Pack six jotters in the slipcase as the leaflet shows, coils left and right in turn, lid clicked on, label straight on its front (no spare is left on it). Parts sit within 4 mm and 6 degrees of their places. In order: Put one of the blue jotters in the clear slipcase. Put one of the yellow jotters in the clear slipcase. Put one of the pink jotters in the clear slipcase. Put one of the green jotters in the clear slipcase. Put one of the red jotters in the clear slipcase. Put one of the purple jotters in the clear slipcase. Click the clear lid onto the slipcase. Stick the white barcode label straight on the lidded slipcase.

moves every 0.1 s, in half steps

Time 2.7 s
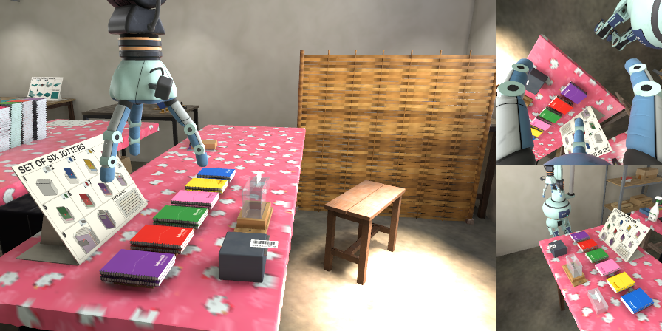C516 R460538389500600500400500498142t500418647i571541647m429541647e404448329

hold
hold
B499498502
B497495503
B495492505
B494490506
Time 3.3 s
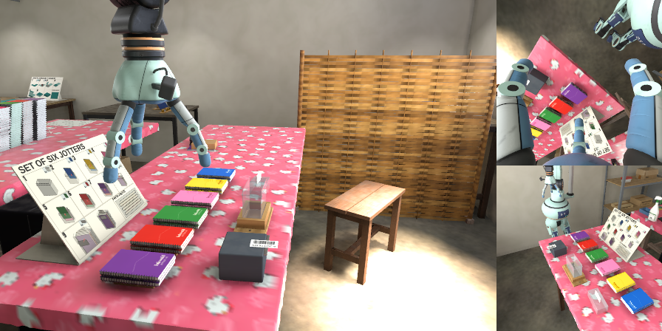C516 R462538388500600500400500497142t500418647i571541647m429541647e405448328

B494488508
B492485510
B491483511
B489481513
B488479514
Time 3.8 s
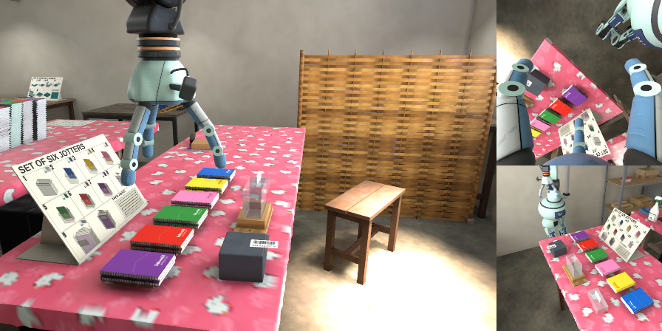C516 R468538386500600500400500492142t500418647i571541647m429541647e414448323

B487477515
B487475516
B486473518
B485471519
B483469520
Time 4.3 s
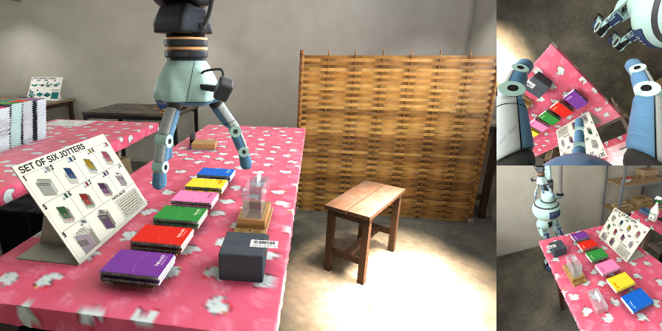C516 R479538383500600500401500486142t500418647i571541647m429541647e428448317

B482468521
B482467522
B481465523
B480463524
B480463525
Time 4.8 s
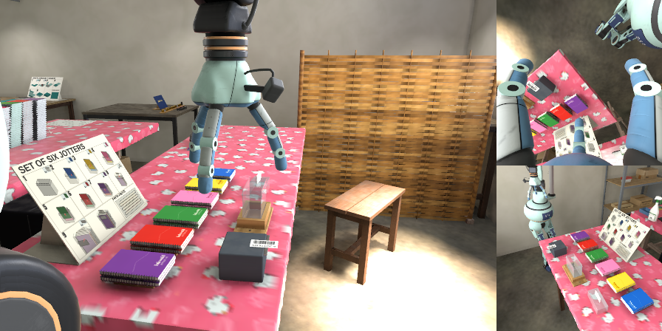C516 R493538379500600500403500477142t500418647i571541647m429541647e447448310

B480462526
B480461525
B479460525
B478460526
B478460527
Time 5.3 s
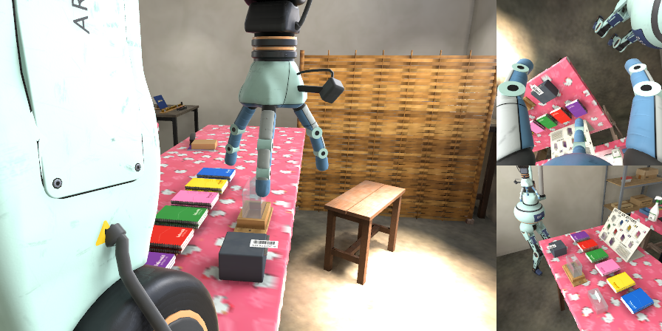C516 R509538377500600500405500468142t500418647i571541647m429541647e470448304

B478460527
B479460527
B478459527
B478459527
B478459526
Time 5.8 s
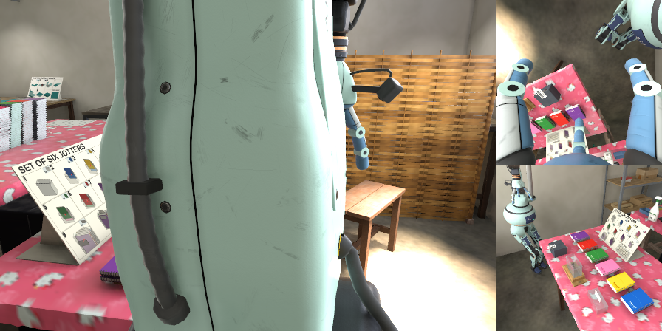C516 R525538377500600500409500458142t500418647i571541647m429541647e494448300

B479459526
B479461525
B480462525
B480464524
B480464524
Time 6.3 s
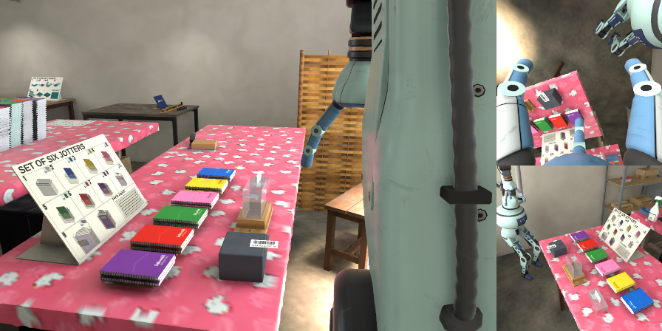C516 R541538378500600500413500450142t500418647i571541647m429541647e518448298

B481465524
B482466523
B483468521
B484470519
B484471519
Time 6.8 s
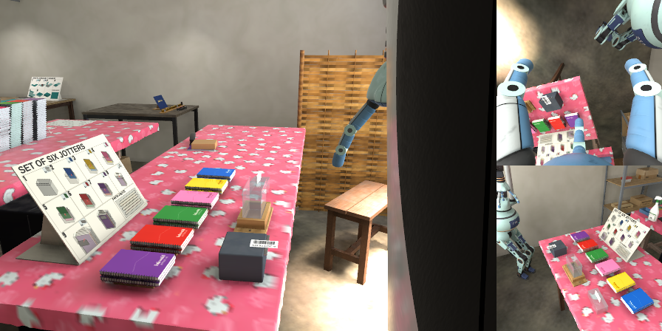C516 R554538380500600500418500443142t500418647i571541647m429541647e538448299

B485473518
B486474517
B487476515
B489479514
B490482513
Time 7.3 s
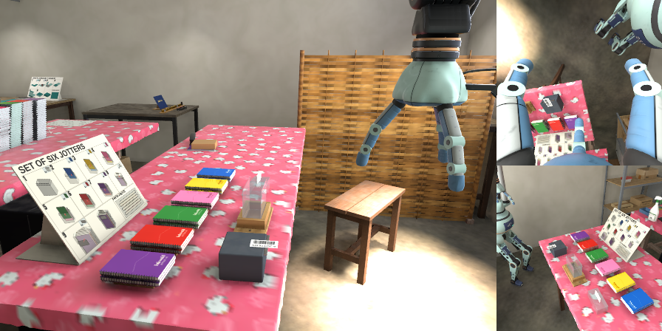C516 R564538382500600500421500438142t500418647i571541647m429541647e553448300

B491484511
B492486509
B493488508
B495490506
B496493505
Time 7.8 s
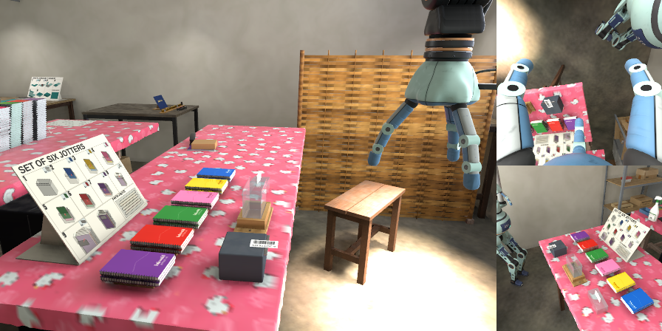C516 R569538384500600500423500436142t500418647i571541647m429541647e561448301

B497496503
hold
B500499500
B501498501
B502496502
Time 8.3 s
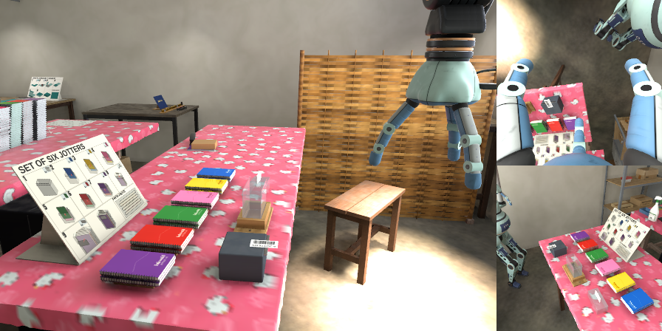C516 R569538384500600500424500436142t500418647i571541647m429541647e562448302

B502493503
B502492504
B503490505
B504489506
B505487507
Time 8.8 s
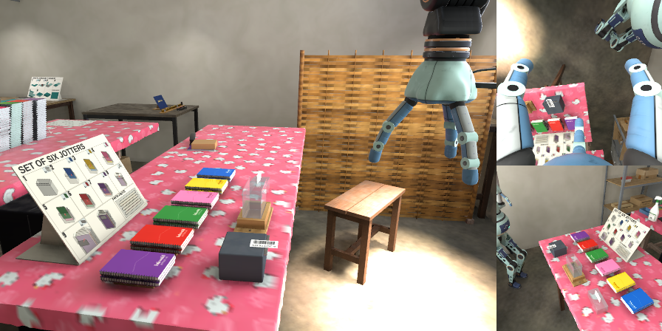C516 R570538389500600500425500434142t500418647i571541647m429541647e565448306

B506485507
B506483508
B506482509
B507480511
B508478511
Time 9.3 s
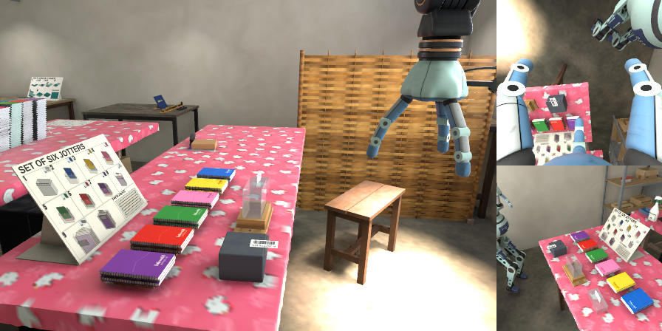C516 R572538398500600500427500432142t500418647i571541647m429541647e570448314

B509477512
B509475512
B509474513
B510473514
B511471515
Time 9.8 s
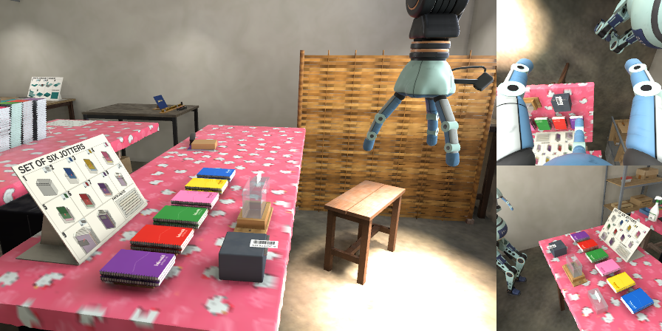C516 R575538411500600500431500428142t500418647i571541647m429541647e576448327

B511469516
B511469516
B512468516
B513467516
B513465518
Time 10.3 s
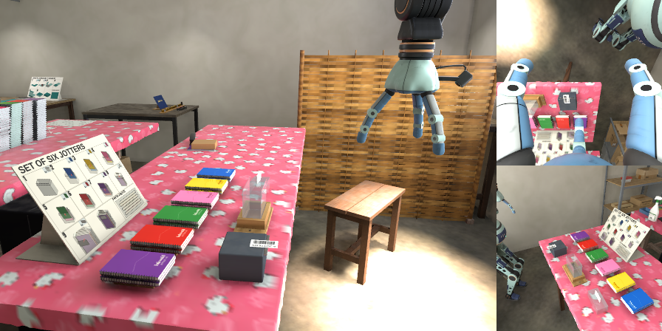C516 R576538428500600500435500424142t500418647i571541647m429541647e583448344

B513464518
B513463519
B514462519
B514462519
B515461520
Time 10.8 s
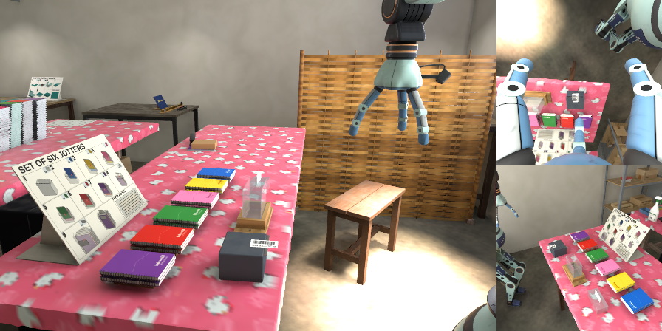C516 R577538447500600500441500419142t500418647i571541647m429541647e590448364

B515461520
B515460520
B514460520
B515460521
B515460521
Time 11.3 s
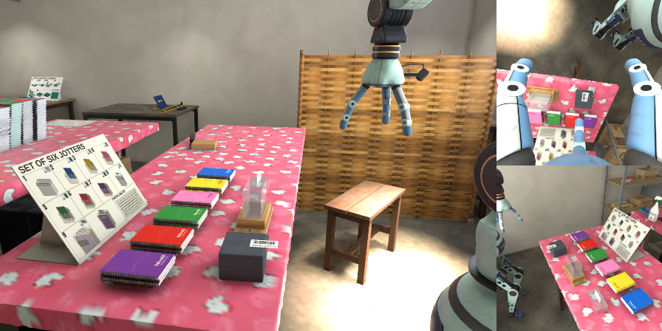C516 R577538466500600500446500416142t500418647i571541647m429541647e596448386

B515459521
B515459520
B516459520
B515460520
B515460521
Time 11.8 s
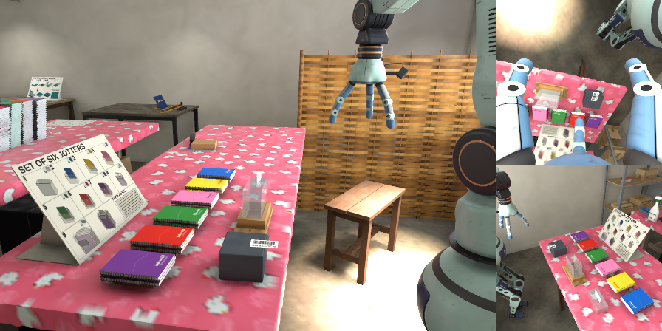C516 R575538487500600500453500412142t500418647i571541647m429541647e600448408

B515459521
B515460521
B514461520
B514461520
B514462519
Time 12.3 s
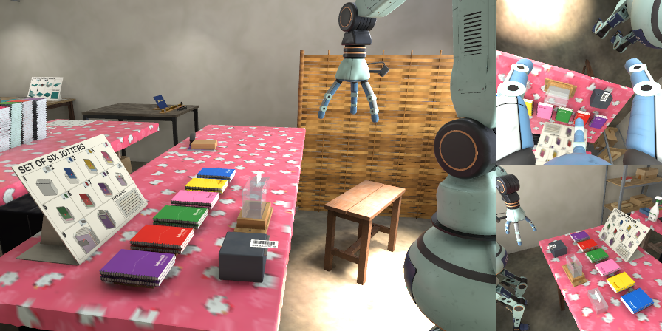C516 R571538509500600500461500408142t500418647i571541647m429541647e602448431

B514463518
B514463518
B513464518
B513466518
B513467517
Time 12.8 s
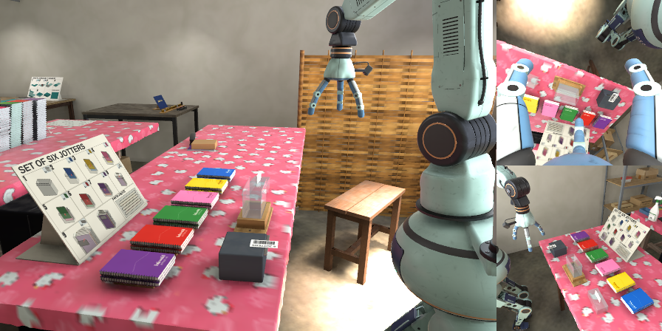C516 R567538526500600500467500406142t500418647i571541647m429541647e603448451

B512467517
B511469516
B511470515
B511471515
B510473514
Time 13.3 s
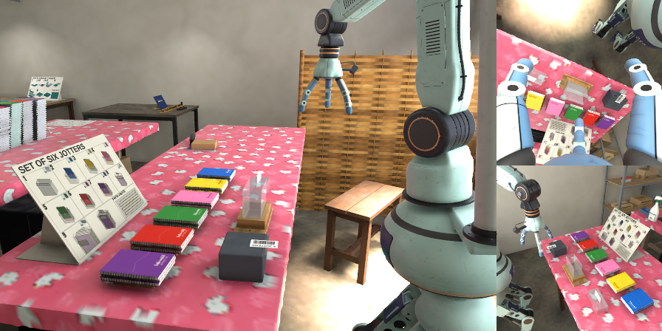C516 R562538543500600500473500404142t500418647i571541647m429541647e602448469

B509474513
B509475512
B508477511
B508479511
B507480511
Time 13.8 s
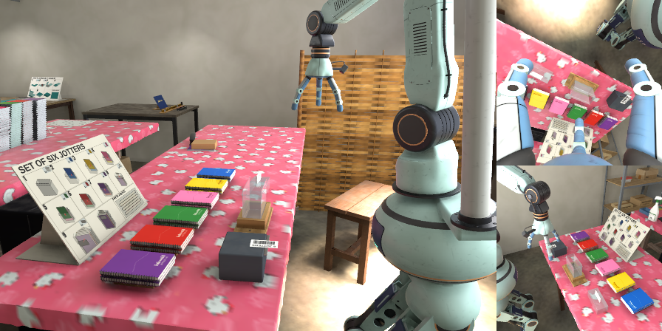C516 R557538554500600500477500403142t500418647i571541647m429541647e601448483

B507482509
B506483508
B505485507
B504487507
B504489506
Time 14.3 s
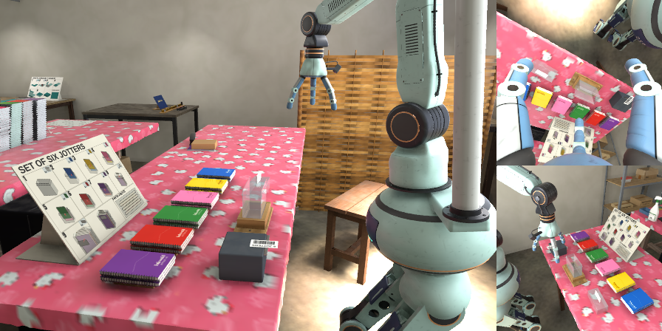C516 R554538561500600500480500402142t500418647i571541647m429541647e600448492

B504491505
B503493504
B502494503
B501496502
hold
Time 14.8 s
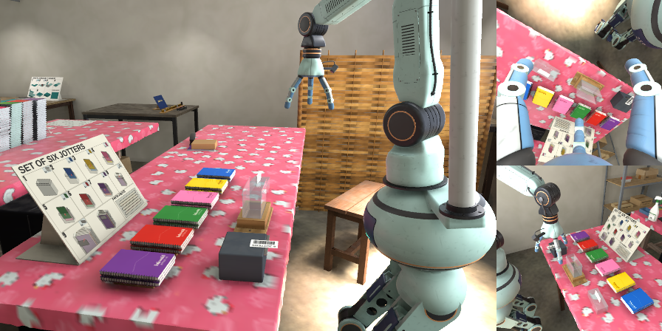C516 R553538564500600500481500402142t500418647i571541647m429541647e600448496

hold
hold
B505500500
B518500501
B531501502
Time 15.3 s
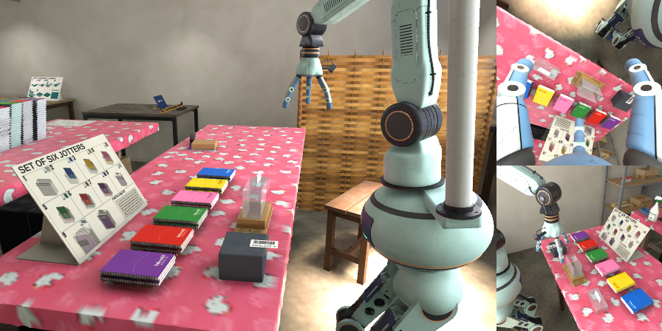C516 R550538564499600500481500402142t500418647i571541647m429541647e597449496

B536502503
B529502502
B514501501
hold
hold
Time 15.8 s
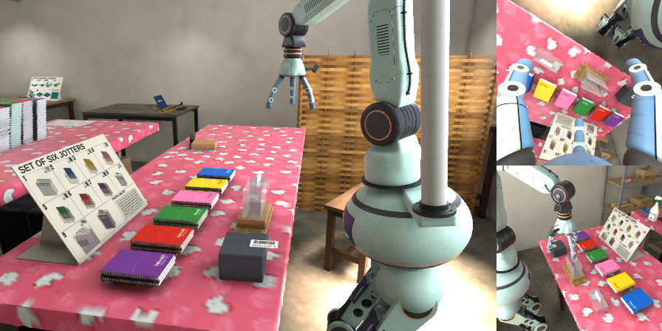C516 R538538565500600500482500402142t500418647i571541647m429541647e585448498

hold
hold
hold
hold
hold
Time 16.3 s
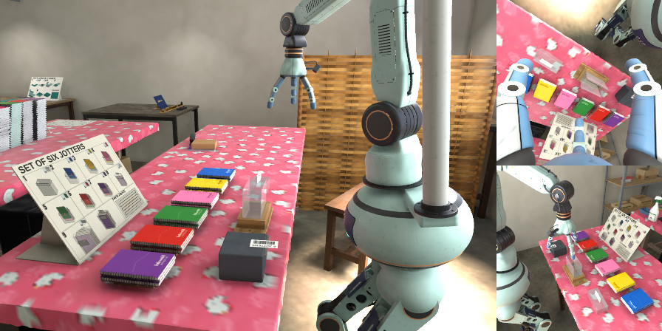C516 R538538565500600500482500402142t500418647i571541647m429541647e586448498

hold
hold
hold
hold
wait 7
R488498511501508502500t500512500i490494500m510494500
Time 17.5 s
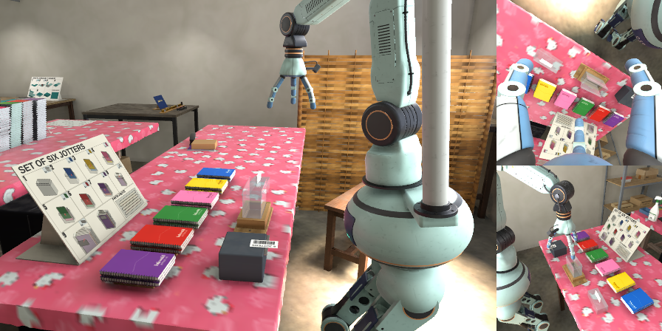C516 R538538566500600500481500402142t500418647i571541647m429541647e585448498

R473496525502520506500
R449492542503536510500t500511500i490495500m509495500
R429488559503550515500t500507499i491495499m509495499
R415488570503560520500t500506500i491495500m509495500
R413488574501562522500t500505500i491494500m509495500
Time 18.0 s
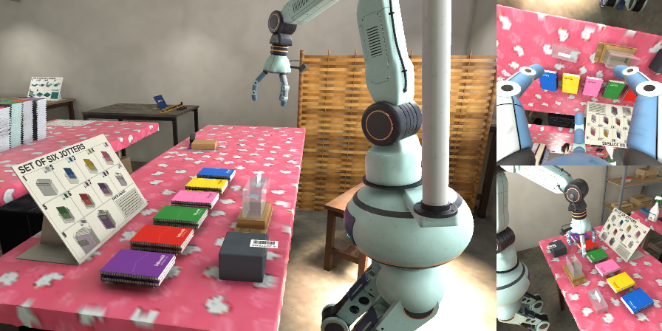C516 R521536580488599505442497418111t500435647i554531647m446531647e578450508

R413486574499562523500t500506500i490494500m510494500
R411486575498562524500t500507500i490494500m510494500
R413486577495562526500t500508500i490495500m510494500
R413488577493562528500t500508500i496498500m504498500
R414490578491562529500t500508500i496498500m504498500
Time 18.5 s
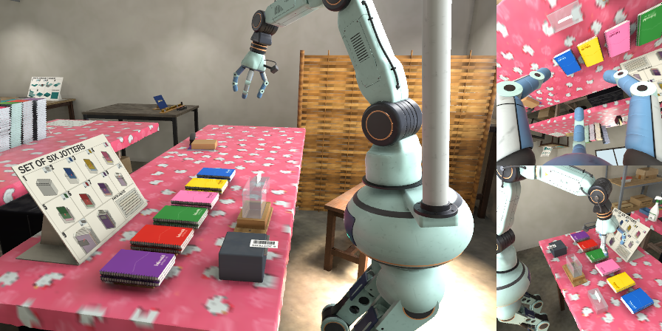C516 R499532599474596511411480458087t500444647i543525647m457525647e567457524

R414490576489562528500t500508500i497498500m503498500
R416488574487560529500t500498500i499499500m501499500
R416486574487558529500t500506499i488493498m513493498
R419484575484554529500t500504500i499499500m501500500
R424486569484550529500t500510499i490494498m510495498
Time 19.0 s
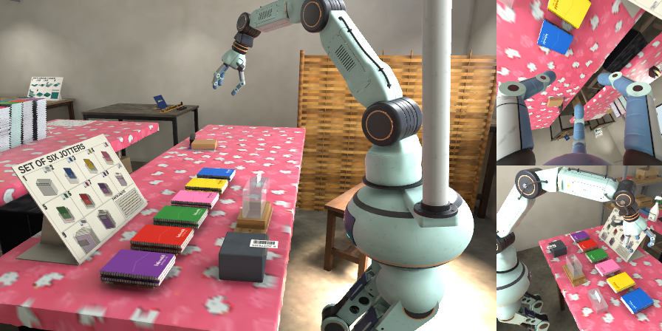C516 R474528622457588518413454518070t500453646i536521646m464521646e555470540

R442490553487538522500t500502500i505503500m495503500
R462494533492522516500m496502500
R482496516497512510500i506504501
hold
R500500500
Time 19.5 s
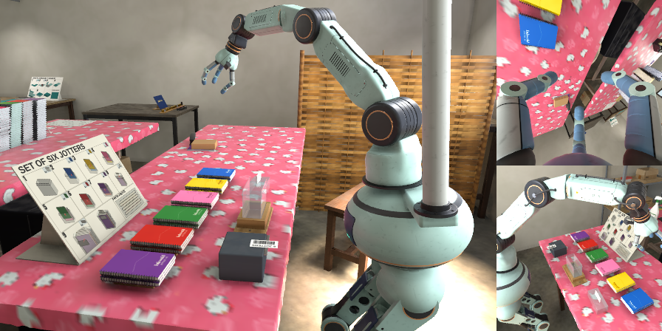C516 R467527629452585521422447534075t500454646i540523647m461523646e551478547

hold
hold
hold
R500502500
R500508500e498514501
R500518500e498528501
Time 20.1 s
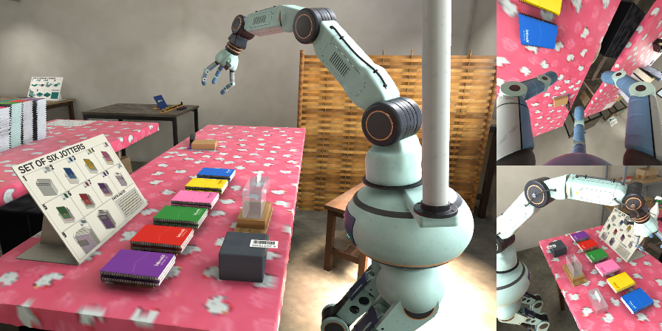C516 R467528629451585521422447534076t500454646i540523647m460523646e551478547

R502528499e500540503
R502532499500500500500e500546503
R500542500e500552503
R498550501e501552502
R498552501e500548500
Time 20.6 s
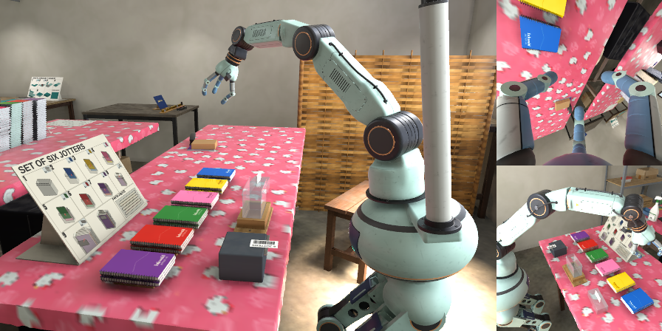C516 R467539629452585521422448534076t500454646i540523647m460523646e551491547

R498544501e500544500
R500540500e500542500
R500536500e500544500
R500536500e500542500
R500542500e500542500
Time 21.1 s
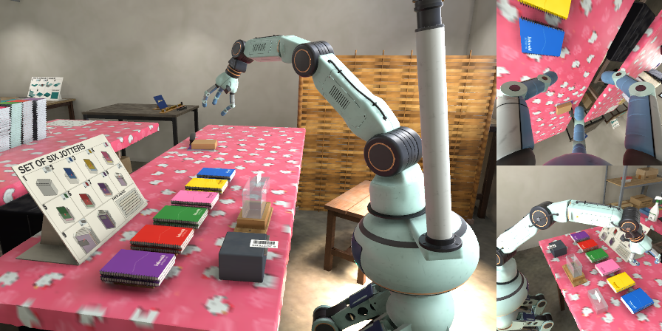C516 R467550629452585521422447534076t500454646i540523647m460523646e551503547

R498544501e499542498
R498542501e497542500
R500544500e497540500
R499546498e498540497
R499544498e496542498
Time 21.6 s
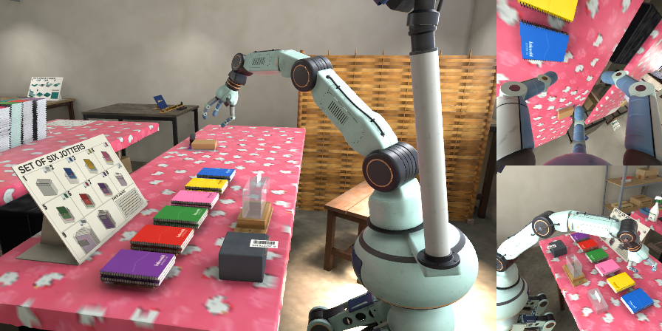C516 R467562629452585521422447534076t500454646i540523647m460523646e550514547

R498542501e496542498
R498542501e496540498
R498544501e496540498
R500544500e495540496
R500540500e495540496
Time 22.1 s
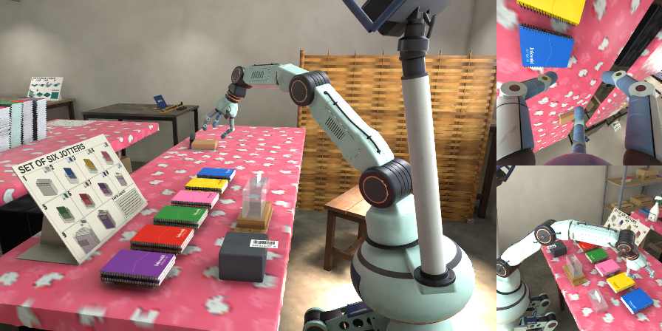C516 R467573629452585521422447534076t500454646i540523647m460523646e549525547

R499542498e495540496
R499540498e495540496
R500538500e495538496
R501542502e495538496
R501540502e495534496
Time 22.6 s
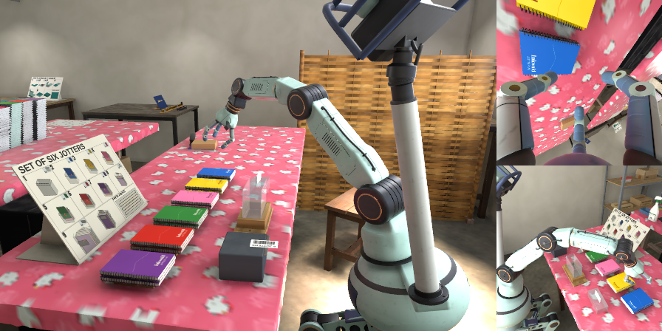C516 R466585629452585521422447534076t500454646i540523647m460523646e548536546

R502534499e496530495
R502528499e496528495
R502524499e498526497
R500514500e499516498
hold
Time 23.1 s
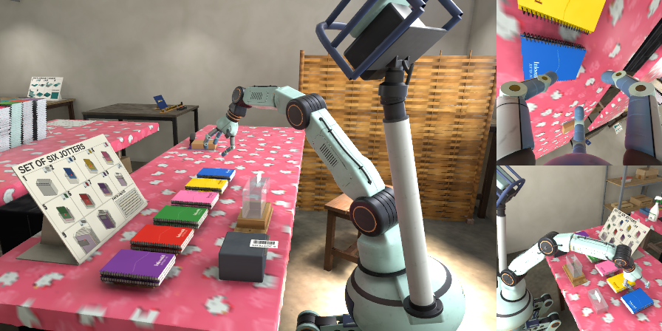C516 R467592629452585521422447534076t500454646i540523647m460523646e547543545

hold
hold
hold
R486506508502502503500
R466514515504506509500
R439526528506510515500
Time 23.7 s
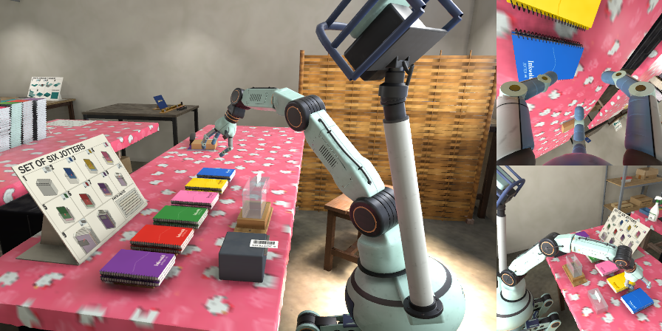C516 R463593631450583523424444535076t500454646i540523647m460523646e546544546

R418534538510514520500
R412538545512514523500
R414538546513514525500
R434544531511510522500
R455550516508506514500
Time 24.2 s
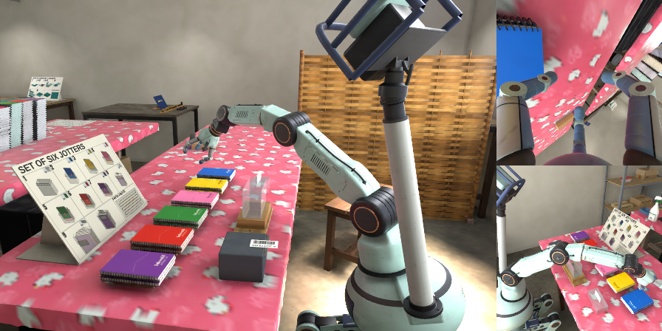C516 R442603642439570537440428536076t500454646i540523647m460523646e537559552

R478546507506502508500
R491538502
R507522500
R520510497
R532502493
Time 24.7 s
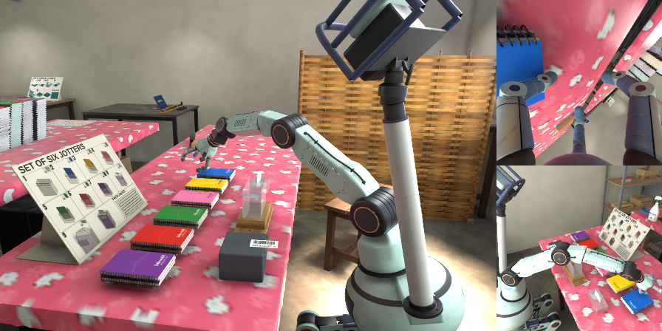C516 R440611643437567539443425535076t500454646i540523647m460523646e536559552

R537498493
R525490494
R512478496499498498500
R516466495496492495500
R534464492496484491500t500505497i495497496m505497496
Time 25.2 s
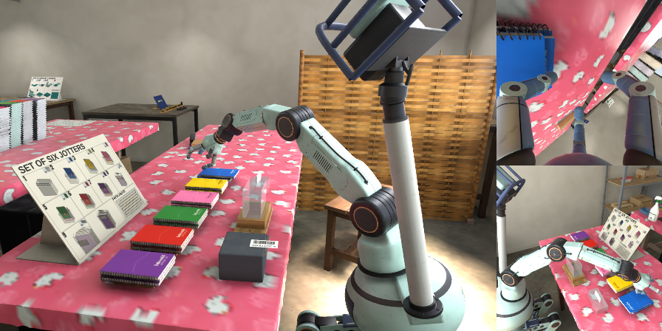C516 R447608641437567538442426535076t500454646i540523647m460523646e540552549

R561478485495478486500t500510492i490494488m510494488
R584496476494476482500t500511489i490494488m506497494
R597510470493474480500t500505494i496498494m504498494
R605518470492470479500t500502496i498499497m502499496
R601526475492472479500
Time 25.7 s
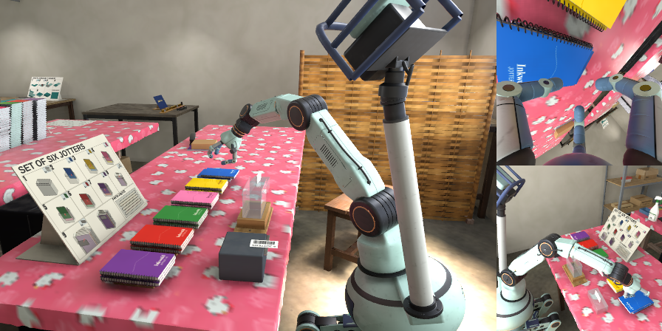C516 R467606634440577522426437524054t500465637i530517636m469518638e549543547

R591530478493478480500
R561534485495486486500t500501500m501499500
R534534492t500501502i496497498m505497498
R516526498498498497500t500499502i501500500m500499500
Rt500501500i500499500m501500500
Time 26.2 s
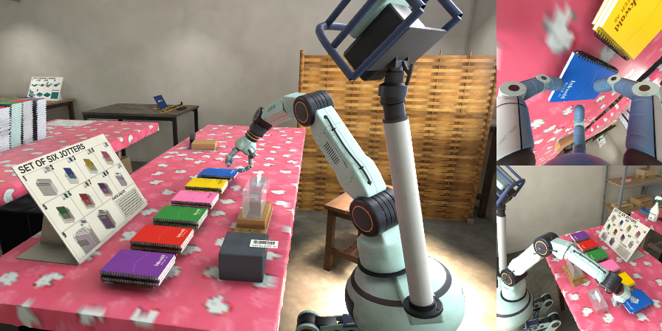C516 R485614629447584510417446515048t500466637i527515634m473515634e553540547

R500502500t500501497i502501501m498501501
hold
hold
hold
R500522497
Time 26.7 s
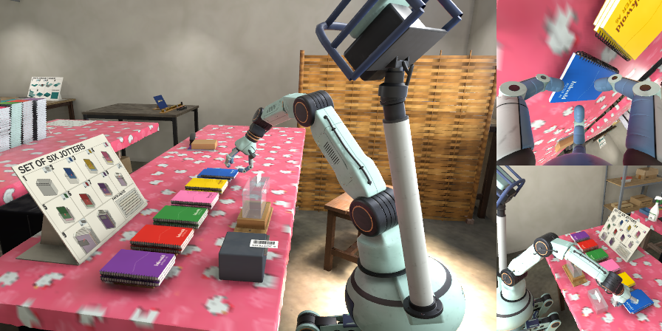C516 R485615629448585510417447515050t500467634i529516634m472516634e553540547

R498542494501500502500
R495546496
R493534500
R481520501
R472508503t500502498i499499498m501499498
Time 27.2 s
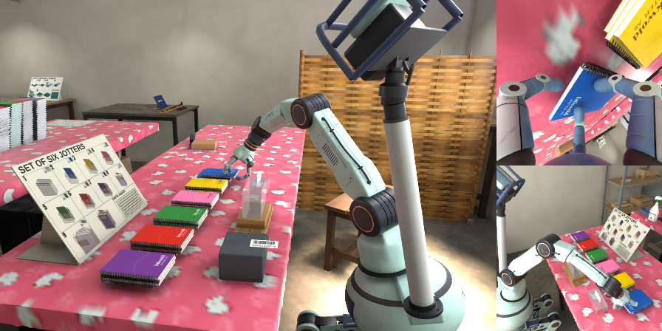C516 R482623629447584510417446515049t500467634i528517634m472516634e551542548

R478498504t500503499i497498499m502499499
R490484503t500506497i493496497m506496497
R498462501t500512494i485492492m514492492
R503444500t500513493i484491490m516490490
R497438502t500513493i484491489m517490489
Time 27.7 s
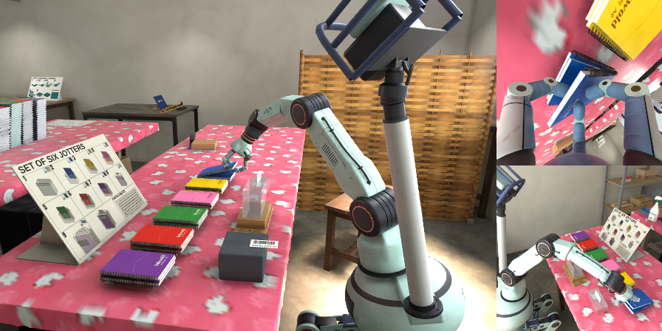C516 R480616630447584510417446515023t500478629i516509627m484509627e551542548

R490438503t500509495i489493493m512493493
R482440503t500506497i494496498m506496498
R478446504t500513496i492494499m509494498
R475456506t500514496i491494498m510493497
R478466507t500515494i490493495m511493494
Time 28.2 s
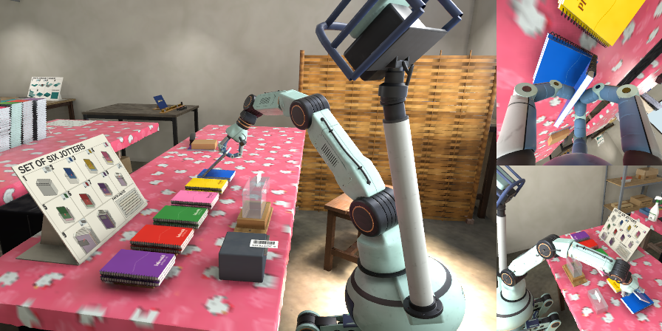C516 R475600631447584510417446515006t500485629i507506626m493506626e551543548

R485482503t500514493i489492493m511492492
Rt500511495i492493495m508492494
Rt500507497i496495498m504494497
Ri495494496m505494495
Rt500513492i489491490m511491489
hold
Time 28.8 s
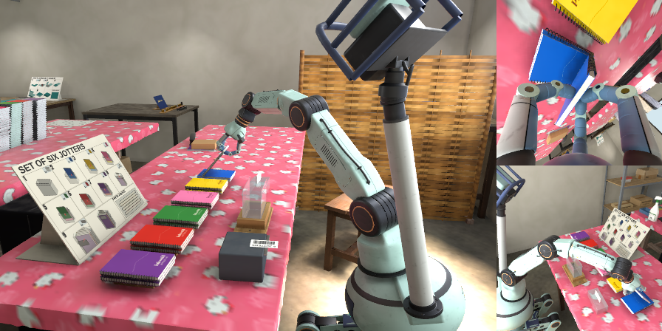C516 R473598631447584510417446515005t500486631i506507628m494507628e550544549

Rt500515491i488490489m512490489
Rt500514491
hold
Rt500513492i489490490
R500498500t500512492i489490491m511490490
R506484498i490491491m510491490
R514466495t500512492m510491491
R525438479499500496500t500511493i491491491m509491491
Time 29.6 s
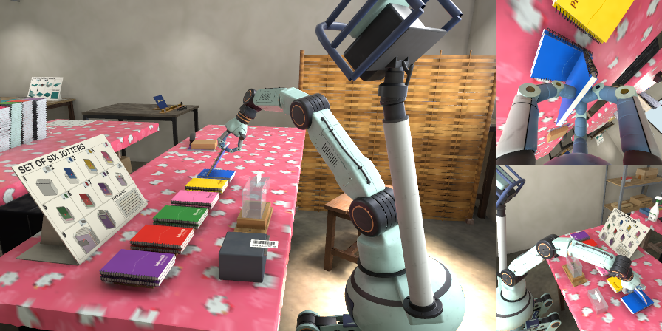C516 R475594630447584510417446515005t500487631i506507629m494507629e551543548

R532418462497500490500m508492492
R536414441494504485500t500510494i492492492m508493493
R535422427490512480500m507493493
R536430417482530479500i493492492
R535436410475550479500t500509495m507493494
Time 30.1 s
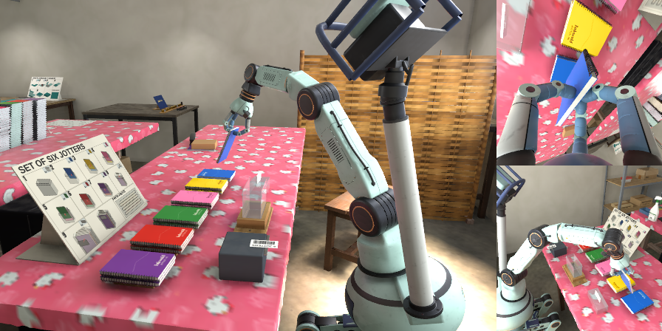C516 R485573612462592508414461534005t500487632i506507629m494507629e555533537

R537444408470568483500i493492493m506493494
R535450410468580484500
R533454413470586483500t500508495i494492493
R533454413473590483500m506494495
R533458413475590483500
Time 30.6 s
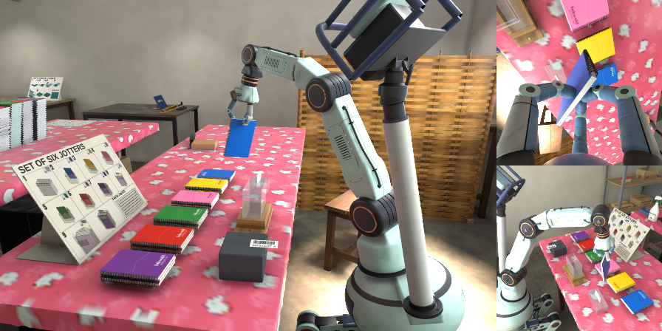C516 R493561591478597505454485587005t500487632i506507629m494507629e559525522

R532462415479592485500m505494495
R528474417482592489500
R524484418484592489500
R521492420486590491500
R516500424490590493500
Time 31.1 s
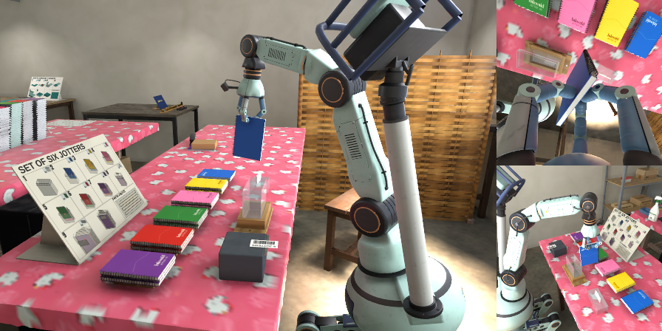C516 R501555566492600502543502590005t500487632i506507629m494507630e565520509

R513502423491592494500
R510502423492594496500
R510504423494594495500
R512506422494594495500
R511504427495590496500
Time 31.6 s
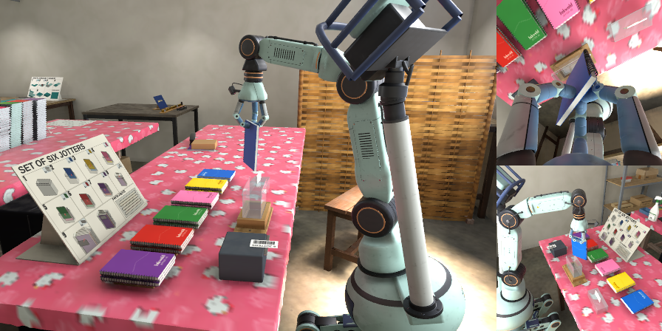C516 R504557545498600501597502524005t500487632i506507629m494507630e575516499

R511504430496586495500t500507496
R506502448498562497500
R503500468499540498500
R501498484499522498500t500508496i496494496
hold
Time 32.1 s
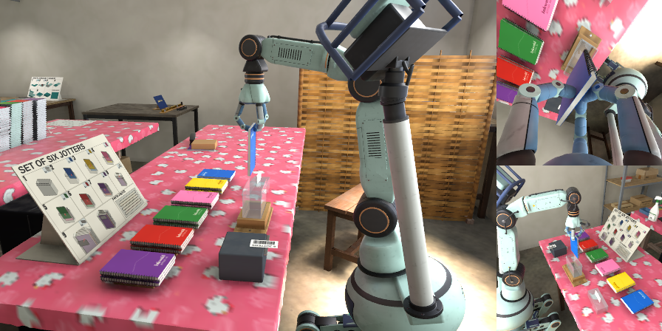C516 R505557535500600501598500482005t500486632i506506629m494506630e580515496

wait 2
Ri496495496
Rt500507496
Rm504495496
hold
R500502500
R500518503498500501500
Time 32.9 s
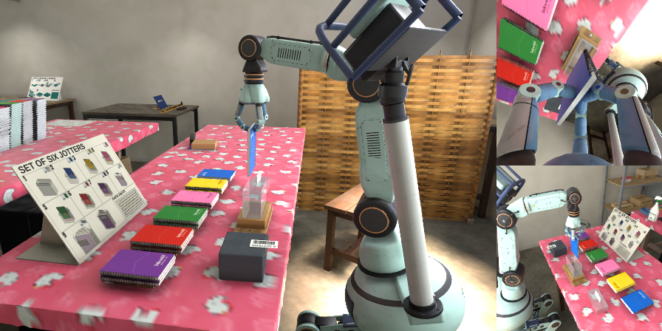C516 R505558535500600500598500482005t500487632i506507629m494507630e580515496

R500538507497502500500
R498566511496502498500
R495590514496502498500
R496598511
R494594505i497495496
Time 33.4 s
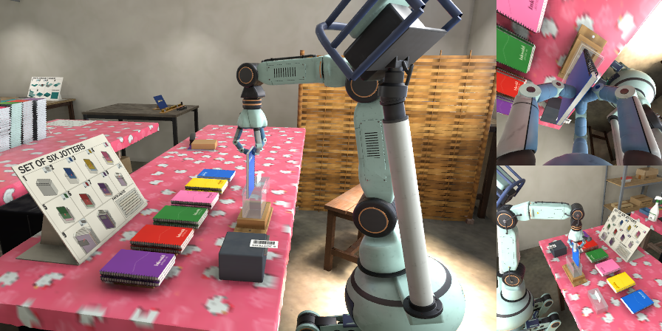C516 R504579537502600497598498480005t500487632i506507629m494507630e579515497

R494588502
R495582504501500502500
R497564502
R497542502t500505497i497496497m503496497
R500522503t500502499i499499499m501499499
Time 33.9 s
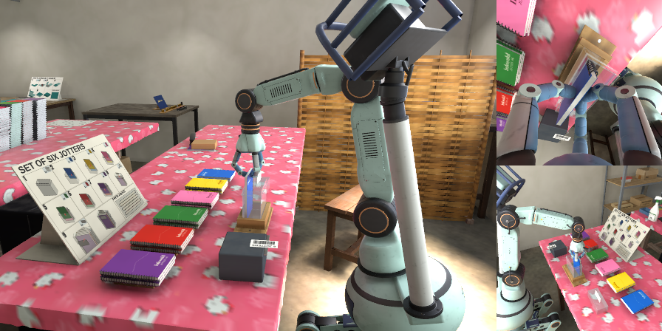C516 R503596538501600497598498481005t500487632i506507629m494507630e577516498

Rt500499500i501501500m499501500
R500500500t500497500i503502500m497502500
Rt500495500i505502500m496502500
Rt500494499i506502501m494502501
Rt500497500i507501502m493501502
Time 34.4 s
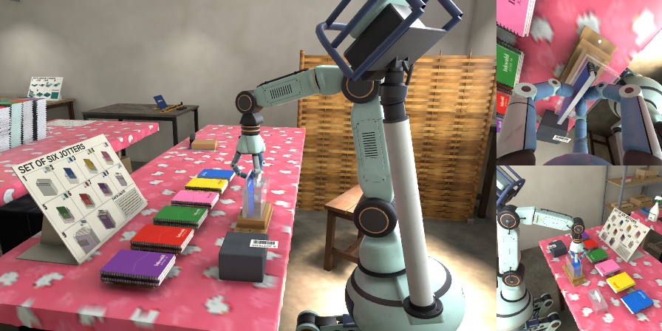C516 R503597538501600498598499480016t500481632i511509630m489509630e577516498

Ri505501503
Ri504500502
Rm498500501
hold
hold
R500480500t500491500i508505500m492505500
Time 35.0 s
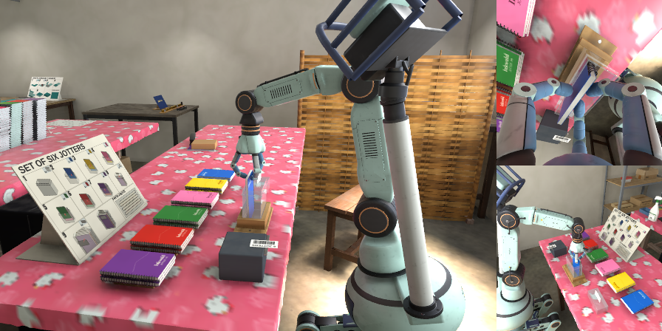C516 R503596538501600497598499480022t500481632i516509632m484509632e577516498

R498460501500498500500t500494500i506503500m494503500
R495444506501492502500t500488502i515509506m485509506
R486440518501482504500t500488506i512507507m487507507
R469464543503458510500t500489507
R453492564506434515500
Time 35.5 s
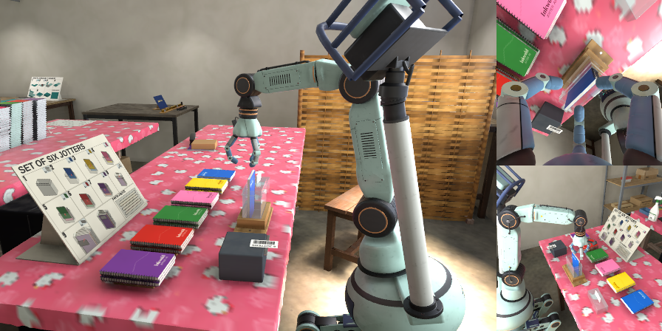C516 R498584545495600499600505504057t500463639i532518639m468518639e575516499

R443512577510422517500i502501501
R437520583513414521500
R434524586518412521500t500499500
R433524584523412521500
R437526583524414519500
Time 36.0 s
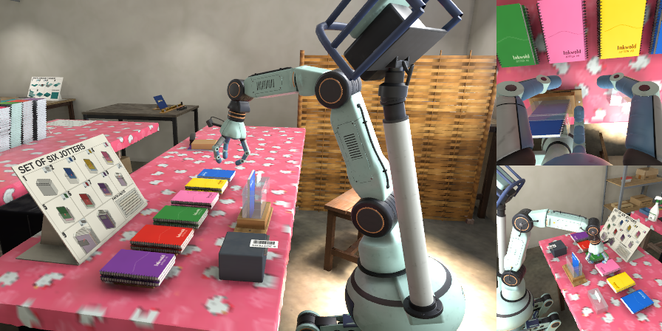C516 R482589565479598503570513570060t500462640i533519639m467519639e563521509

R441526585527416520500
R436526589531416519500
R432526590536416518500
R435526587537420517500
R444522579536428516500
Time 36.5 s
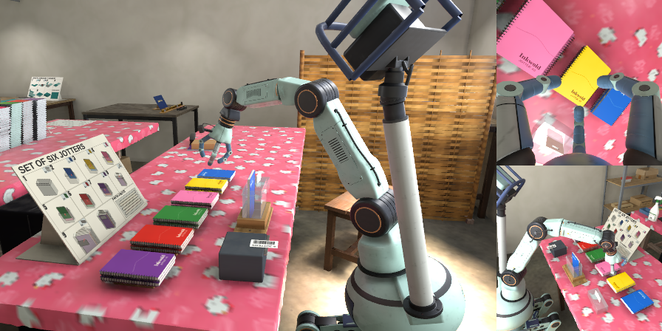C516 R464596591460591507493489599060t500462640i533519639m467519639e551529524

R457516556528446511500
R473510535519466509500
R487504517511484504500
R496502505504496502500
R500500500
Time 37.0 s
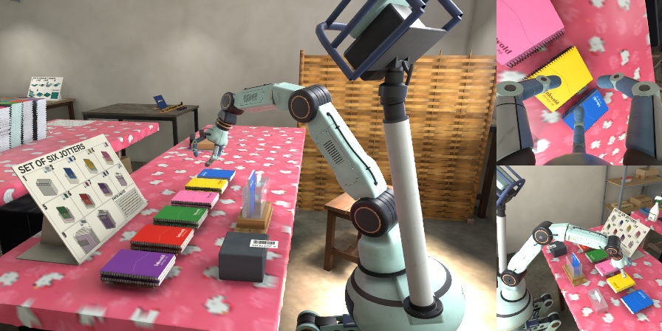C516 R459598598454588508472477593060t500462640i533519639m467519639e547534530

hold
hold
hold
R488506501501500504500
R475514503502500509500
R450526507502500513500
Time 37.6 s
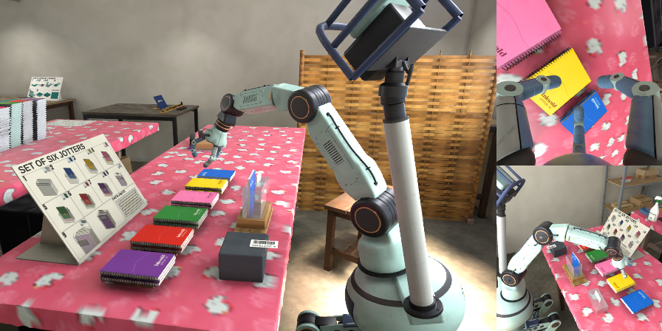C516 R456599599451587509473475593060t500462640i533519639m467519639e547535530

R429536512503500518500
R417544516504502522500
R419546518503502525500
R439548512503500520500
R460550507503500515500
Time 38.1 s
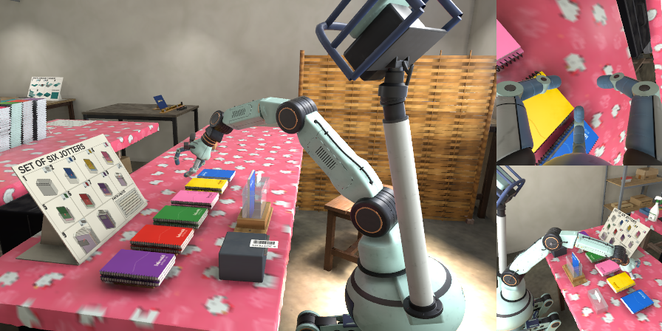C516 R438609602438578511478469593060t500462640i533519639m467519639e538544537

R481544501
R496536501
R509520498
R522510496
R534504495498500494500
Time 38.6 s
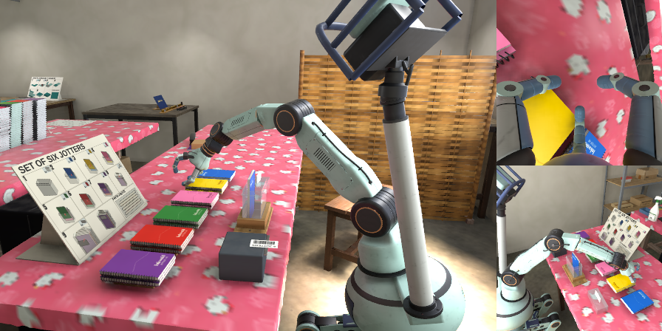C516 R436618603434574513479466592060t500462640i533519639m468520639e537545537

R541504495497500485500m499499501
R547504493496500478500
R553504491495500474500
R554502490495500476500m498499501
R551500492496500478500
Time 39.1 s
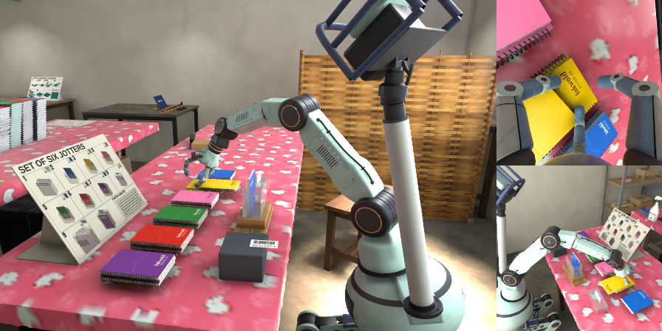C516 R450619600449585510474474593060t500462640i533519639m468519640e541541535

R540500493498500484500m498499500
R525496497499500488500m499500500
R509484498497500490500m500500499
R498470501497500490500
R497456500498500491500
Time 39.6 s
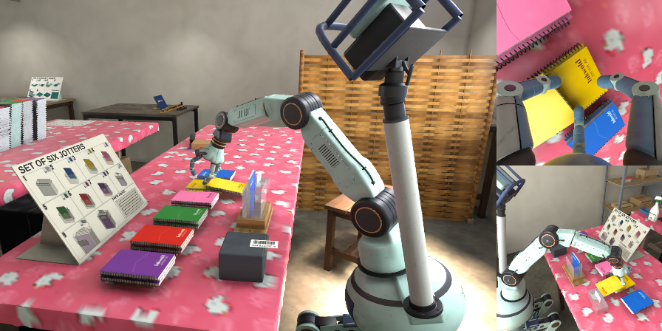C516 R456616599459591508471479594060t500462640i533519639m467519639e541540534

R504450499498500491500t500503498i496498495m504498495
R518466497499500488500t500505495i499499499m502499499
R531488495497500482500t500507498i492496498m508496498
R537508493493500468500t500500499i499499498m501499498
R537520493491500454500t500502499i498499499m502499499
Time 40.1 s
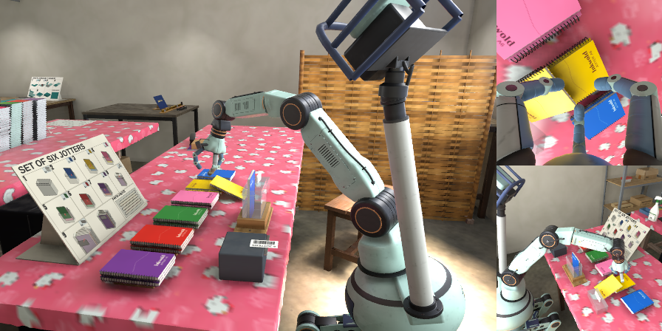C516 R462609598475597505468487594048t500467637i528516637m472516637e540541535

R527522493492500456500t500505499i492495496m508495496
R515518494494500465500t500499500i501501499m499501499
R508510497497500480500t500499499i500500499m500500499
Ri505503500m495503500
Rt500499498
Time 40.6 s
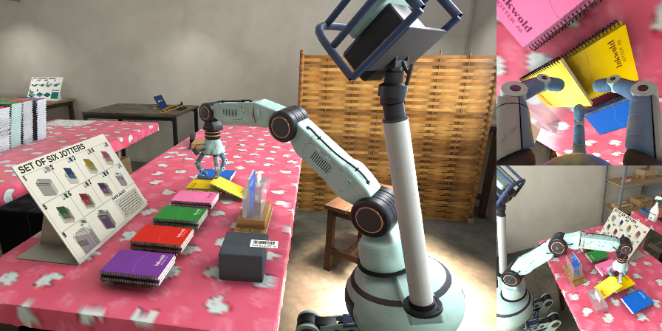C516 R467613596500600500467500594047t500467635i527516634m473515634e533551540

hold
hold
hold
R510510490497500485500t500499501i501500501m499501501
R519522481494502472500
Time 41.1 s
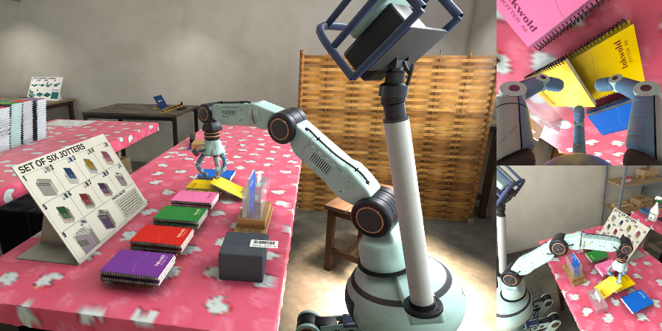C516 R469614595507600498467504594052t500466635i529517635m471517635e532553540

R515530487496502471500
R512528496496500478500
R514526499497500485500
R519520499
R519508499
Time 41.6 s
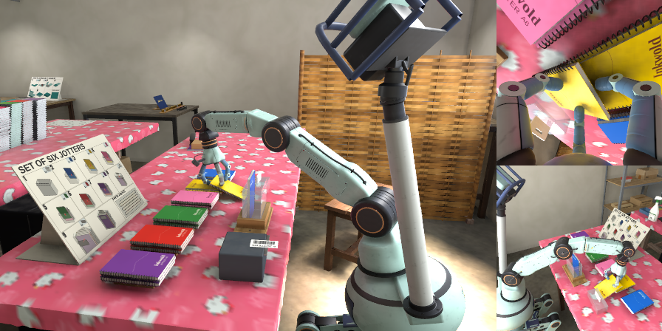C516 R473621593521598496469511594053t500466635i530517635m470517635e528560542

R515500497
R510492497
R510480497
R519466496501500502500
R528454494501500504500t500503497m503498497
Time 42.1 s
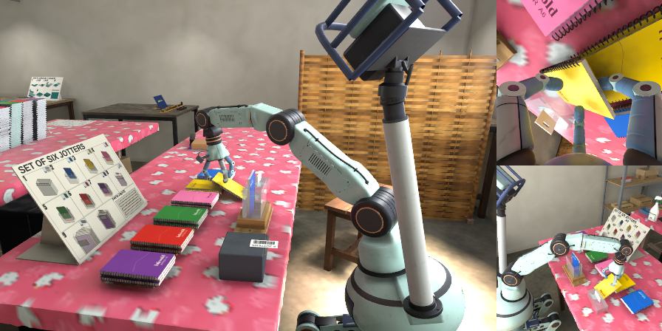C516 R477615592520598496469510594053t500466635i530517635m470517635e531554540

R537448493500500507500t500504498i495498499m504497499
R542452494t500508496i489494495m510494496
R547456493501500504500t500512495i481490491m516491493
R547462493502500506500t500513494i481489488m517490489
R544470492501500504500t500515492i483490486m517490487
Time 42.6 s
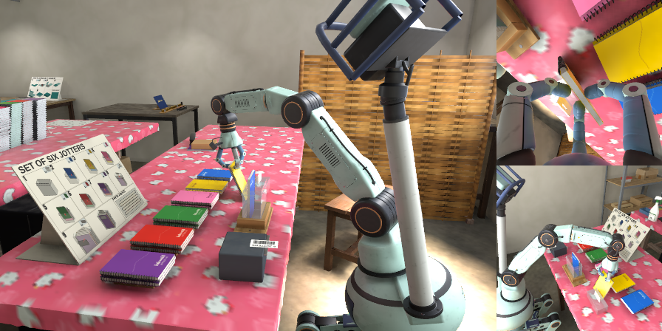C516 R489604590514599497468507594017t500480628i513507627m487507626e542539533

R540480493501500504500t500515494i486492490m515491490
R534486495t500512496i488493493m512494494
R526490495500500503500t500510496i486492492m512497495
R515494497t500511495i483489488m511499497
Rt500509496i485490490m509500498
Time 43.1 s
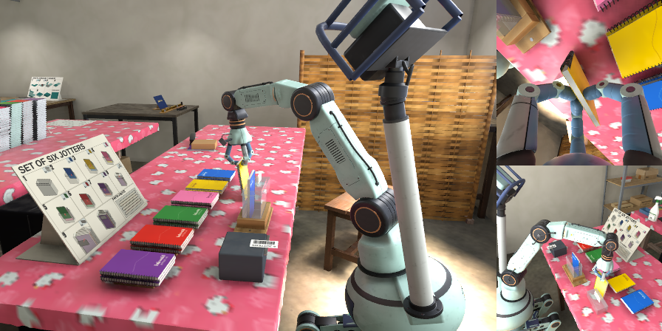C516 R496601589512599497468506594006t500488628i512508629m492500625e549532528

Rt500507498i488491493m506502500
Rt500506496i486490489m507502498
Rt500510492i482487483m511500493
Rt500509492
Rt500512492i480486483m513499493
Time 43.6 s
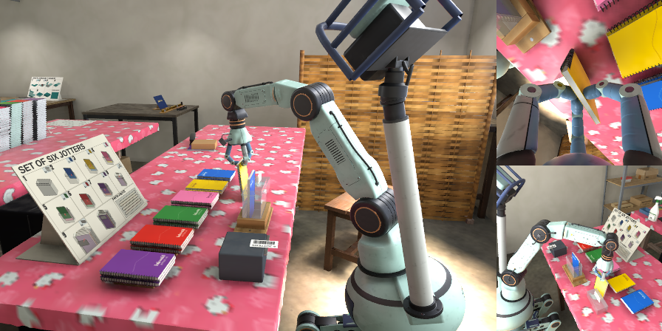C516 R496601589512599497468506594006t500489630i512508630m493501627e549532528

Ri481487484m513500493
hold
Rt500510493i483487485m512501494
R500498500t500508494i485488487m510502496
R502484499t500507495m509503497
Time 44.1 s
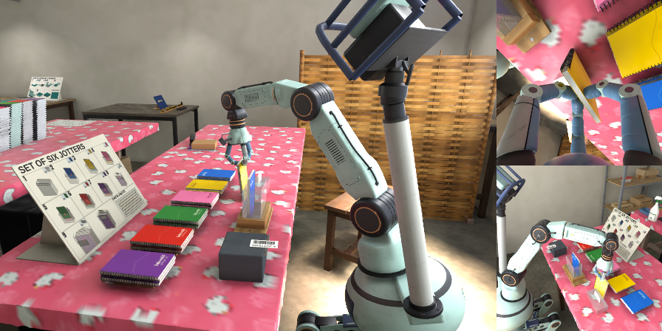C516 R496600589512599497468507594005t500490631i512508631m493501628e549532528

R503464498t500506495i486488488m508504497
R505434496i487489489m507505498
R507410492t500505496
R516398481501500502500i488490489m506506499
R523398468501500504500i488490490
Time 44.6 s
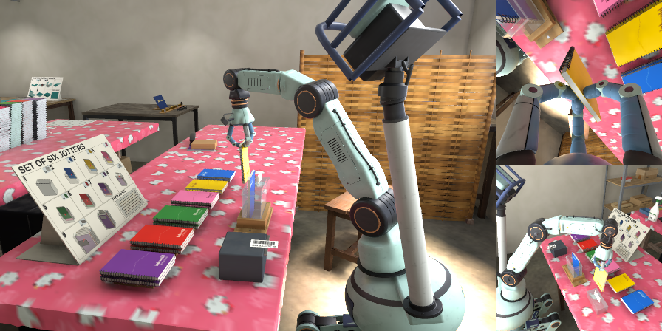C516 R498579586511599498468505595005t500490631i513508631m493501628e551530526

R533408453500500507500t500504497m505507500
R538416444500498507500
R546428434502498509500
R550438426502500509500
R546448414500500507500
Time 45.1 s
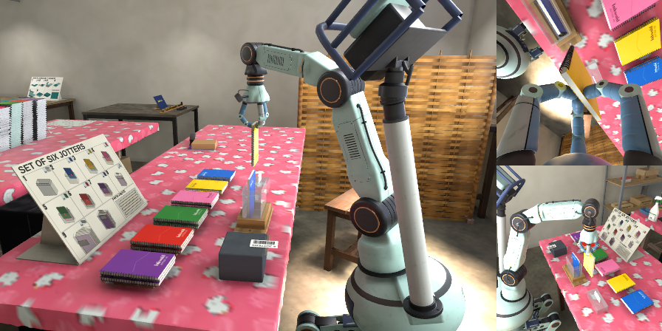C516 R509559568502600500467501594006t500490631i513508631m493502629e565520510

R536460404499500506500
R524480398500500503500
R518492393t501503498i489490490m504506500
R514498398498500501500
R510500436
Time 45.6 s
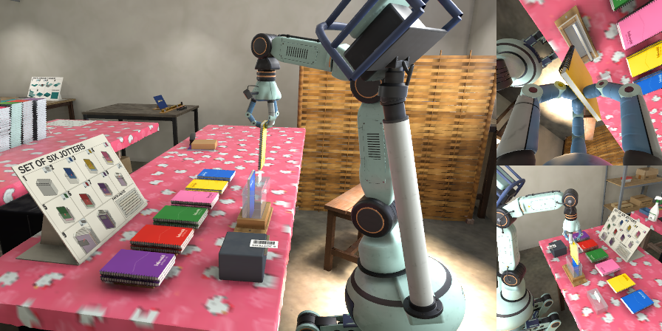C516 R515555541500600501467499594006t500490631i513508631m493502629e582515493

R504500475
hold
Rt500504496i490494494m505499496
R500500500
R499502498
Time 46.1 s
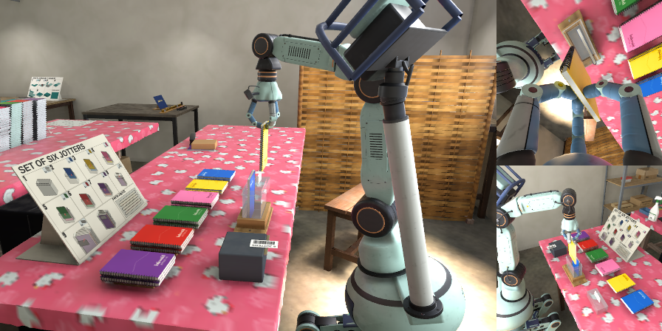C516 R515555540500600500467500594006t500490631i513508631m492502629e584515492

R494510489502500499500
R489522478503500498500t500505497i489493493m506500497
R478534464504500495500
R471540457505500494500
R465534469505500496500
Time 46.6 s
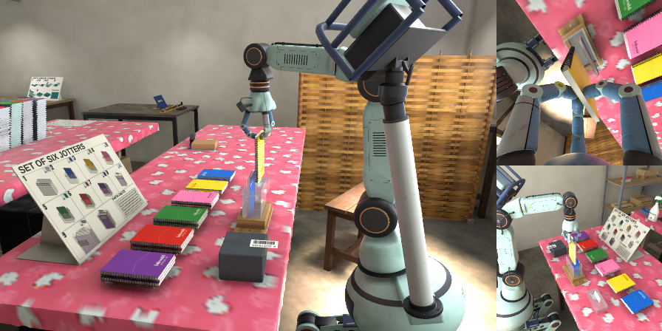C516 R510562533504600503467498594006t500490631i513508632m492502629e586515494

R466522488
R476516501500500503500t500504497i490493493m505501497
R488516501
R496522501m504502498
R499530498
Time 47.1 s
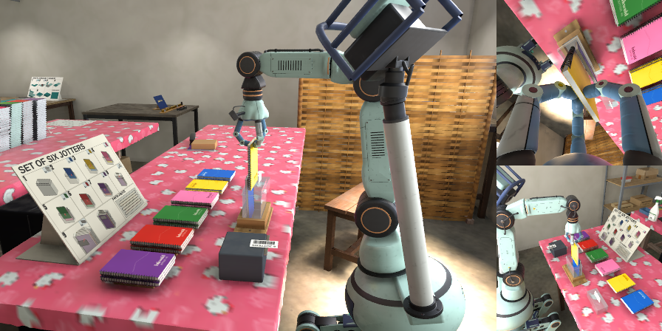C516 R505569532503600504467497594006t500490631i513508632m492502629e583515496

R498546497500500500500t500503497i491493493
R497562492
R498578494
R500584497500500503500
R500572500
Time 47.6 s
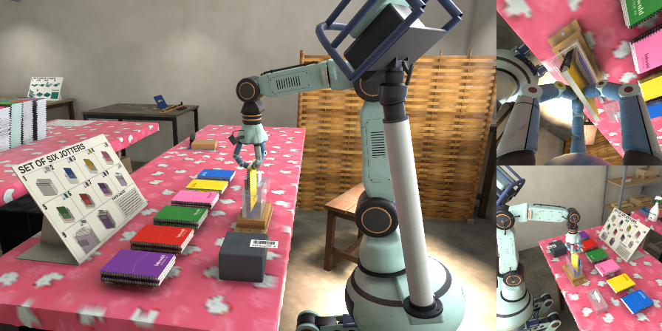C516 R505588531503600504467497594006t500489631i513507632m492502629e583515496

R500552500501500504500t500503498i492495495m503501499
R499528498t500501499i497498498m501500499
R500508497t500499500i501500500m499501500
R500504500t500497500i503501500m497502500
Rt500494501i505502501m495503501
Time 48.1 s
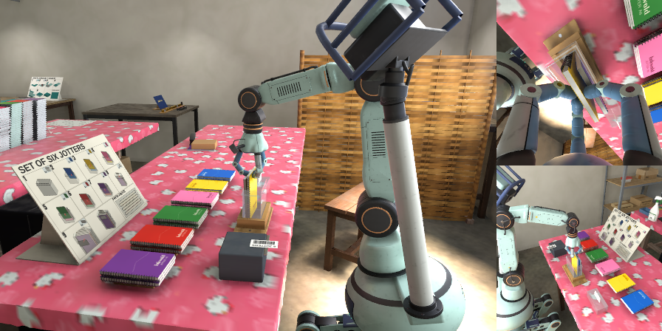C516 R504593531501600504467496594009t500488631i513508630m491502629e583515496

Rt500492501i506503502m492506502
Ri507503503m493507503
Rt500497501i507504504m496505503
Ri507503504
Ri507503504
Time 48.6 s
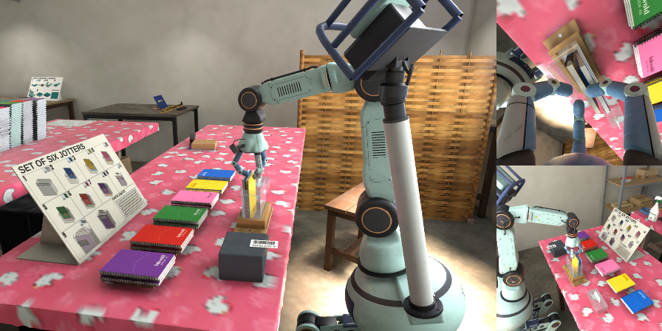C516 R504593531501600504467496594022t500481632i517510631m484509632e584515496

hold
Ri506503504
Ri506503505
R500502500t500493500i512506504m494504500
R500488500t500491500i516508504m492505500
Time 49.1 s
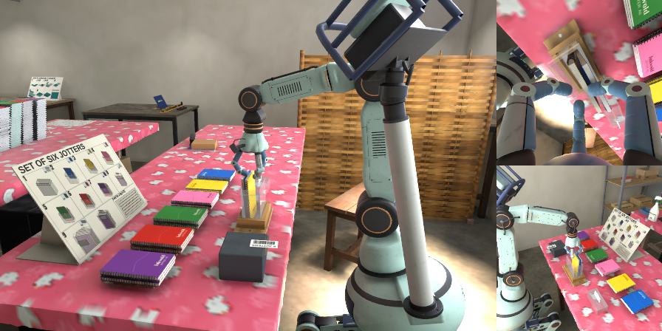C516 R505592531501600504467496594029t500478633i522513632m482510632e584515496

R497472500i516509503
R492452503500498500500i508505501
R488440507500492503500t500495501i500500499m495503501
R467456517502480509500t500492507i504502511m485509514
R445482526503468515500t500484514i504503511m485509514
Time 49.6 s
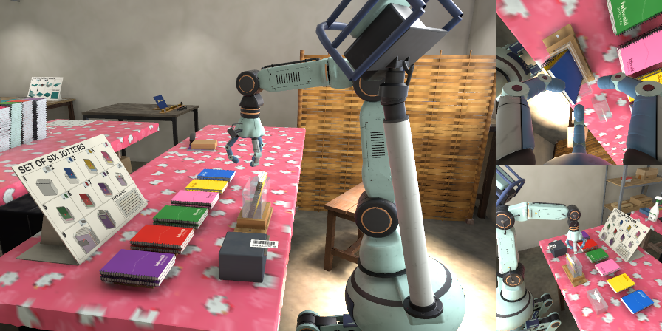C516 R499581533496600505457494590057t500467637i535520640m468518640e583515496

R424504531505456521500i506504510m488507511
R413518534509448526500t500491507i503502504
R406528537513444528500
R402530540516444528500
R402528540520444527500t500498499
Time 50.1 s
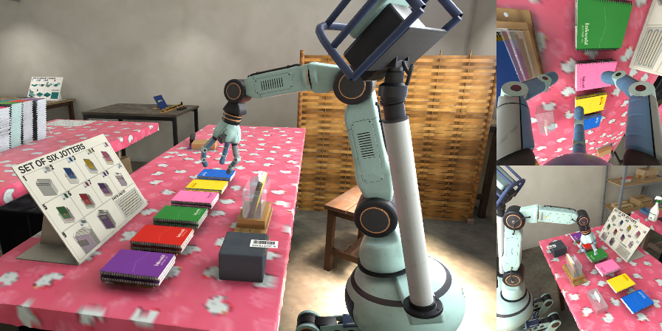C516 R474587544471595507423472558075t500455647i540523647m460523647e572517501

R406526537523446528500t500499500
R412526535523452528500t500499500
R422524533523458525500
R442520523519468519500
R463512514512480513500
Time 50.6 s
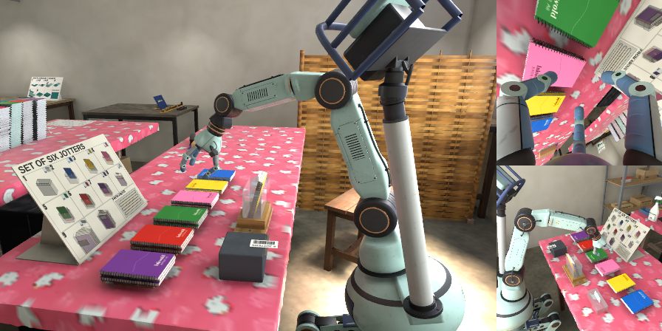C516 R453593552450586509416449519076t500454646i540523647m460523647e561521507

R485504506508490507500
R497502502
hold
hold
hold
R486506508499500506500
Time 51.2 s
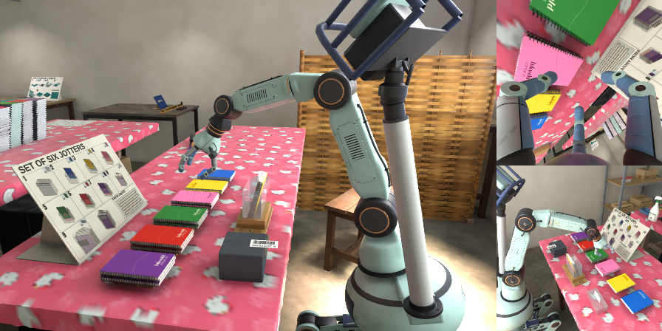C516 R452593553448585510417447515076t500454646i540523647m460523647e560521507

R467512517500500510500
R441522531502500516500
R418528540505502524500
R409534545505502526500
R409540542505500526500
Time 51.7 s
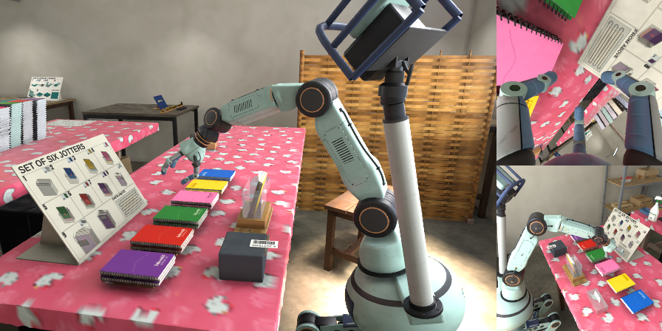C516 R435599561436576512426435514076t500454646i540523647m460523647e549528514

R429548532504500522500
R454552519503500518500
R479546508
R495536504
R507520500
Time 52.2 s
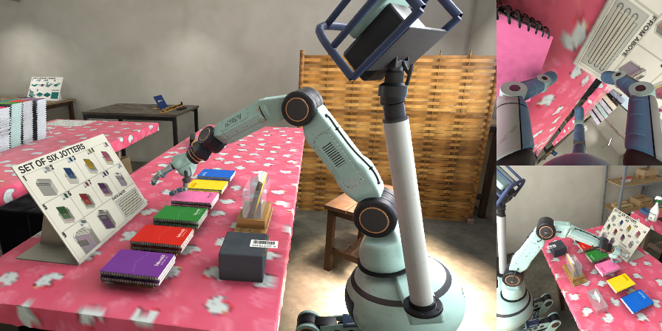C516 R424611567427567513434426513076t500454646i540523647m460523647e540535519

R520508497
R531502495
R537500493
R526490495
R516478498
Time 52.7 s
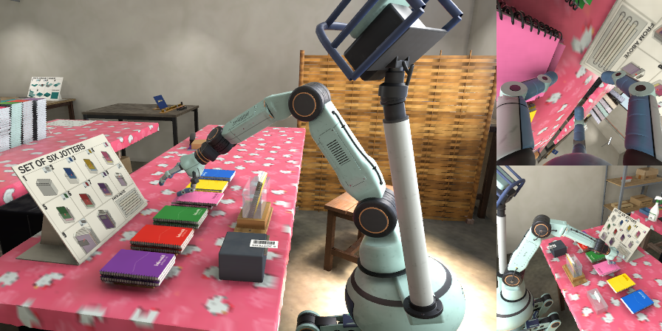C516 R432610565427567513435425513075t500454646i540523647m460523647e545531517

R519468496499500496500
R535464494498500491500t500505496i495497495m505497495
R563478488498500487500t500510492i490494488m510494488
R586500482497500482500t500511490i491495490m509495490
R602512477496500478500t500510497i492495498m509495498
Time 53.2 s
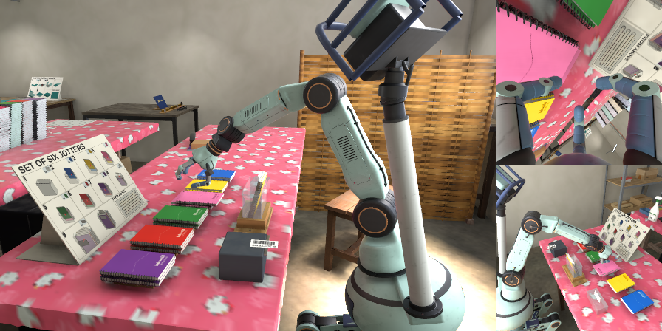C516 R448605562434574512427433514054t500465638i530517637m470517637e554525512

R607518476497500475500t500500499i498499497m502499497
R602524477496500478500t500500498
R592528480496500481500
R562532487497500485500t500502496i501501500m499501500
R531534492498500491500t500507499i490495495m510494495
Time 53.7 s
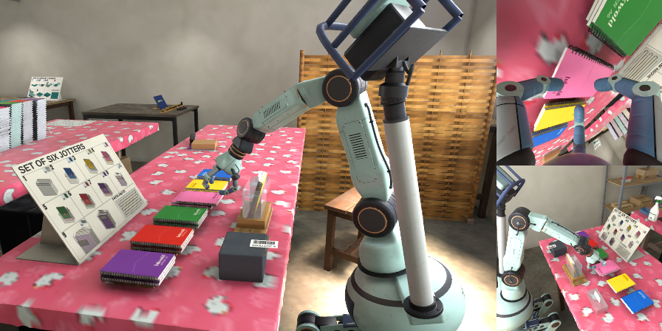C516 R470613556447584510418446516050t500467635i529517635m471517635e566519505

R512524496t500499501i501500500m499500500
Rt500499500
Rt500497499
hold
Ri501501500m499501500
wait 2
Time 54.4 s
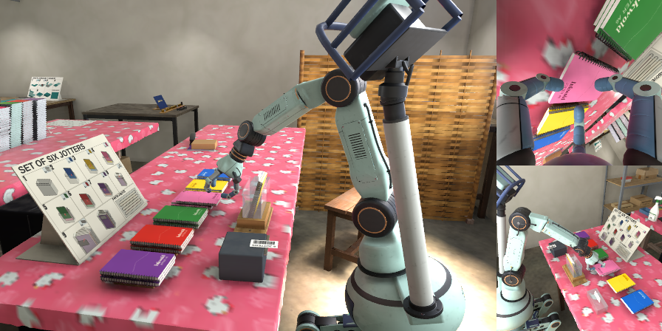C516 R471615556448585509417447516051t500467635i529517634m471517635e565519505

R502522499501500502500
R502540496
R498542497501502502500
R492534499
R481520501
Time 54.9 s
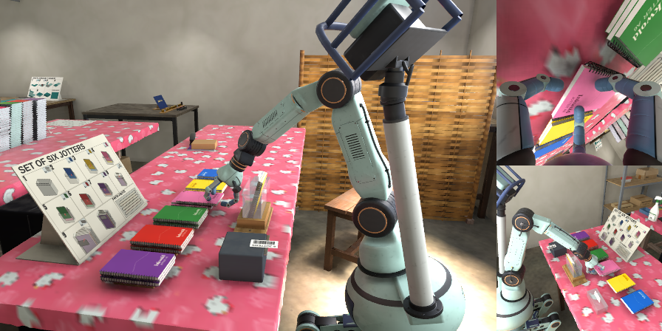C516 R471622555447584511418446516051t500467635i529517634m471517635e562521507

R474506505t500502498i498499498m502499498
R478496504t500503498i497498499m503498499
R490482503t500506497i493495497m507495497
R498460501t500511495i486491493m514491493
R502446499t500512494i484491491m516491491
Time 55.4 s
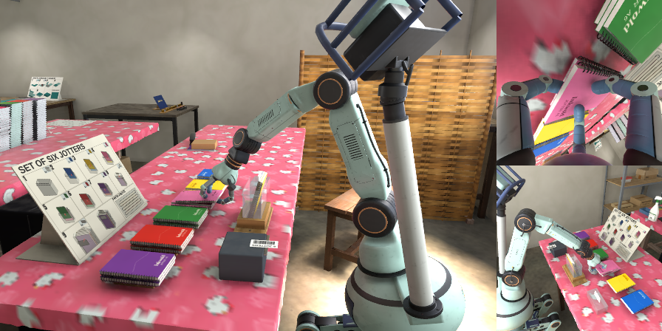C516 R466619556447584511418446516036t500473631i522513631m478513631e561521508

R494440499t500513494i483491490m517490490
R485438503t500506498i493496497m507496497
R479440505t500507497i494496497m507496497
R476446505i498498500m503498500
R475456503t500515494i489493495m511493494
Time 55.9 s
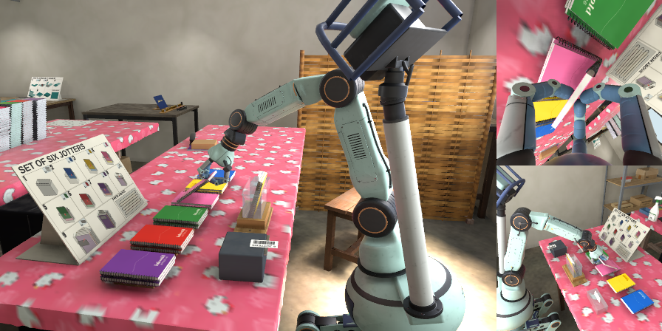C516 R463603557447584511418446516008t500483627i508505623m492506624e564520506

R478468504i489493495m511492494
R487480502t500514495
Rt500512494i490492494m510492493
Rt500509496i494494496m507494495
Ri493493495m507493494
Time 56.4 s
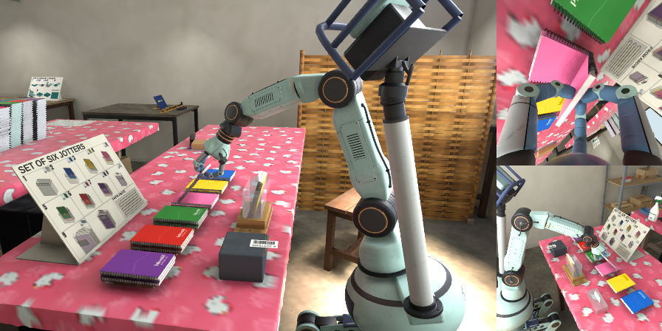C516 R460598557447584511418446516005t500486630i506506627m493506628e563520506

Rt500513491i488490489m512490488
hold
Rt500515490i487489488m513489487
Rt500515491m513490488
hold
Ri488490489
R500498500t500513491i489490489m512490489
R506484498i489490490m511491490
R515462497t500512492i490491490m510491490
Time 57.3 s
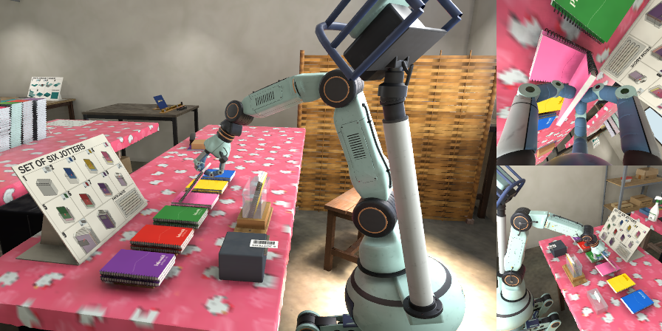C516 R461596557447584511418446516005t500487631i506507629m494507629e564520506

R528432491500498493500m510491490
R539410486497502485500t500511493i491491491m509492492
R549402479487516479500i492492493m508492492
R555408477479532475500
R555422477472554476500t500510494i493493494m507493493
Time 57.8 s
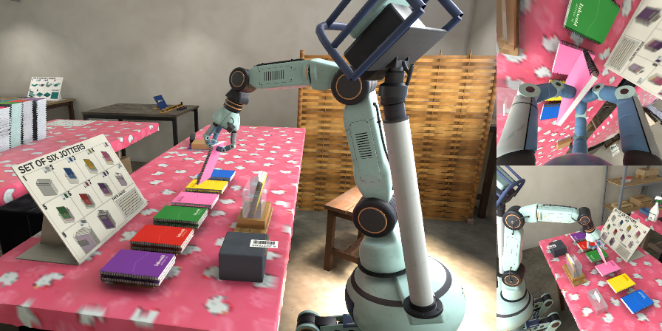C516 R472575552459591508414459530005t500487631i506507629m494507629e571517501

R554434475467574479500
R552444476467586482500t500509494i494493494
R549450479470590483500t500509495m506493494
R546458481473590483500i495494495
R545466480477592485500t500508495m506494495
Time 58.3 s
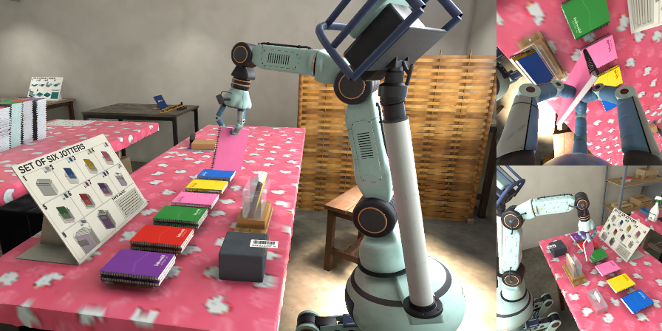C516 R487560546481598504467490594005t500487632i506507629m494507630e573517500

R545472480481594484500
R543478481484594485500m505494495
R544484482486594488500
R546488481489596488500
R547494480492596489500i496494496
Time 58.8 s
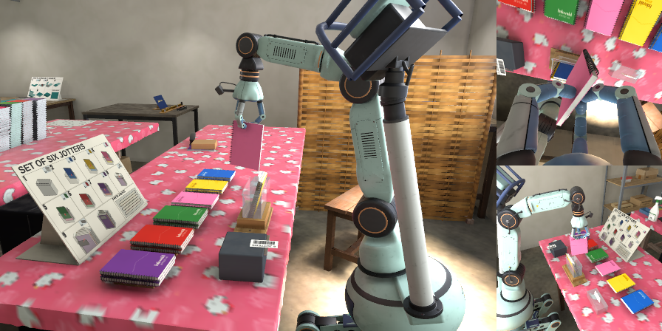C516 R500555540494600501552502585005t500487632i506507629m494507630e576516498

R546500481493596488500
R545502480494596489500
R543504481497598490500
R541504482500594490500
R540504483502590489500
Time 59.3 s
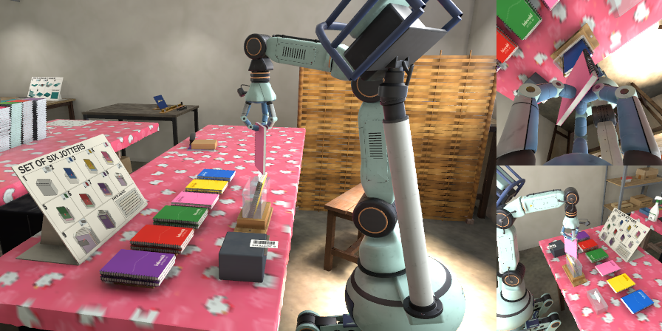C516 R512556535504600499599496513005t500487632i506507629m494507630e582515495

R531502485501572492500
R520502490501548494500
R509502496502526496500
R502500499500508497500
hold
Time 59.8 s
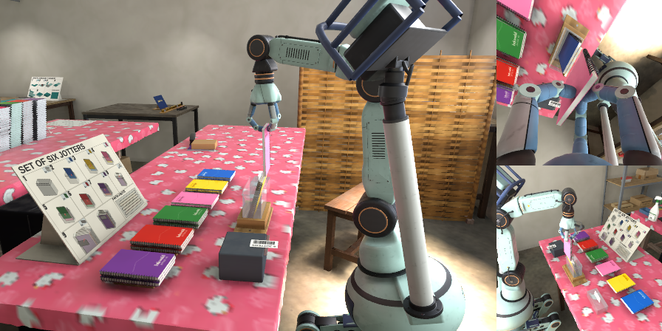C516 R516557533508600498598492481005t500487632i506507629m494507630e585515493

hold
hold
R504518502498500497500
R504536502496502495500
R492542503
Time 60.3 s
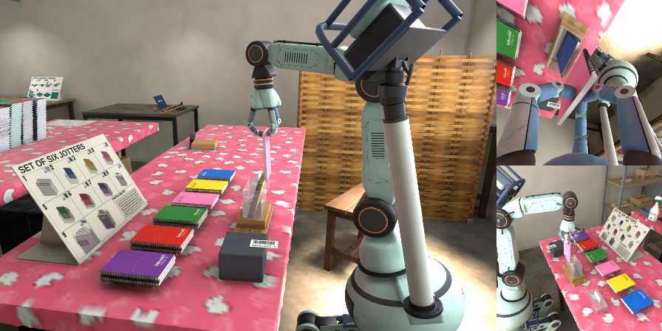C516 R516562533510599497598490481005t500487632i506507629m494507630e585515493

R480536503
R465524506500500507500
R456512508501500512500
R469510505502500509500
R485514503
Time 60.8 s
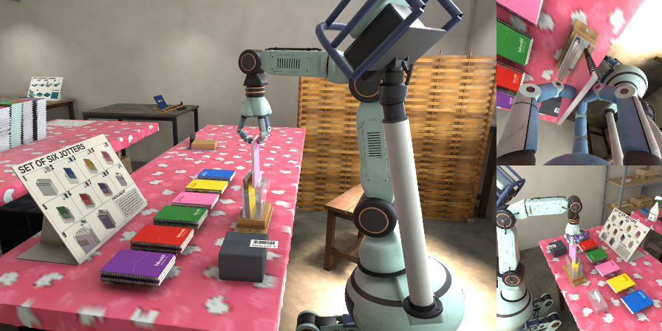C516 R508567535505600497598495481005t500487632i506507629m494507630e581515496

R496520501
R500528500
R501542504
R502558509
R499574508
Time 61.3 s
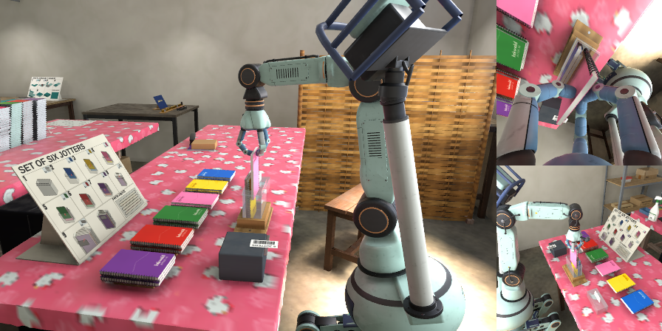C516 R508579536504600497598495481005t500487632i506507629m494507630e581515496

R498582504500500503500
R498570501501500504500
R500546500t500506497i497496497m503496497
R500524500t500502499i499499499m501499499
Rt500499500i501501500m499501500
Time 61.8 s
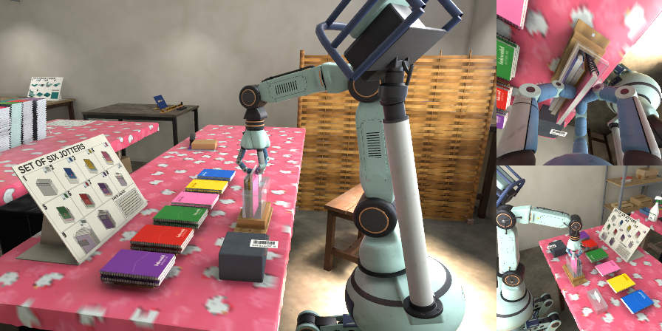C516 R507593536503600498598497481006t500487632i506507629m493507630e580515496

R500502500t500496500i503501500m497501500
Rt500494500i505502500m496502500
hold
Rt500496501
hold
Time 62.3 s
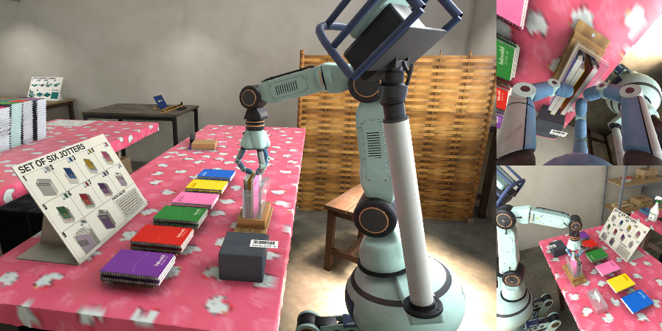C516 R507593536502600498598497481015t500482631i511509629m489509630e580515496

Rt500498501
Rm499500500
Rt500498502
hold
Rt500498502
R500498500t500492502i506503501m493503501
R500482500t500486502i511505502m489505502
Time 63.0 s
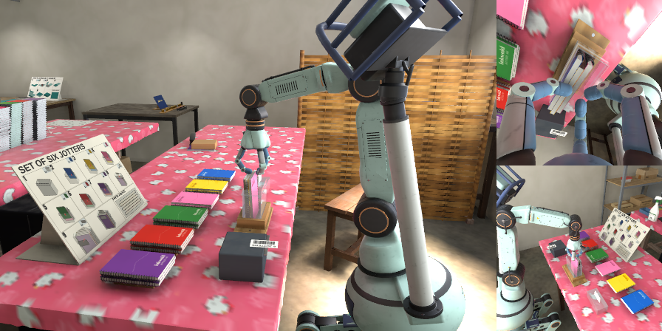C516 R507592536503600498598497481022t500477632i513511630m486510631e580515496

R497462500t500486502i511504503m489504502
R493444498501492502500t500495500i508502502
R481442494502480506500t500497501i510504505m490504504
R459466488503458510500t500496505i511505508m489506508
R437496485505434516500m491505507
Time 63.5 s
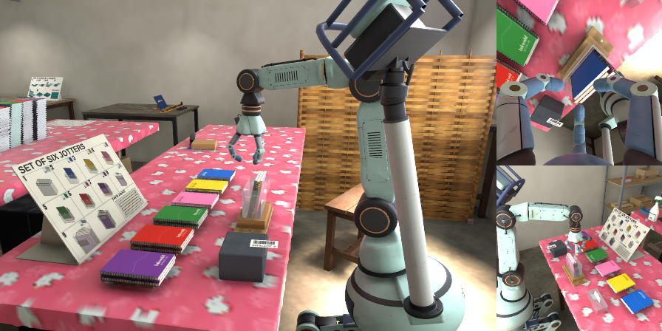C516 R501581535497600500600503504053t500465636i529517637m470517637e581515496

R423516483507420520500
R417524482511414522500t500498502i502501501
R414530481515414521500
R411532484520414520500t500499500
R410532482523414521500t500501499
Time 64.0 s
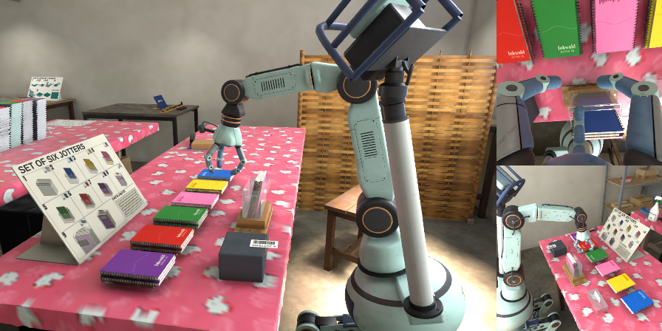C516 R477588531479598504565511575059t500463639i533519640m468519640e573517500

R410530479525414521500t500499500
R412528478529416519500
R413530480533416518500t500499501
R417530482535420517500
R423526483535426517500
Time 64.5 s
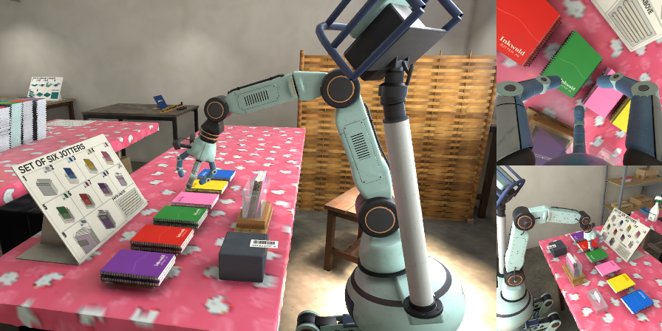C516 R453595526460591508494489599059t500462640i533519640m468519640e562520503

R442518488527446513500
R462512493517466510500
R482508496509482506500
hold
hold
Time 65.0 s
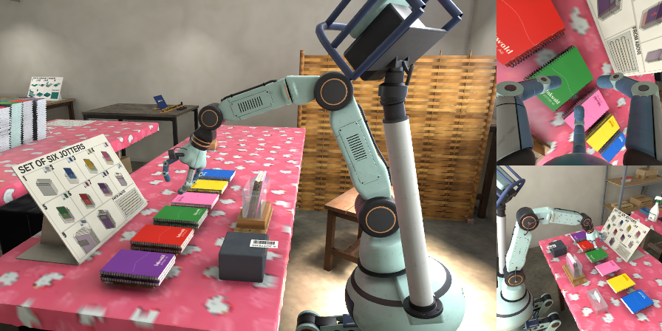C516 R446598524454588509472476593059t500462640i533519640m468519640e558522503

hold
hold
R487506502500500503500
R471514504500500507500
R448528511502500513500
R429538515504500519500
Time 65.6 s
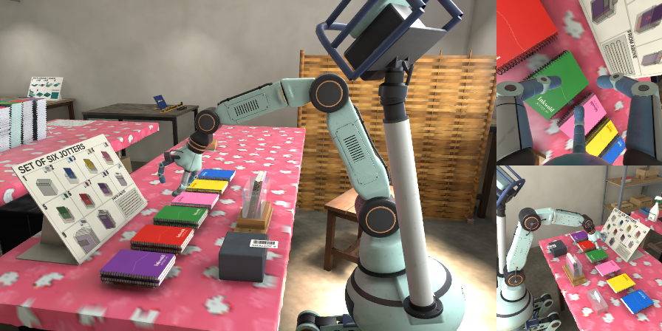C516 R439601526449586509474474593059t500462640i533519640m468519640e554524504

R417544516505500524500
R415548516503500525500
R434550511503500520500
R459550505503500515500
R481544501
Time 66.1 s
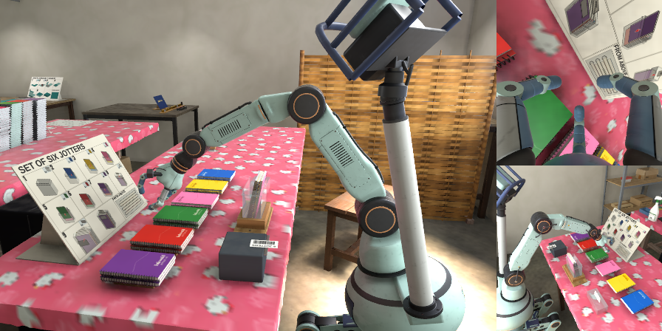C516 R422612529436576512479468592059t500462640i533519640m468519640e540532507

R494536499
R509520498
R522508496
R534502495498500494500
R541504492497500485500m498499500
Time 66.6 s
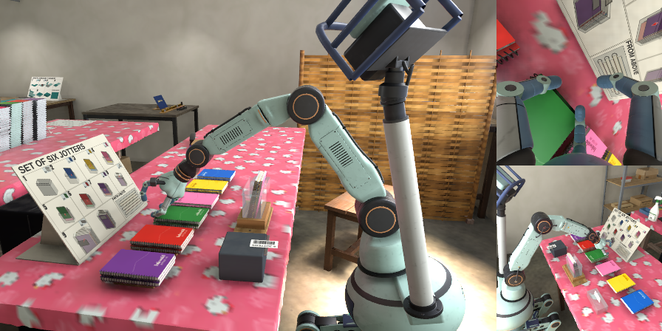C516 R424618529436576512479467592059t500462640i533519640m469520640e541532507

R548504492496500478500
R554504492495500474500m497499500
R554502492495500476500
R550500493496500481500
R540500493498500484500m498499500
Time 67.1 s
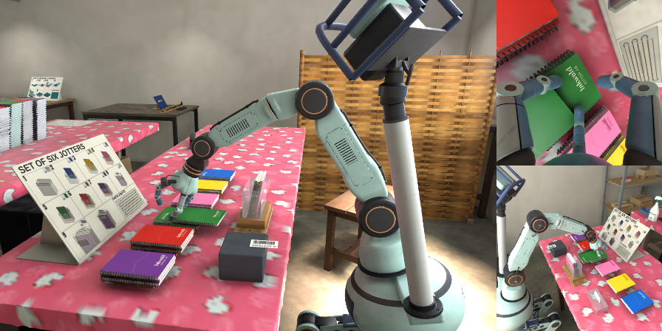C516 R438619526452587509473476593060t500462640i533519640m467519639e546528506

R525500494498500487500m500500501
R509486496497500490500m501500500
R497468500498500491500
R496454501498500491500
R503452500498500491500t500502498i496498495m504498495
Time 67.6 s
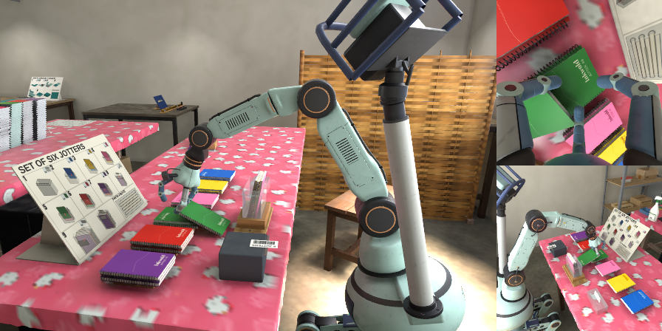C516 R442613525461592507471480594059t500462640i533519640m467519640e547527505

R516466498498500487500t500504496i499499499m502499499
R529486496497500482500t500507498i492496498m508496498
R535508494495500466500t500500499i499500497m501499497
R534520492494500455500t500502498i498499499m502499499
R525520494492500456500t500505499i492495496m508495496
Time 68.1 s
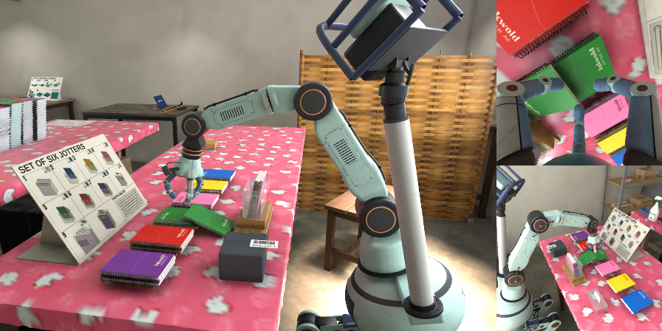C516 R449610524479598504468489594048t500467637i527516636m473516636e543530506

R516514495492500466500t500499500i501501499m499501499
R509510498496500481500t500499500i499499499m501500499
R502506499500500493500t500497498i505503500m495503500
Rt500499498
hold
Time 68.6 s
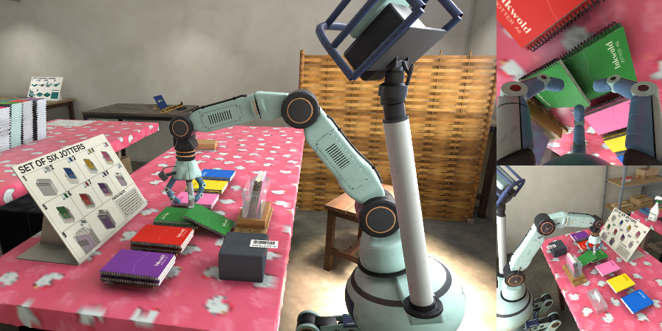C516 R452613523500600500467500594049t500467635i528516635m472516634e537535507

R500500500
hold
hold
R516512491498502484500t500499501m499500501
R528524484495504469500
R522530486495502469500i501500500
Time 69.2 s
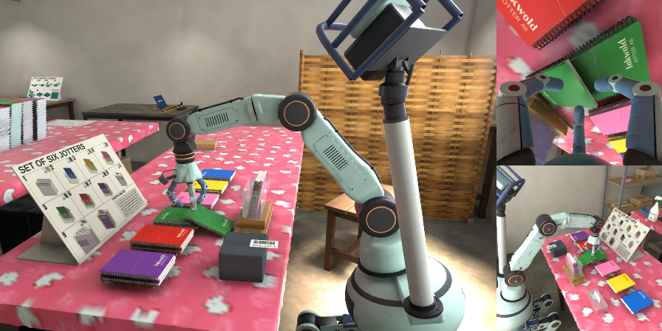C516 R456615521511599498468506595051t500466635i529517635m470517635e533538508

R515528494495500476500
R515522497498500487500
R520518497500500493500
R518510497
R513504498
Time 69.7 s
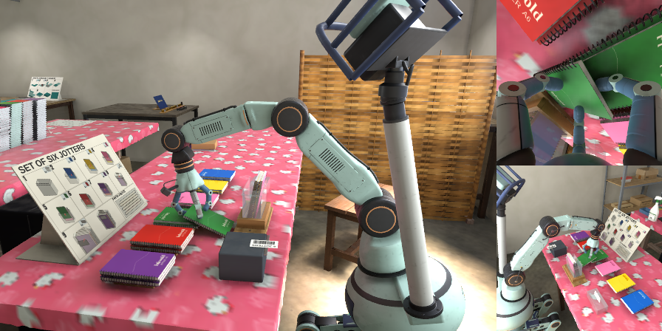C516 R461621520523597496469511594052t500466635i530517635m470517635e530541508

R510494497
R510482497500500503500
R518466497501500504500
R526454495501500504500t500503497i499500500m503499497
R537448493501500504500t500504498i495498499m504498499
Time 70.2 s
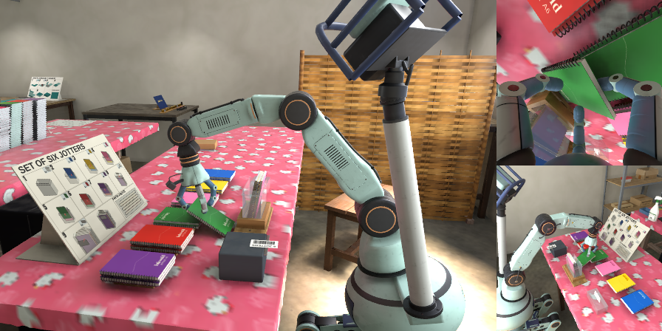C516 R465614519520598496469510594052t500466635i530517635m471517635e536535507

R544450492500500507500t500508497i489494496m510495497
R547454493500500507500t500512495i482490491m516491493
R548460492501500504500t500513494i482490490m517490491
R546470491501500504500t500515492i482490487m518490486
R541480492501500504500t500515494i485491491m515491490
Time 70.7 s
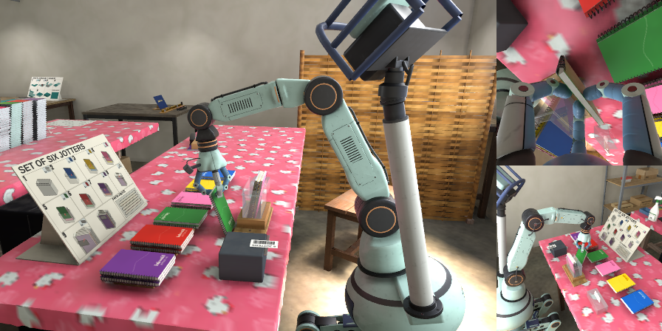C516 R477603516514599497468507595014t500482627i512507626m488506626e553524504

R535486494501500504500
R528490494t500510496i486491491m511497495
R516494495t500511495i482488487m511498496
Rt500509497i485490490m509500499
R500500500t500506497i488491492m506503500
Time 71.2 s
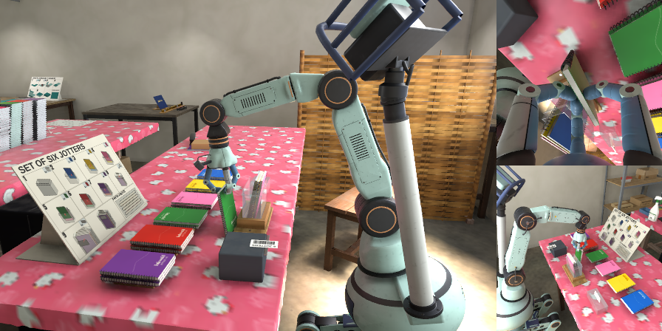C516 R483601515512599497468506595006t500489629i512508630m493500626e560521503

Ri486490488
Rt500509493i482487483m510500494
R498500501m510501494
Rt500511493i480486483m512500494
hold
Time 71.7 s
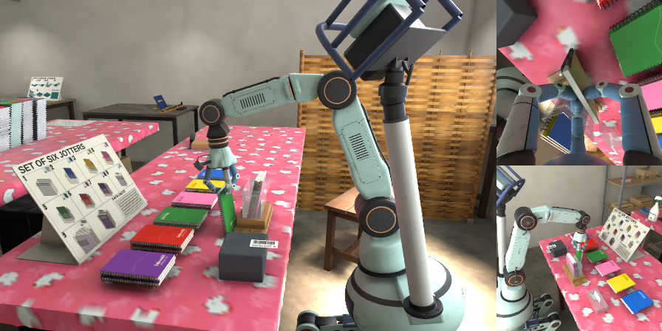C516 R483601515512599497468506595006t500489630i512508630m493501627e560521503

Ri482486484
Rt500510493m512501495
R500498500t500508494i484487485m510502496
R500480500i485488486m509503497
R501456502t500507495i485488487m508504498
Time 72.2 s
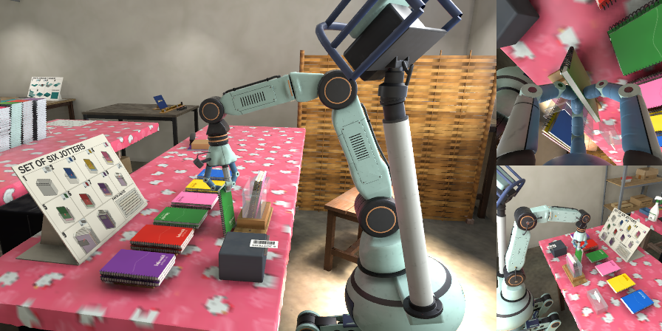C516 R483598515512599497468506595005t500490631i512508631m493501628e560521503

R504422502t500506495i486489487m507505498
R507394502501500502500t500505496i487489488m506506499
R510382507501500504500
R516380511500500507500t500504497i487490489m505507500
R525382521502500509500
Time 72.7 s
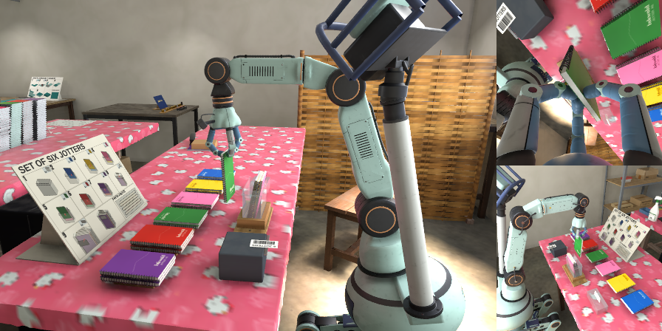C516 R486569517507600498468504595006t500490631i513508632m493501629e565519502

R537390530503498510500i488490489
R560422538503498508500m504507500
R579454544
R592486544499500496500t500503498
R596506543498500491500
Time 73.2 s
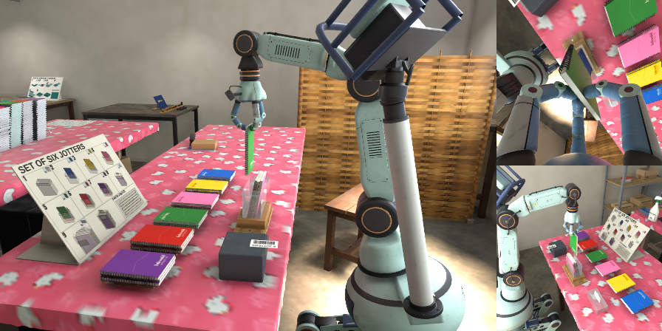C516 R506555527504600498467503594006t500489631i513508632m492502629e579515498

R579512534
R551508519501500494500
R524506509
hold
hold
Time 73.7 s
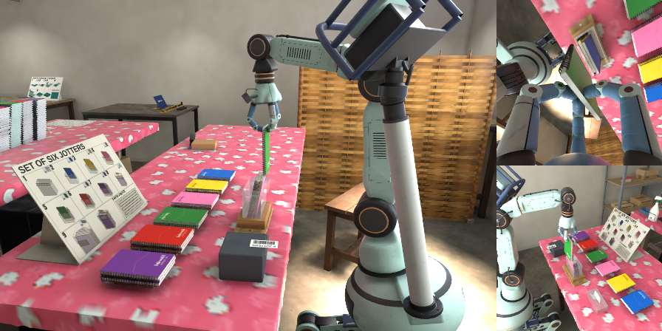C516 R515556531507600499467504594006t500489631i513508632m492502629e586515493

R500500500
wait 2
R502514499503500498500
R500528497505500496500t501503498i487491488
R495536496506500498500
R486534498506500501500
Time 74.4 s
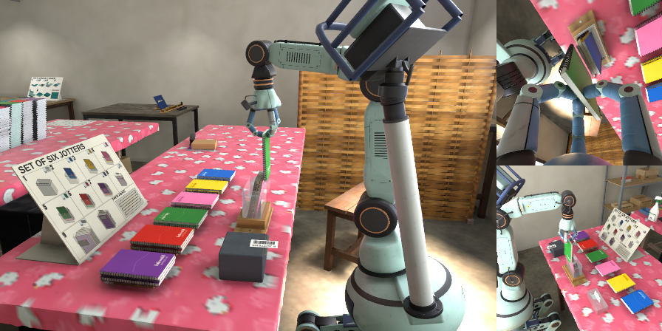C516 R515561531509600502467501594006t500489631i513508632m492502629e587515493

R474522502505500506500
R465512503504500512500
R472510503503500510500
R488514501
R497522500
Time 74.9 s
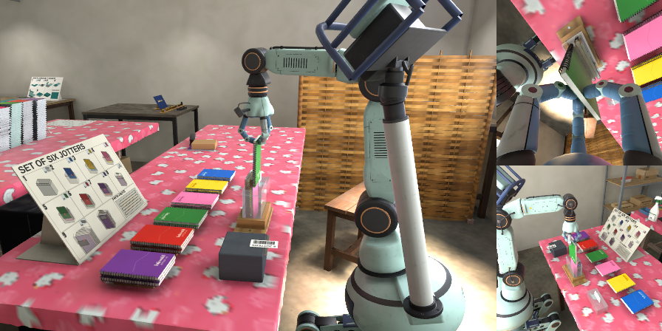C516 R509566531503600505467497594006t500489631i513508632m492503630e586515495

R500530500
R499544498t501503498i486491487m505505498
R498562494
R499580496
R499586498500500503500
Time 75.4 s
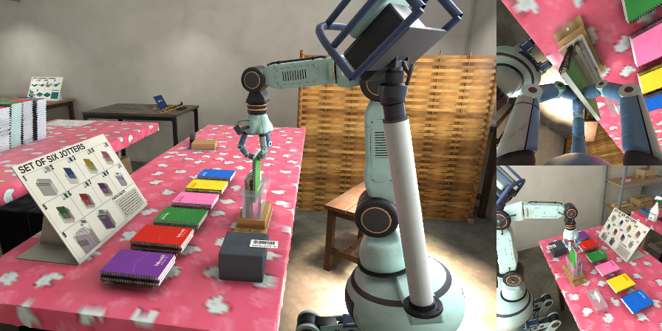C516 R508581531503600505467497594006t500489631i513508631m492503629e587515495

R500572500t501503498i485490487m506505498
R502548499500500503500t501502499i488492491m505503499
R502524499t500501500i496497497m502501500
R500508500t500499500i501500500m499501500
Rt500497500i503502500m497502500
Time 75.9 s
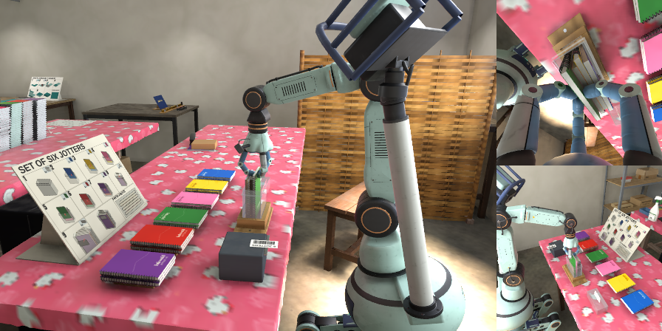C516 R508593531502600505467496594007t500489631i513508632m492503630e587515495

Rt500495500i504503500m495503500
hold
Rt500497500
Ri502501501
R500498500t500494500i506503501m494504501
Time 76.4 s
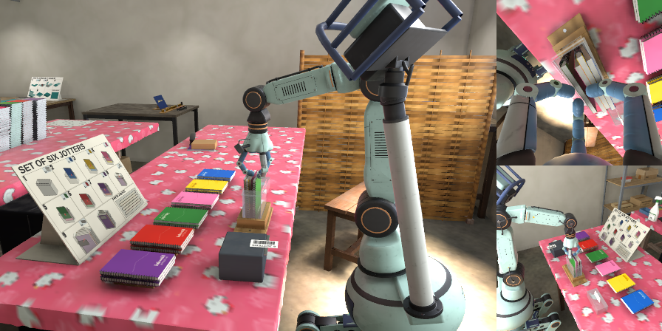C516 R508593531501600504467496594017t500484631i517510631m487506630e587515495

R500482500t500489502i512506501m490507502
R499462498t500489502i510505501m490507502
R492444493501496502500t500493501i504502501m493505502
R482440486501490504500t500496500i501500500m495504501
R457460469502480509500t500493505i510506511m487508512
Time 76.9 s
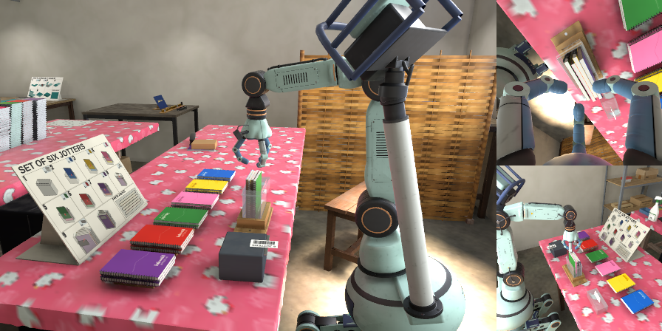C516 R505581528499600505462495593041t500472633i526515633m476514632e588514495

R430488452503470515500t500485512i513508513m484510514
R412508441504460519500t500484513i512507512m487508512
R409516438505456521500m493504505
R404522434507456522500i502501502
R403524435509456523500
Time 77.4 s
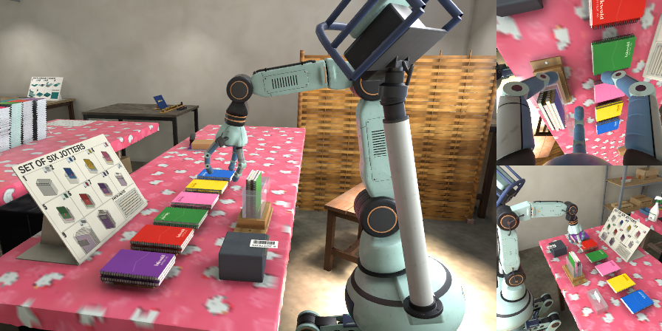C516 R481583513480598508433481572075t500455647i540523646m460523646e581515500

R401524434512456523500
R403524432514456522500t500499500
R404524434514456522500
R403526435517458523500
R404524437519460523500
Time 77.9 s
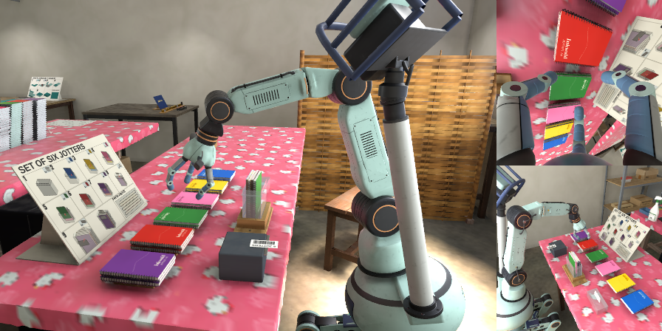C516 R453590495459591510417458537076t500454647i540523647m460523646e566519500

R411520444518462521500
R434514457515472517500
R459510471510482510500
R479506485505490506500
hold
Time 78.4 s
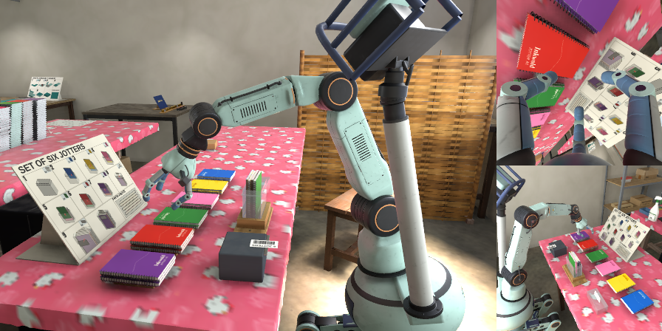C516 R440592487448585510416447516076t500454647i540523647m460523646e556522498

R500500500
hold
hold
hold
R484506502501500504500
R465512503502500509500
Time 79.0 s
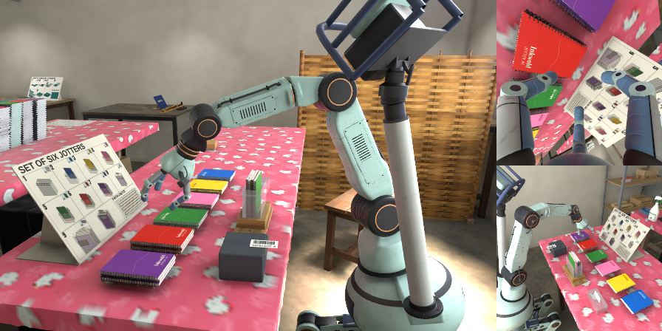C516 R438593487446584510418445516076t500454647i540523647m460523646e556523497

R438524511503500515500
R413530517504500522500
R401538518505500526500
R405540516505500526500
R427546512502500523500
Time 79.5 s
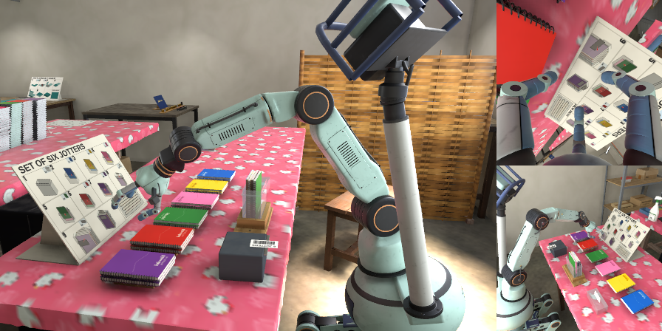C516 R414602492431571513430430513076t500454647i540523647m460523646e541531496

R453552510503500518500
R476546505
R494538502
R509522498
R520508497
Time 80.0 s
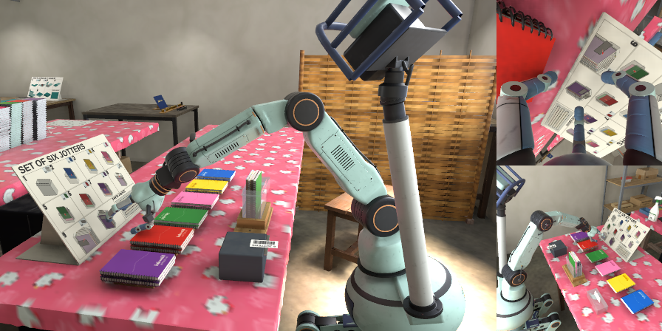C516 R411611493427567514434426512076t500454647i540523647m460523646e536535495

R531502495
R535500494
R524490495
R512480496
R518468497499500496500
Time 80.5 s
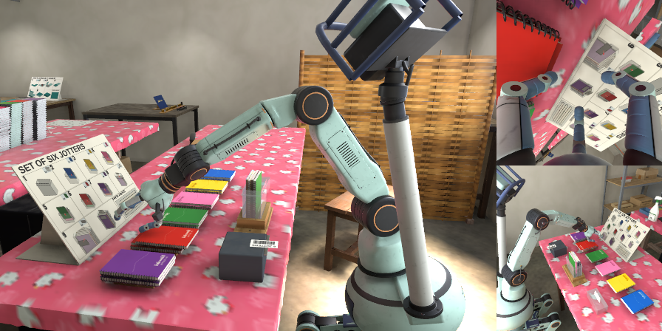C516 R418609491427567514434426512076t500454647i540523647m460523646e541531496

R537464493498500491500t500506495i495497495m505497495
R565478487498500487500t500510491i490494488m510494488
R586500482497500482500t500511489i492495491m506497494
R602512477496500478500t500505494m504498494
R611518475495500476500t500502497i498499497m502499497
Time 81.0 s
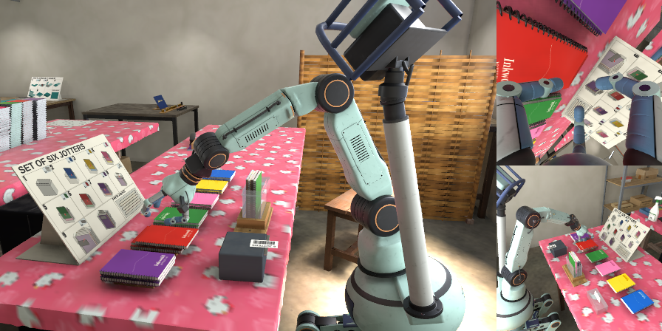C516 R439606486438577512424436514054t500465636i531517637m469518638e554523497

R605522477496500478500
R592528480497500480500
R562532487497500485500t500501500m501500500
R534534495498500491500t500501502i495497498m505497498
R513522498t500499501i500500499m500500499
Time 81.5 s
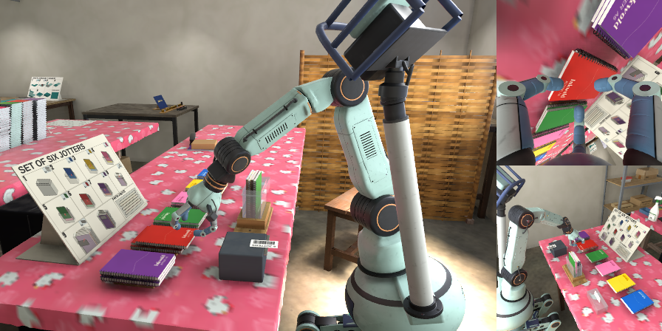C516 R457614482447584510417446516048t500466637i527516634m473516634e563520498

R503508498t500500499i499500499m500500499
Rt500501497i502501500
Ri502501501
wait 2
R497522500
R496544498500500503500
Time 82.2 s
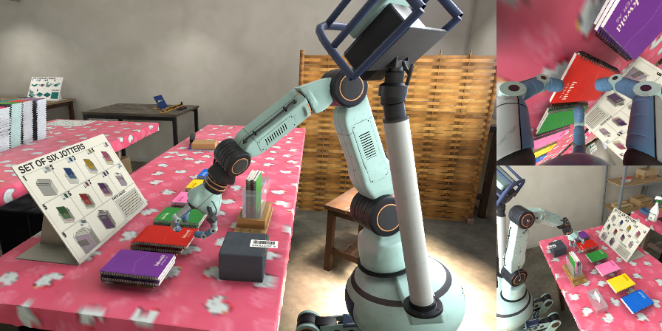C516 R457616482448585510417447516050t500467634i529517634m472516634e562520498

R493546498
R490534500
R481522504
R474508505t500501499i498499499m501499499
R481496504t500502499i497498499m503498499
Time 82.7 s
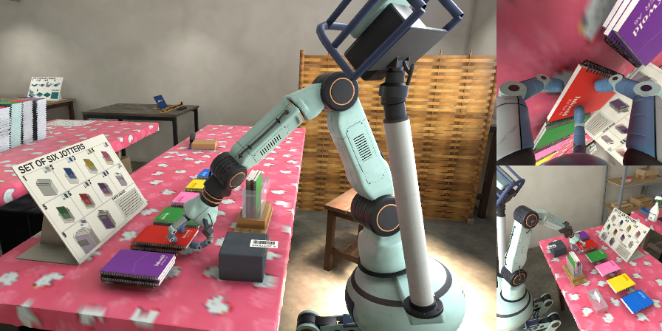C516 R453623482446584510418445516049t500467634i528517633m472517633e556522497

R492482503t500506498i493496498m507496498
R498460501t500511495i486491493m514492493
R499444498t500512494i485491491m515491491
R493438500t500513493i483490489m516490489
R486440501t500506497i493496496m507496496
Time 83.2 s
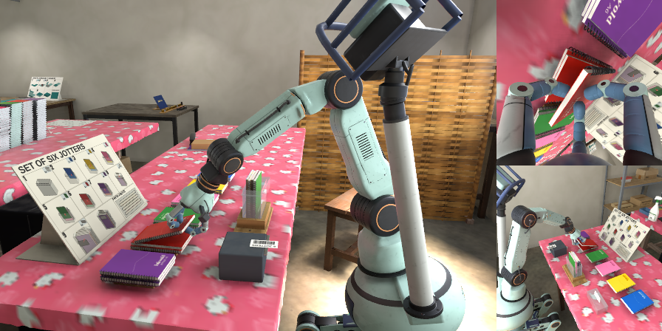C516 R451612483446584510418446516016t500480628i512507625m488507624e560521498

R482444503t500507497i493496497m507496497
R478448504t500505498i497498500m503498500
R476458505t500514495i489493495m511493496
R475468503t500515494i489492494m511493495
R484480502
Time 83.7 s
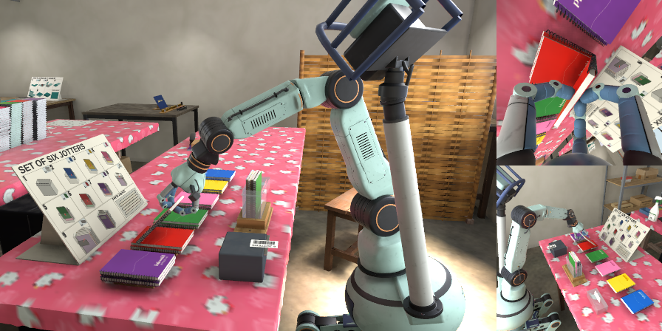C516 R445600484447584510417446516006t500485629i507506626m493506625e559521498

Rt500513494i490492493m510492494
Rt500509496i493494495m506494496
Rm507493495
Rt500513491i488490489m512490490
Rm512490489
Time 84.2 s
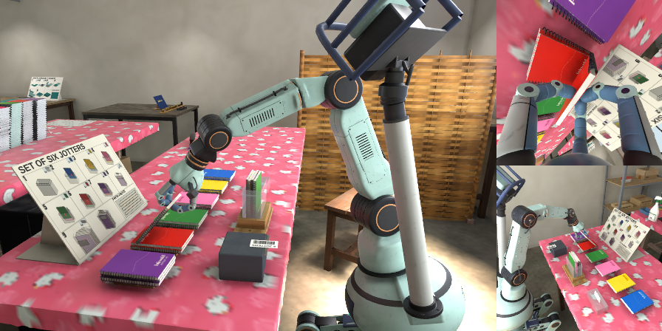C516 R445599484446584510418446516005t500486631i507506628m494506628e559521498

Rt500515490i486490488m513489489
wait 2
R504486499t500514491i488490489m512490489
R513466501i488491489m511491489
R529438506501500494500t500513492i489491490m510491490
R542416514499502488500t500511493i491492492m509492492
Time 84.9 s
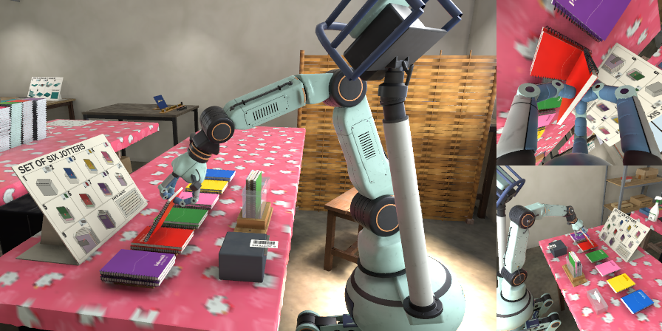C516 R448591484448585510417447515005t500486631i506506629m494506629e563520499

R553410528493508483500m508492493
R558414539487516479500i492493493
R560424545479536478500t500510494i493493494m507493494
R562432547472560479500t500509494i494494494m506494494
R562442547469576481500m505494495
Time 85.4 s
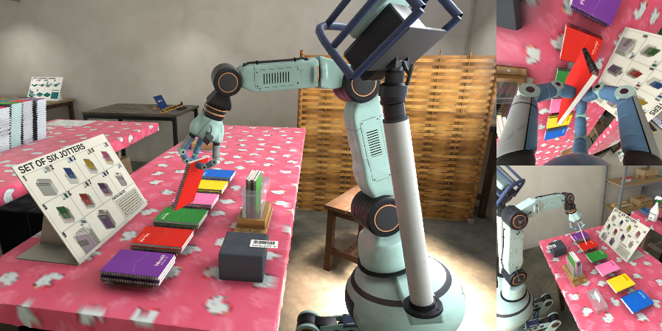C516 R464570494465593507417466545005t500486632i506506630m494506629e573517501

R562450547470584483500i495494494
R560454548473588483500i495495495
R559456546477588482500m504494495
R558462545480588483500t500508495m504495496
R556468543484588485500
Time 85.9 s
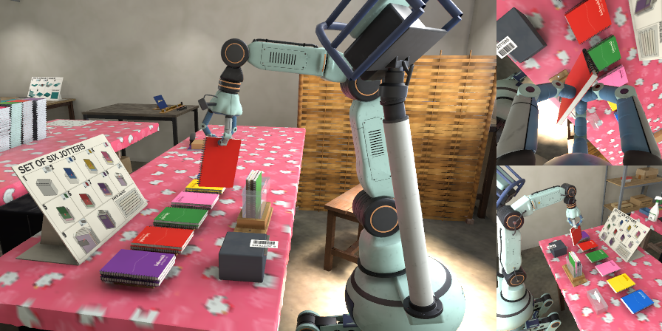C516 R481559505482598503473492596005t500486632i506506630m494507629e577516501

R555476544485590486500
R553482545488592487500i496495496
R550492545491592487500
R552498544492590489500
R551500542494590489500
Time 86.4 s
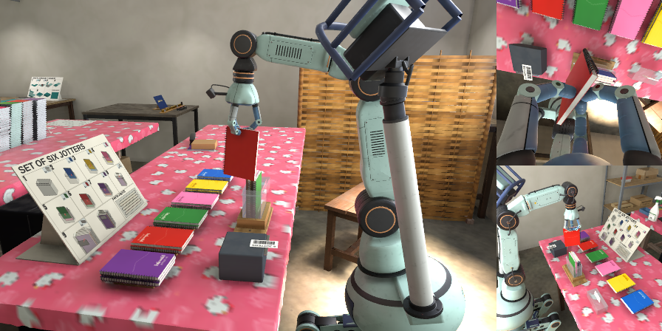C516 R496555517495600500554503584005t500486632i506506630m494507629e581515499

R546502543497590490500
R545504544500590490500
R546504543500588490500
R550504540502588489500
R548504539503584490500
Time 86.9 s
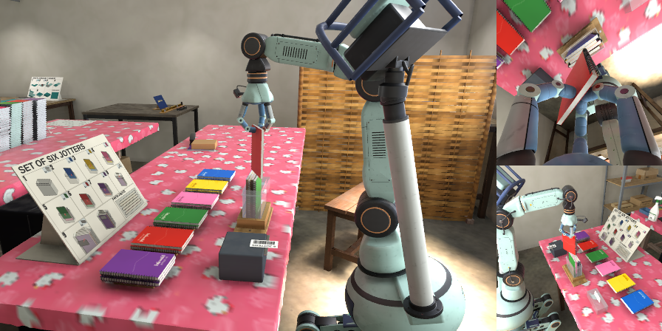C516 R510556528504600499599497516005t500486632i506506630m494507629e584515495

R537502530504562492500
R523500521502540493500
R510500510502520496500
hold
hold
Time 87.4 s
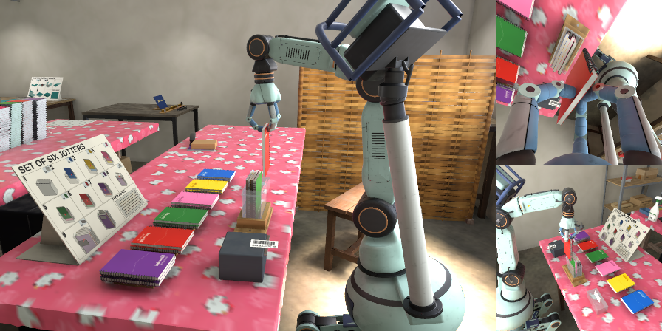C516 R516556532507600498598492482005t500486632i506506630m494507629e585515493

hold
hold
R501512502499500498500
R502526503
R499536506499500498500
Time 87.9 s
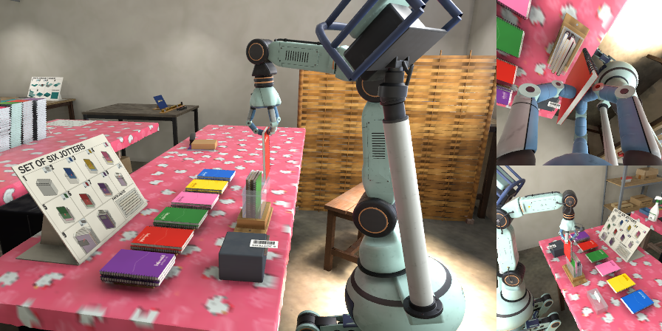C516 R516560533508600498598491482005t500486632i506506630m494507629e585515493

R495538506
R483528507501500504500
R476516505501500512500
R481510501501500512500
R492512499
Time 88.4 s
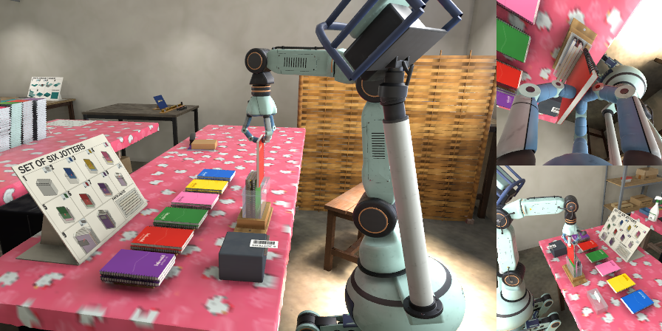C516 R512566534503600498598497482005t500486632i506506630m494507629e585515493

R496520498
R497528500502500499500
R500544503
R500562507
R500576507500500503500
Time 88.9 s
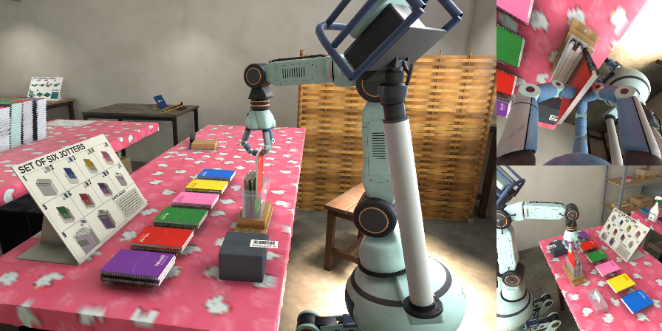C516 R511579535503600499598496482005t500486632i506506630m494507629e585515493

R499582506
R498566501502500503500
R499548498t500506496i497496497m503496497
R502526499t500502499i499499499m501499499
R500510500t500499500i501500500m499501500
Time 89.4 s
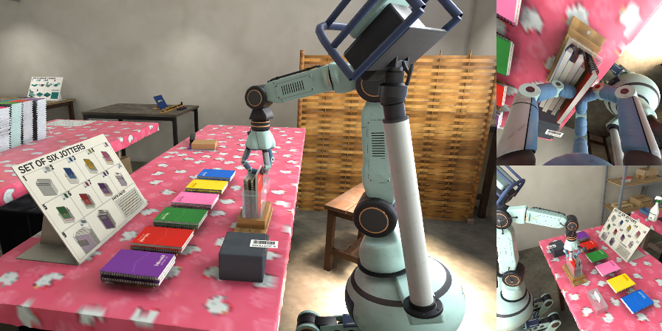C516 R511593535502600500598498482006t500486632i507507630m494507630e585515494

Rt500497500i503502500m497502500
Rt500494500i505502500m495502500
Rt500494500i507502501m493502501
Rt500494501i507502502m493501502
Ri505501502
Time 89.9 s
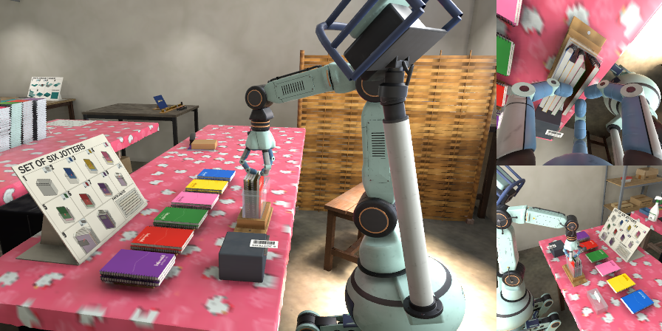C516 R511593535502600500598498482019t500480631i514509631m487509631e585515494

Rt500497502m496500502
hold
Rt500498502i501500501
hold
hold
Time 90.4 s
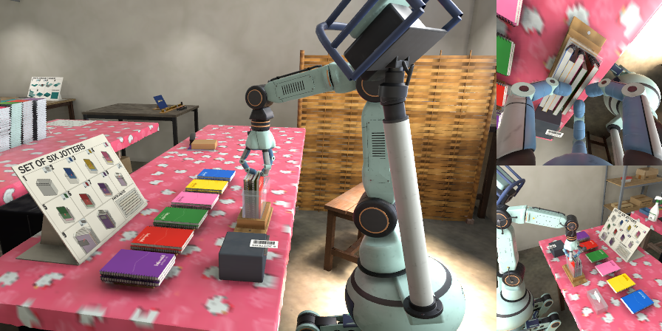C516 R511592535501600500598499482023t500479632i516510632m484509632e585515494

R500482500t500488502i508504500m492505500
R499462498498500501500t500487502
R495446494498496501500t500494500i507504500
R488440484501490502500t500497500i509505502m492505503
R467458462502474506500t500496504i510506507m490506507
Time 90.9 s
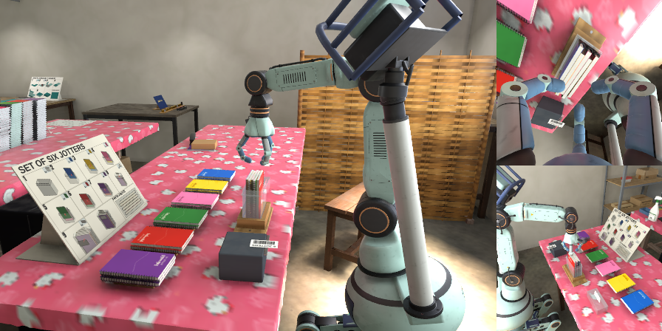C516 R510582534500600500599500485042t500469634i524514633m476514633e586515493

R449484441502458509500t500493506
R435506426504448512500t500495505
R427518417505442514500t500497503
R423522413505440514500t500497502
R423520413508440514500t500499500
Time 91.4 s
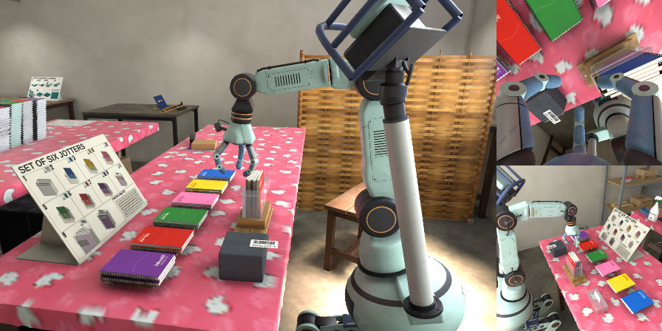C516 R489583512489599503592509538060t500461641i533519639m467519639e583515499

R423520413508440514500t500501499
R422524411511440514500
R423526413512440513500
R425524409513440515500
R424522410515440514500
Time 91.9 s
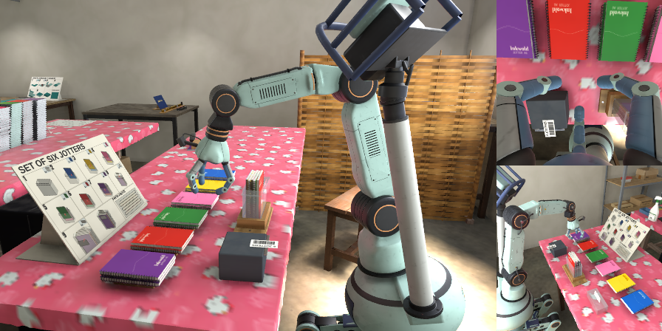C516 R468589489475597505557510582059t500463639i533519639m467519639e570517501

R422522411518440514500
R422524414519442513500
R422522414519442513500
R424520414521442512500
R426520416524444512500
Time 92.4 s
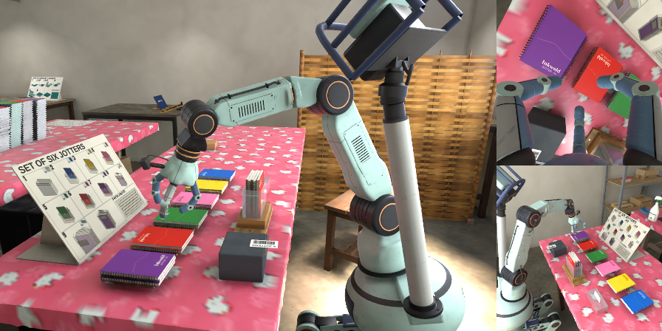C516 R446594466463593507506494600059t500463639i533519639m467519639e552524493

R428520419524446512500
R431520427523450511500
R446516443519462509500
R466512460512476506500
R483504480505488504500
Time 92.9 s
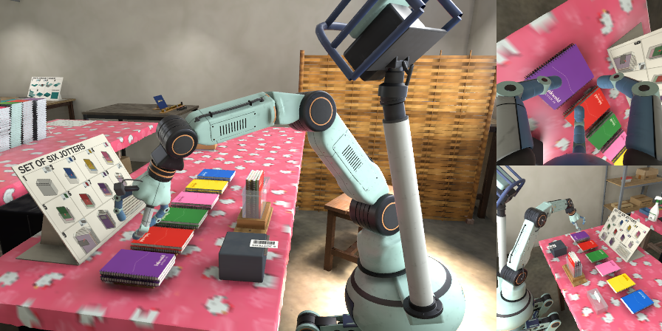C516 R432597451455589509473477593059t500463639i533519639m467519639e539533483

hold
hold
R501500502
hold
hold
R488506501501500504500
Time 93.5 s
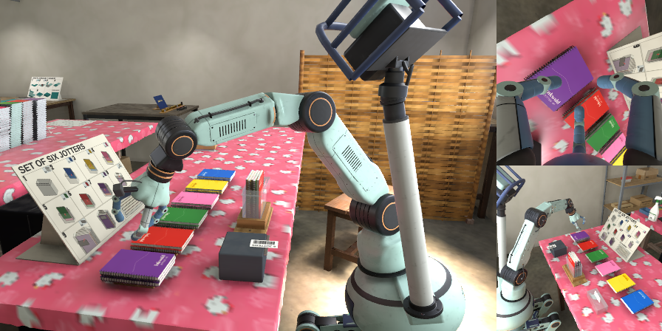C516 R432597450454588508472477593059t500463639i533519639m467519639e539534483

R472514506502500509500
R447528509502500513500
R427536512504500519500
R415544513504500522500
R418548513503500525500
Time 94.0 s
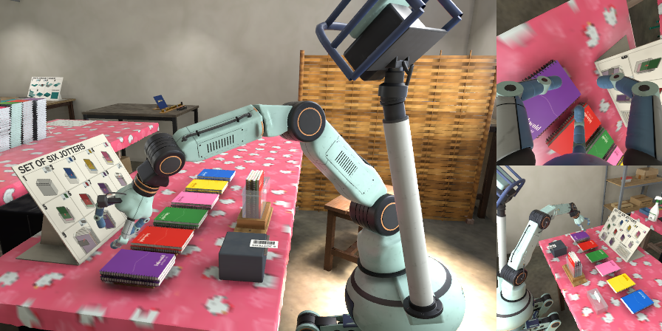C516 R416605453443581511476471592059t500463639i533519639m467519639e531541481

R436550510503500520500
R460550507501500514500
R481544504502500509500
R496536501
R509522498
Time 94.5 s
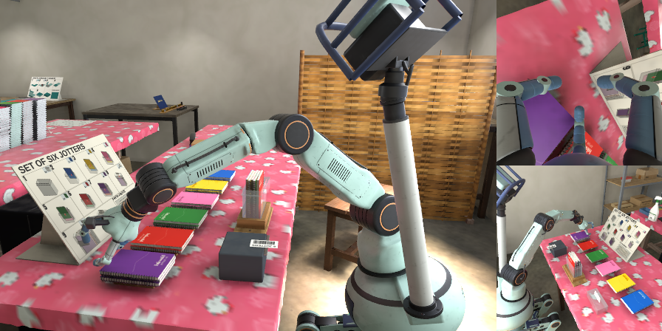C516 R406617455435575513479466592059t500463639i533519639m467519639e525547479

R522508496499500498500
R532502493497500492500
R541504492497500485500m499499501
R548504492497500480500
R553504491497500475500t500499500m498498501
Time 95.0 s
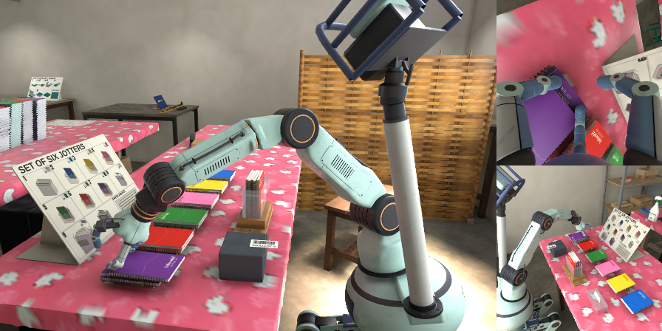C516 R414618454440579511477470592059t500463639i533519639m468520639e529543480

R553504491497500475500
R550502493496500478500
R541502495497500485500t500499501
R529500496498500487500
R509486498499500488500
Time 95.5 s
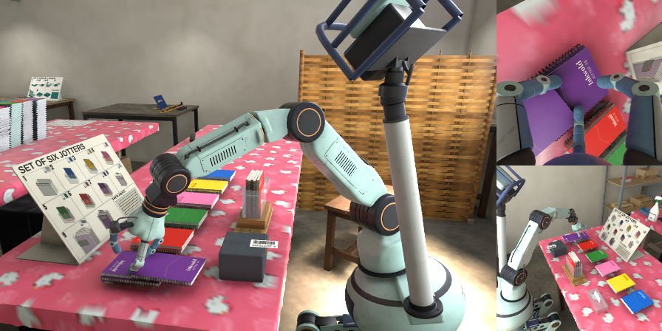C516 R428619451456590508472478593060t500462640i533519639m467518640e532540481

R494468502498500491500m500501500
R497454502498500491500
R504450499498500491500t500503498i496498495m504499495
R518466494499500488500t500505495i499499499m502499498
R530490493497502482500t500507497i492495498m508495498
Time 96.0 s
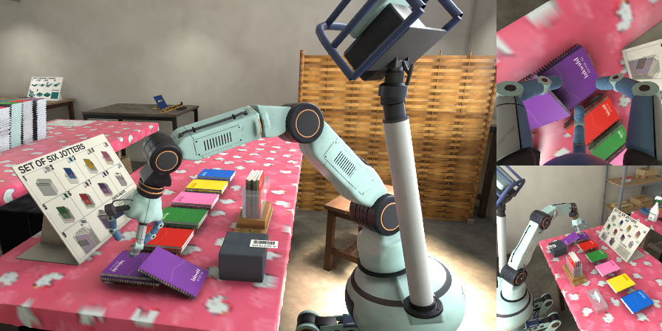C516 R430609451465593507470482594055t500464638i530518637m469518637e531540481

R536508491493502468500t500500499i499499498m502499498
R536520491493500453500t500502499i498499499m502499499
R526520491494500455500t500505499i491495495m509495495
R515516497494500465500t500499500i501501498m499501498
R507510500496500481500t500500499i501500499m499501499
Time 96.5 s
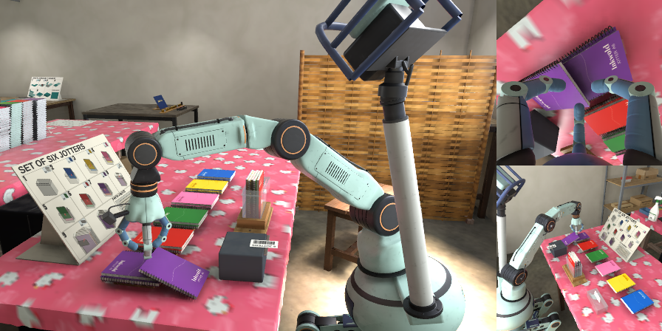C516 R438613449497600501467498594040t500470636i523514634m477513634e522551478

Rt500497499i506503501m494503501
Rt500499498
R500500500i502501500m498501500
hold
hold
R517510493498500484500t500499501i501501501
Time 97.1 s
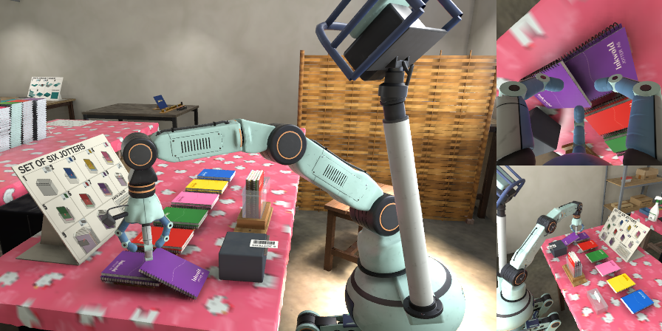C516 R439613449500600500467500594051t500467634i529516634m471517634e521553478

R529522486495502469500
R524530489495502469500
R515530497495500476500
R516524498497500485500
R520518497500500493500
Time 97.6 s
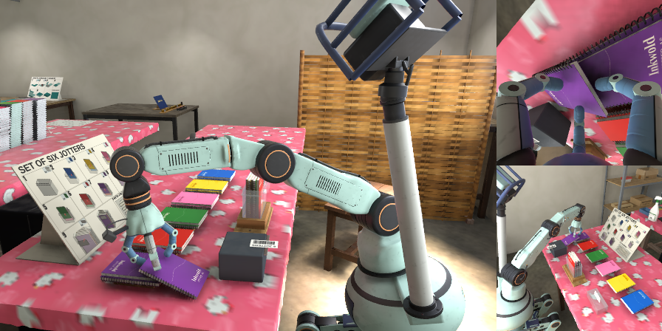C516 R445620446521598495469511594052t500466635i530517635m471517634e514564476

R519508499
R510502497
R506492498
R509480498500500503500
R519464499501500504500
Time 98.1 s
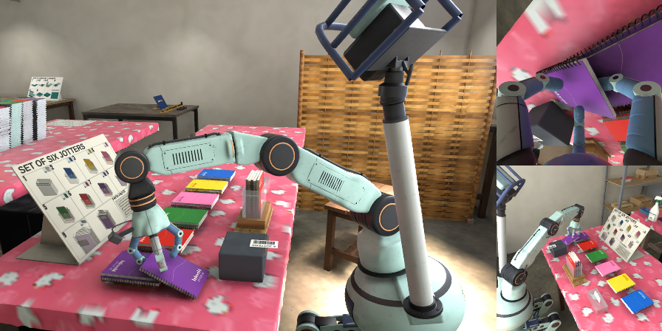C516 R448620446522597496469511594052t500466635i530517636m471517634e517559477

R529454496501500504500t500503497m502499498
R537450493501500504500t500504498i496497498m504498498
R542452494502500506500t500508497i490494496m510495496
R546456491502500506500t500512495i482489491m516491492
R547462490501500504500t500513494i482490490m516490491
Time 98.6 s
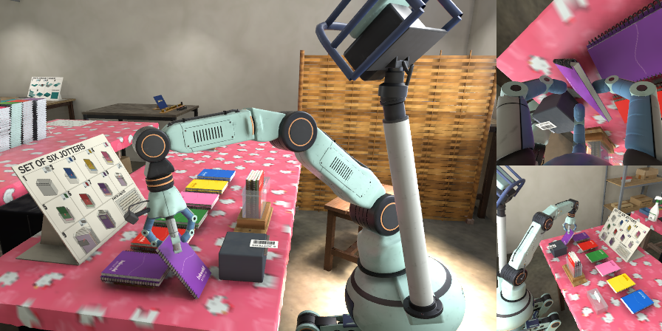C516 R458606444516599497468508595034t500474632i522512632m479512631e528544479

R548470492501500504500t500514492i482490486m517490488
R544476492501500504500t500514494i485492490m515491492
R535484494501500504500t500511497i488494493m512495495
R526490495t500510497i486492492m512497495
R513494498t500510496i483490488m511498495
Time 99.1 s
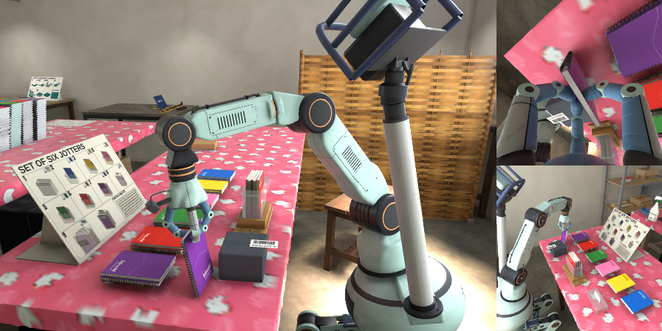C516 R469601442513599498468506595007t500488627i513508628m492501625e539534482

R504498499500500500500t500509496i485490490m510499496
Rt500506497i488491492m507501498
Ri486490490m508501497
Rt500510493i481487484m513498492
Ri482487483m513498491
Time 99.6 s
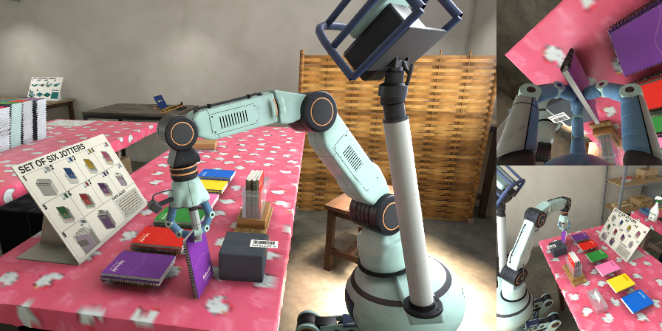C516 R469601442512599498468506595006t500489629i512508630m493501627e539534482

Rt500512492i480486482m515498491
Rt500511493i481487484m514498491
Ri482487484m514499491
Rt500510493i483487484m513499491
R500496500t500508494i484488486m511501493
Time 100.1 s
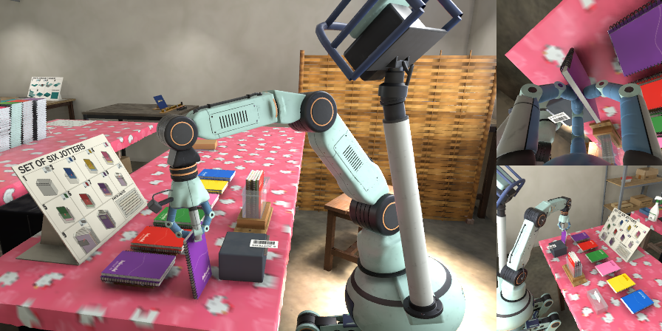C516 R469601442513599498468506595005t500490630i513508631m493501628e539534482

R501480502t500507495i485488487m510502494
R502460506i486489488m510502495
R506426511t500506496m509503496
R512402516i487489489
R519396533t500505496m508504496
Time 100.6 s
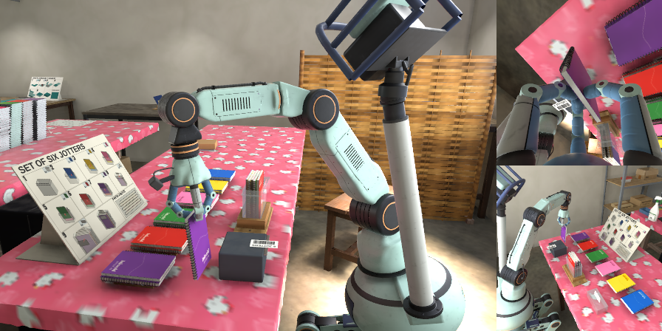C516 R471586444512599498468506595005t500490630i513508631m493501628e541532483

R526408553501500502500t500505497m508504497
R535426574i487490489m508505497
R541446586501498502500
R547458594t500504497i488490489m507505497
R552462601501500502500m507506498
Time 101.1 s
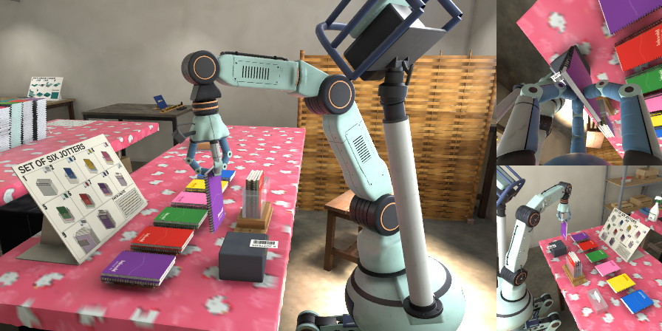C516 R481568463510599498467506594005t500490631i513508631m493501629e555523493

R554466600501500502500t500503498i488490490
R554466597501500502500
R551466596501500502500m506506499
R551468599
R551472604503500500500
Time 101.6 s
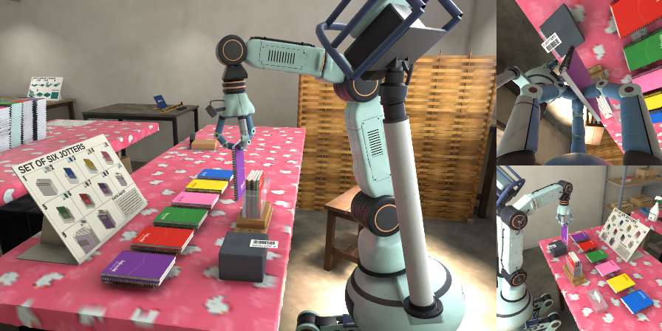C516 R496559490508600497467505594005t500490631i513508631m493502629e575516501

R549476608m505506499
R548486606t500504497i490494494m505500497
R549496610503498500500
R548502609
R545506601
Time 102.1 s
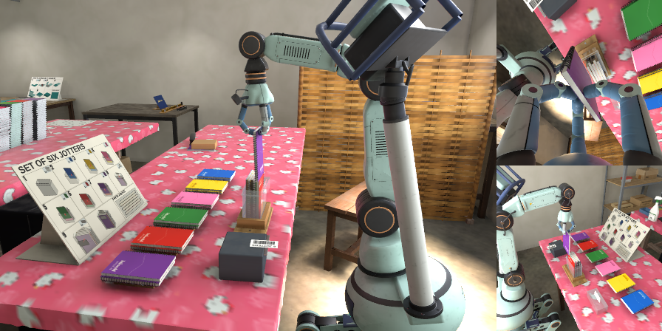C516 R510556518507600498466504594005t500490631i513508632m493501629e586515497

R534506580
R521502552m504500497
R509500526t500503497
Rm504501497
Ri491494494
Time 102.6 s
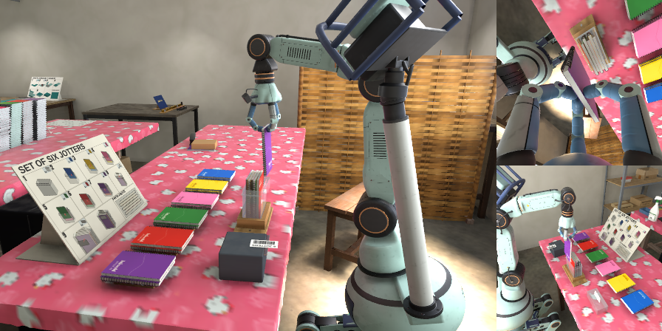C516 R516556531507600498466504594006t500490631i512508632m493501629e586515493

R498500501
Rt500504497i490493493m506500497
hold
Rt500505497
hold
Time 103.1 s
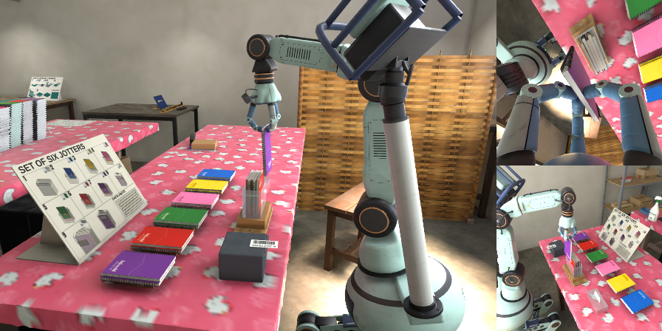C516 R515556531508600499466504594006t500490631i513508632m493501629e586515493

R500504500m506501497
R502520496501496502500
R502536493504490502500
R496536495504490509500
R487528499505494516500t500503497i491493493m505501497
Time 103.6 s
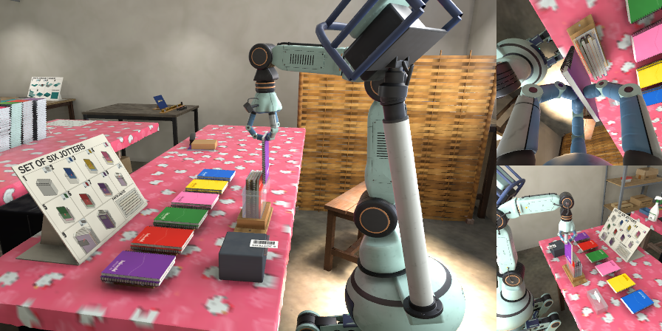C516 R515563530503600502461500592005t500490631i513508632m493501629e589514492

R486518501503498515500
R491512502502500509500i491493494m504501498
R494512502501500504500
R498514501
R500516500t500504497i490493492m505501497
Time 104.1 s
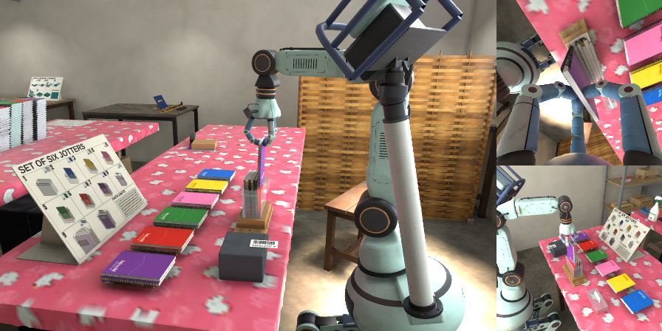C516 R512568530497600503461496592006t500489631i513508632m493501629e592514491

R502516499
R500510500
hold
R500500500499500498500
hold
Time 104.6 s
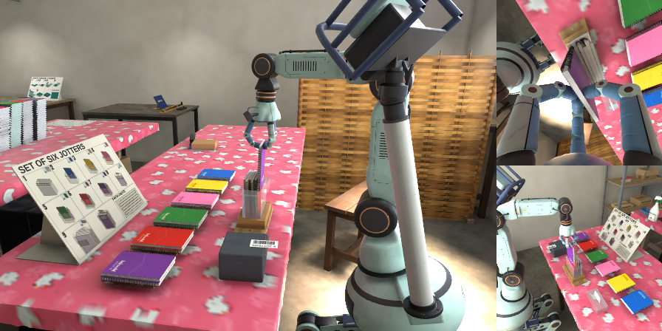C516 R513569530498600503461497592006t500490631i513508632m493501629e592514491

hold
R499514498
R500530497502500499500
R500550497500500497500
R500566497i490492492m506502497
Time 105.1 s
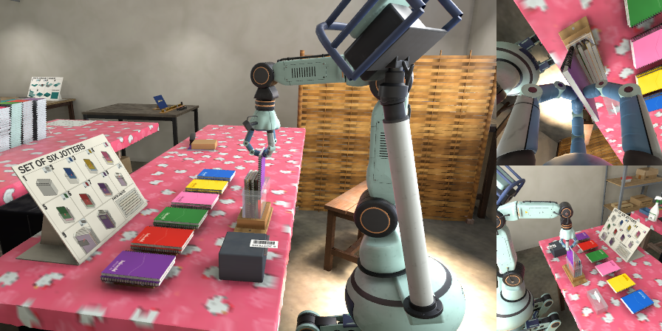C516 R513578530499600503461497592006t500490631i513508632m493501629e592514491

R499572498
R499568498
R499554498500500503500
R500536500t500503498i492494494m504501498
R500518500t500501499i497498498m502500499
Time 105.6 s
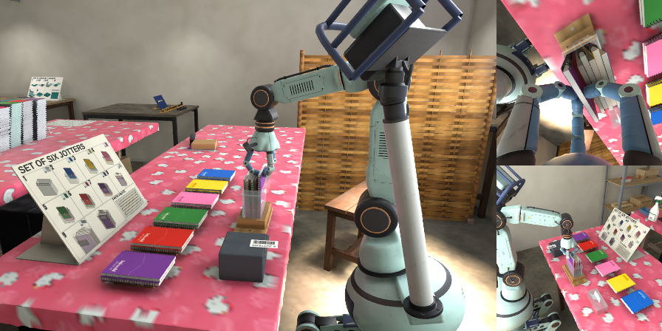C516 R512592530498600503461497592006t500490630i513508632m493501629e591514492

Rt500499500i501500500m499501500
Rt500497500i503502500m497502500
Rt500495500i505503500m495503500
hold
Rt500496501i501500500m495504502
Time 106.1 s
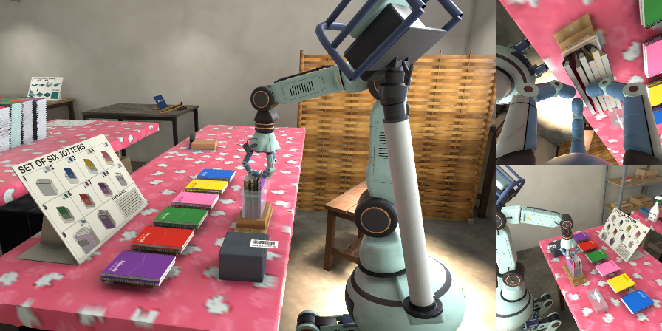C516 R512593530498600503461497592016t500485631i517510632m488504629e591514492

Rt500497502m496505503
Rt500497502i499499501m496505503
Rt500498501
hold
Rm499501501
hold
R500498500t500494500i505503500m495503501
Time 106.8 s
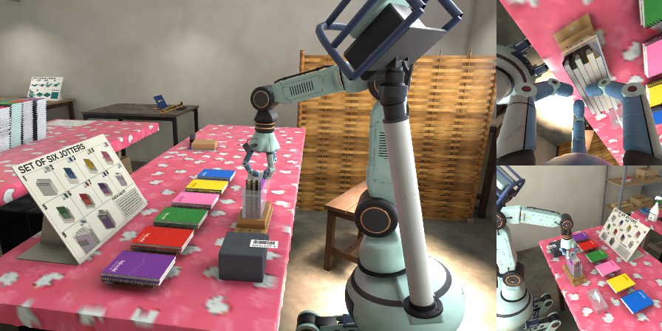C516 R512592530498600503461497592021t500481632i516509633m484509632e591514492

R501484502t500491501i510506500m492505501
R501466504t500492500i508505500m493505500
R499448508500498500500t500495500i505503500
R499442518500494500500t500497500i502501500m497502500
R498460544500484500500t500493504i511507511m487507511
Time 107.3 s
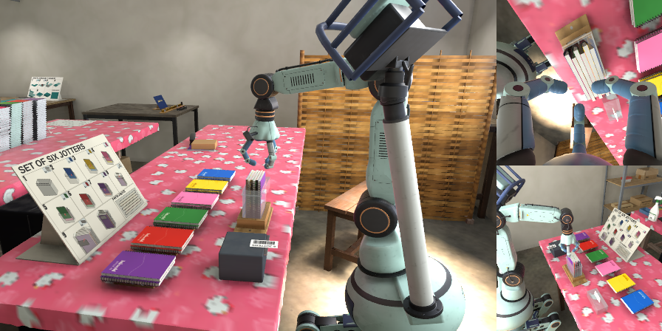C516 R512582532498600503459497591040t500472633i525514633m476514633e591514491

R495490568499476498500t500483512i517510512m482510512
R493514592500468497500t500471513i528516512m471516512
R493528602500464497500t500464509i531518505m469518505
R492534608500464497500t500463503i530517502m470518502
R490534612502462499500m480512500
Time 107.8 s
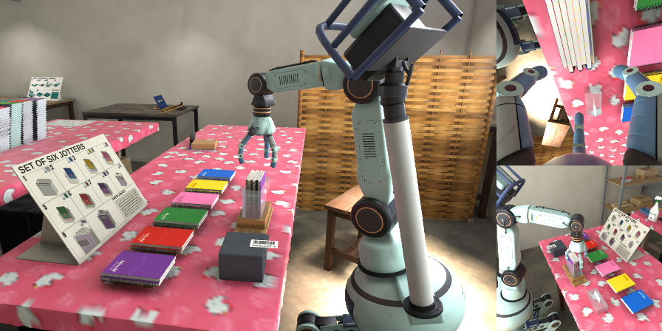C516 R511585556499600501435499576122t500432648i561535647m439535647e576516497

R489532613502462499500t500486499i510506499
R489532613502462499500t500494500
R489534610502462499500t500497500
R488536605502462499500t500499500
R490534604502464499500t500501500
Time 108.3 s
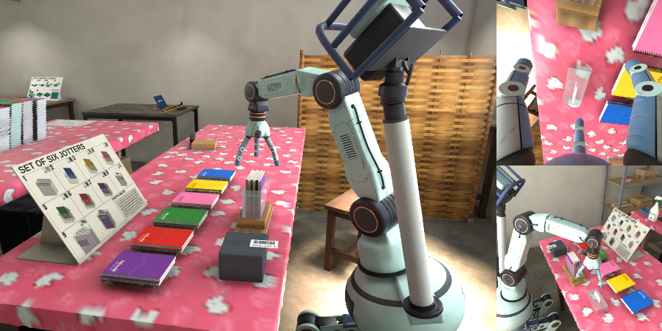C516 R509594585500600500412500548142t500417647i570541646m429541647e561523516

R492532598500466500500
R496524575500474500500
R496518548503484500500
R497508522503492500500
hold
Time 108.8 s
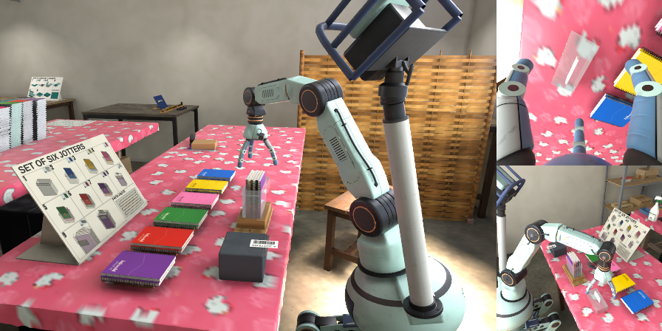C516 R508600603500600499404500529142t500418647i570541646m429541647e555530530

hold
R499500498
hold
hold
hold
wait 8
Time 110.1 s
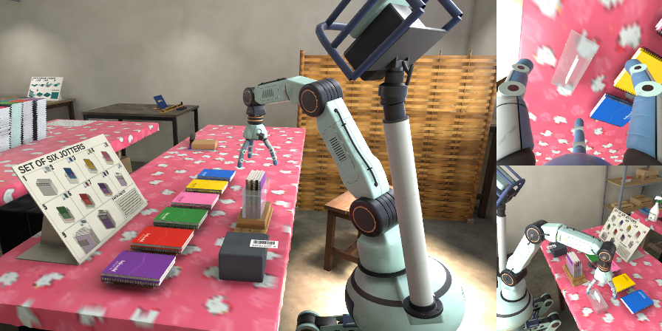C516 R508600603500600500404500529142t500418647i570541646m429541647e555530530

R499522498500498500500t500506500i495497500m505497500
R498548497500496500500t500512500i489493500m510494500
R499578498500494500500
R500594500500492500500t500509499i490494499m509495499
R502582499t500506500i496498500m508495500
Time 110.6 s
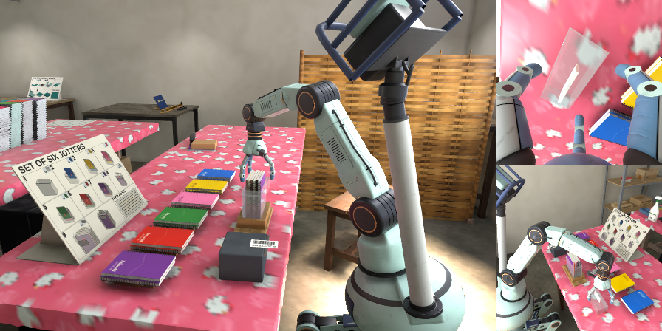C516 R508617602501600499403501524119t500431647i558533646m441534647e553531532

R502556499t500506500i492495500m507496500
R502530499t500506500i490494500m510494500
Rt500507500m509495500
Rt500507500i495497500m503498500
Rt500507500i498499500m503498500
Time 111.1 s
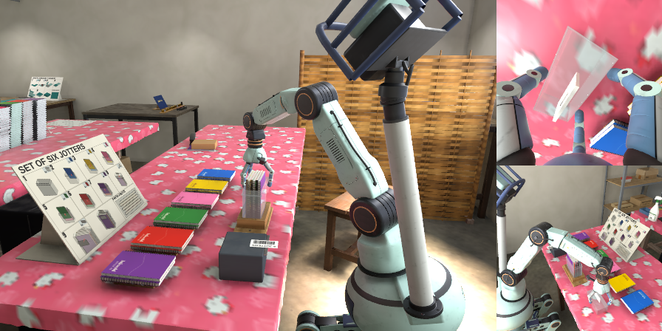C516 R508623602500600500403500524097t500441647i548527646m451528647e552532533

R500500500t500499500i494496500m505497500
Rt500510500i481489498m520488498
Rt500523498i468482493m533481492
Rt500527496i467481490m533481490
Rt500534493i469479486m530480487
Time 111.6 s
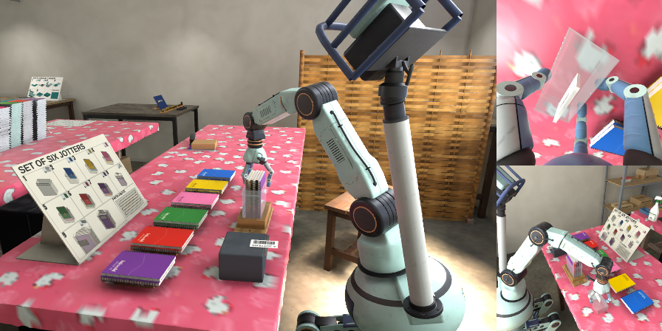C516 R508623602500600500403500524066t500445647i526521644m473521644e552532533

Ri482480490m517481491
R500498500t500532494i482482490m517482491
R500492500t500532493m517482490
R502478499
R500458497
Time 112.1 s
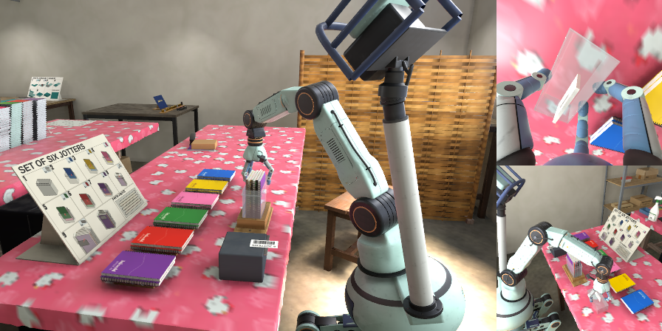C516 R508619602500600500403500524059t500446646i520521643m479521643e553532532

R495426494
R491404487i484480490
R481398467500498500500
R469404448
R460410435500498500500
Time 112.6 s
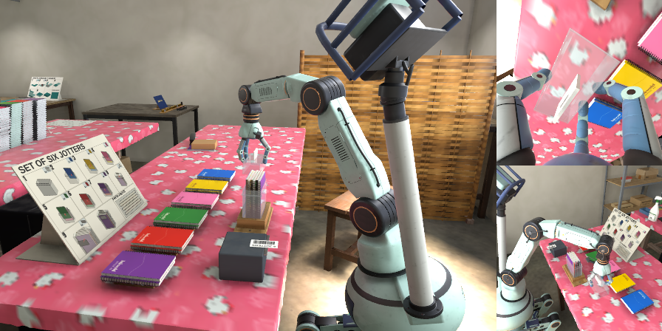C516 R503594593500600500403500523059t500446646i519521643m479521643e556528525

R457414428500496500500
R464422417
R477430408497498500500
R493450396497498500500
R504472390
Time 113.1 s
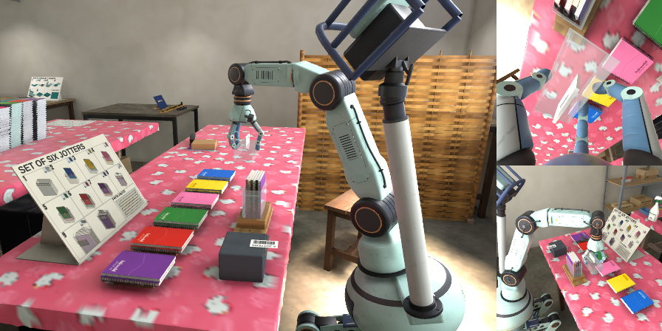C516 R496577569500600500402500521058t500446646i519521643m479521643e560522513

R511490387500498500500t500532494i485479490m516481490
R517500388498496501500
R523504386
R523504393
R518504417
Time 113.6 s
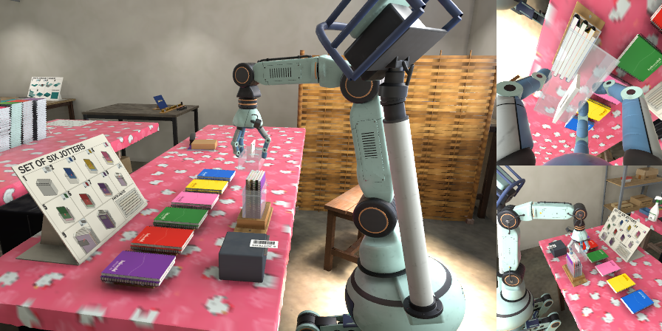C516 R500576539499600501402499519058t500446646i519521643m480520643e576516498

R510504446499498498500
R504504475
hold
R500500500i486478490
hold
hold
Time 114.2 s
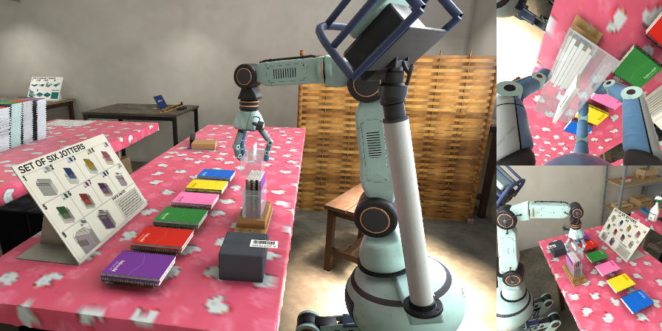C516 R501577534500600500402500518058t500445646i519520643m480520643e580515497

R506512501496500505500
R510526500496500508500
R511534502496500508500
R506534501496500508500
R505530504
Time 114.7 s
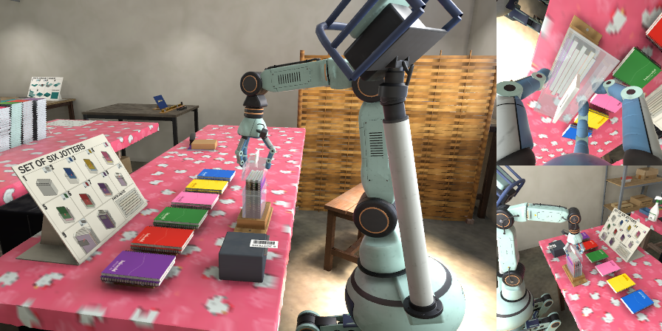C516 R503584534494600497402495518058t500445646i519520643m480520643e583515495

R507524502
R504522502i486478490m515480491
R501516502i484481490m516482491
R496510498
R491502494
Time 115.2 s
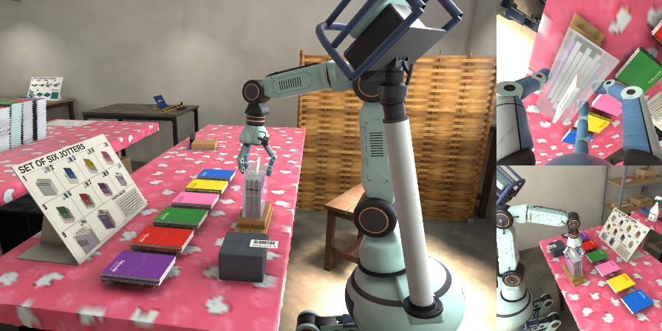C516 R503589534493600497402494518058t500445646i519520643m480520643e583515495

R490500493
R490500493
R491502494502500496500
R492506496504500492500
R490510497503500490500
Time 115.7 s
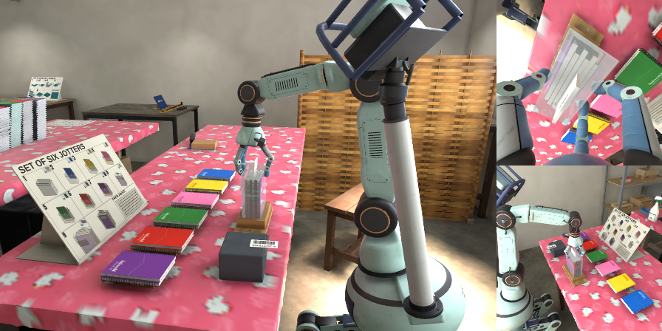C516 R501590533497600499402497518057t500445646i518520643m481520643e581515497

R493510498502500489500
R498508501t500532494i486482491m513483492
R502506503
hold
R501502502
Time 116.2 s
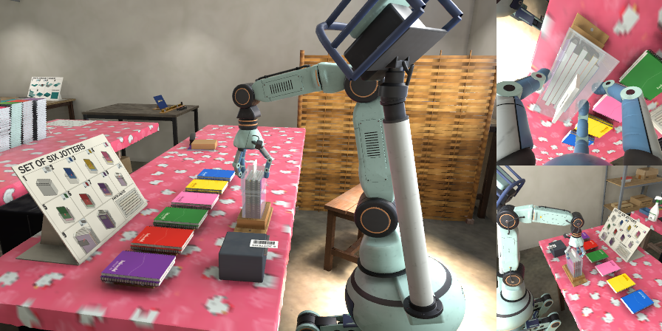C516 R501591534502600500402502518057t500445646i518520643m481520643e578516498

hold
hold
R501504502
R501508502
R500510500
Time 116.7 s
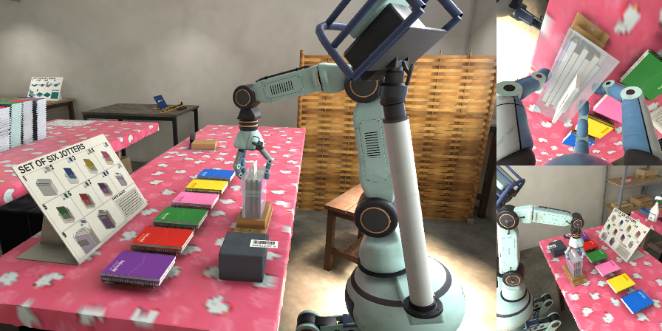C516 R502592534502600499402502518057t500445646i518520642m481520643e578516498

R500512500t500531494i487481491m512483492
R500512500
R500514500
hold
hold
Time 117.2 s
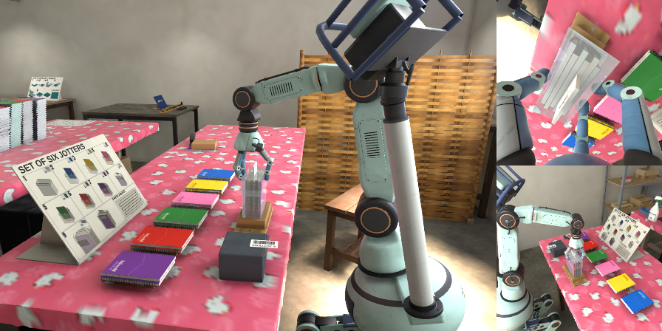C516 R502593534503600499402503518057t500445646i518520642m482520642e578516498

hold
R501504502t500525497i488489494m509487495
R503496500t500508500i496495499m503495499
R502484499t500499500i501500500m499500500
R500466500t500496500i503501500m498501500
R500432500t500495500i505502500m496502500
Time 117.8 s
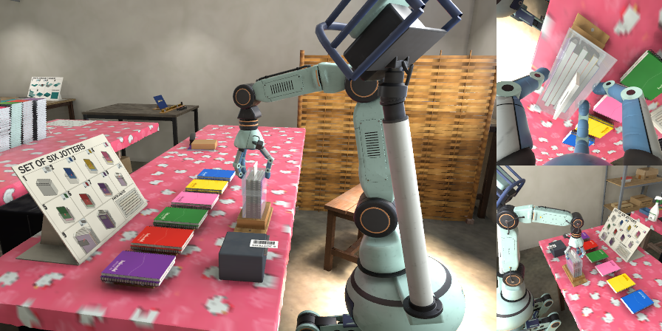C516 R502590534502600499402502518061t500442646i519521643m480521643e579516498

R500408500t500487500i528512503m473512503
R500406500t500492500i528509503m473509503
R499420498t500499500i524506502m476506502
R500452497t500507500i512501500
R500484500t500509501i505499501
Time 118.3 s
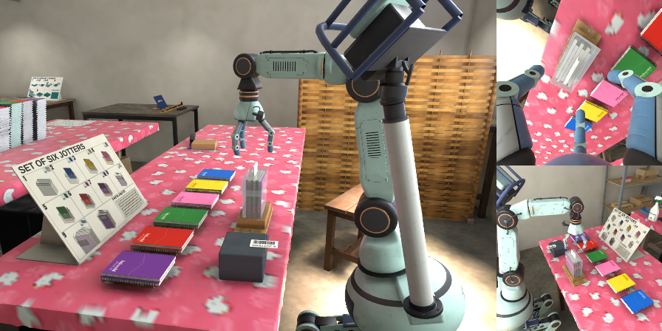C516 R502570534502600500402502518101t500435646i546530646m454529646e579515497

R500498500m497500501
R500500500t500503500
B499500500
B494498500
B483495500
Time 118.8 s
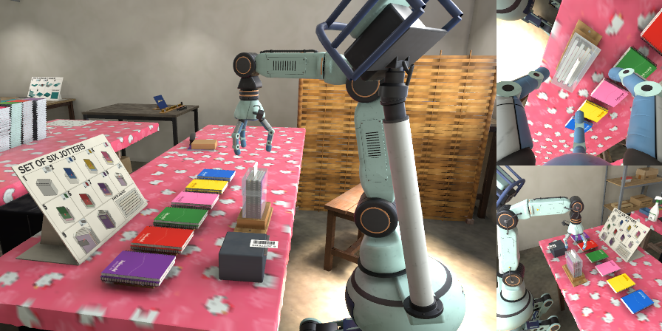C516 R502569534502600500402502518100t500442646i550529647m450530647e580516498

Ri501500500 B471492500
B460489501
B452486501
B445484501
B441482501
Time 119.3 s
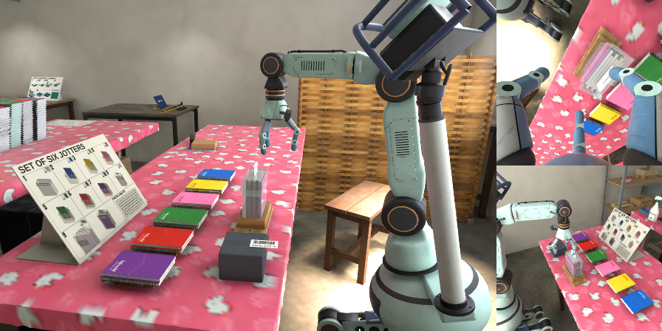C516 R522569535502600500402502518100t500442646i550529647m450530647e603516500

B438482501
B440482501
B442483501
B448485501
B455487500
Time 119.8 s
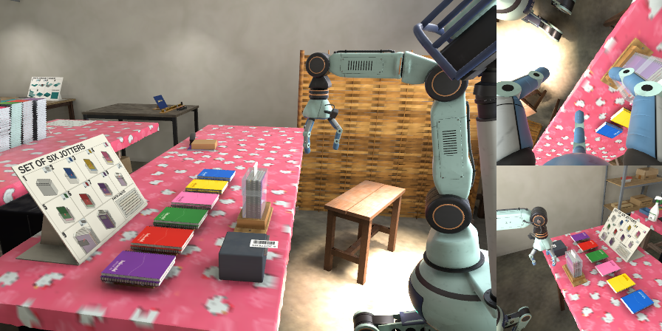C516 R559569539502600499402502517100t500442646i550529647m450530647e636515503

B464490500
B475493500
B486496500
hold
hold
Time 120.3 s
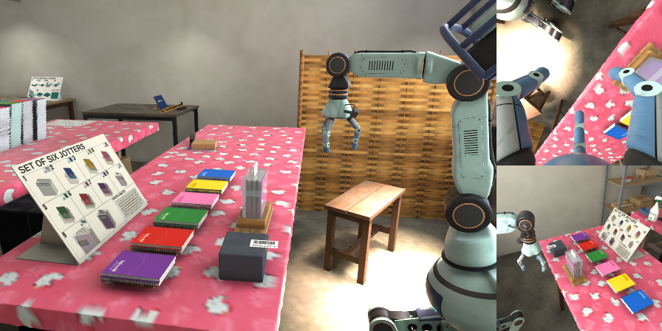C516 R571569540502600499402502517100t500442646i550529647m450530647e648515504

hold
hold
hold
hold
R482508489498496507500t500506500i495497500m504497500
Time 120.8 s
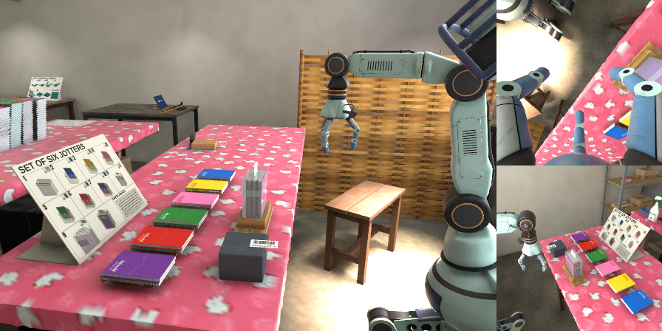C516 R571569540502600499402502517100t500442646i550529647m450530647e648516504

R462516476494490512500t500512500i490494500m509494500
R446522463491484519500i490494500m509494500
R429526451489482526500t500508500i490494500m510494500
R415528431488480531500t500508500i490494500m510494500
R404530414484478536500t500511500i489494500m511494500
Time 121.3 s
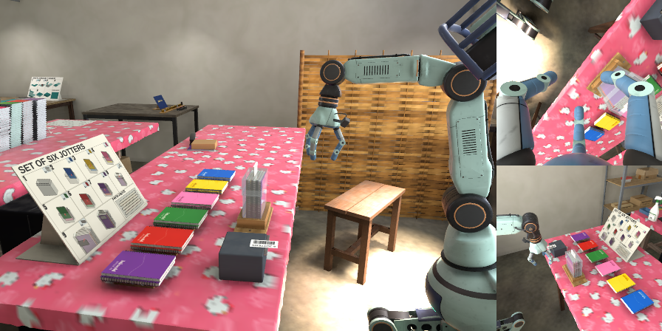C516 R556574531487599492401487506076t500454646i539522647m460523647e646516506

R406526406481480539500t500511500i491495500m510494500
R409522400482482540500t500505500i495498500m505497500
R412518394482486540500t500504500i497498500m504498500
R417512390481490541500t500505499i493496498m507496498
R421508386479492543500t500503500i499499500m502499500
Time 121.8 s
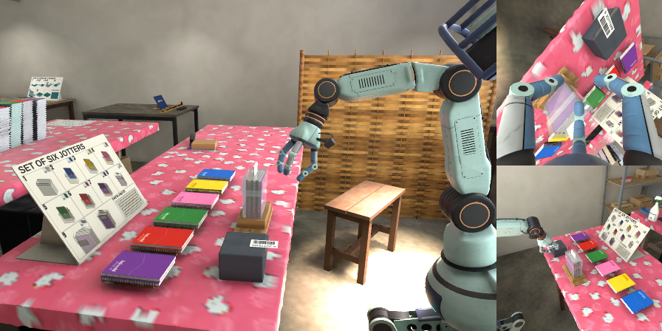C516 R528580501454585473413451494051t500466646i529516647m471516647e643517508

R429506386479496543500t500501500
R435504381479504543500
R445502382482510543500
R460510388488516541500m499501500
R477520405493522535500
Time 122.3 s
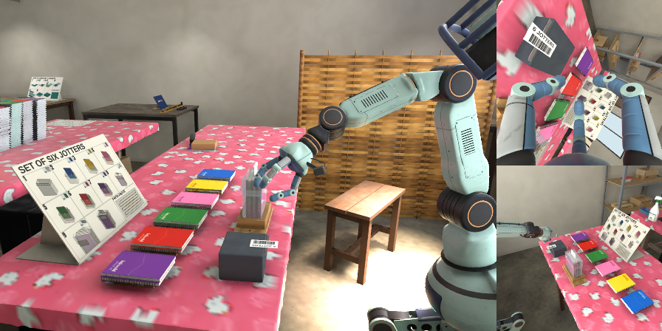C516 R510581470425557466437422507049t500467646i528516647m472516647e638518507

R498526420501524532500
R516528431509528528500
R539534449513534521500
R557544470515536514500
R567546493519534506500
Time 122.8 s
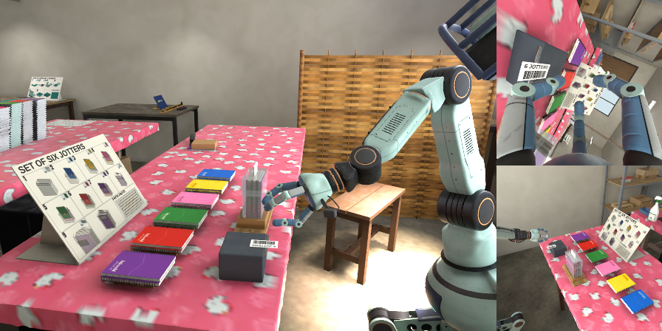C516 R516590456409541494459410514050t500467646i529516647m471517647e633519503

R566540506521530502500
R557530510519524499500
R543520511516518498500
R522508509509510498500
hold
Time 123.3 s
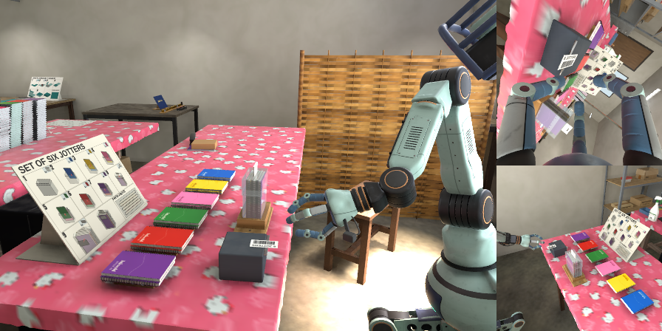C516 R529597458410540517460409508050t500467646i529516647m471517647e632520499

hold
hold
R500500500
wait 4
R497500500
hold
hold
hold
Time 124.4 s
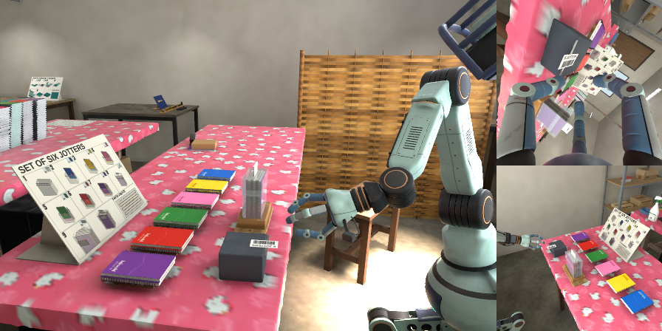C516 R529597458410541517460409508050t500467646i529516647m471517647e632520499

R496514498501498504500t500510500i495498500m505497500
R490532500501496512500
R481558501504494519500t500505500i495497500m505497500
R473572500505492526500t500504500i495497500m505497500
R466564500502494523500i495497500m505497500
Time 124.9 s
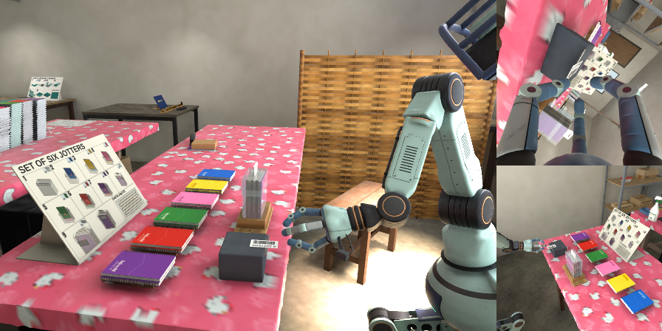C516 R525608458405528515472404504036t500475646i523514647m476514647e622525492

R464540502501496514500t500501500i498499499m502499499
R467518502502498509500t500506498i492495497m508495497
R474508505t500505500i496497500m505497500
R485502503t500506500i495497500m505497500
R496502501t500508497i490494495m511494495
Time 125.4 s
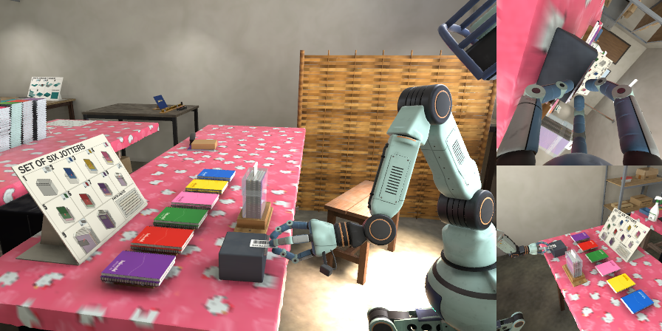C516 R517613459403521513479402503021t500482646i517509646m484509646e614530488

Rt500503500i497499500m503498500
Rt500503501i498499501m502499501
Rm499501503
Rt500503501i499499501m502499501
Rt500505500i497498500m504498500
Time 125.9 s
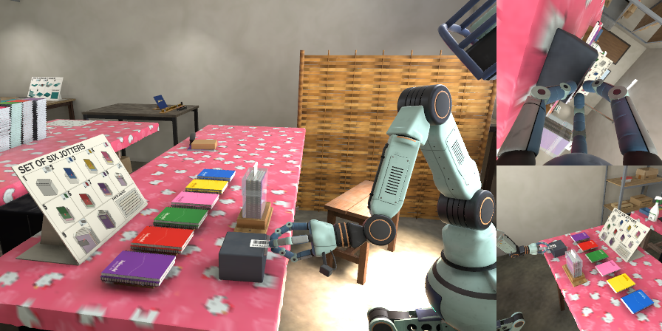C516 R517613459403521513479402503012t500487647i513507646m488507646e614530488

Rt500505500i496498500m504498500
Rt500505500m504498500
Rt500505500i496498500m504498500
Rt500500499i496498500m500499500
Rt500503498i497498498m503497498
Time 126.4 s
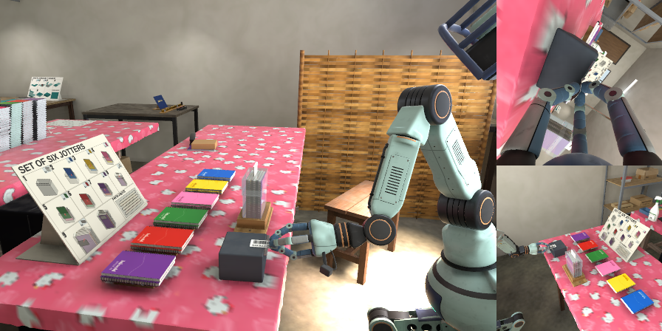C516 R517613459403521513479402503003t500492647i509505647m492506647e614530488

Rt500514492i484490489m517489488
Rt500525484i474484477m529483476
Rt500529479i470481471m532480469
R501498502t500528480i470481471
R498486501m529481471
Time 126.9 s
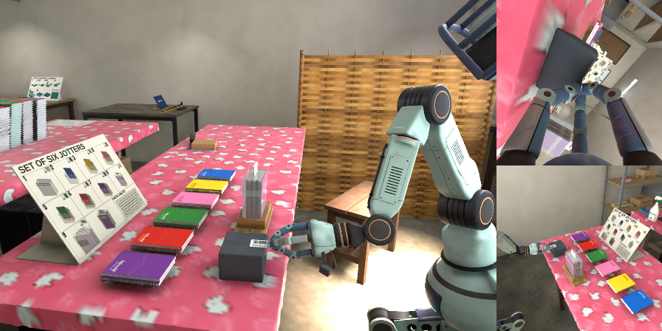C516 R517613459403521513479402503000t500494646i506504645m496505645e614530488

R497470502i470482472
R497448502497502500500
R498432504494504502500t500526481
R508438511478514507500
R519450516459524512500
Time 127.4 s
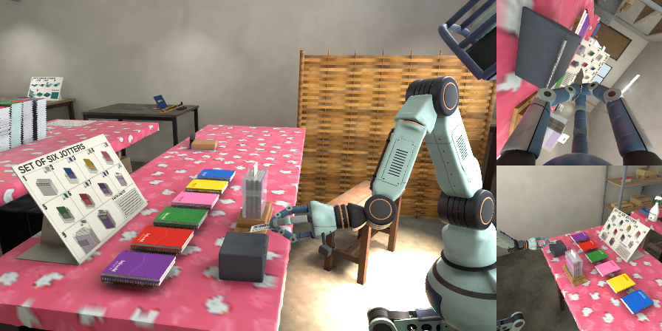C516 R517600461403520517482402512000t500494646i506504645m496505645e621525493

R522468516458524514500
R520482520459524515500
R522490541451528521500
R526494563443532527500
R523498585443532530500
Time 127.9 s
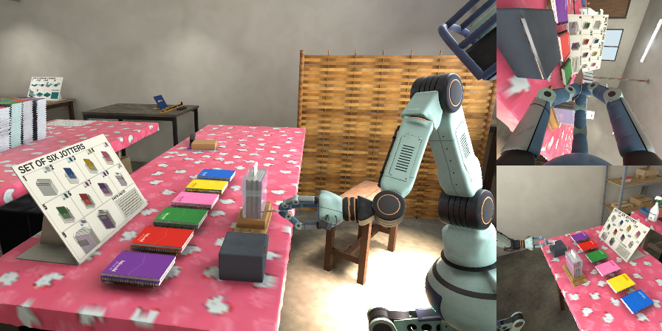C516 R524594470407513533508417555000t500494646i506504645m496505645e624524494

R517504604445532530500
R515508611448528531500
R515510611451526531500
R513508612453526534500
R510508612454524536500
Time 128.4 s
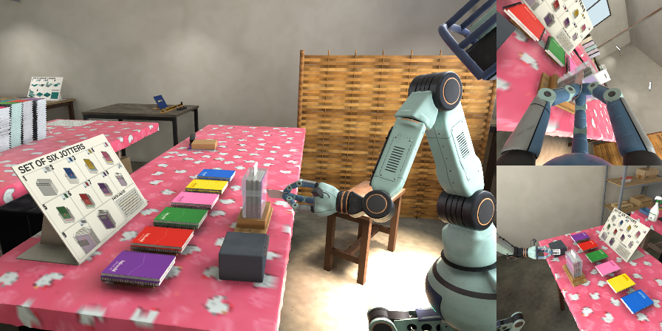C516 R529596500414506551545459579000t500494646i506504645m496505645e625523499

R511508606457522536500
R511510596460520534500
R509508573472516526500
R507506547483510517500
R503504520492506509500
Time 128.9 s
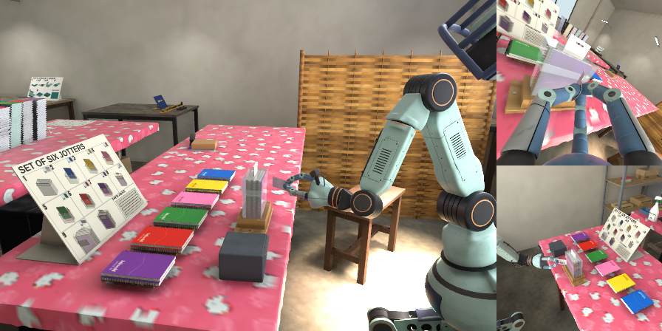C516 R532597523422500563563499578000t500494646i506504645m496505645e623523502

hold
R500500500
hold
hold
hold
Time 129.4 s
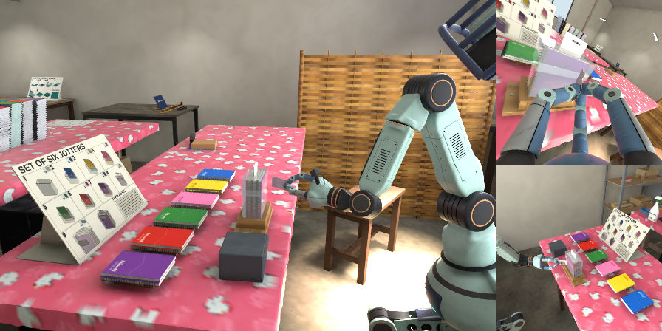C516 R532598524423500564564500577000t500494646i506504645m496505645e623524502

R485498506500498500500
R469498513
R463500514500498500500
R465498513
R478498507
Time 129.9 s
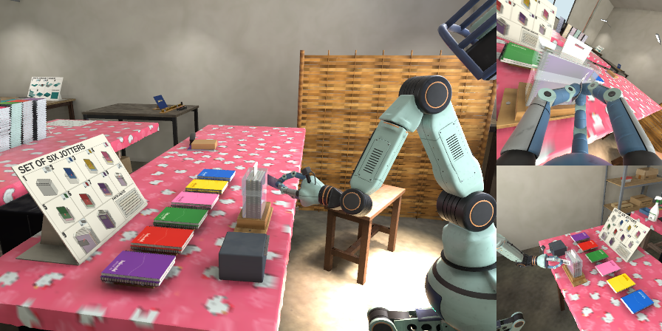C516 R525597527422500563563500578000t500494646i506504645m496505645e620525503

hold
hold
hold
hold
R495498504498488501500
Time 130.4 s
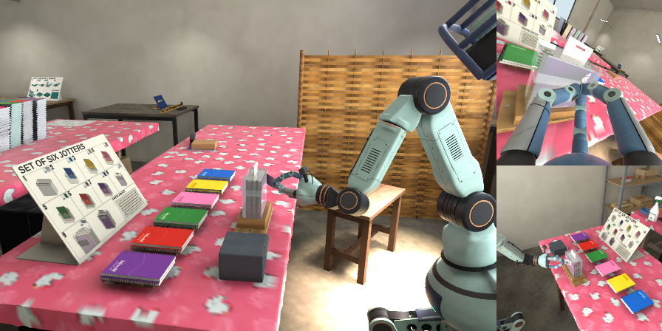C516 R524597527422500563563500578000t500494646i506504645m496505645e620525503

R489498506497474502500
R486498508496468501500
R484498509496464501500
R487500509497462502500
R489500508498464501500
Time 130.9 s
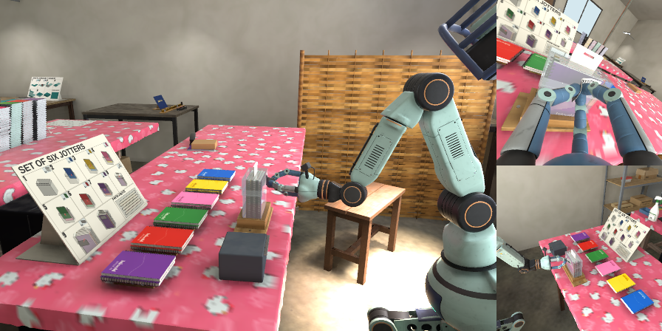C516 R520597528407500538538504593000t500494646i506504645m496505645e624523508

R489502508500470500500
R488502507500478500500
R485500503500488500500
R484498502
R488500501
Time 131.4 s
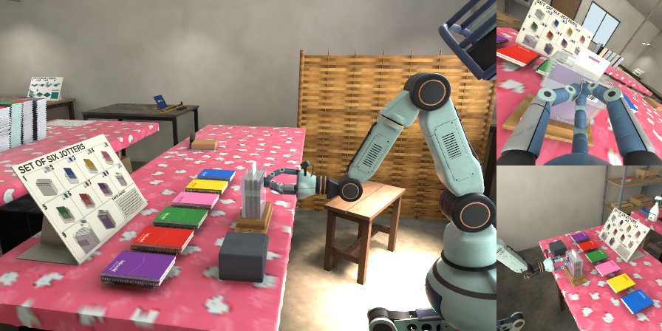C516 R517596529402500521521504598000t500495645i506505645m497505645e624523510

R494502502497500500500t500520486i476485480m523484480
R498504504485496496500t500507496i491494494m508494494
R500506507472494493500t500499500i501501500m499500500
R498508504458498491500t500497500i502502500m497502500
R496508498448504491500t500500499i500501500m499500500
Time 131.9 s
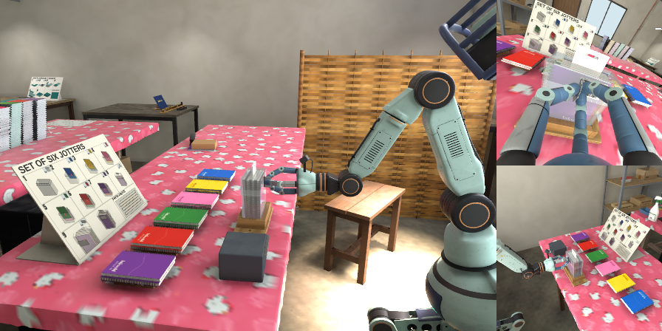C516 R517597530402507518519522596001t500493645i509505646m495507645e628521510

R494510495447508492500t500498500i500501500m498500500
R495510494455512493500t500492501i505503500m494502500
R495510496474506495500t500487502i507504501m489503501
R494508499490494497500t500487502m488502501
R491506504499480498500t500485502i510506502m491502501
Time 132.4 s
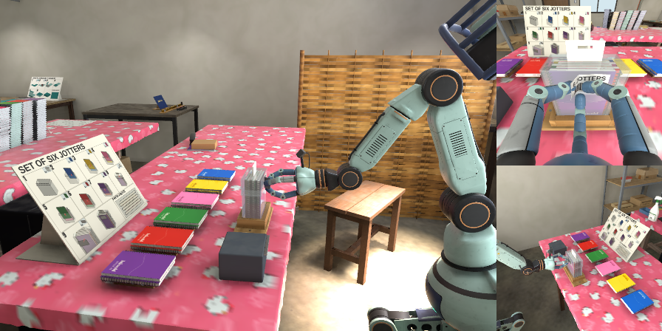C516 R517599529403517518524549584016t500484645i513507645m486509646e632520509

R492502506500472500500t500488502m496501501
R494502505500480500500t500491501i509505502
Ri511507503m497502500
R496502495500502500500t500502499i511507503m498502500
R497502492500508500500t500499499i516510503m493504500
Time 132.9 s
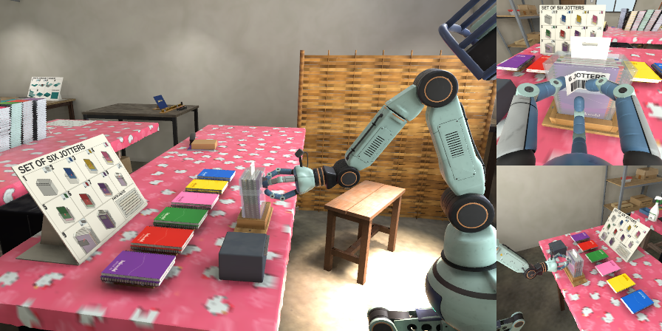C516 R516599529402517505513549586031t500472647i518510644m481511646e630521511

R498504491500508500500t500499500i516510503
R500506493500506500500t500495500i518511502m493504500
R500508497t500490500i521514501m490506500
R498510501498502501500t500494500i517511501m494503500
R500510507t500487500i522514499m488507500
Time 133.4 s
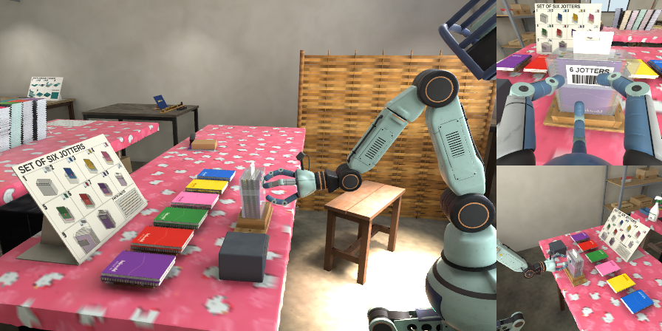C516 R517601527402517510517549586054t500466646i534519646m471517646e629521510

R500510510i518512499
R499506508i515510499m493504500
Ri508506500
Ri502502501
Ri499500502
R497500500i497499502
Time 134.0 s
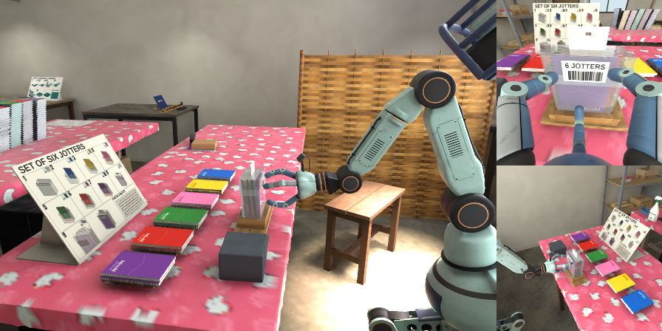C516 R518602529402517511517549585080t500455646i548528646m462522646e628521511

R504500495i496498502
R509500486i494497501
R513500471i493496501
R513500461i492495500
R505500459i493494500
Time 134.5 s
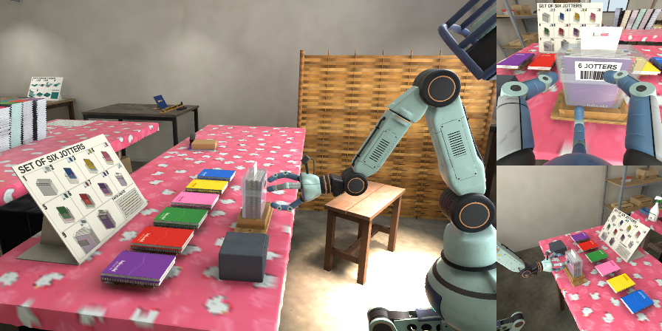C516 R520602522402517510517549585075t500455646i541525647m462522646e631520509

R498500467i496497499
R494500475
R495500479
R494500482i501500500
R492498486
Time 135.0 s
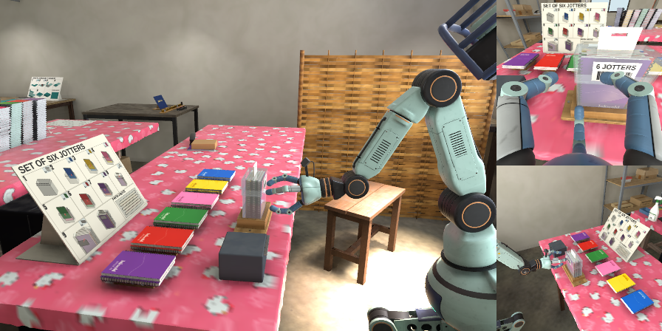C516 R519602516402517510517549585072t500455646i538522646m462522646e630521508

R487498489
R485500493
R483500497
R484500502
R490502503i499500500
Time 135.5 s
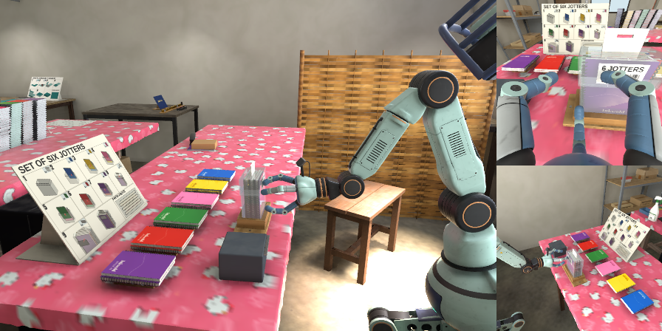C516 R515602515402517510517549585073t500455646i540522646m462522646e628521508

R496502508
R500502520
R502502536i499502501
R503502545
R504504546i502504501
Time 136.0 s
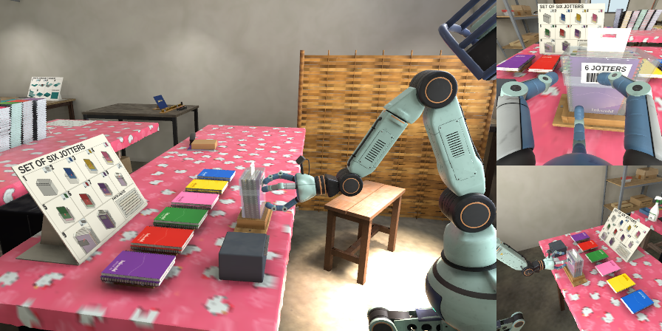C516 R516602523402516510517549585069t500455646i535519646m462522646e628521509

R505504544i504505501
R504502536i505506501
R501502522i506506502
Ri506506502
Ri506506502
R497500502i507506501
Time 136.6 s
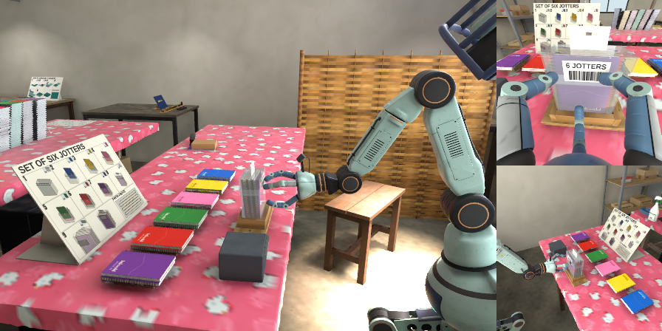C516 R517602528402517510517549585071t500455646i536521646m462522646e628521511

R498500501i507506501
R508500501i508506501
R524500502
R548494502
R564488500i501500500
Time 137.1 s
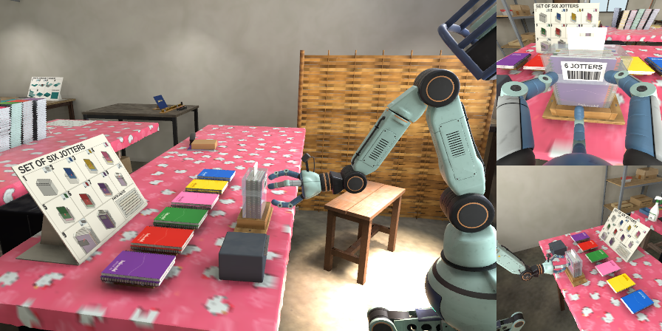C516 R523602529402517510517549585077t500455646i543527647m462522646e632520510

R554490500i497496499
R536492498i495496499
R517496500i496496499
hold
Ri499499500
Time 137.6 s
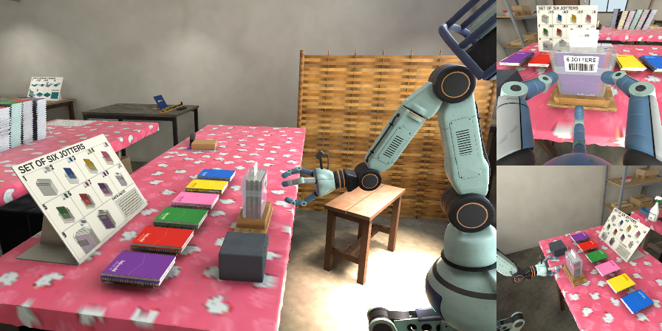C516 R532600528402517510517549585073t500455646i539523646m462522646e640517508

hold
hold
hold
hold
hold
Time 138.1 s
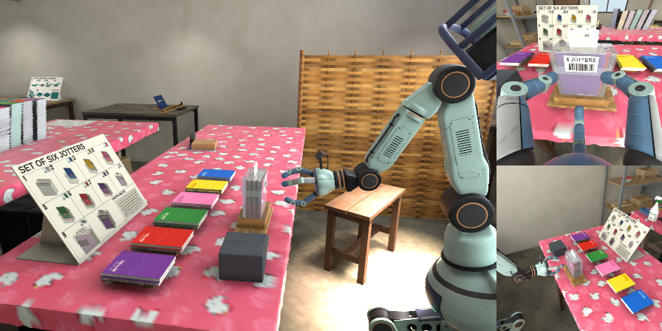C516 R532600528402517510517549585073t500455646i539522646m462522646e640517508

hold
hold
hold
hold
hold
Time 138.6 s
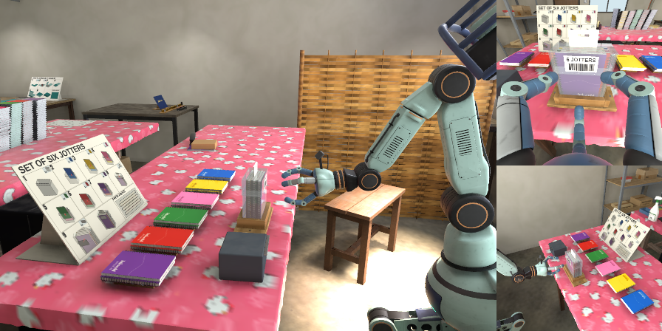C516 R532600528402517510517549585073t500455646i539522646m462522646e640517508

done
